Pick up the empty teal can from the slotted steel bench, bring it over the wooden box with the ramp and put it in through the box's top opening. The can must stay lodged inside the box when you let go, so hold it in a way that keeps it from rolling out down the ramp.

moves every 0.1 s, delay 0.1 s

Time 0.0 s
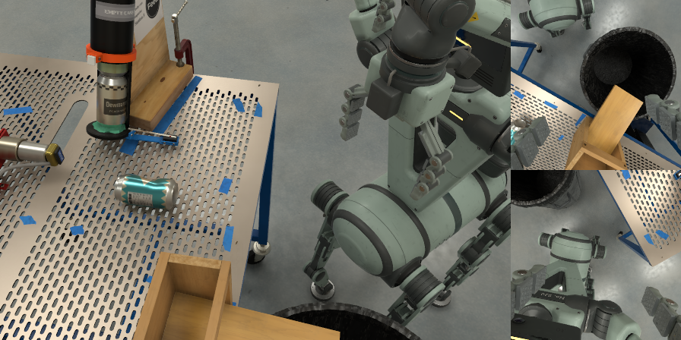C549 R551626451500600500441500581116e547605526 L548626359500600500559500419116e621605380

hold
L499501501
L496503504500501501500
L493505506499503503500e505501494
L492506507499504504500e506503490
L490507509499504504500e505503490
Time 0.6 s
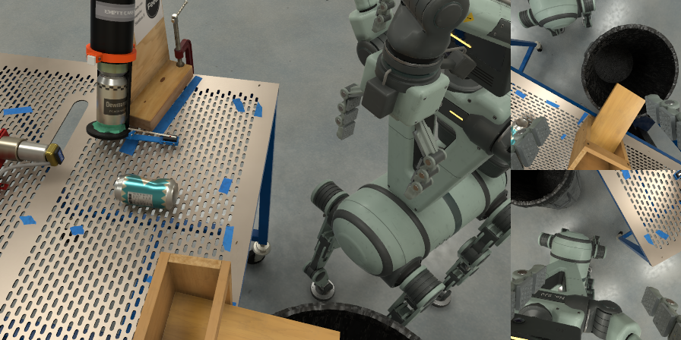C549 R551626451500600500441500581116e547605526 L547627361498600499557501418116e622605379

L487508512499504504500e504503490
L484510515499505505500e502505489
L482513515499506506500e500508486
L479515516499506507500e500508488
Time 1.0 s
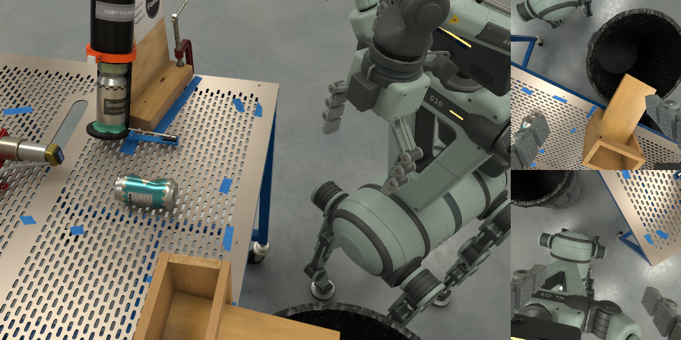C549 R551626451500600500441500581116e547605526 L541631366491600498551503414116e623607374

L477517518499506507500e499506491
L475520520499507507500e495508489
L472521522498508508500e494508491
L471523524498508509500e494506496
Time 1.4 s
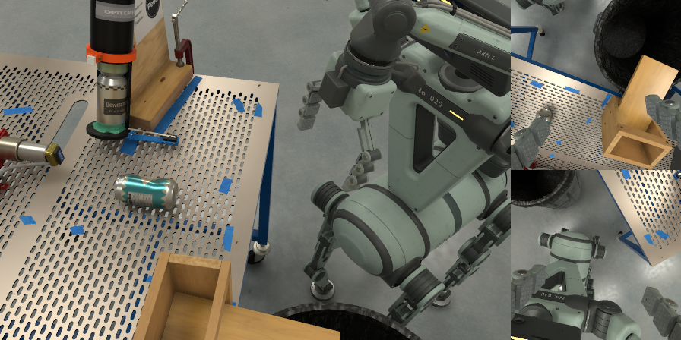C549 R551626451500600500441500581116e547605526 L531639374481598497542505409116e622610370

L470524526499508509500e493505498
L469527526499508508500e490505499
L469530526498508508500e488505499
L468532524498508509500e487507499
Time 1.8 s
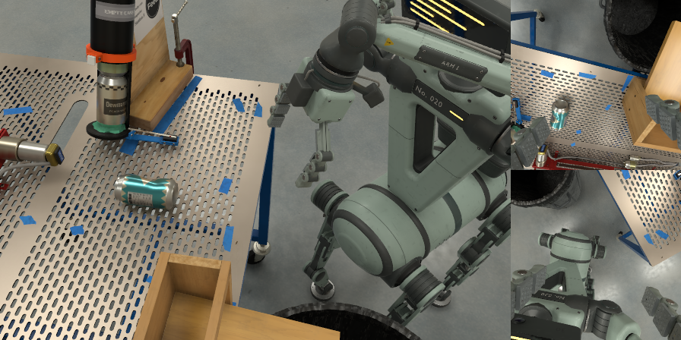C549 R551626451500600500441500581116e547605526 L518650385469595497530507405116e617613369

L466532522498509509500e485509499
L467532521498509509500e483510500
L469531519498508509500e485509499
L471530518498508509500e484510500
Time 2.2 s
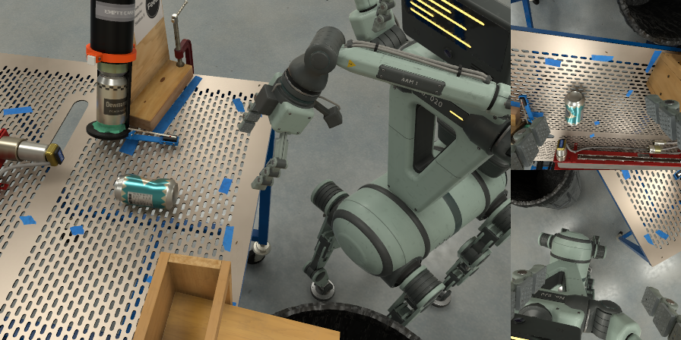C549 R551626451500600500441500581116e547605526 L503664395456590499516507402116e610616369

L472528517499508508500e484510501
L473527515499507508500
L475526513498507508500
L477524511498507508500
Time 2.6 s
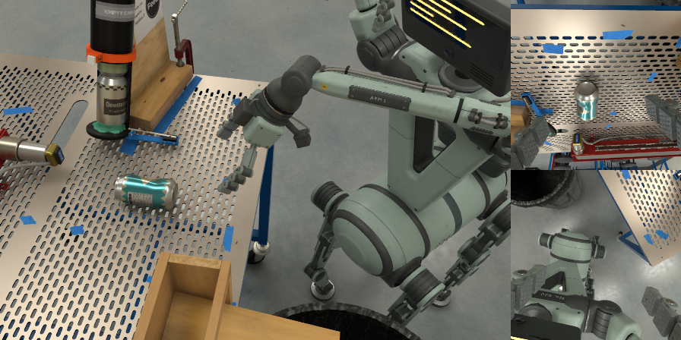C549 R551626451500600500441500581116e547605526 L491676403446584503504506400116e603621370

L479523508498506507500
L481520505499506506500
L483518504499505506500e490509501
L486515503499504505500e492506503
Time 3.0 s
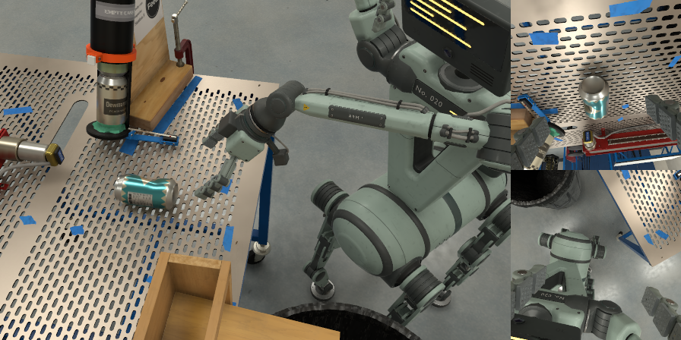C549 R551626451500600500441500581116e547605526 L481686408438578507493503400116e596627369

L489512503499504504500
L491509502499503504500
L493507501499502503500
L496504501499502502500
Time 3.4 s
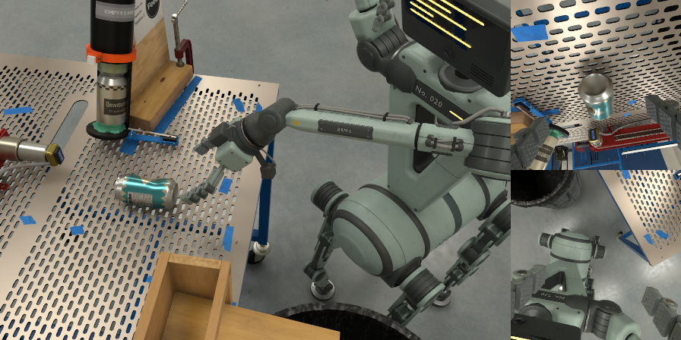C549 R551626451500600500441500581116e547605526 L476692409434574509487501401116e593629370

hold
hold
L500500500
L498502500
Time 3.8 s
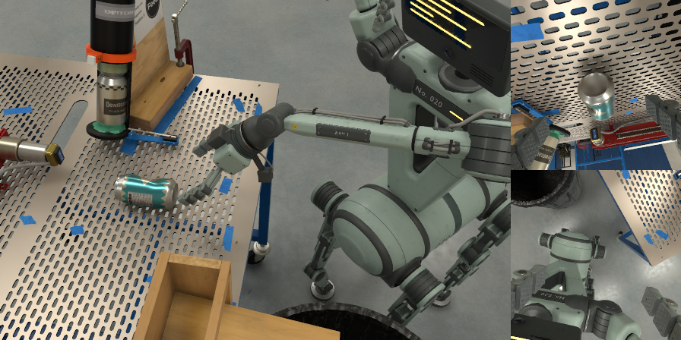C549 R551626451500600500441500581116e547605526 L475693409432573510485500401116e592630370

L497505500
L495508500
L492510501
L489512501
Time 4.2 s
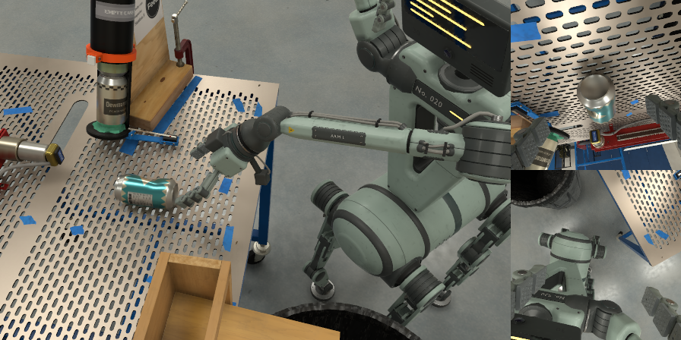C549 R551626451500600500441500581116e547605526 L473695410433573510485500401116e591632370

L487514501
L487516502
L487516502
L486516501e488511507
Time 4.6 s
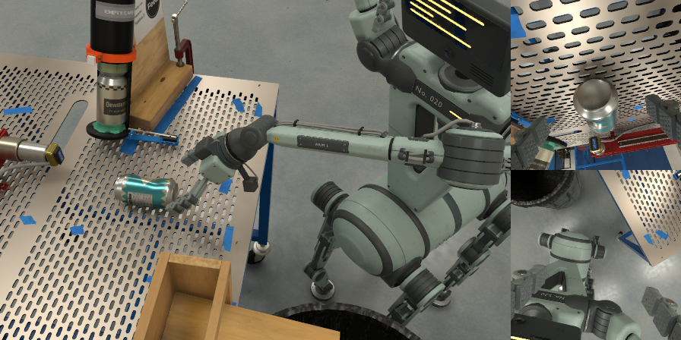C549 R551626451500600500441500581116e547605526 L467702410433573510485500401116e586637372

L486516500e488512507
L488513501e490511505
L491511501e492509504
L494507502e495506503
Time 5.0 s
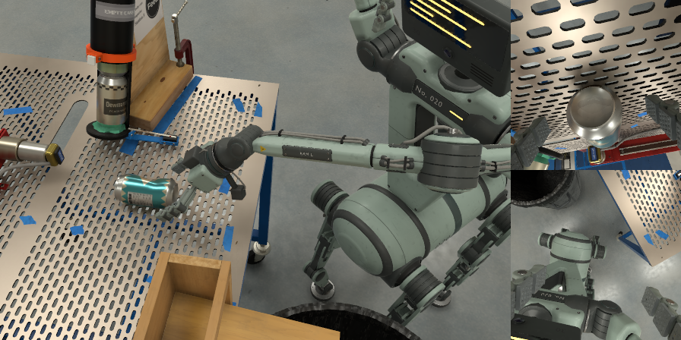C549 R551626451500600500441500581116e547605526 L462708411433573510485500401116e580642375

L496505501e498504502
Le499502501
hold
hold
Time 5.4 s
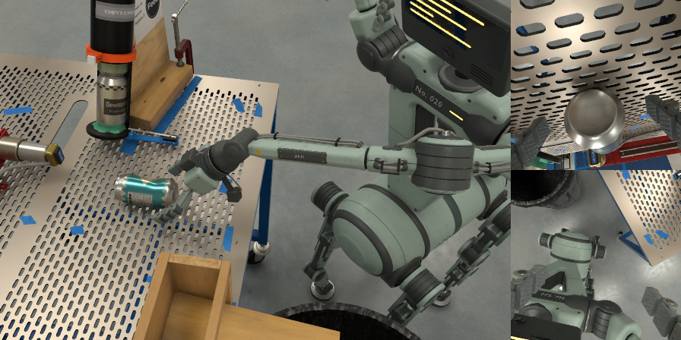C549 R551626451500600500441500581116e547605526 L460710411432573510485500401116e579644376

L500500500500500500460
L500500500500500500460
L500500500500500500460
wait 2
L500500500500500500460
L500500500500500500460
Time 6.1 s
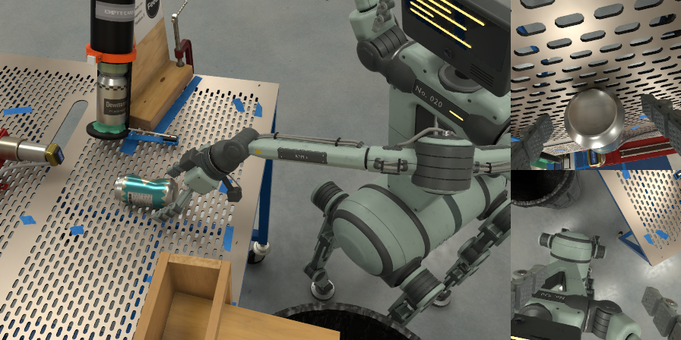C549 R551626451500600500441500581116e547605526 L460710411432573510485500401104e579644376

L500500501500500500471
hold
L500500500
hold
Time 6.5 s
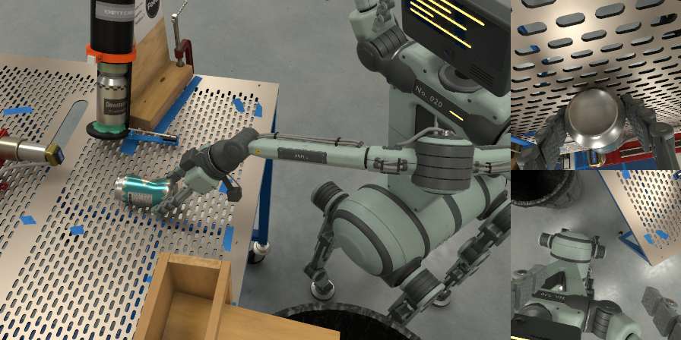C549 R551626451500600500441500581116e547605526 L460710411432573510485500401064e579644376

hold
L500500500500500500497
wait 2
L500496500501499500500
L500491500502498500500
L500488500504496500500
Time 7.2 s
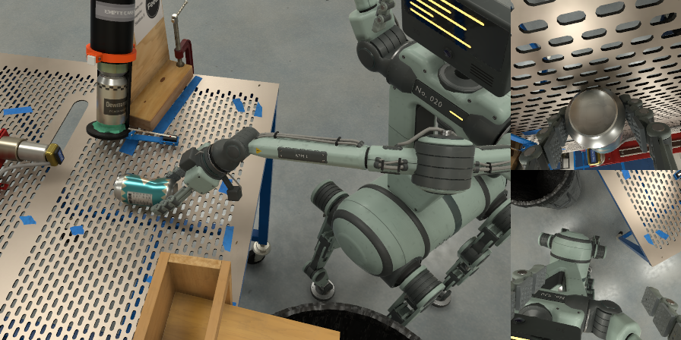C549 R551626451500600500441500581116e547605526 L460709411432573510486501401064e579644376

L500486501507493499500
L500484500509491499500
L500483499510489499500e504489504
L501481498511487499500
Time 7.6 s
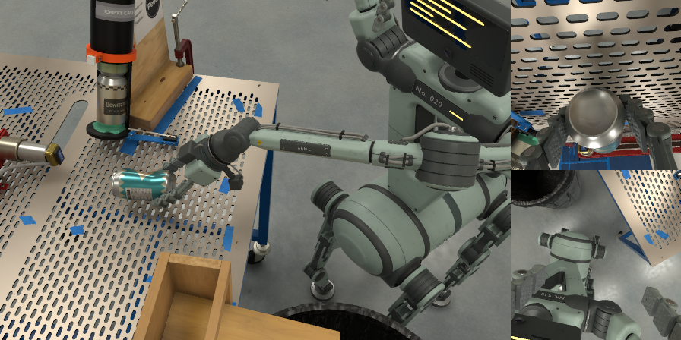C549 R551626451500600500441500581116e547605526 L460703411432573510498512401064e580642376

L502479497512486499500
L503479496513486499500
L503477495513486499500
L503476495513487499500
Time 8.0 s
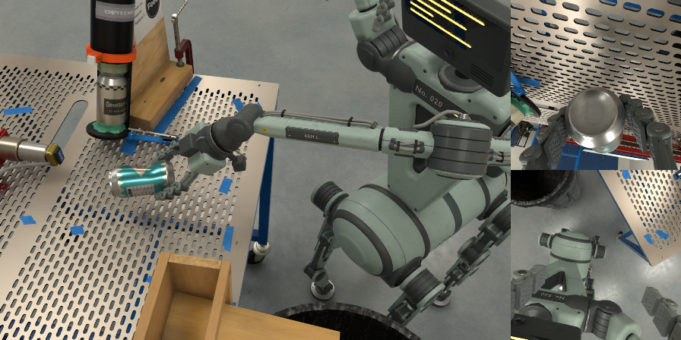C549 R551626451500600500441500581116e547605526 L461693410431572509519530407064e583637377

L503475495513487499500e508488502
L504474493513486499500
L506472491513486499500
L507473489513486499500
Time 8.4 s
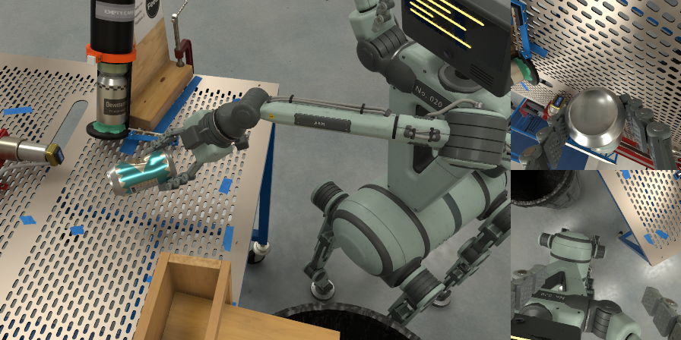C549 R551626451500600500441500581116e547605526 L463682407430571509538548421063e586632377

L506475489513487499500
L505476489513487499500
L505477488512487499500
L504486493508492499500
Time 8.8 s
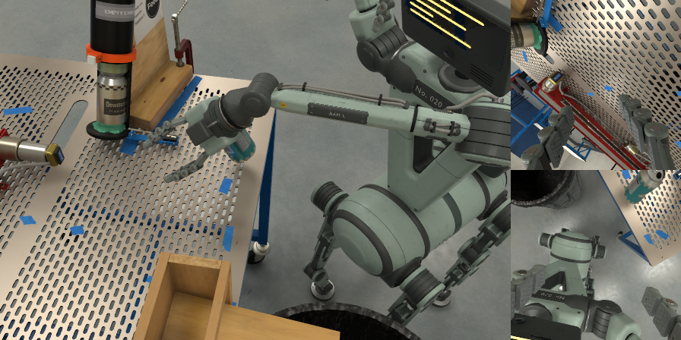C549 R551626451500600500441500581116e547605526 L466670402430570509554561442061e591628375

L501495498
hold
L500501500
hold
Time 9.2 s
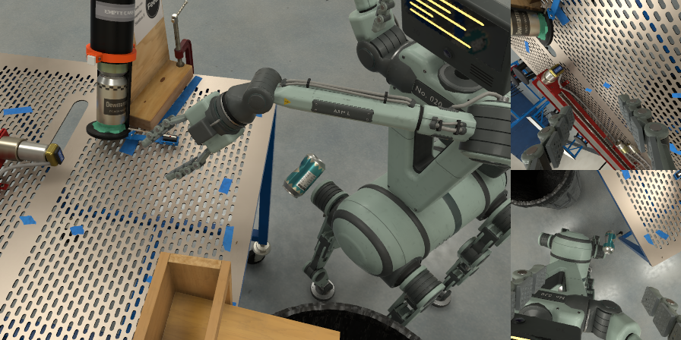C549 R551626451500600500441500581116e547605526 L466668401430570509557563447061e592627375

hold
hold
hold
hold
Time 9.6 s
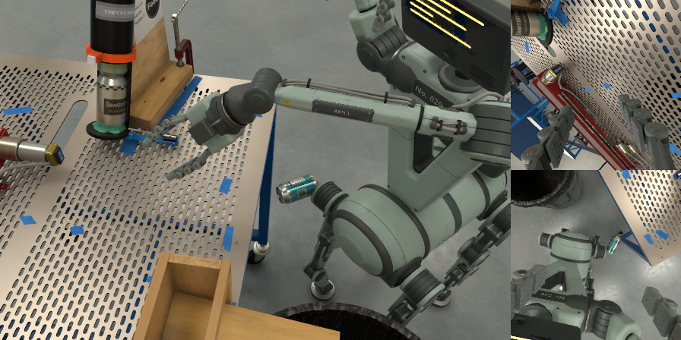C549 R551626451500600500441500581116e547605526 L466668401430570509557563447061e592627375

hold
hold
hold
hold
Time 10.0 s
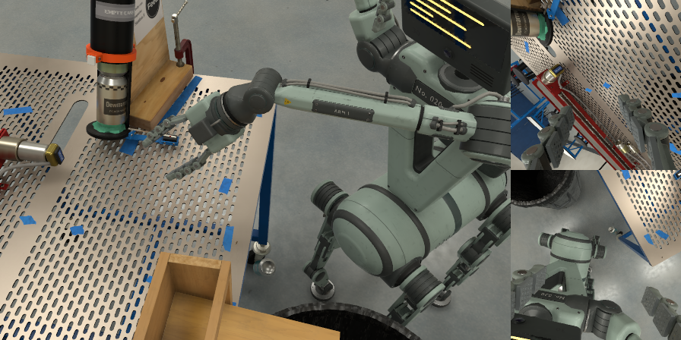C549 R551626451500600500441500581116e547605526 L466668401430570509557563447061e592627375

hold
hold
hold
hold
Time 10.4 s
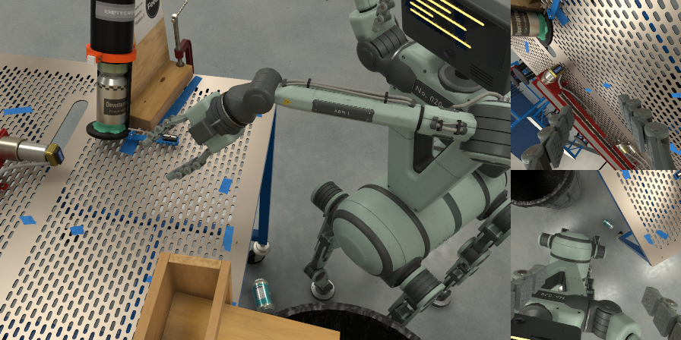C549 R551626451500600500441500581116e547605526 L466668401430570509557563447061e592627375

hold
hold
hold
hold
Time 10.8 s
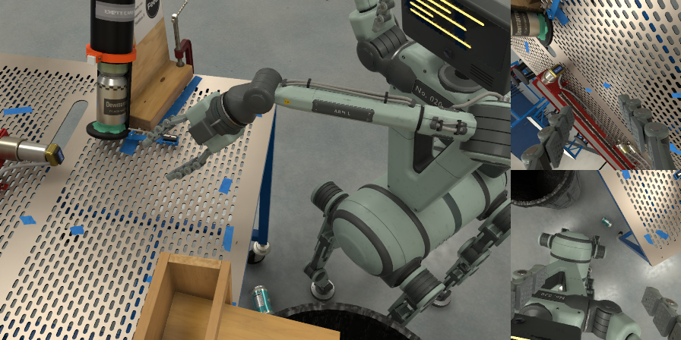C549 R551626451500600500441500581116e547605526 L466668401430570509557563447061e592627375

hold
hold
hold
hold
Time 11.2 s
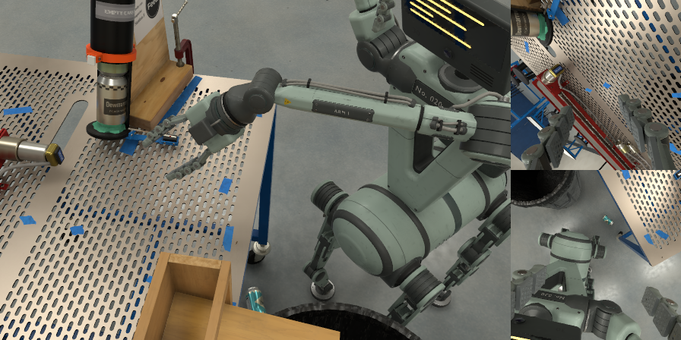C549 R551626451500600500441500581116e547605526 L466668401430570509557563447061e592627375

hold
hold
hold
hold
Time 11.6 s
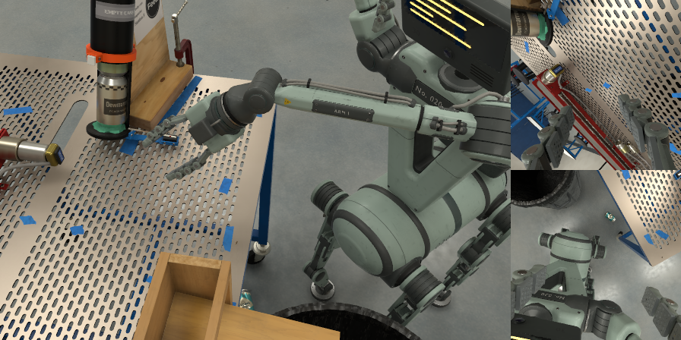C549 R551626451500600500441500581116e547605526 L466668401430570509557563447061e592627375

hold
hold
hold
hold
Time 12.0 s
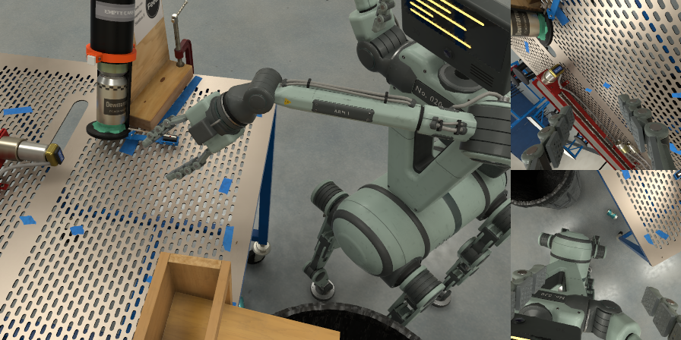C549 R551626451500600500441500581116e547605526 L466668401430570509557563447061e592627375

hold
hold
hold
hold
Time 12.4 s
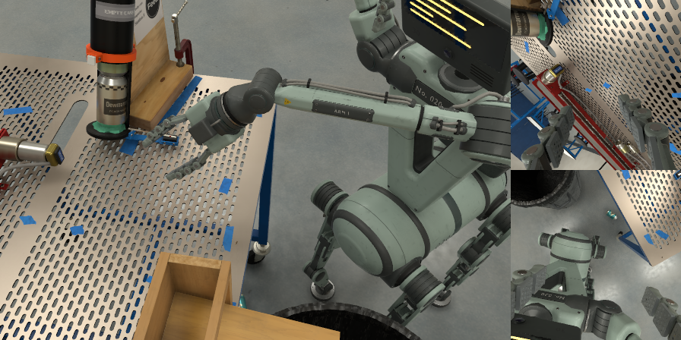C549 R551626451500600500441500581116e547605526 L466668401430570509557563447061e592627375

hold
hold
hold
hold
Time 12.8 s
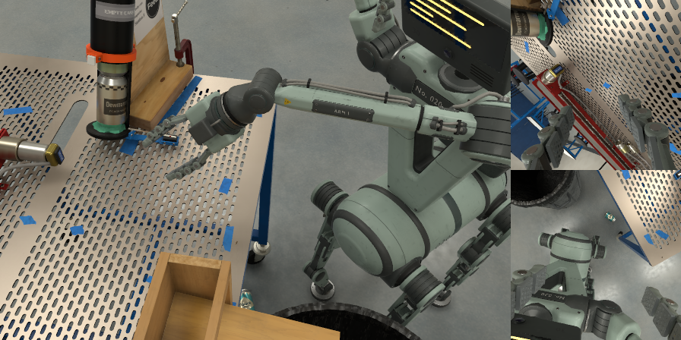C549 R551626451500600500441500581116e547605526 L466668401430570509557563447061e592627375

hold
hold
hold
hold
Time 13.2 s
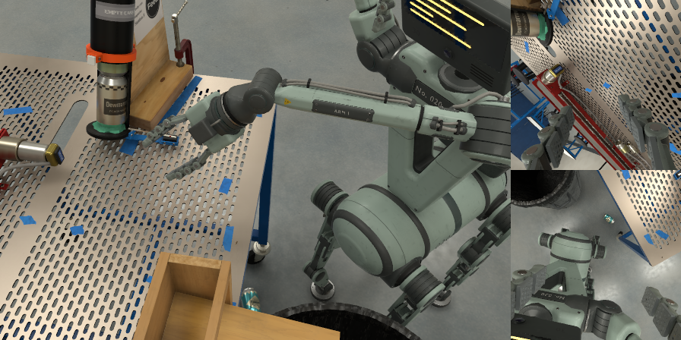C549 R551626451500600500441500581116e547605526 L466668401430570509557563447061e592627375

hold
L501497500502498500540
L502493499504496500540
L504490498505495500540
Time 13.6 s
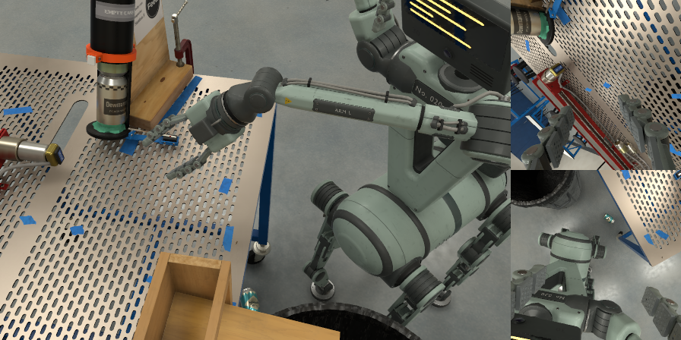C549 R551626451500600500441500581116e547605526 L467667401429570509558564450061e592626375

L505488497505495500540
L506486496506494500540
L506484495507493499540
L508483495508492499538
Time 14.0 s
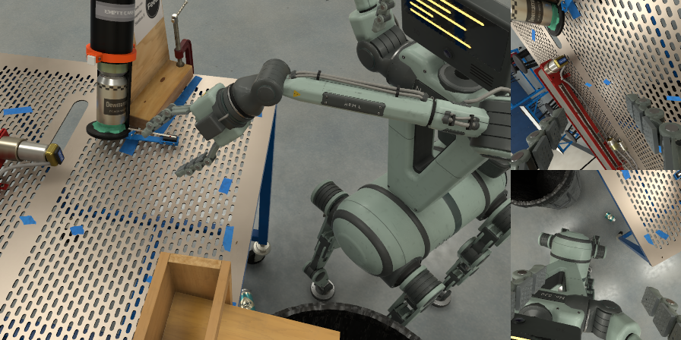C549 R551626451500600500441500581116e547605526 L469661399429570509562568461085e595624374

L510483494509491500500
L513482492509491500500e515488499
L514481491509490499500
L515479490510489499500
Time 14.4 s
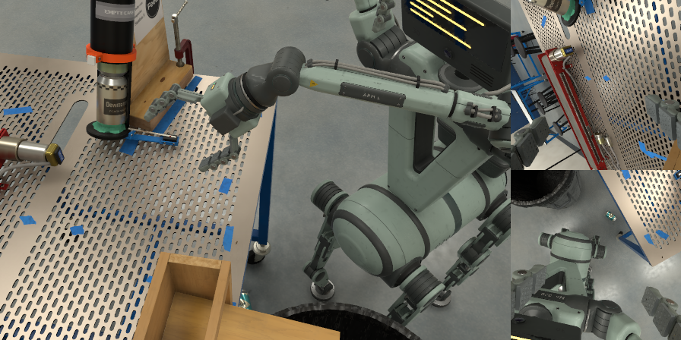C549 R551626451500600500441500581116e547605526 L474653396428569508566572479116e600620374

L515479489511489500500
L517479487511489500500
L518478485512489499500
L520478484512488499500
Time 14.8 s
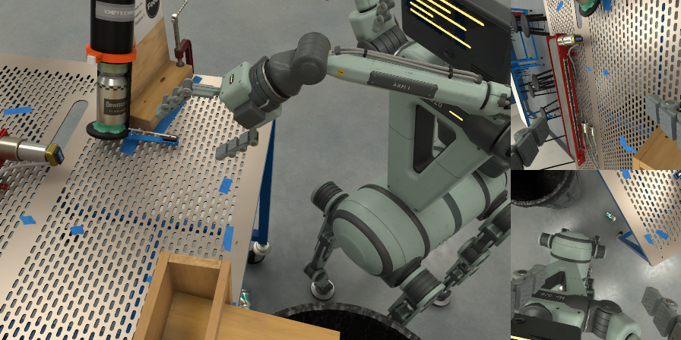C549 R551626451500600500441500581116e547605526 L481644391427568507568573504116e608616372

L522478482512487499500e520496490
L523478480512488499500e520497489
L523478478513488499500e520497492
L524479478513487499500e520500489
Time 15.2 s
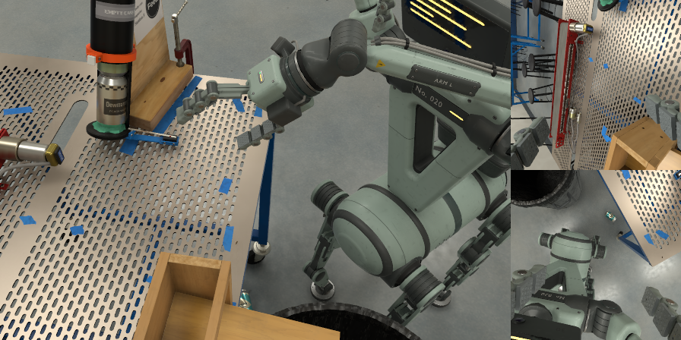C549 R551626451500600500441500581116e547605526 L491634382426567506566569531116e617614368

L524480478512487499500e519501488
L526481476512487499500
L527481477513487499500
L526482476513487499500e519504489
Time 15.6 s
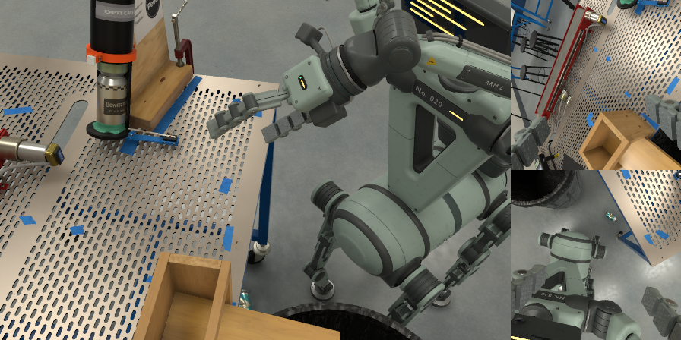C549 R551626451500600500441500581116e547605526 L502625372426567505557560556116e626613363

L525484474512487499500
L524486473512487499500
L525486475512487500500
L524487475512488500500
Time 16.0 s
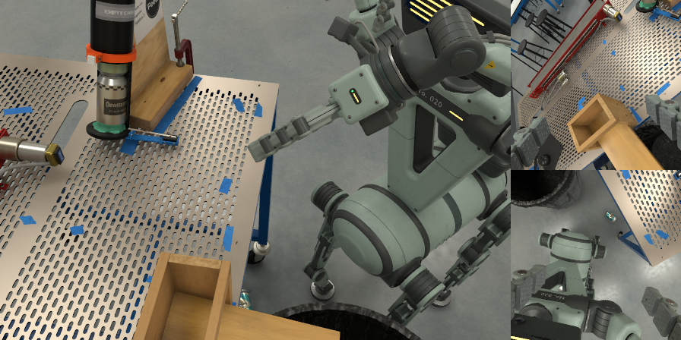C549 R551626451500600500441500581116e547605526 L514618360426567503544546577116e635614359

L524488474512488499500
L523490474511488499500
L523492476510489499500
L521494477510490499500
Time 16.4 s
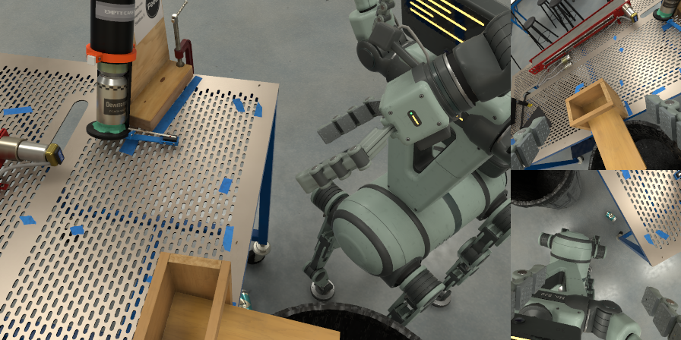C549 R551626451500600500441500581116e547605526 L524613349426567501529530591116e642616356

L519495478510490499500
L516495479509490499500
L514496480509491500500
L513497481508492500500
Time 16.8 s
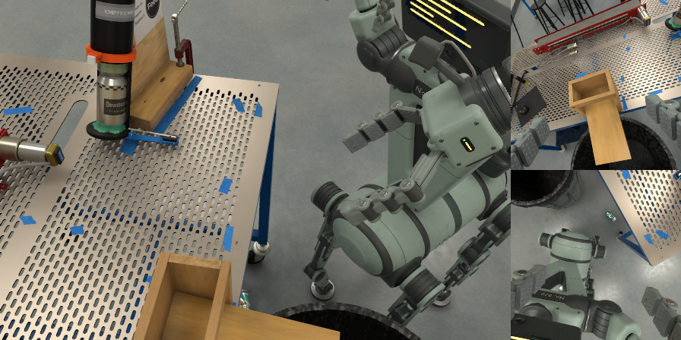C549 R551626451500600500441500581116e547605526 L533611339426568500514516598116e646617355

L513499483507492499500
L511499486506493499500
L509499489505494500500
L507499491505495500500
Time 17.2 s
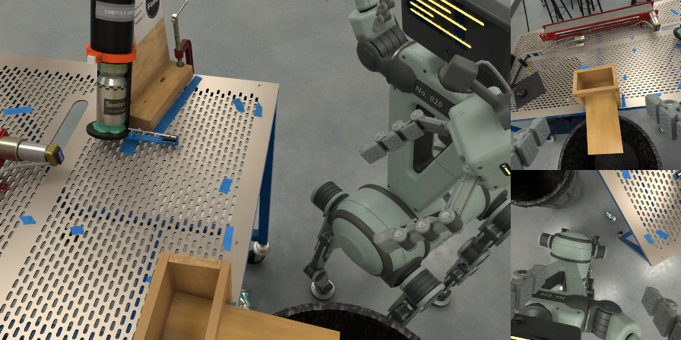C549 R551626451500600500441500581116e547605526 L538610332427568499503505600116e648618353

L506499492504496500500
hold
hold
L500500500
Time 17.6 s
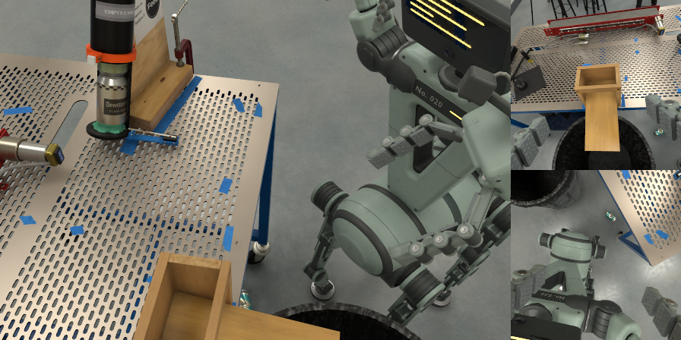C549 R551626451500600500441500581116e547605526 L540610330427568499499500600116e650619353

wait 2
R499501499
R498504496501500501500
R495508491502500502500
R493512487503500503500e492500485
R491516483504500503500e488501480
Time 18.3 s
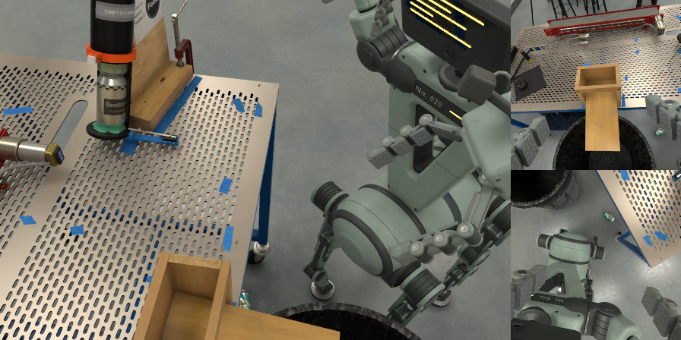C549 R550628449498600501441498581116e547605524 L540610330427568499499500600116e650619353

R489520479505500504500e487502476
R489525475505499505500e486503472
R489529472506498506500e484505468
R489533469506497506500e482508464
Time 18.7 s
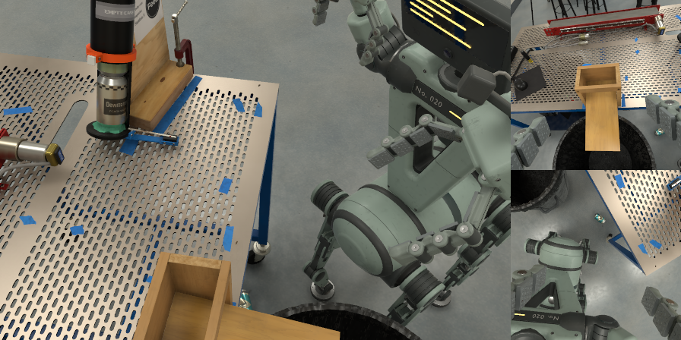C549 R546637440492599509441488580116e541606513 L540610330427568499499500600116e649619353

R490538467505495506500e481511462
R492542465504494506500e480516460
R495545463503493506500e479520457
R500549461502491505500e479525455
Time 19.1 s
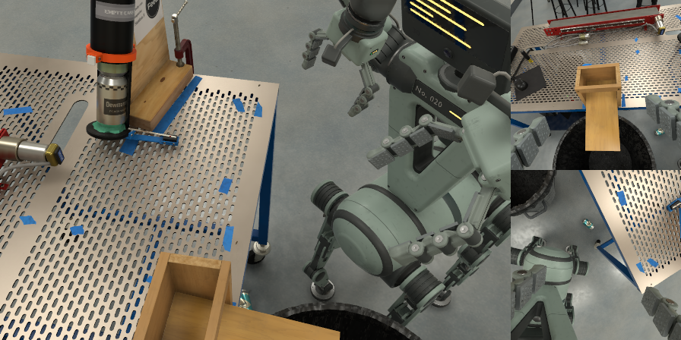C549 R541653425482597517438475574116e533611496 L540610330427568499499500600116e649619353

R505551461501490504500e480529455
R510552461499489503500e482535455
R517552461497489501500e484539456
R523552463496488500500e487543457
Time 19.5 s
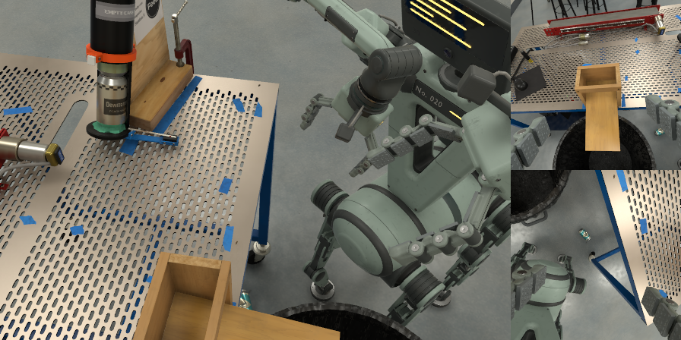C549 R543676408473595516430469564116e524624475 L540610330427568499499500600116e649619353

R529550464494488498500e490546459
R536547466493488496500e493549462
R540542469492489494500e497548466
R544537472491490493500e499550470
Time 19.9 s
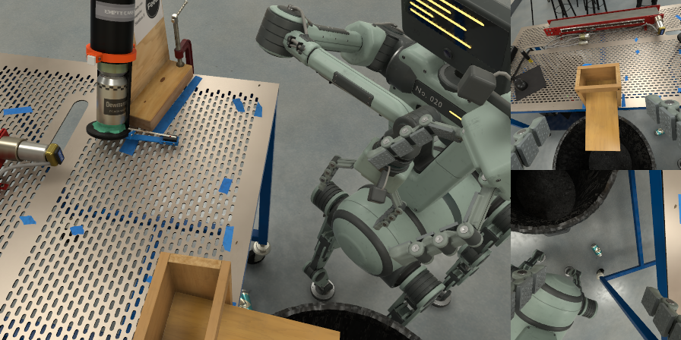C549 R556698392474596505418475552116e520644456 L540610330427568499499500600116e649619353

R546531475490491491500e502552473
R546525477490492490500e505549477
R546519480489493490500e507546481
R544513483490495490500e509542484
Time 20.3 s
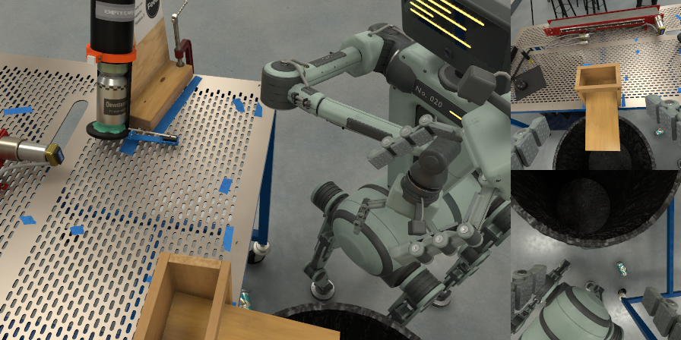C549 R576712380486598489410492543116e522666443 L540610330427568499499500600116e650619353

R540509486491496490500e511537486
R535505488492497490500e510533490
R530502490493498491500e510529492
R525500492494499492500e509525494
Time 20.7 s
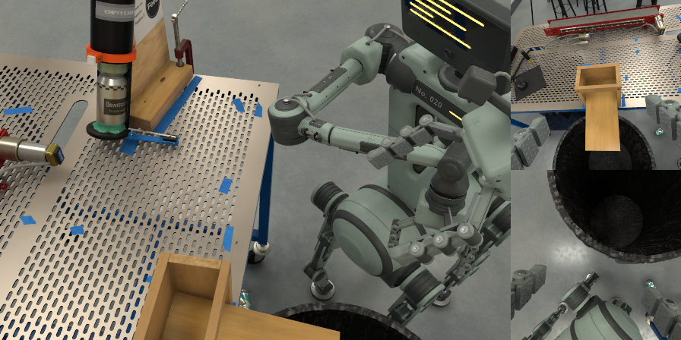C549 R594716373502597475408512536116e527682437 L540610330427568499499500600116e649619353

R520499494495499493500e507519496
R515499496496499495500e506514497
R509499497498500497500e504509498
hold
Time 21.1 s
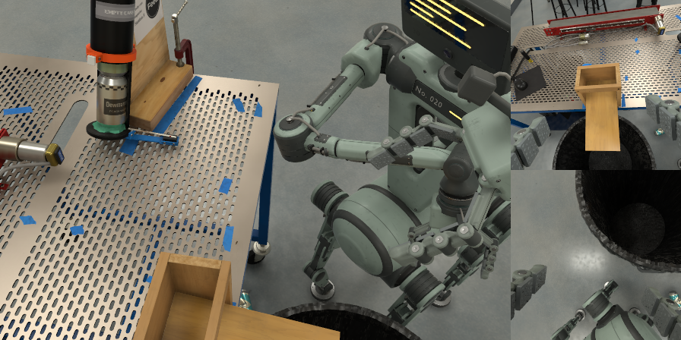C549 R603716370512594468409523534116e530691434 L540610330427568499499500600116e649619353

hold
R500500500
hold
hold
Re503509499
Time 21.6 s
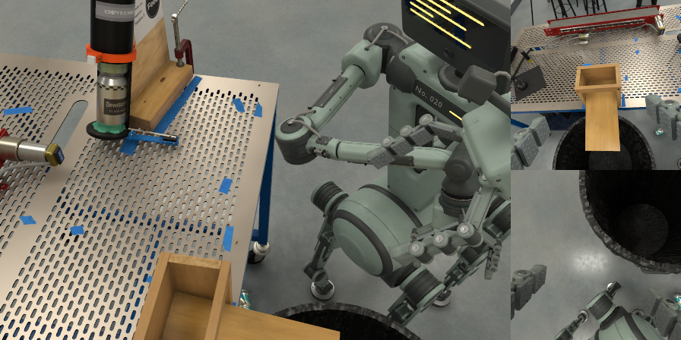C549 R604716370513594467409525534116e531692434 L540610330427568499499500600116e649619353

Re510524497
Re516532496
Re519532496
Re521531496
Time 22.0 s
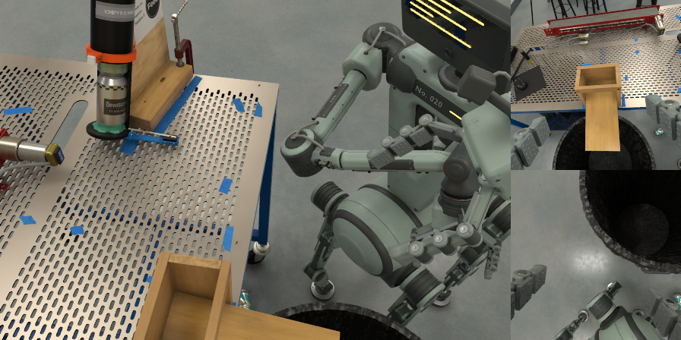C549 R604716370514594468409525534116e535700433 L540610330427568499499500600116e649619353

Re523530496
Re519521497
hold
hold
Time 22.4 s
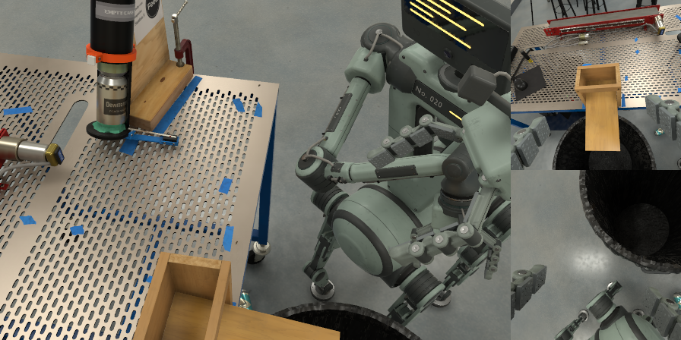C549 R604716370514594468409525534116e544712431 L540610330427568499499500600116e649619353

hold
hold
R500503500 L500503500
R500510500e499510501 L500510500e500508501
R500518500e499519500 L500518499e499517502
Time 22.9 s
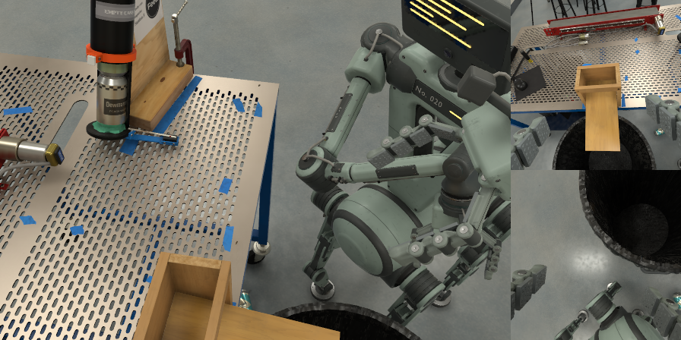C549 R604717370513594467409525534116e544713431 L540610330427568499499500600116e650619352

R500522500e500523500 L500522499e498522501
R500521500e500522500 L500521500e499521500
R500518500e500520500 L500518501e498519501
R500512500e500513500 L500512500e498513501
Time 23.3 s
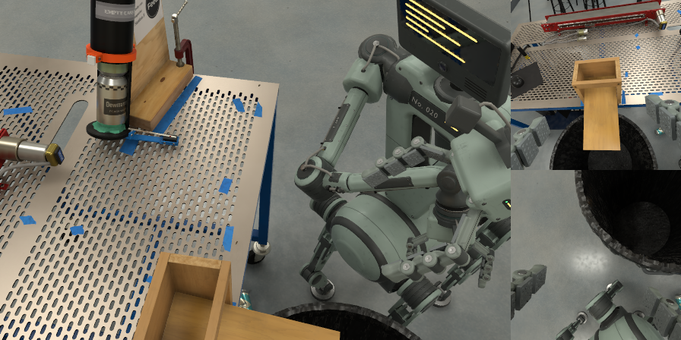C549 R604726370513594467409525534116e544722431 L540619330427568499499500600116e650628353

L500504500e499504500
hold
hold
hold
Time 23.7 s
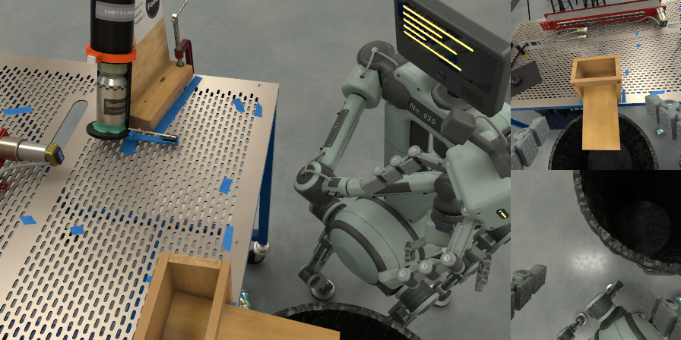C549 R604728370513594467409525534116e544725431 L540622330427568499499500600116e649631353

hold
R500501500 L500502500
R500506500e500507500 L500507500e499506500
R500514500e500515500 L500514500e499514501
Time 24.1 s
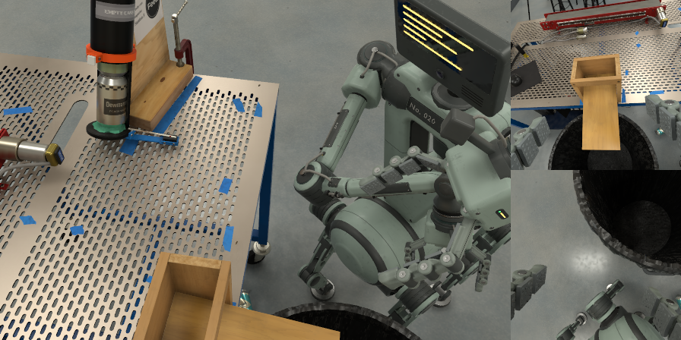C549 R604729370513594467409525534116e544725431 L540622330427568499499500600116e650631353

R500521500e500521501 L500520500e499520500
R500524500e499523502 L500524500e501522498
R500526500e498524502 L500526500e502523498
R500524500e499523501 L500524500e501522499
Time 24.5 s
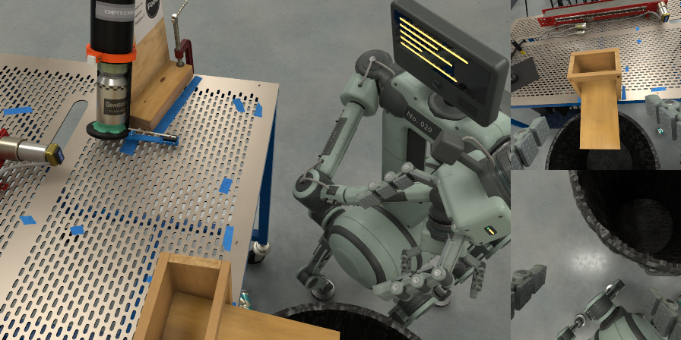C549 R604738370513594467409525534116e544733432 L540631330427568499499500600116e650639353

R500522500e500522501 L500522500e500522500
R500520500e500521500 L500520500e499521500
R500521500e500521500 L500521500e499521500
R500521500e500521500 L500521500e499521500
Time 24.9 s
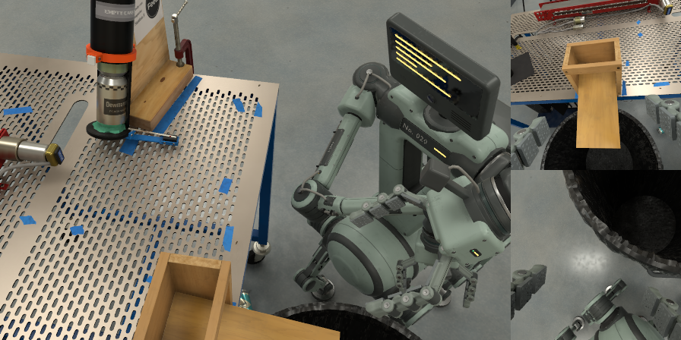C549 R604748370513594467409525534116e544743432 L540641330427568499499500600116e650649352

R500518500e500520500 L500519500e498520501
R500513500e501517498 L500514500e496517503
R500506500 Le496509502
hold
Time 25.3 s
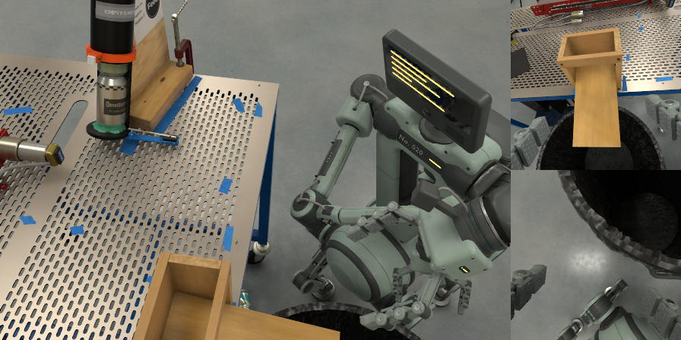C549 R604756370513594467409525534116e544752431 L540649329427568499499500600116e650658353

hold
R500502500 L500502500
hold
hold
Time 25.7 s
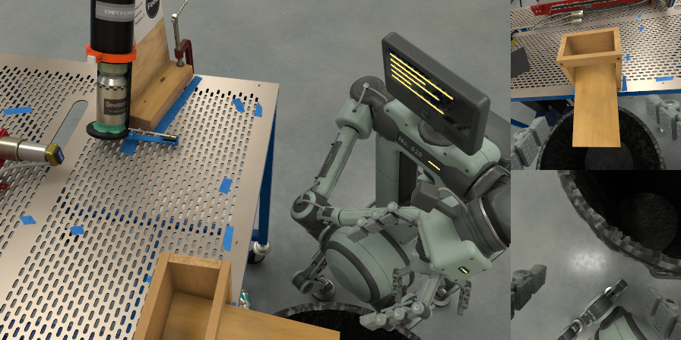C549 R604756370513594467409525534116e544752431 L540650330427568499499500600116e649659353

R500504500e500505501 L500504500e499503500
R500512500e500512501 L500512500e499511500
R500519500e499519501 L500519499e500518500
R500521500e499521501 L500521499e500521500
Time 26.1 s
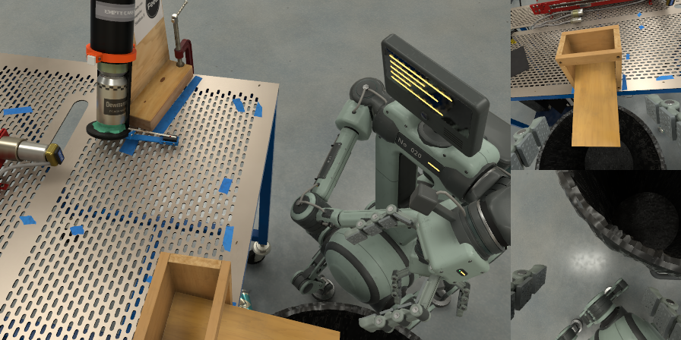C549 R604759370513594467409525534116e544755431 L540652330427568499499500600116e650661353

R500518500e500519500 L500518500e499519501
R500510500e500512500 L500511501e499512501
hold
R500500500
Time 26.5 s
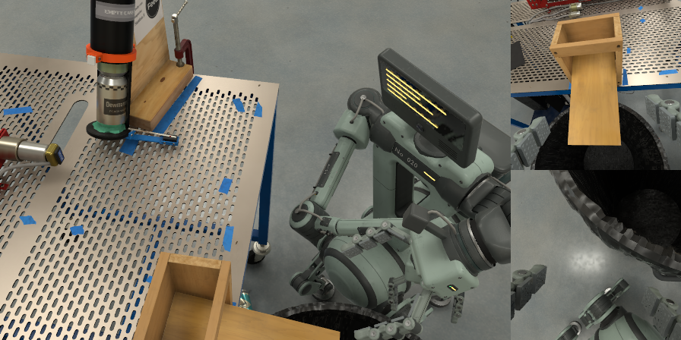C549 R604766370513594467409525534116e544763431 L540660329427568499499500600116e649669353

hold
hold
hold
R510496507500499492482e494500504
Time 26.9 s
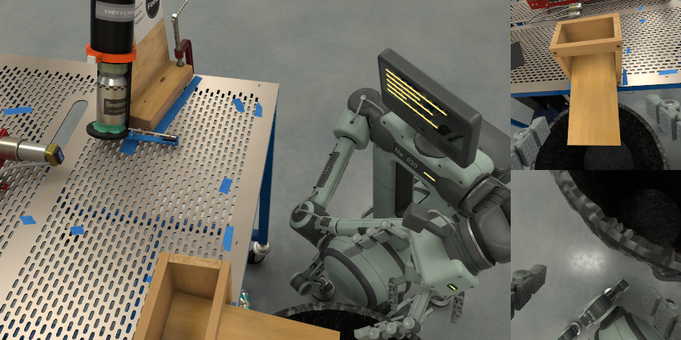C549 R604766370513594467409525534116e544762431 L540660330427568499499500600116e649669353

R520491515501499485500e488499507
R521488518502499483500e486501509
R519487517502499482500e488505510
R515486516502500481500e488507512
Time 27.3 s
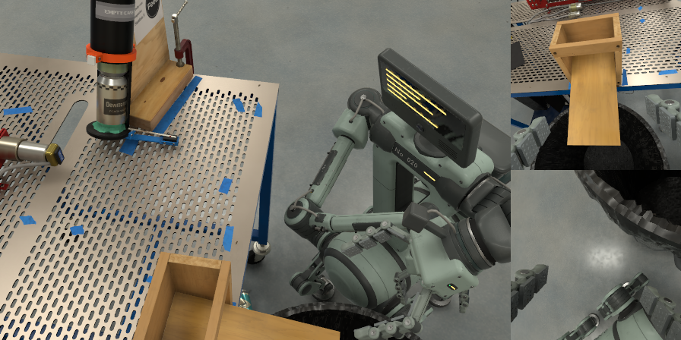C549 R610763375530590469415540533109e540762434 L540660330427568499499500600116e650669353

R512485516502500481500e487507513
R509484516502500482500e486507515
R506484516502500482500e485508517
R504485516503501482500e485511519
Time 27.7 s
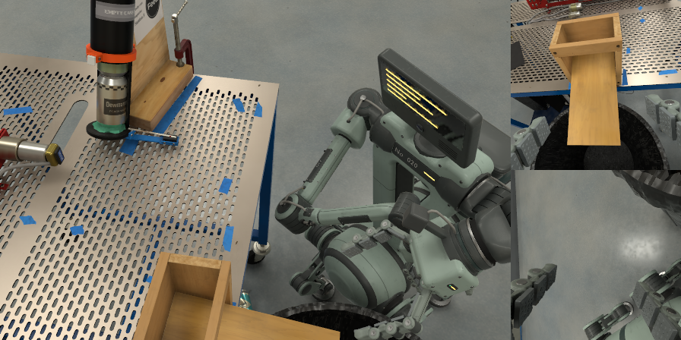C549 R616756382553579470429561535098e534765439 L540660330427568499499500600116e650669353

R502487516503501482500e491519520
R500488515502501482500
R498489514503502482500
R497491514503503482500
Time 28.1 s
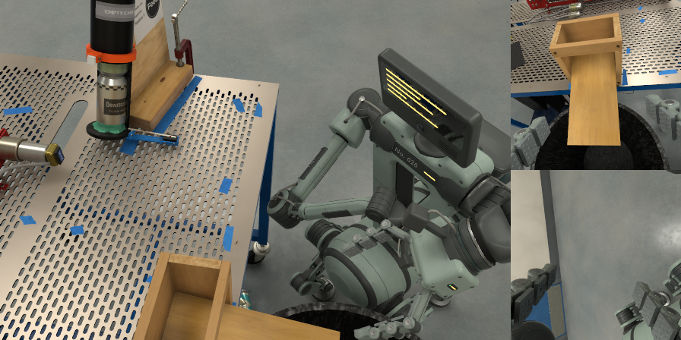C549 R617750389573562472449577538098e530773448 L540660330427568499499500600116e650668353

R495491513503503483500
R493492513503503483500
R492494513504503483500
R491497513504503483500
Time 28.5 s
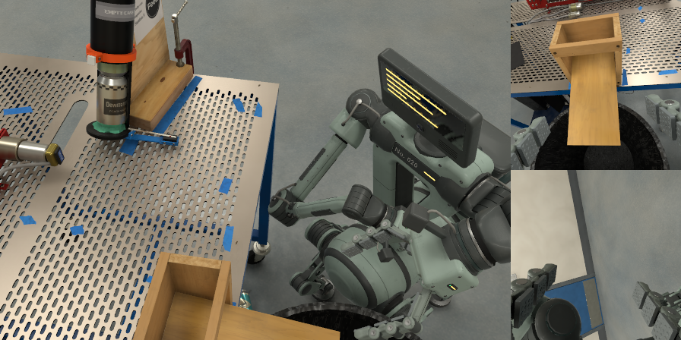C549 R615746396585542470473586544098e532786459 L540660330427568499499500600116e650668353

R491498512504504483500
R491499511504504483500e517529530
R490500511505504483500e519527531
R489501512505505484500e519524534
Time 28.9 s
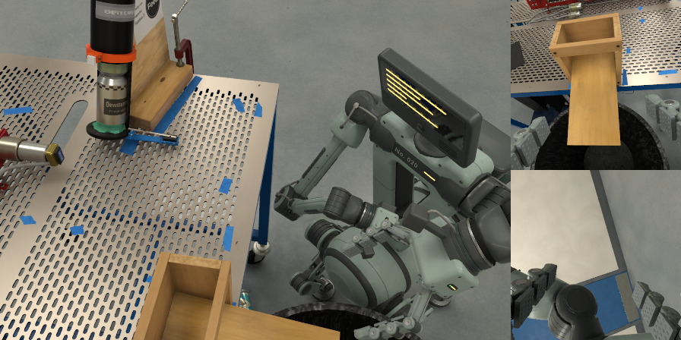C549 R611744401592521466499587550098e538798472 L540660330427568499499500600116e650669353

R489500512505505484500 L500500500
R488501512506505484500
R488502513506505484500
R489503512506505484500
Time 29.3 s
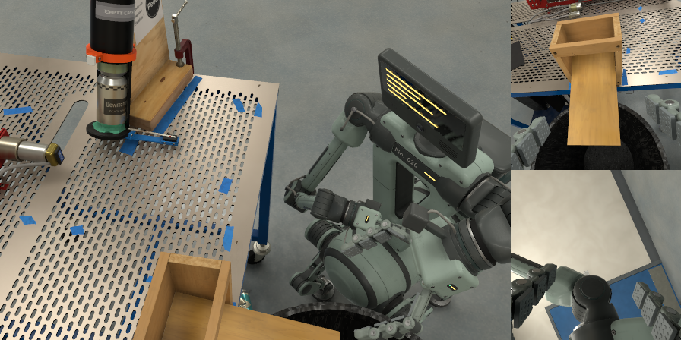C549 R605745407591500459525579556098e546808488 L540660330427568499499500600116e650669353

R490504511506505484500
R489506511506505485500
R488507511506505485500
R488507510507505485500
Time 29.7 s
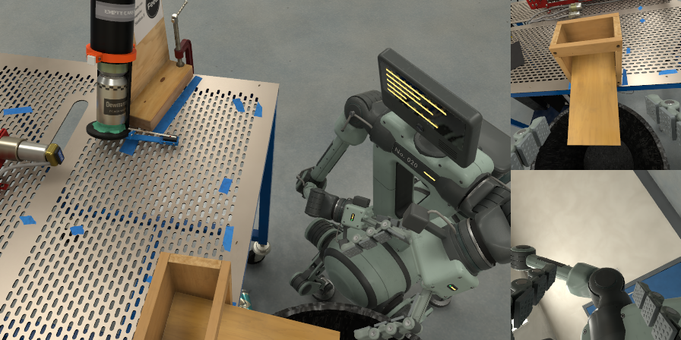C549 R600746412586483451547565560098e557814505 L540660330427568499499500600116e650669353

R488507509507505484500
R488506509507505484500
R488506510507505485500
R489506510507505485500
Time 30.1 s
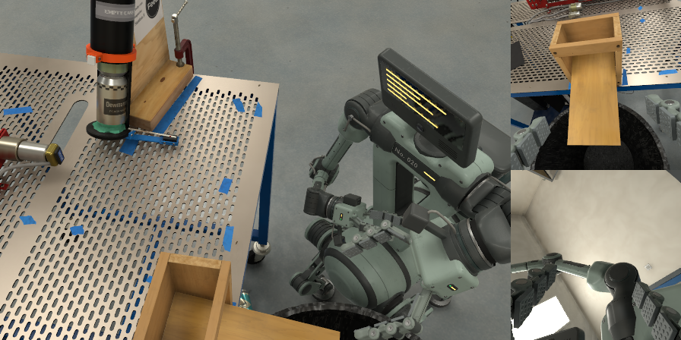C549 R595749416575469442566544561098e570815520 L540660330427568499499500600116e650669353

R489505509507504484500
R488505509506504484500
R488505509506504485500
R493503505504503491500
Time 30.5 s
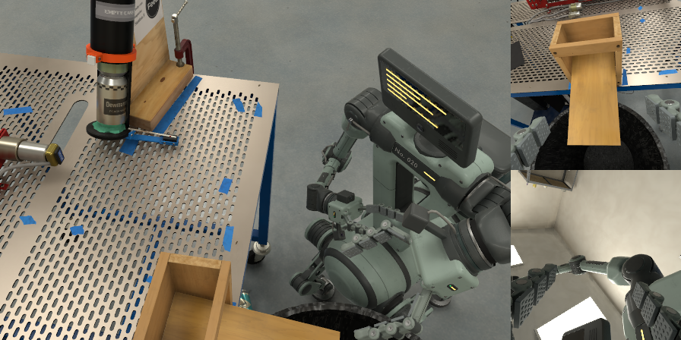C549 R589752421562459433578520559098e582812533 L540660330427568499499500600116e650669353

R498500501
hold
R500500500
R498501499500500499500e505501497
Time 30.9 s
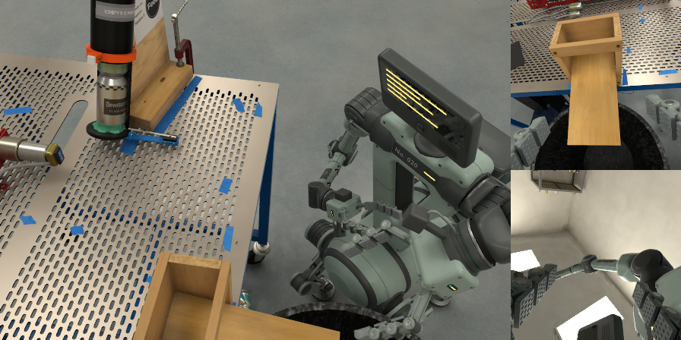C549 R588752422556457430581511558098e586811537 L540660330427568499499500600116e650669353

R489502496501503493500e512501498
R480504493503506487500e517499501
R476505494504506484500e518498502
R474506495504506484500e519497502
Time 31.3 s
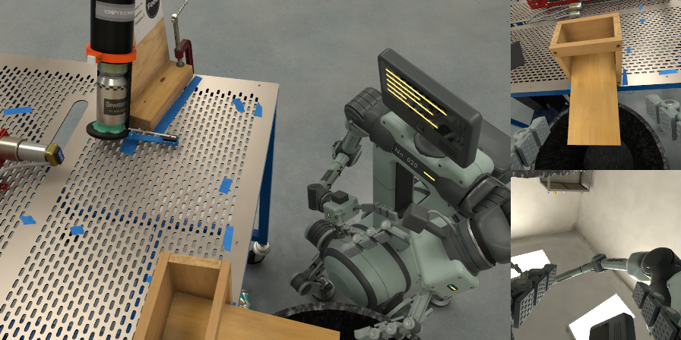C549 R583753421549453427584502554098e590811537 L540660330427568499499500600116e650669353

R473508495505507484500e518497501
R473508495505507484500e516498501
R473509496504507484500e515497501
R474511497504506484500e515496501
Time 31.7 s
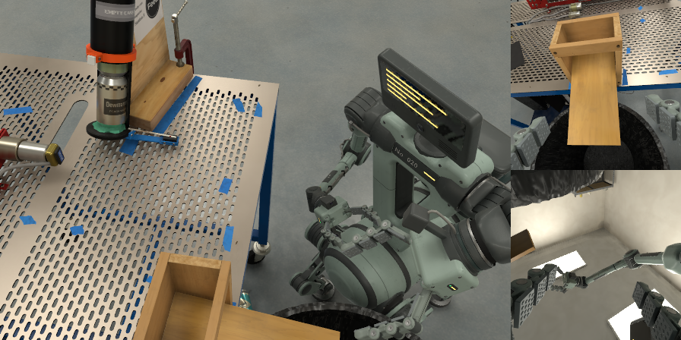C549 R571757418529448419586477545098e598810537 L540660330427568499499500600116e650669353

R474512498504506483500
R472513497504507484500
R472514497504506484500
R473515497504506483500
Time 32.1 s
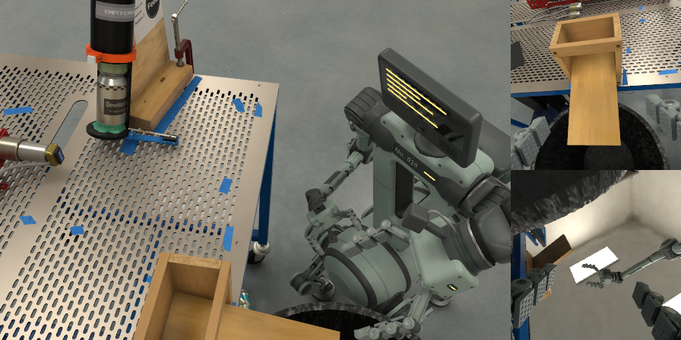C549 R559762417508449414581453535098e603809537 L540660330427568499499500600116e650668353

R474517498504506483500
R474518499504506484500
R474519498504506484500
R476519498504506484500
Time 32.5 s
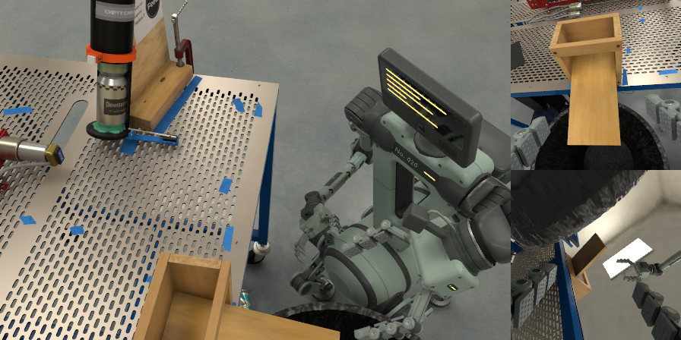C549 R547769416488455412569432525098e606808537 L540660330427568499499500600116e650668353

R476519499503506483500
R475520500503506483500
R475521501503506483500
R476522502503506484500
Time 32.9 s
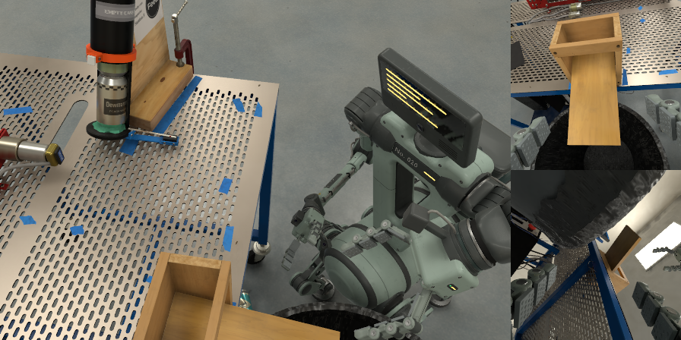C549 R536778416470464412551416517098e606808537 L540660330427568499499500600116e650668353

R477524502503506484500
R477525502503507483500
R478526502503507483500
R479526501503506483500
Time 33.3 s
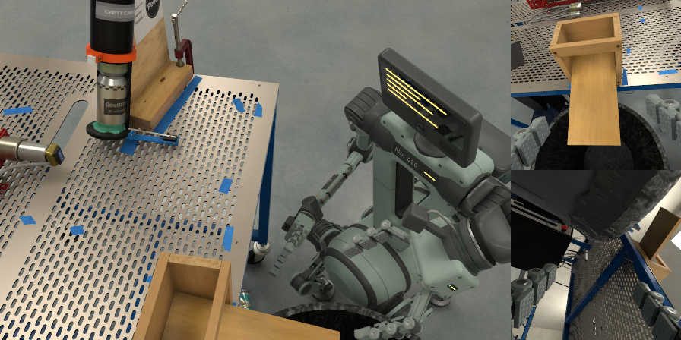C549 R525788417454478414529405509098e602808539 L540660330427568499499500600116e650668353

R479526501503506483500
R480526502503506484500
R481526502502506484500
R481528502502506483500
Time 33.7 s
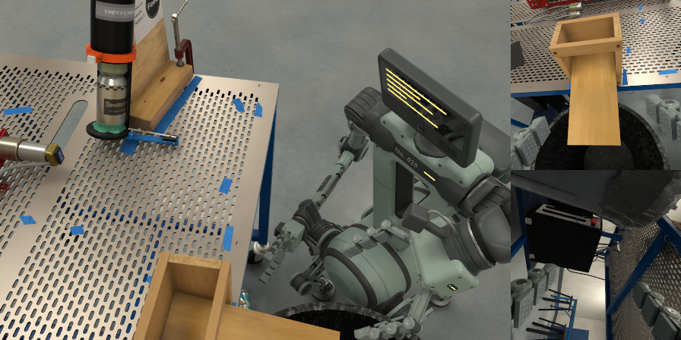C549 R516800417443494418504400504098e594809540 L540660330427568499499500600116e650668353

R482528502503506483500
R483527502503506484500
R485528501503506484500
R486527501503507484500
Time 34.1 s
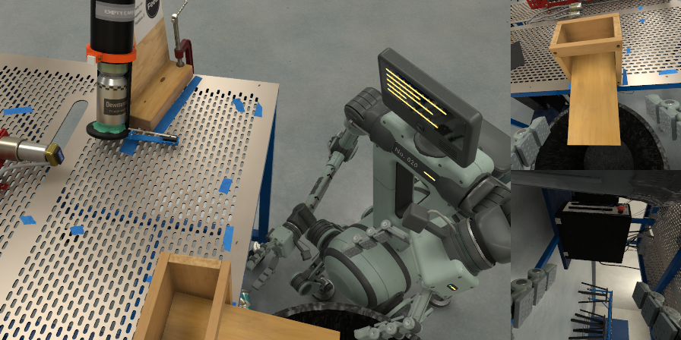C549 R507813418436513424479402501098e585809540 L540660330427568499499500600116e650668353

R487527501503507484500
R489527500504506483500
R489528499504506483500
R490529499504506484500
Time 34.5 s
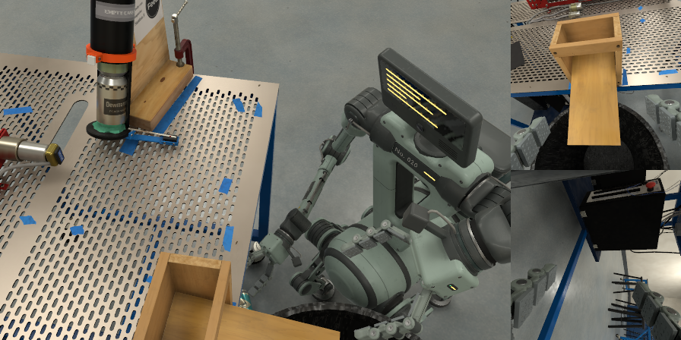C549 R502825418435532431455411501098e578810537 L540660330427568499499500600116e650668353

R493529498505506484500
R495529498506506484500
R496529498507506485500
R497527498507506486500
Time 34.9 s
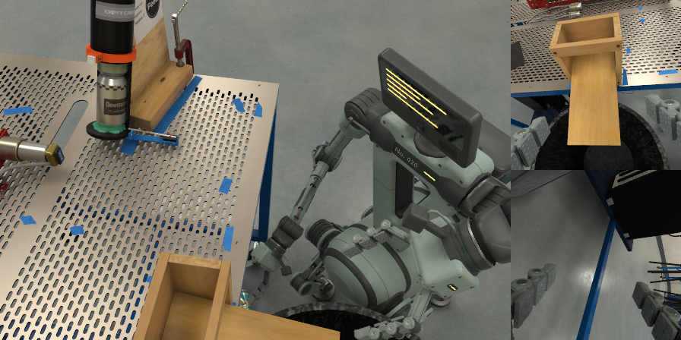C549 R498838418439553441434425500098e572812531 L540660330427568499499500600116e650668353

R499516498504503491500
R500505499501501497500
R500500501
hold
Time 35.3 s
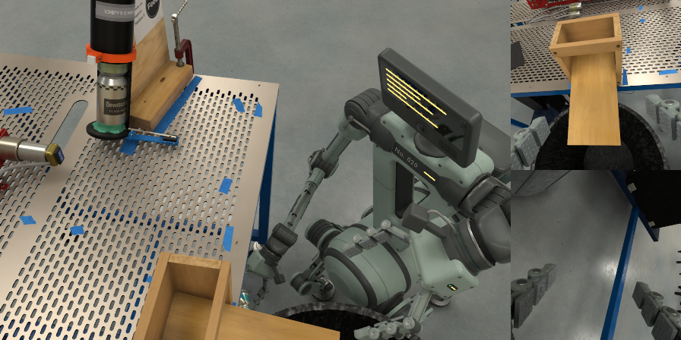C549 R497846417444564447425434500098e569813525 L540660330427568499499500600116e650668353

hold
R500500500
R500506500502501497500
R499517499506503490500
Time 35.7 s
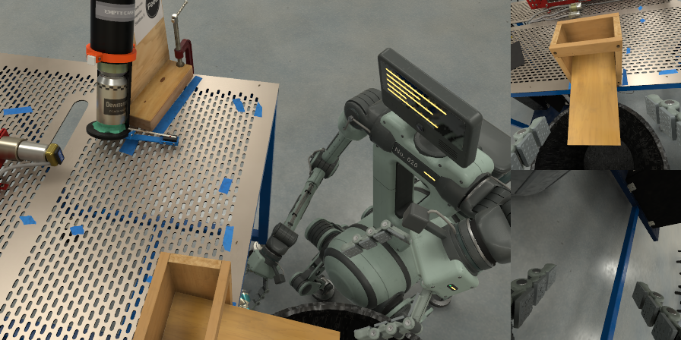C549 R497846417444565448424435500098e569813525 L540660330427568499499500600116e650668353

R499524499509505486500
R500526501510505486500
R502526503511504487500
R503527504512504488500
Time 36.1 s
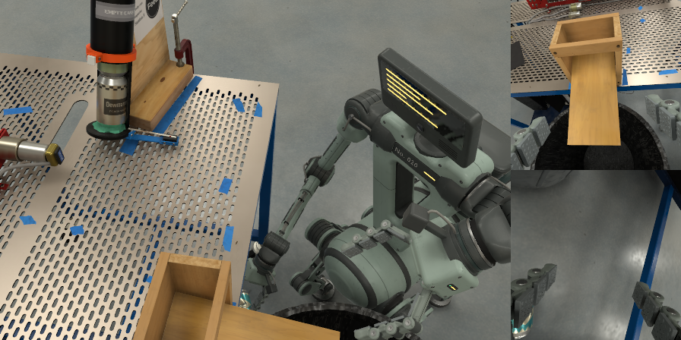C549 R497856417456581461413451498098e564814518 L540660330427568499499500600116e650668353

R503527506513503488500
R503527509514502489500
R504528512515501490500
R507528515515501490500
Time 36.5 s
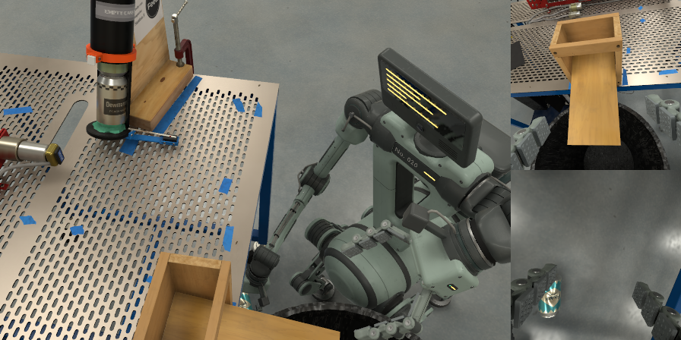C549 R499869421470593481406468493098e559814508 L540660330427568499499500600116e650668353

R509528519515500491500
R509529523515499492500
R509529525515499493500
R510527527515499494500
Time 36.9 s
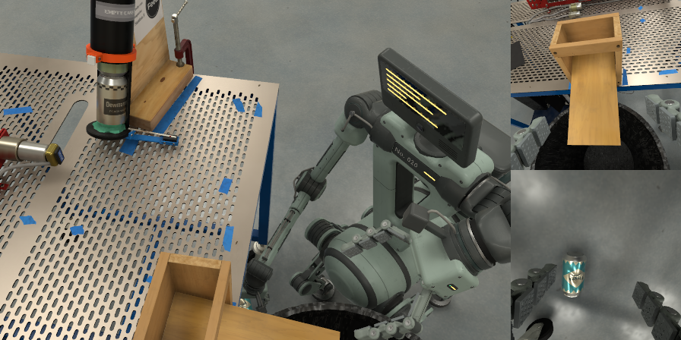C549 R502882430483598503402483487098e556813502 L540660330427568499499500600116e650668353

R510525528514498495500
R511524529513498496500
R510524531512498496500
R509524532511497496500
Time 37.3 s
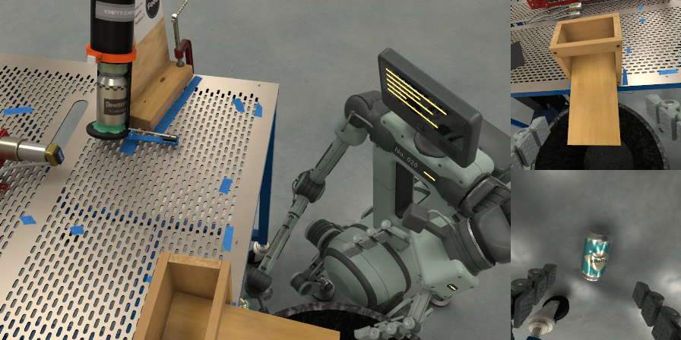C549 R507893442490597524402494482098e555813499 L540660330427568499499500600116e650668353

R506518525509498497500
R503508511
R501501501
R500500500
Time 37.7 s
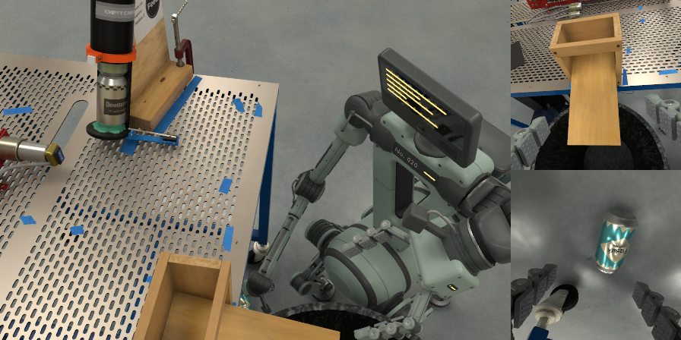C549 R509900451492594533402500479098e555813499 L540660330427568499499500600116e650668353

hold
R499501500
R497503499
R495505497
R493508497500499500500
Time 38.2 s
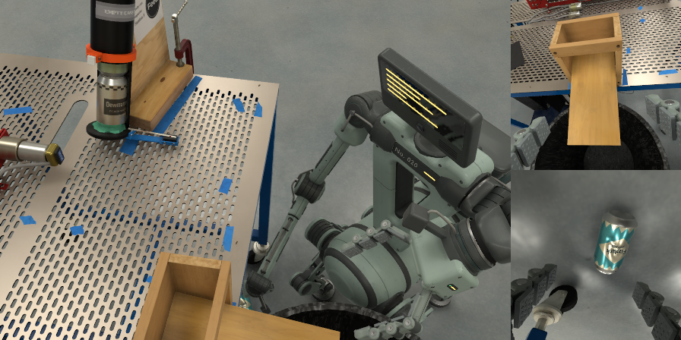C549 R508901451493594533402500479098e554813499 L540660330427568499499500600116e650668353

R491511497
R491514498
R491515497
R493516498
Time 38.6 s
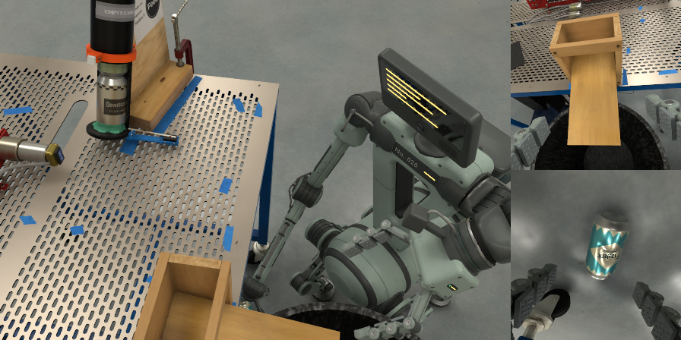C549 R505906449493594533402500478098e552811493 L540660330427568499499500600116e650668353

R494516498
R496515498
R497512499
R498509499
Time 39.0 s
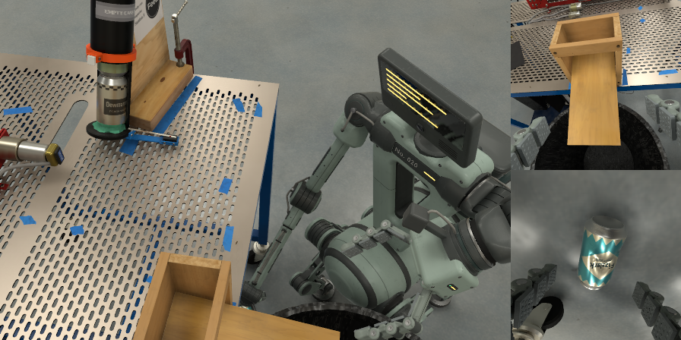C549 R502913449493594533402500478098e550809486 L540660330427568499499500600116e650668353

R498506499
hold
hold
hold
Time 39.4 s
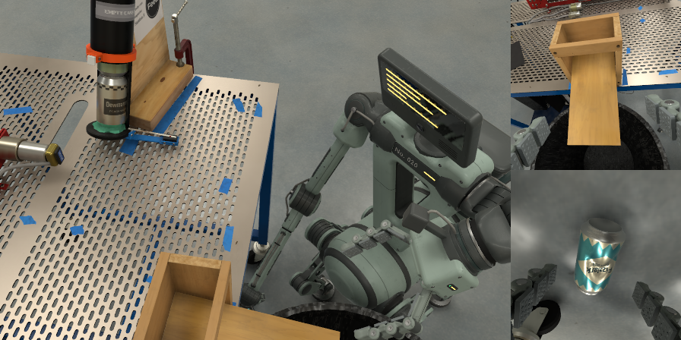C549 R502915448492594533402500478098e549808483 L540660330427568499499500600116e650668353

hold
R500502500e502504501 L500502500
R500509500e502510501 L500509500e499509500
R501517500e501517500 L500517500e499517500
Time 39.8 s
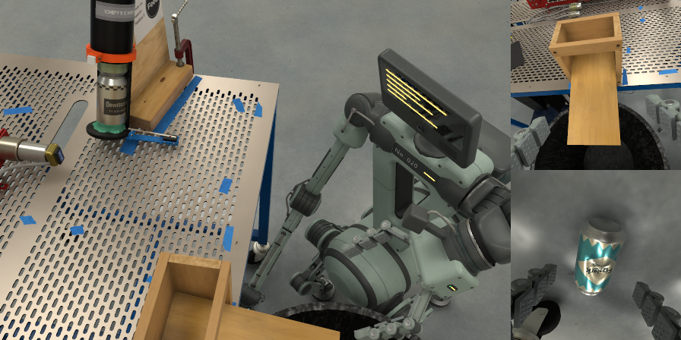C549 R502916449492594533402500478098e549809483 L540661330427568499499500600116e650669353

R500523500e500520498 L500523500e500521499
R500524500e499520497 L500524500e501522499
R500522500e499520499 L500522500e500521500
R500516499e501522504 L500516500e497518502
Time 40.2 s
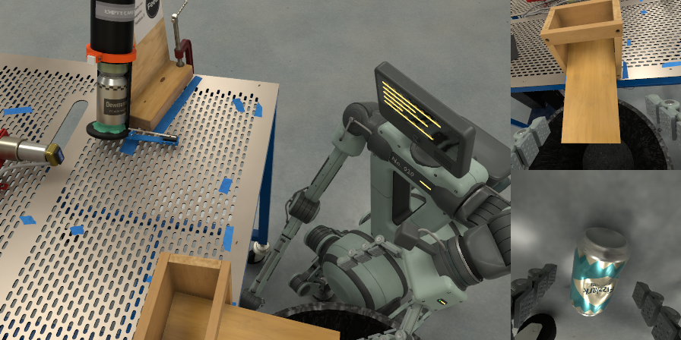C549 R502926449492594533402500478098e549817482 L540671330427568499499500600116e650678353

R499508500e501514505 L500507500e497510502
hold
hold
hold
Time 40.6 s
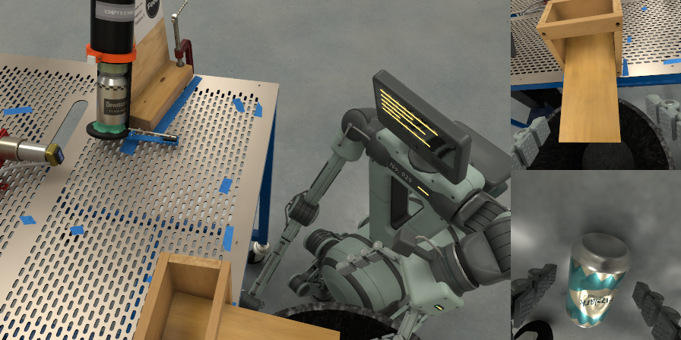C549 R502929449492594533402499478098e549823483 L540673330427568499499500600116e649683353

hold
L500501500
R500501500
hold
hold
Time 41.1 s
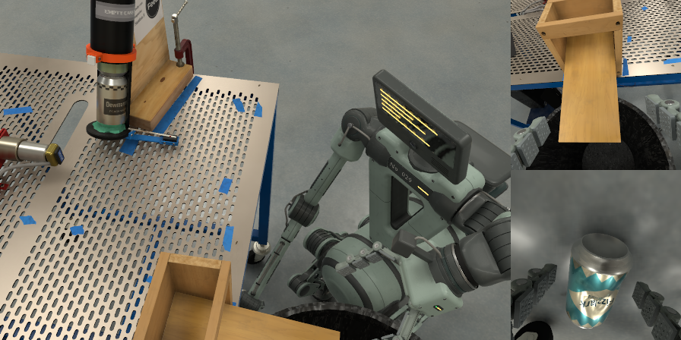C549 R502929449492594533402500478098e549822483 L540674330427568499499500600116e650683353

hold
R500505500
R500509500
R500506500
hold
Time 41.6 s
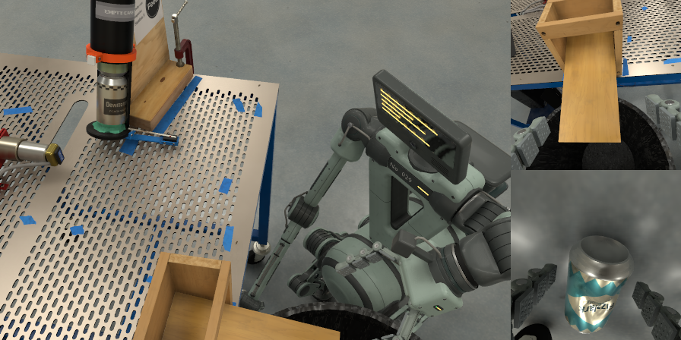C549 R502931448492594533402500478098e549822480 L540674330427568499499500600116e649683353

hold
hold
R500500500500500500460
R500500500500500500460
R500500500500500500460
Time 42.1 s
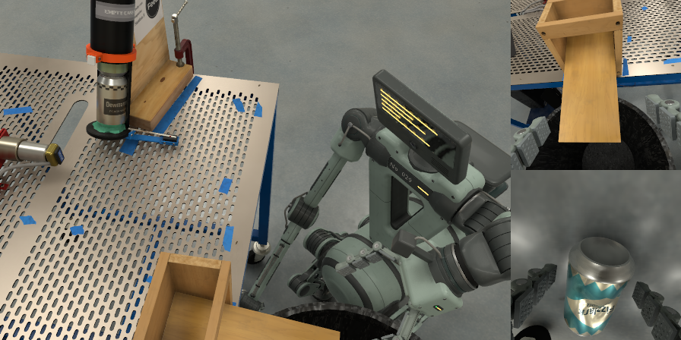C549 R502932449492594533402500478098e549821480 L540674330427568499499500600116e649683353

hold
R500500500500500500460
R500500500500500500460
R500500500500500500460
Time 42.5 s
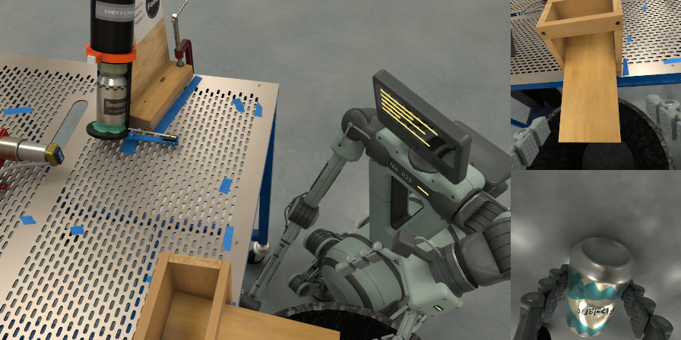C549 R502932449492594533402500478064e549821480 L540674330427568499499500600116e649683353

R500500500500500500490
R500500500500500500490
R500500500500500500490
hold
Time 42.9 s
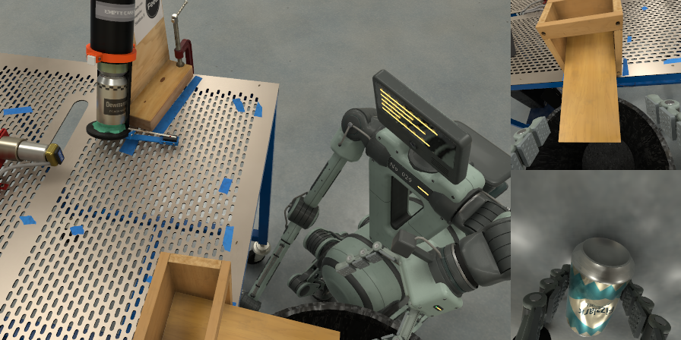C549 R502932449492594533402500478061e549821480 L540674330427568499499500600116e649683353

hold
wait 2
R500499500 L500499500
R500496500e500495500 L500496500e499495500
R500491500e500490499 L500491500e499490500
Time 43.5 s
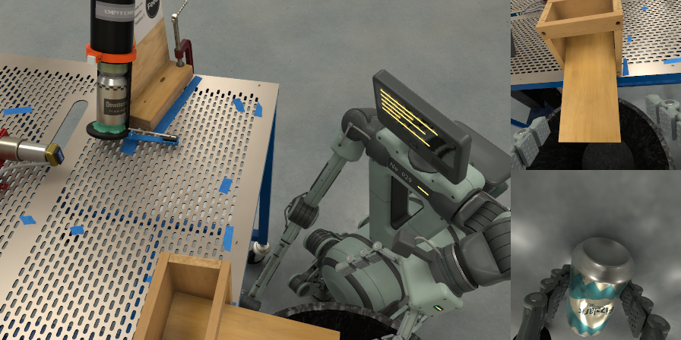C549 R502932449492594533402500478060e549822480 L540674330427568499499500600116e649683353

R500487500e500485499 L500486500e500486500
R500483500e500482500 L500483500e500483500
R500479500e501481503 L500479500e498480500
R500475500e502482506 L500475500e496478502
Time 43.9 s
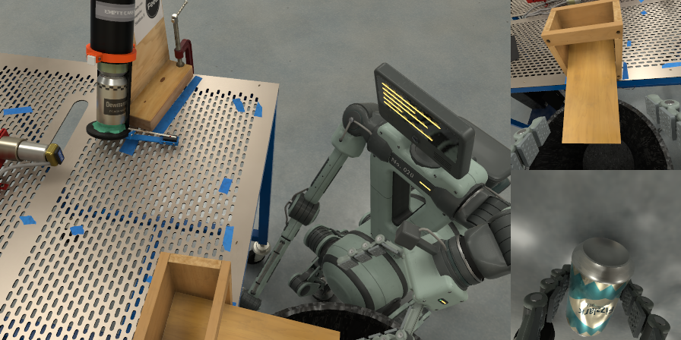C549 R502926449492594533402500478060e549816480 L540668329427568499499500600116e649677353

R500476501e501482505 L500476500e497479501
R500480501e500480501 L500480500e499480500
R500482500e500480499 L500482499e500481500
R500480499e500481500 L500480500e500480500
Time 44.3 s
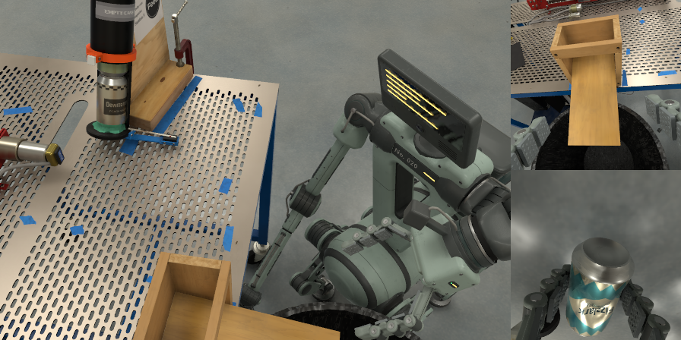C549 R502916449492594533402500478060e549808482 L540657330427568499499500600116e648667354

R500480499e500480499 L501481501e500481500
R501481500e500480500 L500481500e500480500
R500481500e500480500 L500481499e500480500
R500481500e500480499 L500481500e500481499
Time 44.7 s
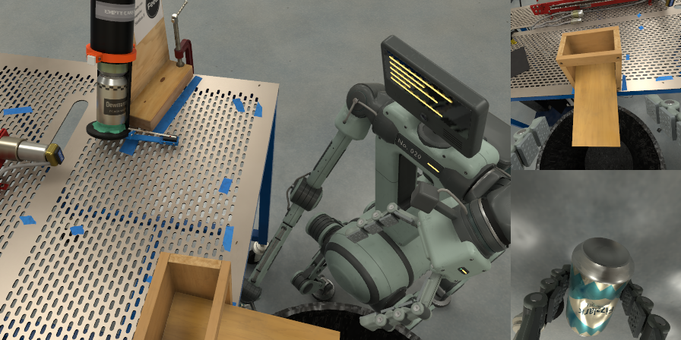C549 R502907449492594533402500478060e549799482 L540649329427568499499500600116e648659354

R500480500e500480500 L500480500e499481500
R500480500e500480500 L500481500e499480500
R500480500e501480501 L500480501e499480500
R500481500e500481500 L500481500e500480500
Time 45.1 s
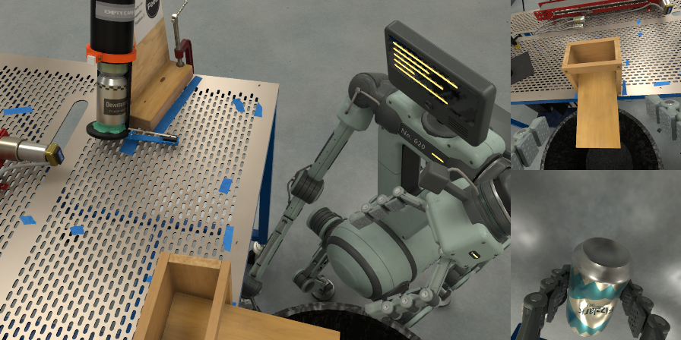C549 R502898449492594533402500478060e549790482 L540640330427568499499500600116e648650354

R500482500e500480499 L500482500e500481500
R500482500e500480498 L500482500e500481499
R500481500e500480499 L500481500e500481500
R500480500e500480501 L500480500e499480500
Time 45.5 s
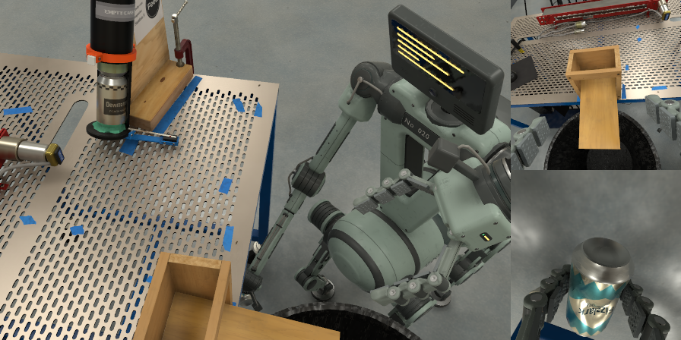C549 R502890449492594533402500478060e549782482 L540631330427568499499500600116e648641354

R500480500e500480500 L500480500e500480500
R500480500e500480500 L500480500e500480500
R500480500e500480500 L500480500e500480500
R500480500e500480500 L500480500e499480500
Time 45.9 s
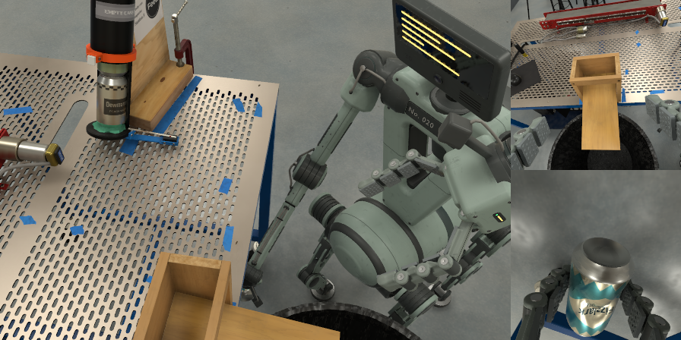C549 R502881449492594533402500478060e549773482 L540622330427568499499500600116e648633354

R500481500e500480500 L500481500e500480500
R500481500e500480500 L500481500e500480500
R500482500e500479498 L500483500e501481499
R500486500e499478493 L500487500e504482498
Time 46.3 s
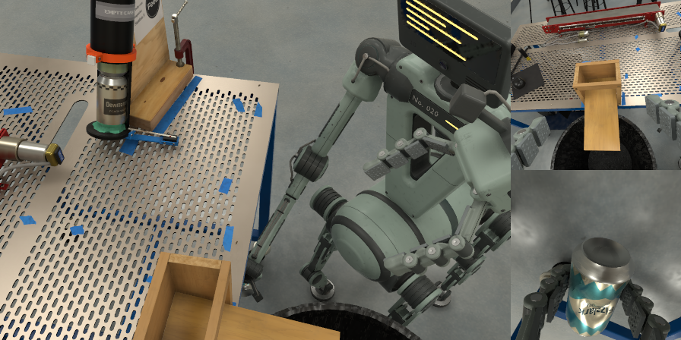C549 R502872449492594533402500478060e549764482 L540614330427568499499500600116e648624354

R500491500e499483493 L500491499e503488498
Re500493498 L501495500
hold
hold
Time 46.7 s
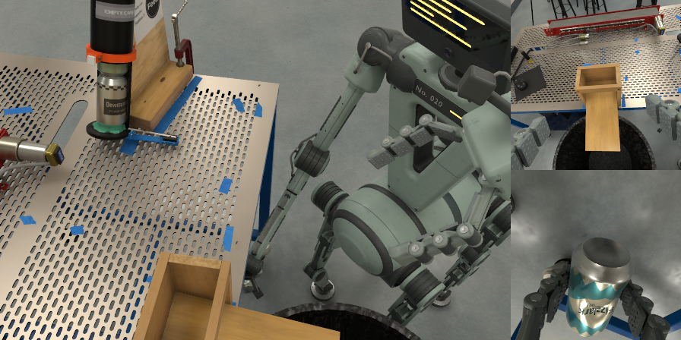C549 R502868449492594533402500478060e549757480 L540610330427568499499500600116e650618353

hold
hold
R496494498497506503500
R492489495494512506500
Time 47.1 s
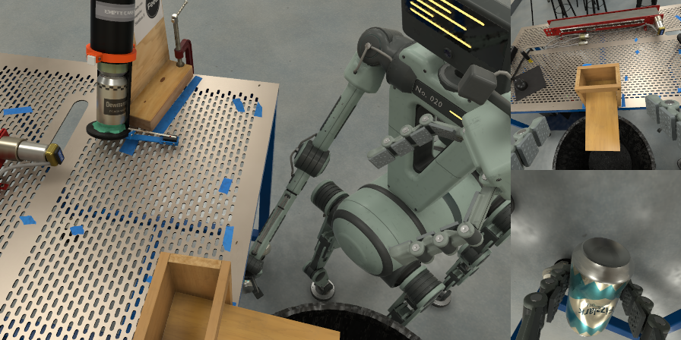C549 R502867449492594533402499480060e549757480 L540610330427568499499500600116e650619353

R490486495494514507500
R490484495494513507500
R491483497493513507500
R493481497493513507500
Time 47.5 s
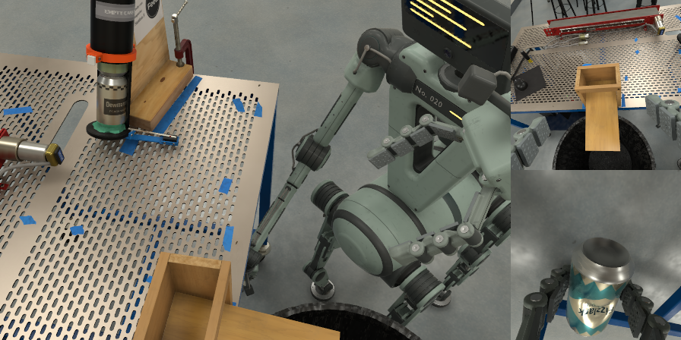C549 R497861446488596525401487501060e551760488 L540610330427568499499500600116e650619353

R492479495492512507500
R492476494492512508500
R493473494491511508500
R495470493490510508500
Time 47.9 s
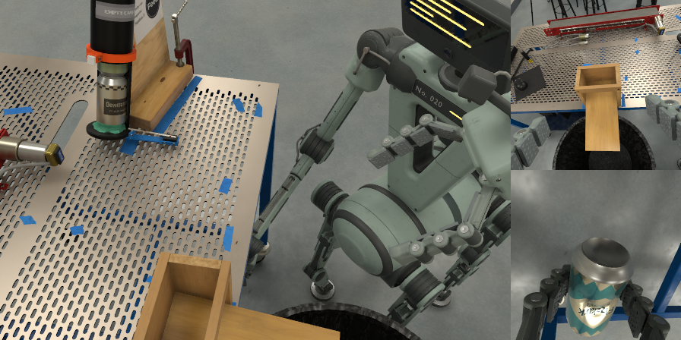C549 R494851444480597516405477522060e554762497 L540609330427568499499500600116e650619353

R498467493490509508500
R502466493490508508500
R505465491489506507500
R506465490490504507500
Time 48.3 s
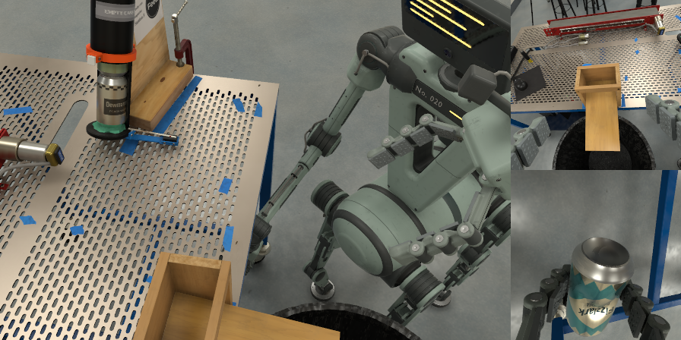C549 R494836441470595503412471538060e561765506 L540609330427568499499500600116e650619353

R508465489490502506500
R511465489490501505500
R513465488490499505500
R515466487491498505500
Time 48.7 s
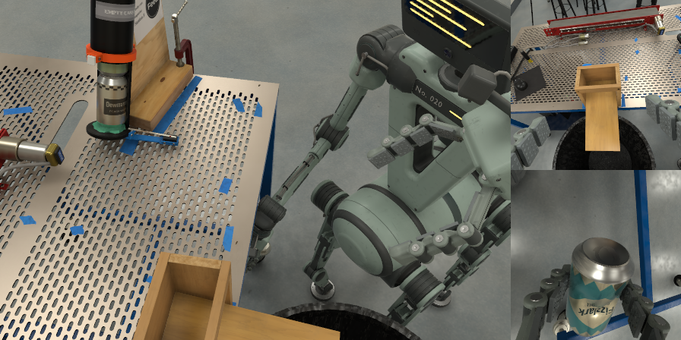C549 R498819436461591489416470545060e568766513 L540609330427568499499500600116e650619353

R517467487491497504500
R519468488491497504500
R520469488491496504500
R520470488492495503500
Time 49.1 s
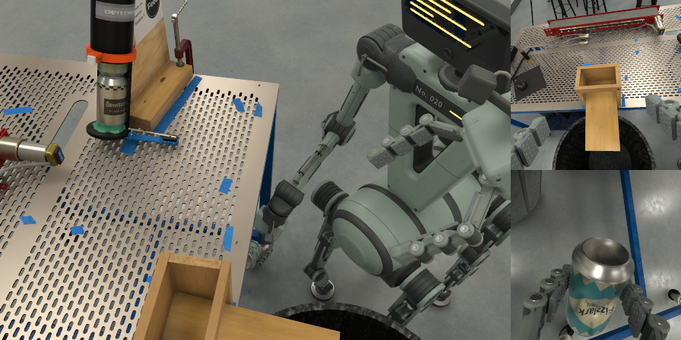C549 R505805431455586475416470546060e574766518 L540609330427568499499500600116e650619353

R519470487492494503500
R518469487492494503500
R518469487492494503500
R518471487492493503500
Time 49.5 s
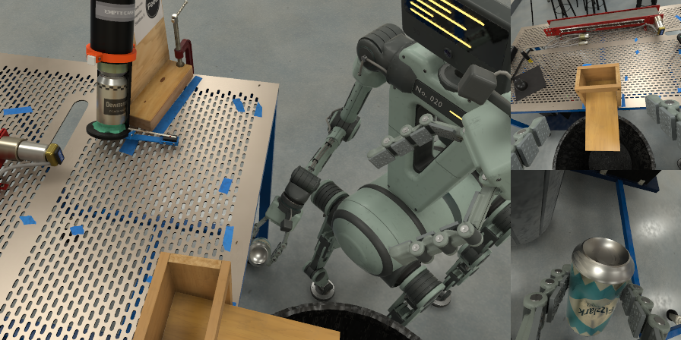C549 R514791426454580461414472543060e578765522 L540609330427568499499500600116e650619353

R518471486492493504500
R519470485492493504500
R520469485492492504500
R519469486492492504500
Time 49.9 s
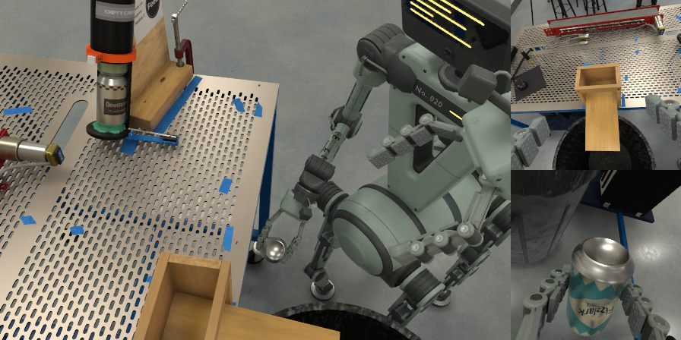C549 R522777419455571447411471536060e580765525 L540609330427568499499500600116e650619353

R518469486492492504500
R518468486493492504500
R518467484493492505500
R517467483492491506500
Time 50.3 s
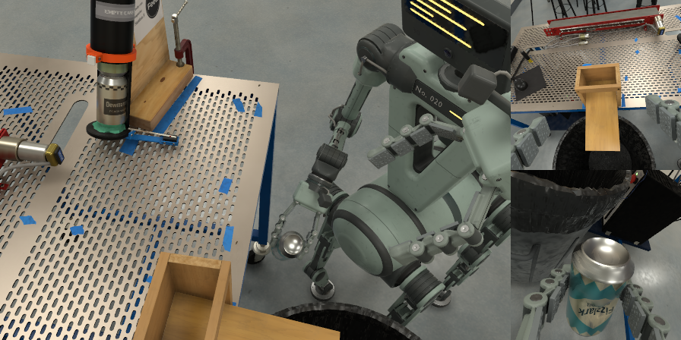C549 R530763413458562434410469529060e579765526 L540609330427568499499500600116e650619353

R516467484492491506500
R514467484492492506500
R512467484493492507500
R511467484493492508500
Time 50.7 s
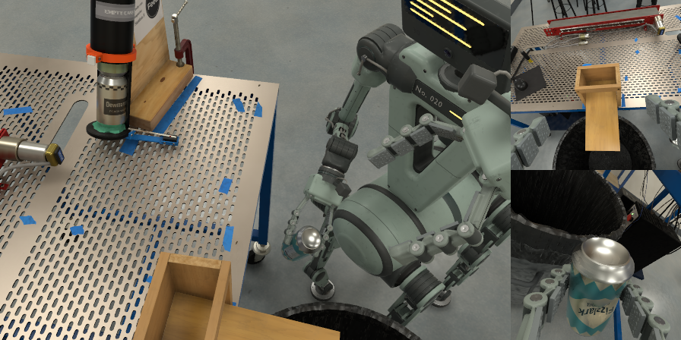C549 R537748406461550422410463521060e576765523 L540609330427568499499500600116e650618353

R510467483493492508500
R509466482493492509500
R508465481493493509500
R506465480493494510500
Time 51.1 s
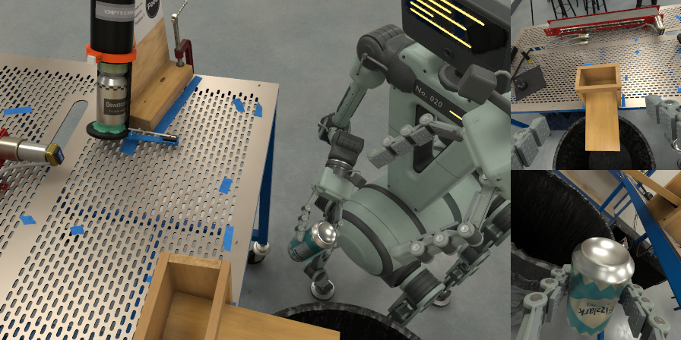C549 R541733398465536414413453515060e570766517 L540609330427568499499500600116e650618353

R502466480494495510500
R500470482495496509500
R499482490496497506500
R500494498
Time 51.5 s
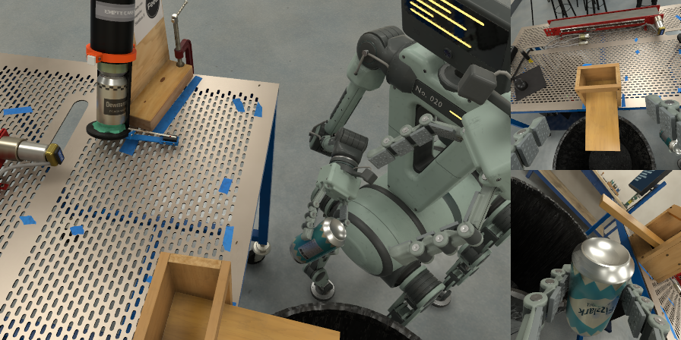C549 R542719390467524409420442514060e562765506 L540609330427568499499500600116e650618353

R500499500
R500500500
R499498499500500501500
R498486493498500504500
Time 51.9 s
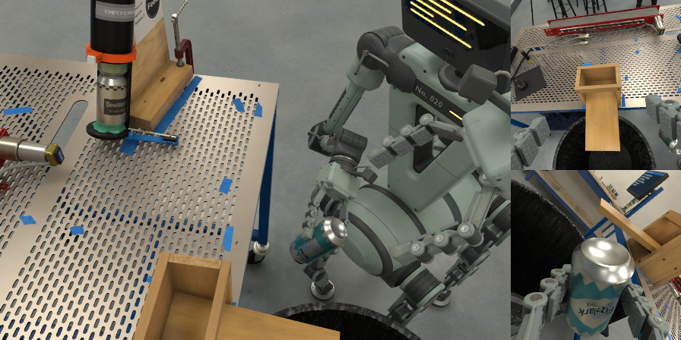C549 R542718389468523408420441514060e561765506 L540609330427568499499500600116e650618353

R496474486497500508500
R493468483496500509500e487495470
R490467484496501509500
R487467486496503508500
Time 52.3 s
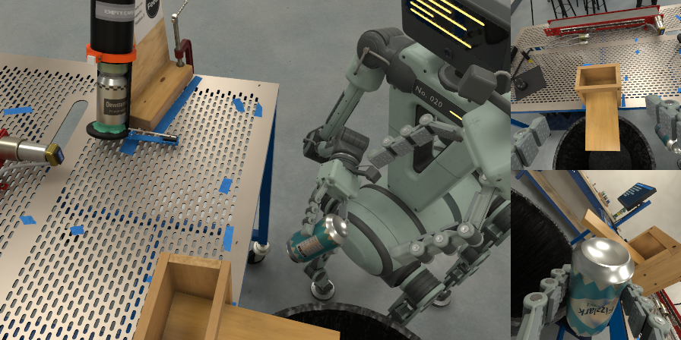C549 R540707383465515407427433517060e557763497 L540609330427568499499500600116e650618353

R485468486496505507500
R482467487495506506500
R480467489495506504500
R479468492495507503500
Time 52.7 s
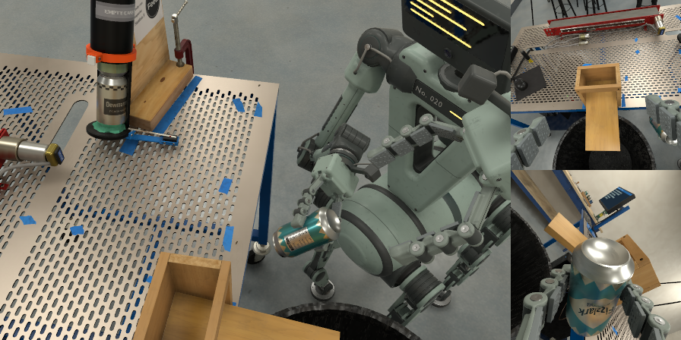C549 R532692377457505410436428526060e551759483 L540609330427568499499500600116e650618353

R477469495495509502500
R475469497495510500500
R474470498494510499500
R472471501494511498500
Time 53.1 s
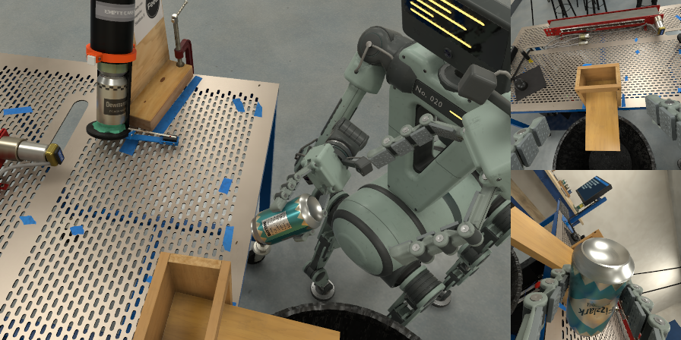C549 R522678375446498416442429540060e548754471 L540609330427568499499500600116e650618353

R471472504493511496500
R470474506492512495500
R469477508492513494500
R470482509492512492500
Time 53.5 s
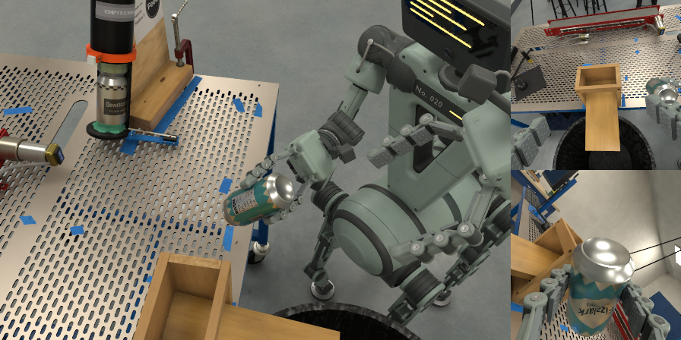C549 R508666377431494428446438557060e548748460 L540609330427568499499500600116e650618353

R472486509492512491500e498487484
R475491510492512491500e491487491
R476494512492511491500e493489492
R476498513492511491500e493491494
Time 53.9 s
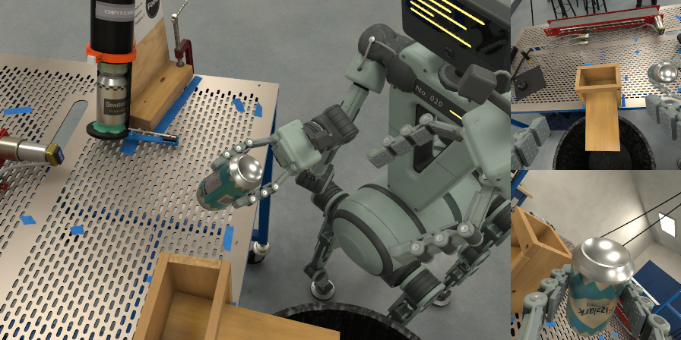C549 R496661381419496442450453573060e547742453 L540609330427568499499500600116e650618353

R477503512493511490500e491491496
R478507512493510490500e495493496
R479509512493510489500e495494497
R481512512493510489500e492494500
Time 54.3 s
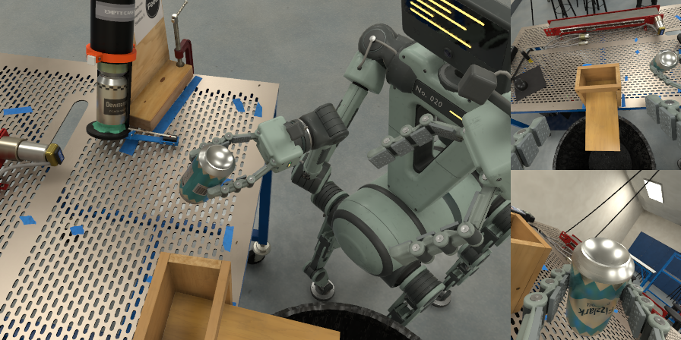C549 R486663387410503456457470585060e544738450 L540609330427568499499500600116e650618353

R482515513493511489500e497496499
R483518514494511489500
R485520513495510488500
R487523512495510488500e496499501
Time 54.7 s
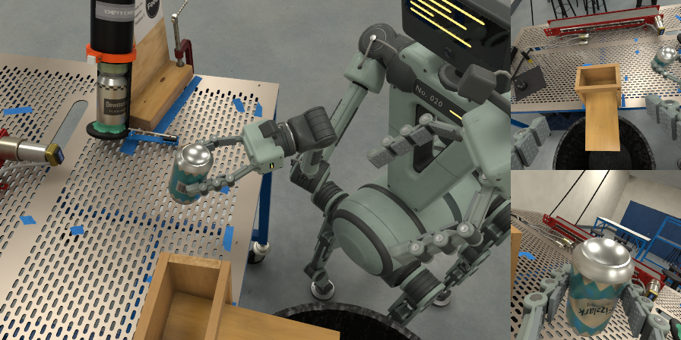C549 R478670393406515470468486594060e543736449 L540609330427568499499500600116e650618353

R488526512494510488500e492499505
R488528514495510488500 L499500500
R490527514496510489500
R495516508498506493500
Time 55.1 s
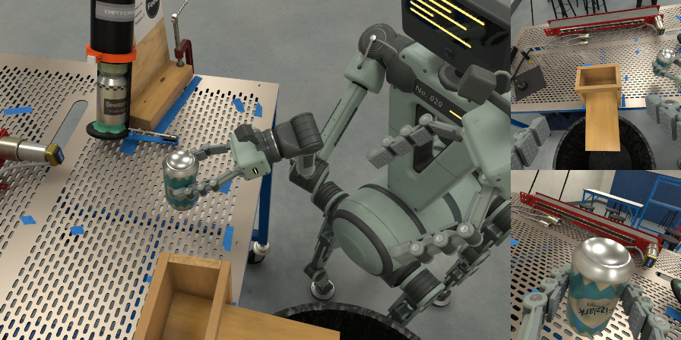C549 R473682399406530482481498598060e542737450 L540609330427568499499500600116e650618353

R499505503
hold
hold
R500503499
R499506499
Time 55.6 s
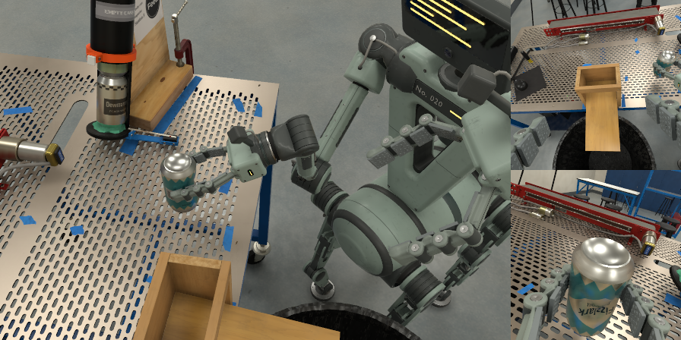C549 R472684400407534485484500599060e544737449 L540609330427568499499500600116e649618353

R498509499
R499512499
R500516499
R500518500
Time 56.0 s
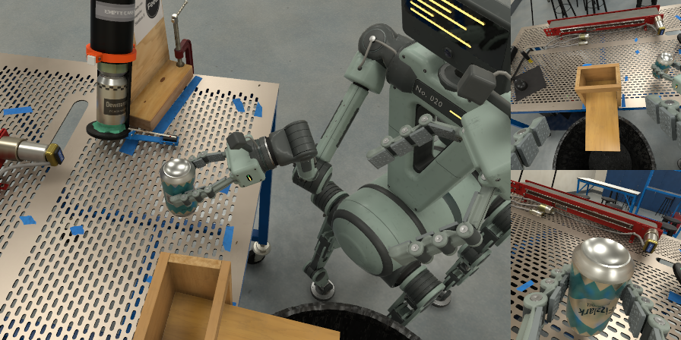C549 R471688400407534485484500599060e545739451 L540609330427568499499500600116e649618353

R500517501
R500515501
R500510500
R500507500
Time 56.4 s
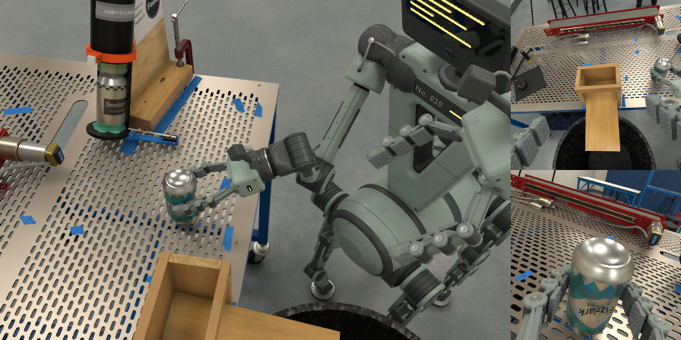C549 R471696400407534485484500599060e548744455 L540609330427568499499500600116e649618353

hold
hold
hold
hold
R500501500
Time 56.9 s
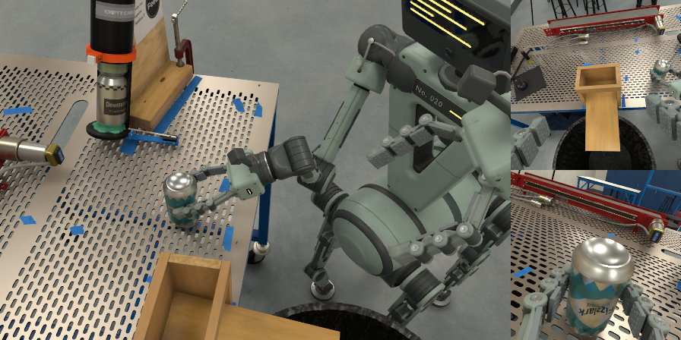C549 R471698400407534485484500599060e548745456 L540609330427568499499500600116e649618353

hold
R500501499
R500501499
R500501500
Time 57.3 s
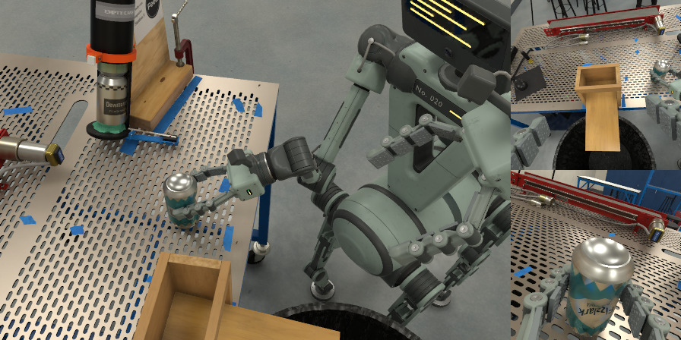C549 R471698400407534485484500599060e548745456 L540609330427568499499500600116e649618353

R500501500
R500502500
hold
R500501500
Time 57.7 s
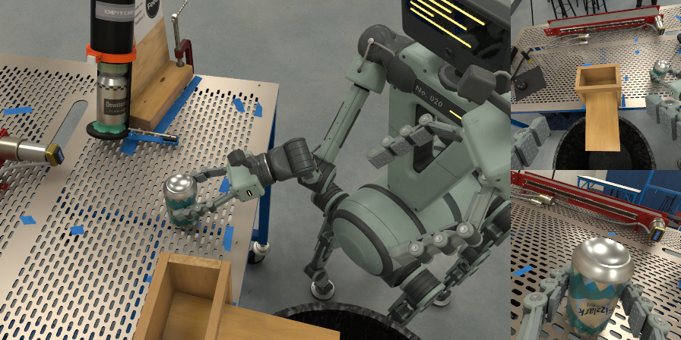C549 R471699400407534485484500599060e549745456 L540609330427568499499500600116e649618353

R500501500
R500502500
R500503500
hold
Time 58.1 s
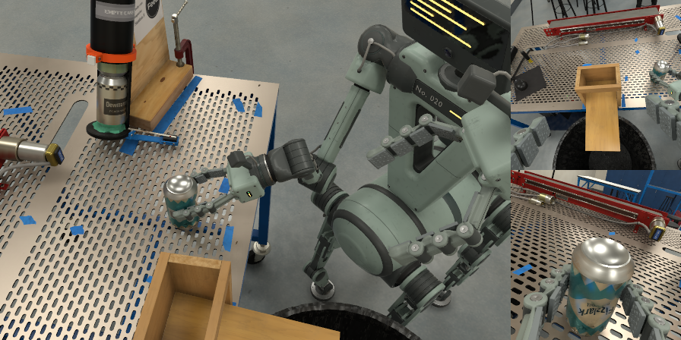C549 R471699400407534485484500599060e549746456 L540609330427568499499500600116e649618353

R500500500
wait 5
R500500500500500500540
R501500500
hold
hold
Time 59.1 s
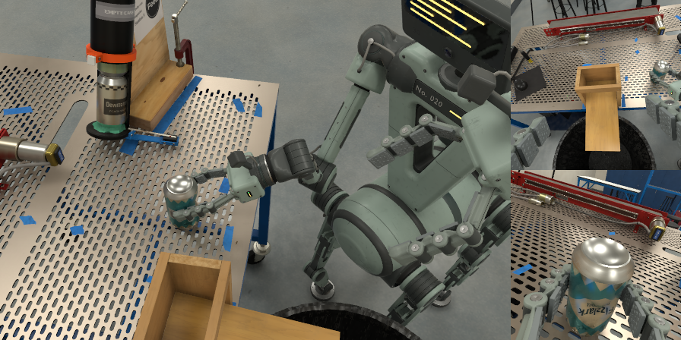C549 R472699400407534485484500599060e549746456 L540609330427568499499500600116e649618353

hold
hold
hold
hold
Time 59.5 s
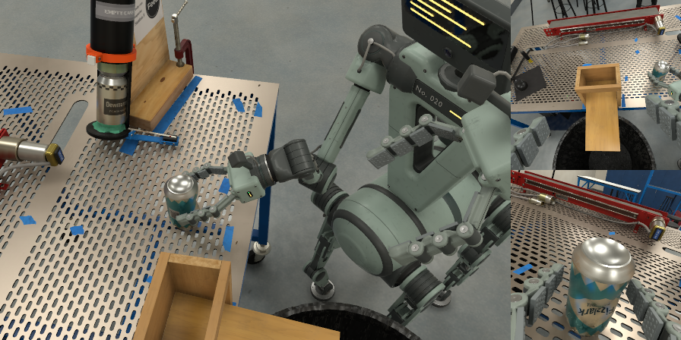C549 R472699400407534485484500599090e549746456 L540609330427568499499500600116e649618353

hold
hold
R503499500 L500500500498502500500
R507498501 L500500500496504499500
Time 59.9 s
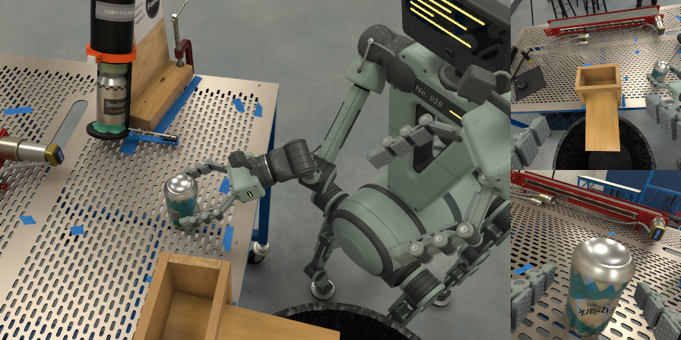C549 R472699400407534485484500599100e549746456 L540609330427568499499501600116e649618353

R510497502 L500500500493506499500
R513496502 L499500501491508500500
R516494501 L499500502489509500500
R517493501 L499501502487510499500
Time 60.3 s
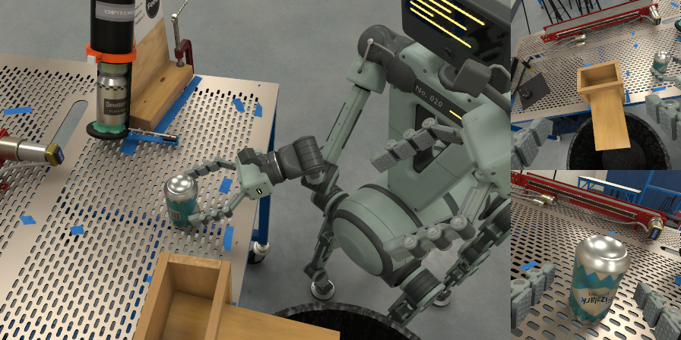C549 R477698400407534485484500599100e551746456 L540609330427568498510513599116e649619352

R519493501 L498501503487511499500
R520494500500499500500 L497500504487512499500
R521494499501497501500 L497501505487512499500
R522493498501496501500 L497502506487512499500
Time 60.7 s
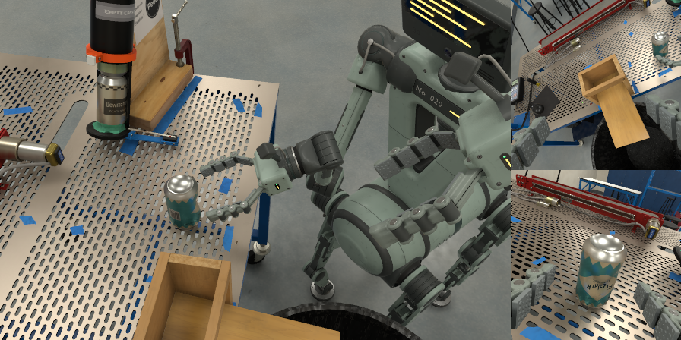C549 R486694400407534484483500599100e554746454 L539610331428569497527532591116e648619352

R522492497502495502500 L497502508487511499500e501499501
R522493496502493502500 L496503508487511499500e502498502
R523494495502492503500 L494504511487512499500
R524495494503491503500 L493505512487512499500
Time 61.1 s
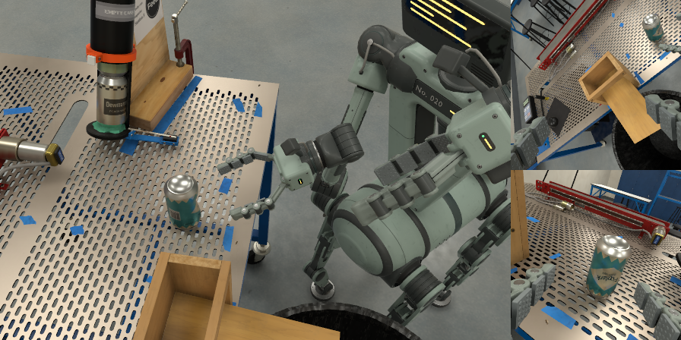C549 R496691399408531476474497596100e556747453 L537611335428569496543549576116e648619352

R523498493503489503500 L492507514487511499500
R523498491503487504500 L492508517487511499500
R522498490504486504500e498506509 L491510518487512499500
R522499489504486504500e497505509 L490512518487512498500
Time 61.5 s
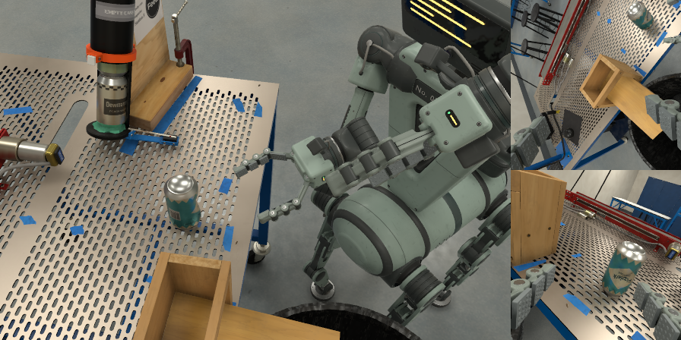C549 R506690395412527461457490590100e558750456 L533614342428569494555562556116e648619352

R522501488504485505500 L489514521487512498500
R521503488504484505500 L489515525487512499500
R520505488504484505500 L488516526487512499500e498498503
R519507488504484505500e487506519 L486518526488511498500
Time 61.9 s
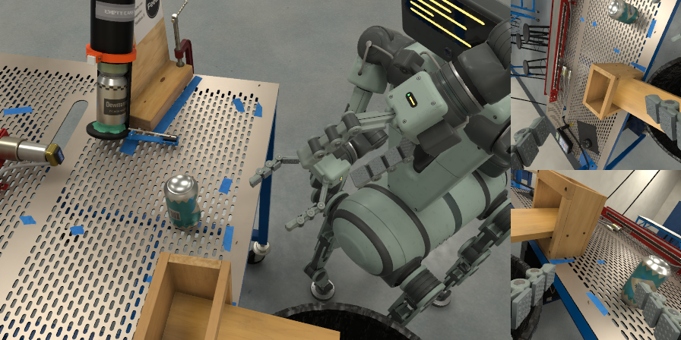C549 R516691390421524443439481577100e558752460 L529621352429570493565570531116e647620352

R518508489504484505500e485504521 L485520529488511498500
R518509489504484505500 L485522530487512498500
R518512489504484505500 L485523531487512498500
R516514490504485504500 L483524533488512498500
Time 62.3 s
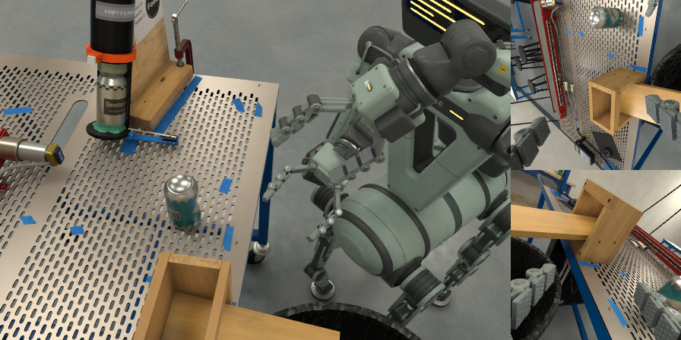C549 R525695385435522427424471558100e553755469 L522630364430570491570571504116e643618353

R514514491503487504500 L482525533488512498500
R513515492503488504500 L482525530487512498500e484495508
R513517494503489503500 L482525529487512498500e482495510
R512517495503490503500 L481527528488512498500e480497509
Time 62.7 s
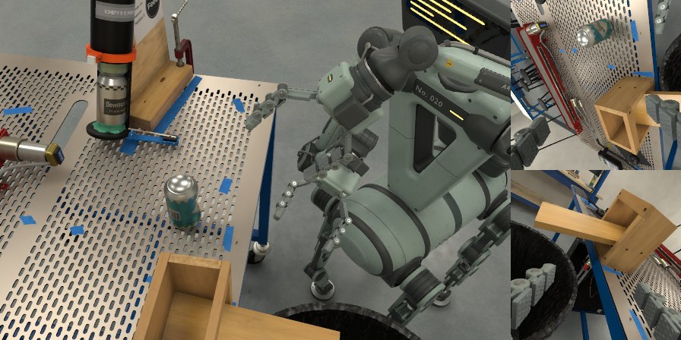C549 R531701381449523417417463541100e551757478 L514641379430571490571567477116e636616356

R511518495502492502500 L481527527488512498500
R510519496502493502500 L482525525487512498500
R509519497502494502500 L484525525487512498500
R508519498501495501500 L485527523488512498500
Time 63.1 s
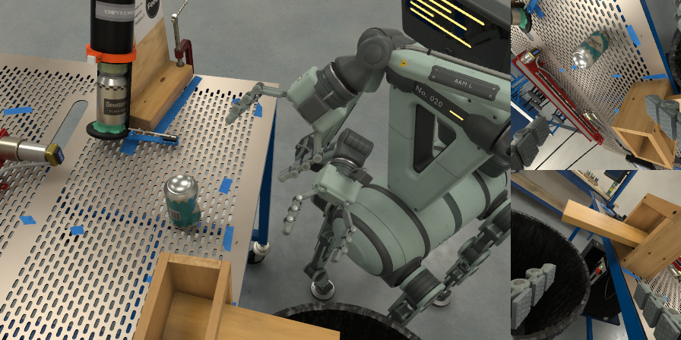C549 R536709379459524412414458529100e550759486 L506653391431571489566557452116e626615361

R507517499501497501500 L484525519488512498500e480500510
R507516500501498501500 L484523517488512498500e480500511
R506514502 L484521514488512498500e480503509
R505513502500499500500 L484521510487512498500e480505507
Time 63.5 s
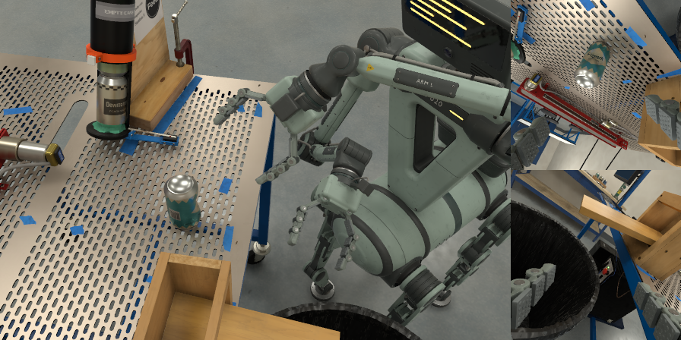C549 R539717379462525411413457525100e552761493 L499664399431571488557544430116e617615365

R505511501 L484519507487512497500e481506506
R503509502500499500500 L485516506488512497500e483506506
R502504501 L487515504488512498500e486506505
L488514503488512498500e488506504
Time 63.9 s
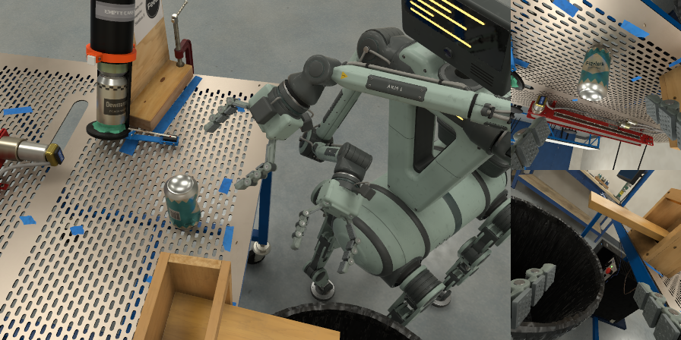C549 R541721380463525410413457524100e554762498 L492672402432572487544526414116e608618368

R500500500 L490512501489512498500
L491510500489511498500
L492508499491509498500
L494507500492507498500
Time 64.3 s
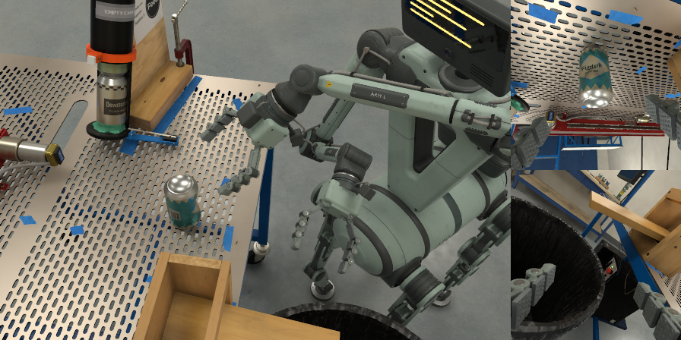C549 R541721380463525410413457524100e554762498 L487677403432572486528509404116e603621370

L496505500494505499500
L497503500496504499500
L499501499498502500500
hold
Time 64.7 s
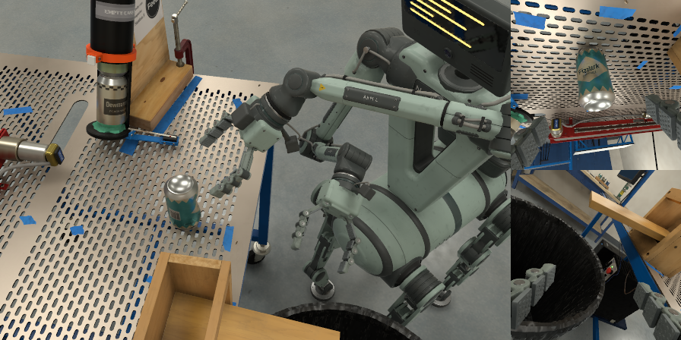C549 R541721380463525410413457524100e554762498 L485679403432572486521500402116e600622370

L500500500
hold
L500501500500500500479
L499501500
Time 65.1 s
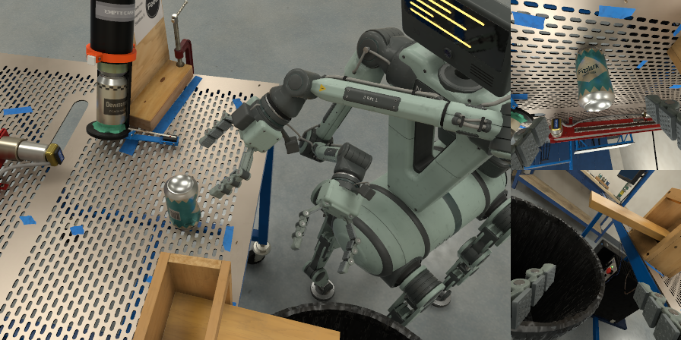C549 R541721380463525410413457524100e554762498 L485679403432572486521500402116e600622370

L498503499500499500500
L495506499
L492508498500498500500
L490510498500498500500
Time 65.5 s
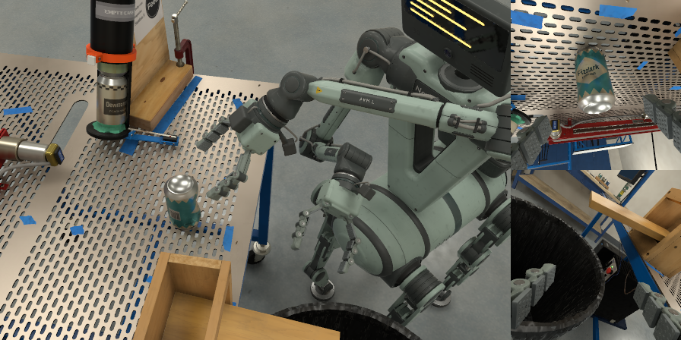C549 R541721380463525410413457524100e554762498 L484681402432572485522500402108e599623370

L489512498500498500500e489503507
L488513498500497500500
L488512499500497500500
L488512498500497500500
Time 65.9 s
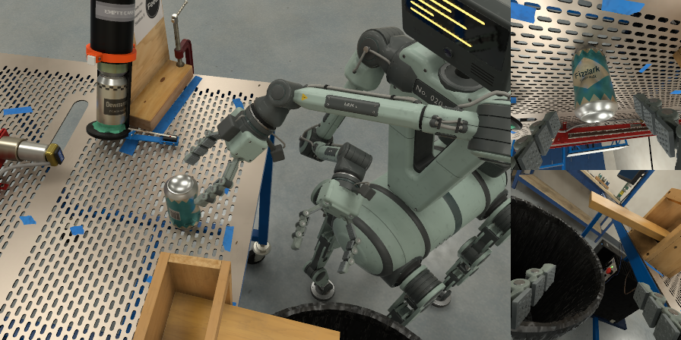C549 R541721380463525410413457524100e554762498 L479686401433572482526500403095e594625373

L489511499500497500500
L490510499
L491508499500498501500
L494506498
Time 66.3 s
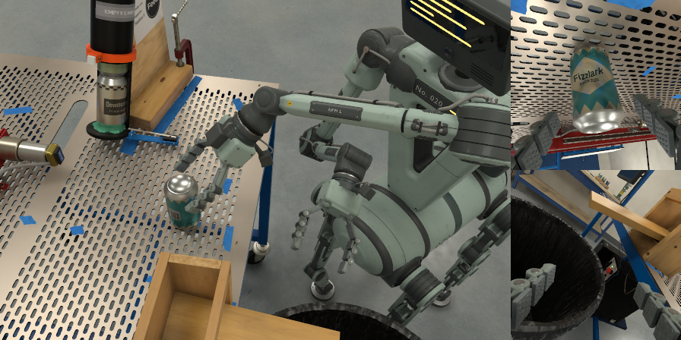C549 R541721380463525410413457524100e554762498 L474691401434572480529500404095e589628376

L496504499
hold
hold
hold
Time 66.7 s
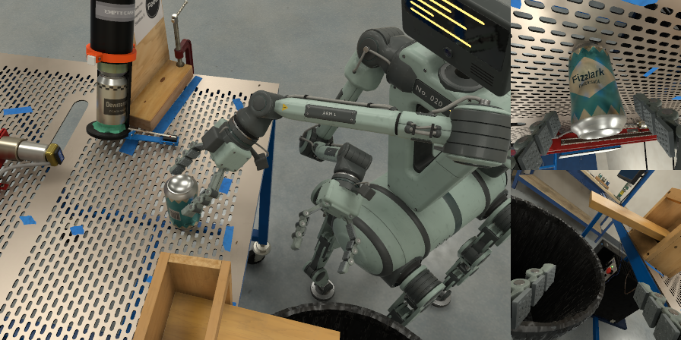C549 R541721380463525410413457524100e554762498 L472693400434572479530500405095e588630377

L500500500500500500460
L500500500500500500460
L500500500500500500460
L500500500500500500460
L500500500500500500460
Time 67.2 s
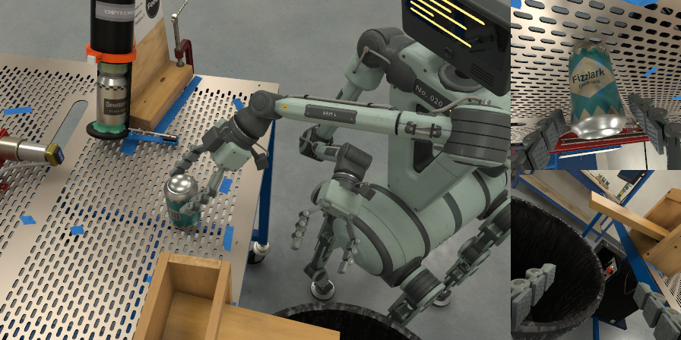C549 R541721380463525410413457524100e554762498 L472692400434572479530500405078e588630377

L500500500500500500460
L500500500500500500490
L500500500500500500490
L500500500500500500490
hold
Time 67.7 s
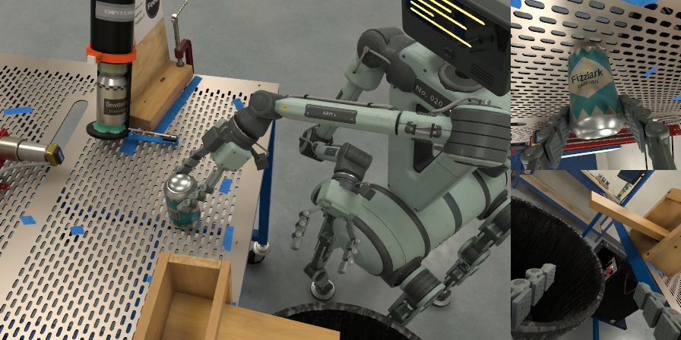C549 R541721380463525410413457524100e554762498 L472692400434572479531500405062e588630377

hold
hold
hold
L500497500
L500494499
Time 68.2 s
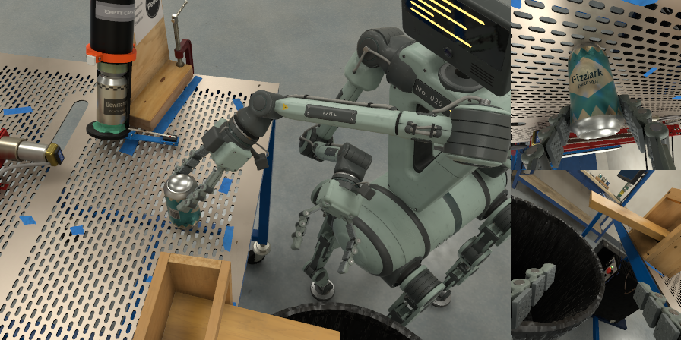C549 R541721380463525410413457524100e554762498 L472692400434572479530500405061e588630377

L500490499
L501486500e503495503
L501482500e504493504
L501481499
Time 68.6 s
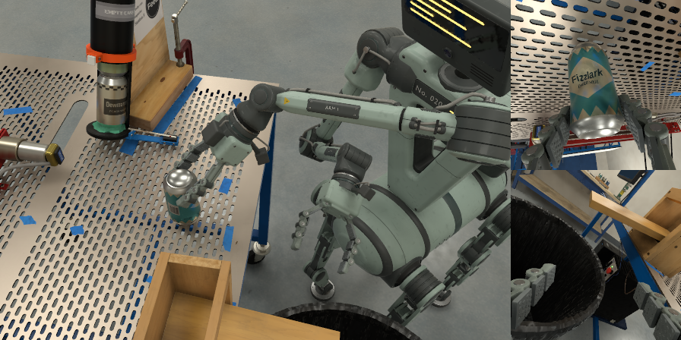C549 R541721380463525410413457524100e554762498 L473687400434572479531500405061e589629377

L500489499
L500497499
hold
hold
L501490499
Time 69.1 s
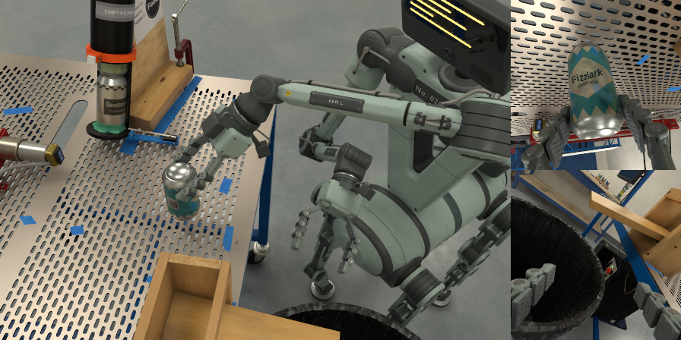C549 R541721380463525410413457524100e554762498 L473683400434572479530500405061e590627377

L501481498500501500500
L503477496
L504477494500501500500
L503476492e508494497
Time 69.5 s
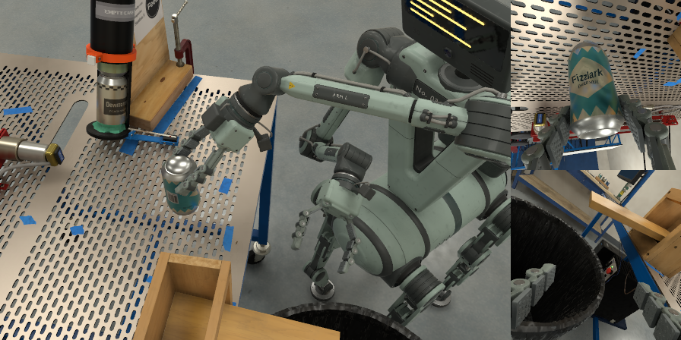C549 R541721380463525410413457524100e554762498 L473676399434572480530500405061e591626376

L503475490500501501500e507494497
L503475489500502501500e507495496
L503475488
L504476487500502500500
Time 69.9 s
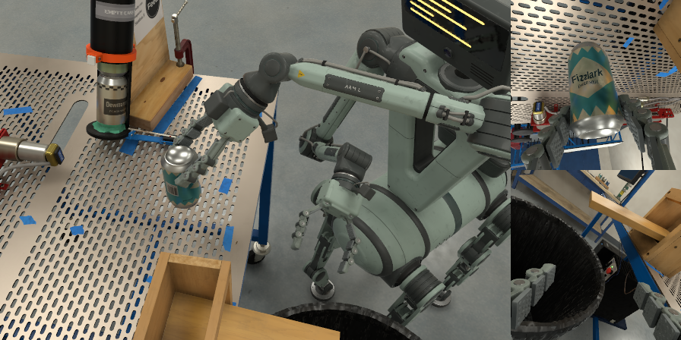C549 R541721380463525410413457524100e554762498 L475666395433571481528500404061e595624374

L507477485500503501500
L508478482500503501500
L507478481500502501500
L506480480500502501500
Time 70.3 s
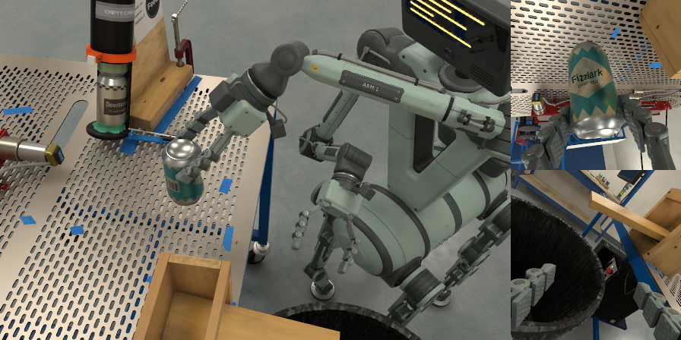C549 R541721380463525410413457524100e554762498 L478655388431571484524501403061e599623370

L507482478500503501500e510499491
L507484476500503500500
L506485476500503500500
L505487474500502501500
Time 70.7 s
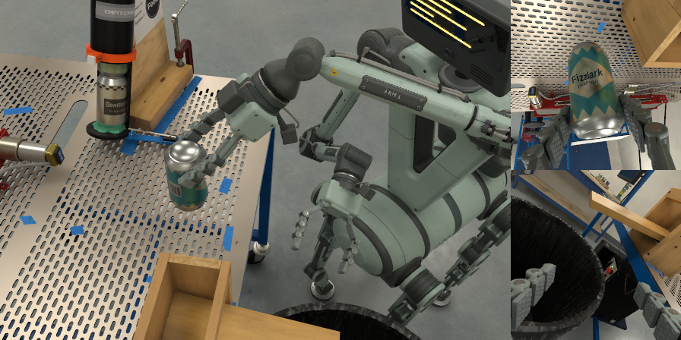C549 R541721380463525410413457524100e554762498 L481647378430570487520501402061e604623365

L506489473500502501500
L505491472500502501500
L503492471500502501500
L503495470500502501500e504505491
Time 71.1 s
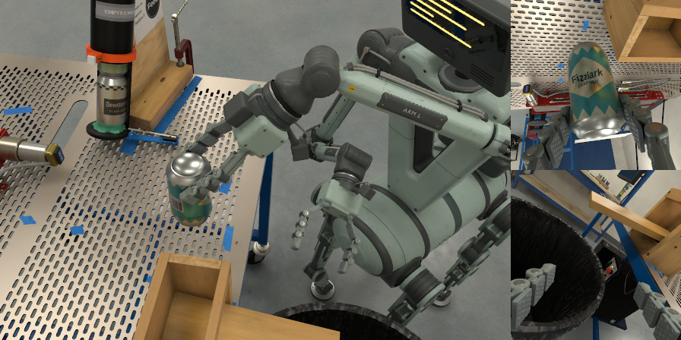C549 R541721380463525410413457524100e554762498 L483641366429569489516501401061e606626360

L504496470500502501500e504504492
L503496471499502501500
L501497472
L500499473500501500500
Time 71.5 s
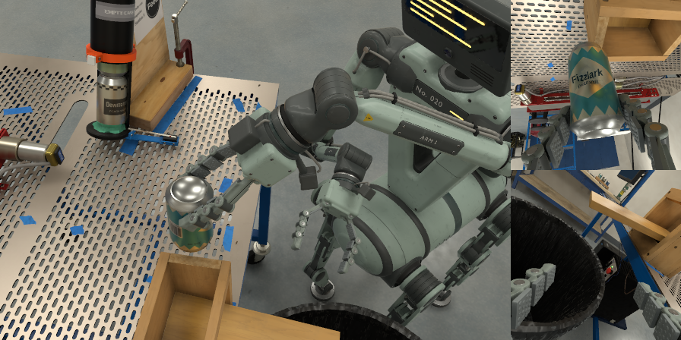C549 R541721380463525410413457524100e554762498 L484639353427568492512501401061e608629356

L499500474
L499501475
L498502478
L498503480500501501500
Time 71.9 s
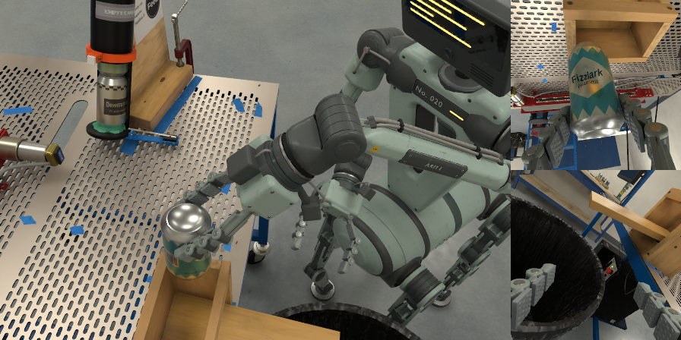C549 R541721380463525410413457524100e554762498 L484639341428569493511502401061e606633355

L497504481
L497502483
L498502487
L498502490
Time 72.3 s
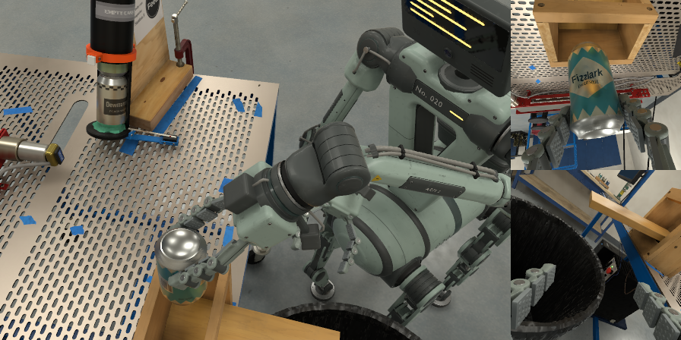C549 R541721380463525410413457524100e554762498 L483640333427568494510502401061e602636355

L499502491
L499501495
hold
hold
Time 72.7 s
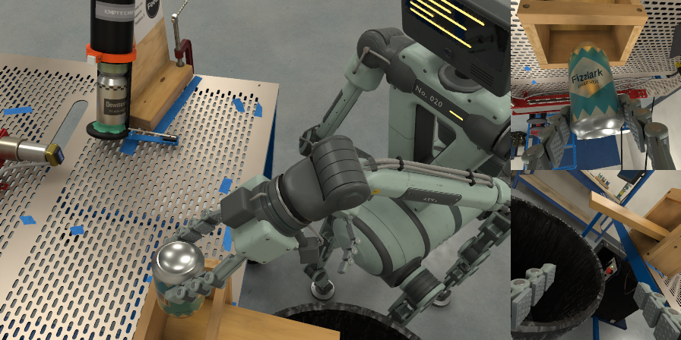C549 R541721380463525410413457524100e554762498 L483641329427568494510502401061e601637356

hold
L500501500
L499503500
L499506499
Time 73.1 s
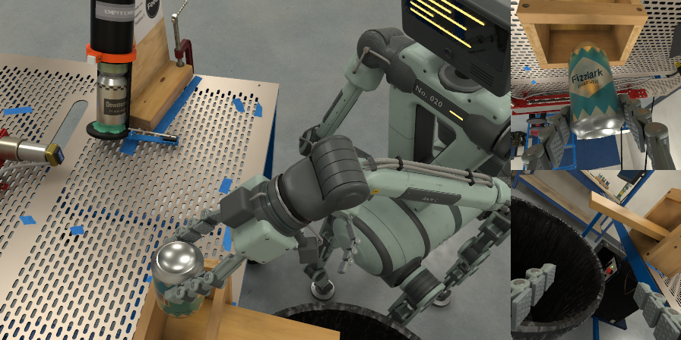C549 R541721380463525410413457524100e554762498 L482642329427568494510502401061e601637355

L500508499499501500500
L501510499499503500500e505502494
L500511499500504500500e504503495
L500512500500505500500
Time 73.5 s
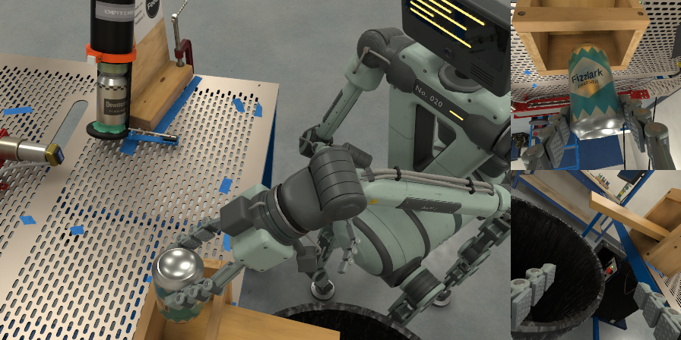C549 R541721380463525410413457524100e554762498 L482645329427568495507501400061e602638354

L501514501500506500500
L501515500500507501500
L500516500500508501500
L499516500500509501500
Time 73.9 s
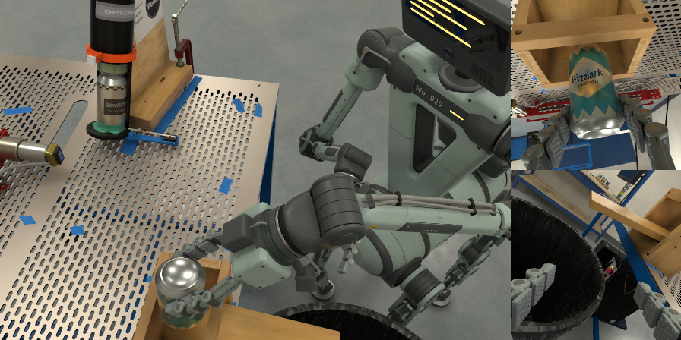C549 R541721380463525410413457524100e554762498 L482652329426567502498500400061e604642350

L498517500500508501500
L499516500500507501500
L499515501500505500500
L500515500500503500500
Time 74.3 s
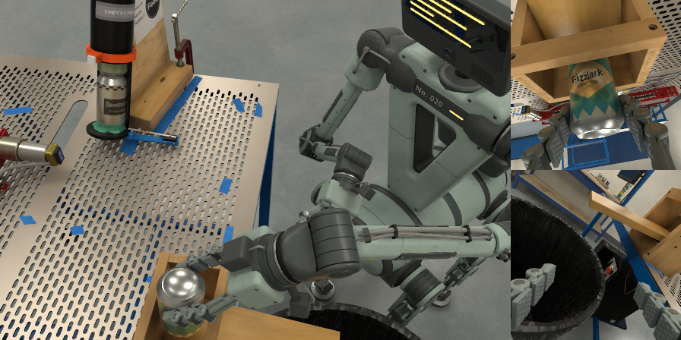C549 R541721380463525410413457524100e554762498 L482659329426566511486500401061e603647347

L500515499
L501514499
L500512500500500501500e507503495
L500510500
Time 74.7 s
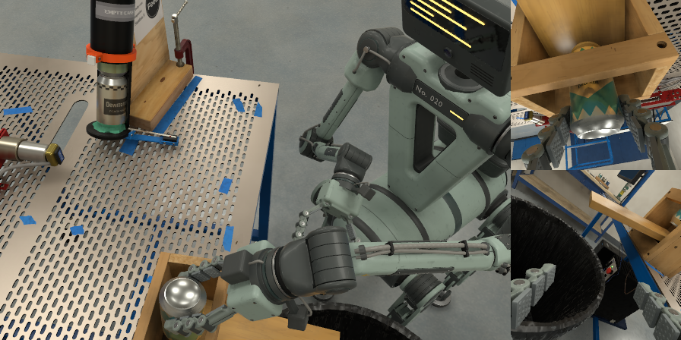C549 R541721380463525410413457524100e554762498 L482665329426566512484500401061e605651345

L501508500
L501506500
L500504500
hold
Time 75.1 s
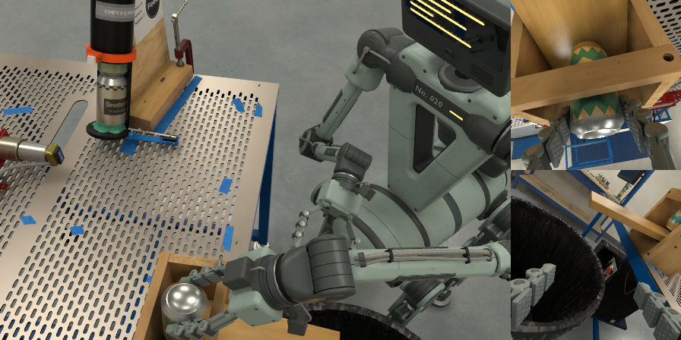C549 R541721380463525410413457524100e554762498 L482669329425566512484500401061e607652343

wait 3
L500501500
L500502500
hold
L501501500
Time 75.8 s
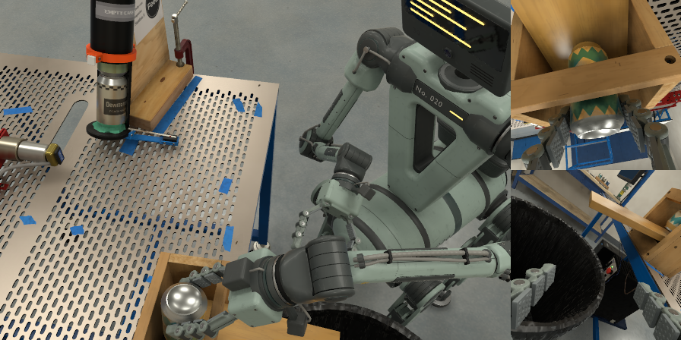C549 R541721380463525410413457524100e554762498 L482669329425566512484500401061e607653343

L501501500
L500501499
L500502499
L500502500
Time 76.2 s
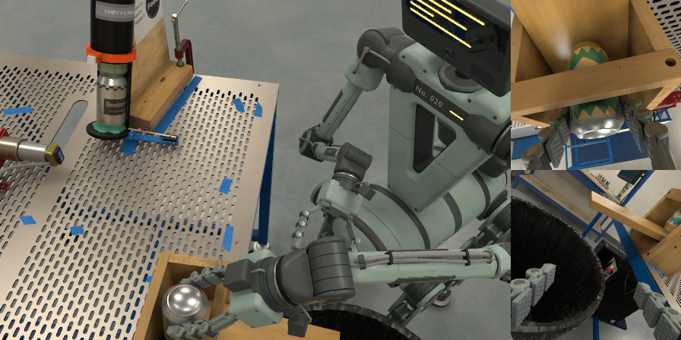C549 R541721380463525410413457524100e554762498 L482670329425566512484500401061e607653342

L500502500
hold
L500502501
hold
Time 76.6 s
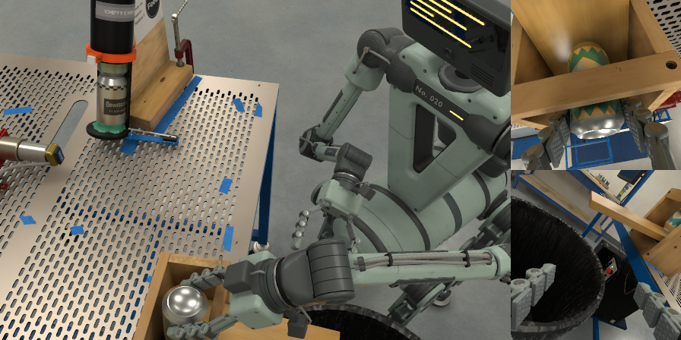C549 R541721380463525410413457524100e554762498 L482670329425565512484500401061e607653342

L500500500
L499500500
hold
hold
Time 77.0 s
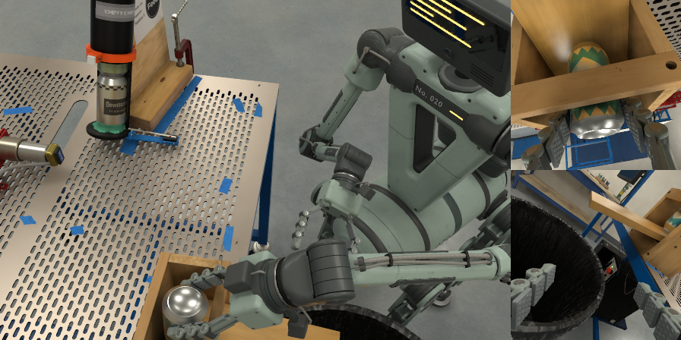C549 R541721380463525410413457524100e554762498 L482670329425566512484500401061e607653342

hold
hold
L500500500500500500520
hold
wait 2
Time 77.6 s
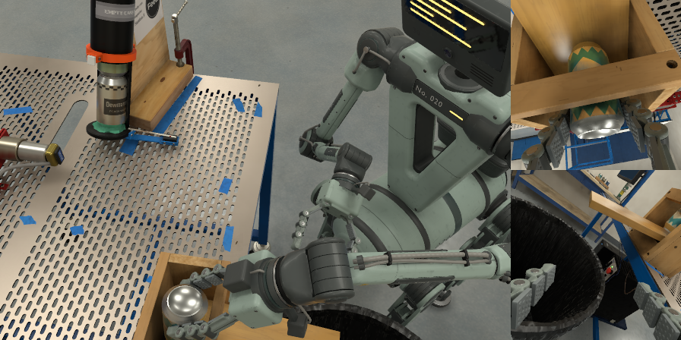C549 R541721380463525410413457524100e554762498 L482670329426566512484500401061e607653342

hold
L500500500
hold
hold
L500498500
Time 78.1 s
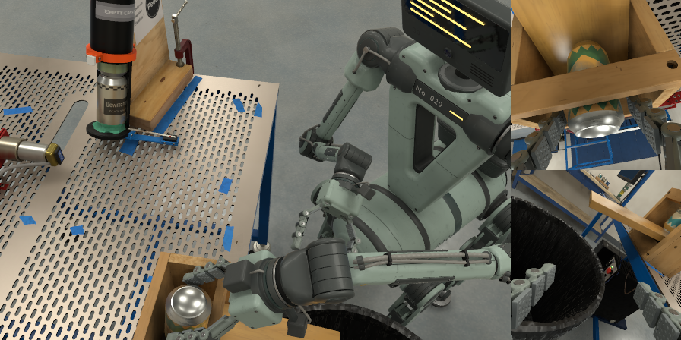C549 R541721380463525410413457524100e554762498 L482670329426566512484500401081e607653342

L501495499
L503489500
L505484500
L507480499
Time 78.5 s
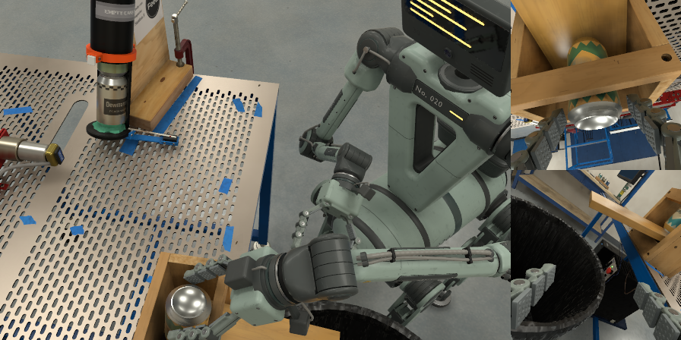C549 R541721380463525410413457524100e554762498 L483667329425566512484500401081e607652343

L508477499
L510474499
L512472498
L513471497
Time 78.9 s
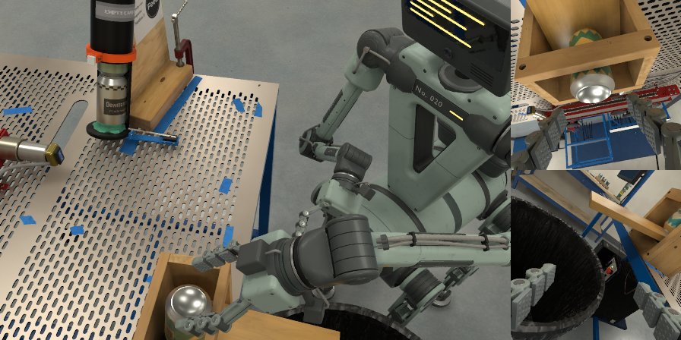C549 R541721380463525410413457524100e554762498 L487656328425566512484500401081e608648344

L514471498e504484505
L514472498e505484505
L513474498e504488505
L512478498
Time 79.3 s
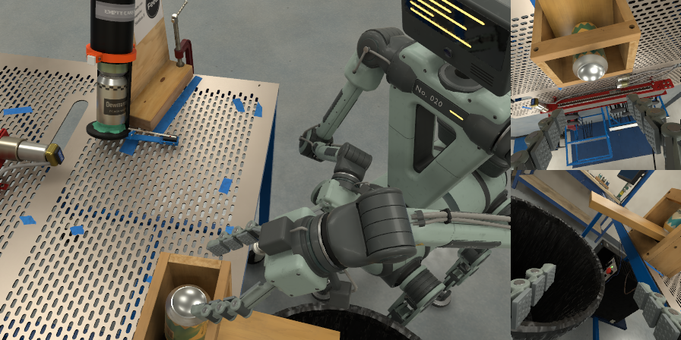C549 R541721380463525410413457524100e554762498 L493644327425566512484500401081e610642346

L511481499
L509484499
L506487499
L504492499
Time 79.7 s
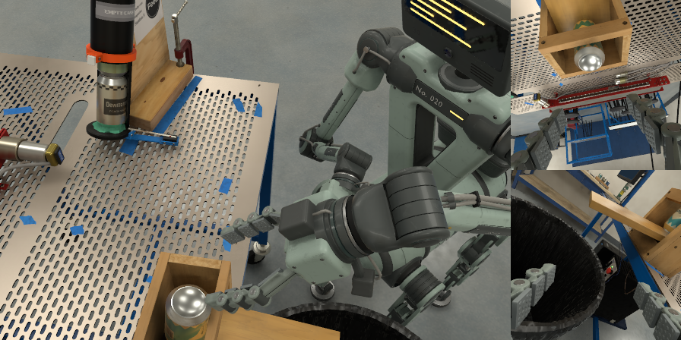C549 R541721380463525410413457524100e554762498 L498636326425566512484500401081e612639347

L502495500
L501497500
hold
hold
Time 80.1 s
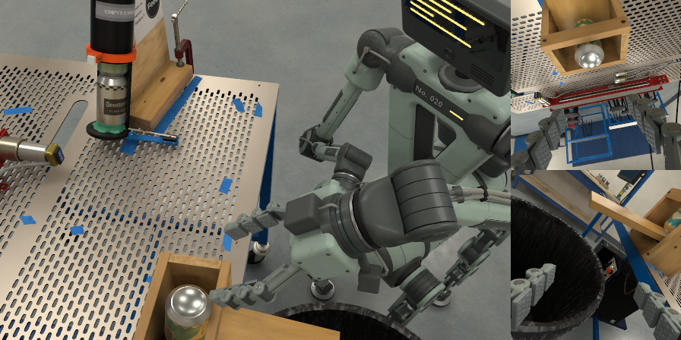C549 R541721380463525410413457524100e554762498 L499633326426566512484500401081e611637348

hold
hold
hold
hold
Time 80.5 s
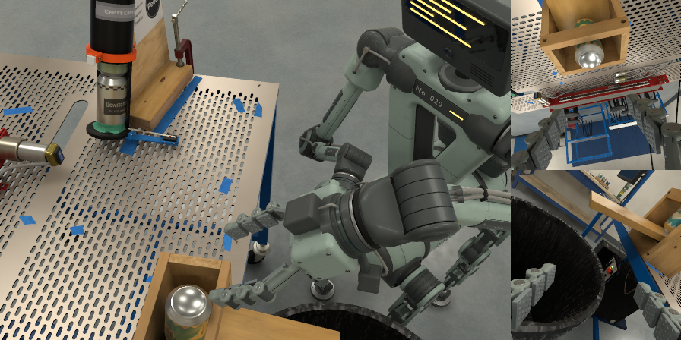C549 R541721380463525410413457524100e554762498 L499634326426566512484500401081e611637348

hold
hold
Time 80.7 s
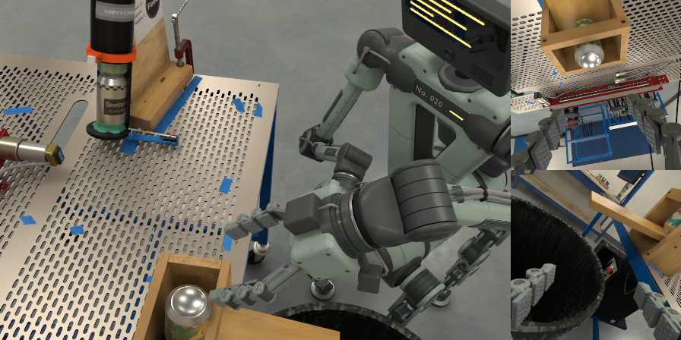C549 R541721380463525410413457524100e554762498 L499634326426566512484500401081e611637348

hold
hold
hold
hold
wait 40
done
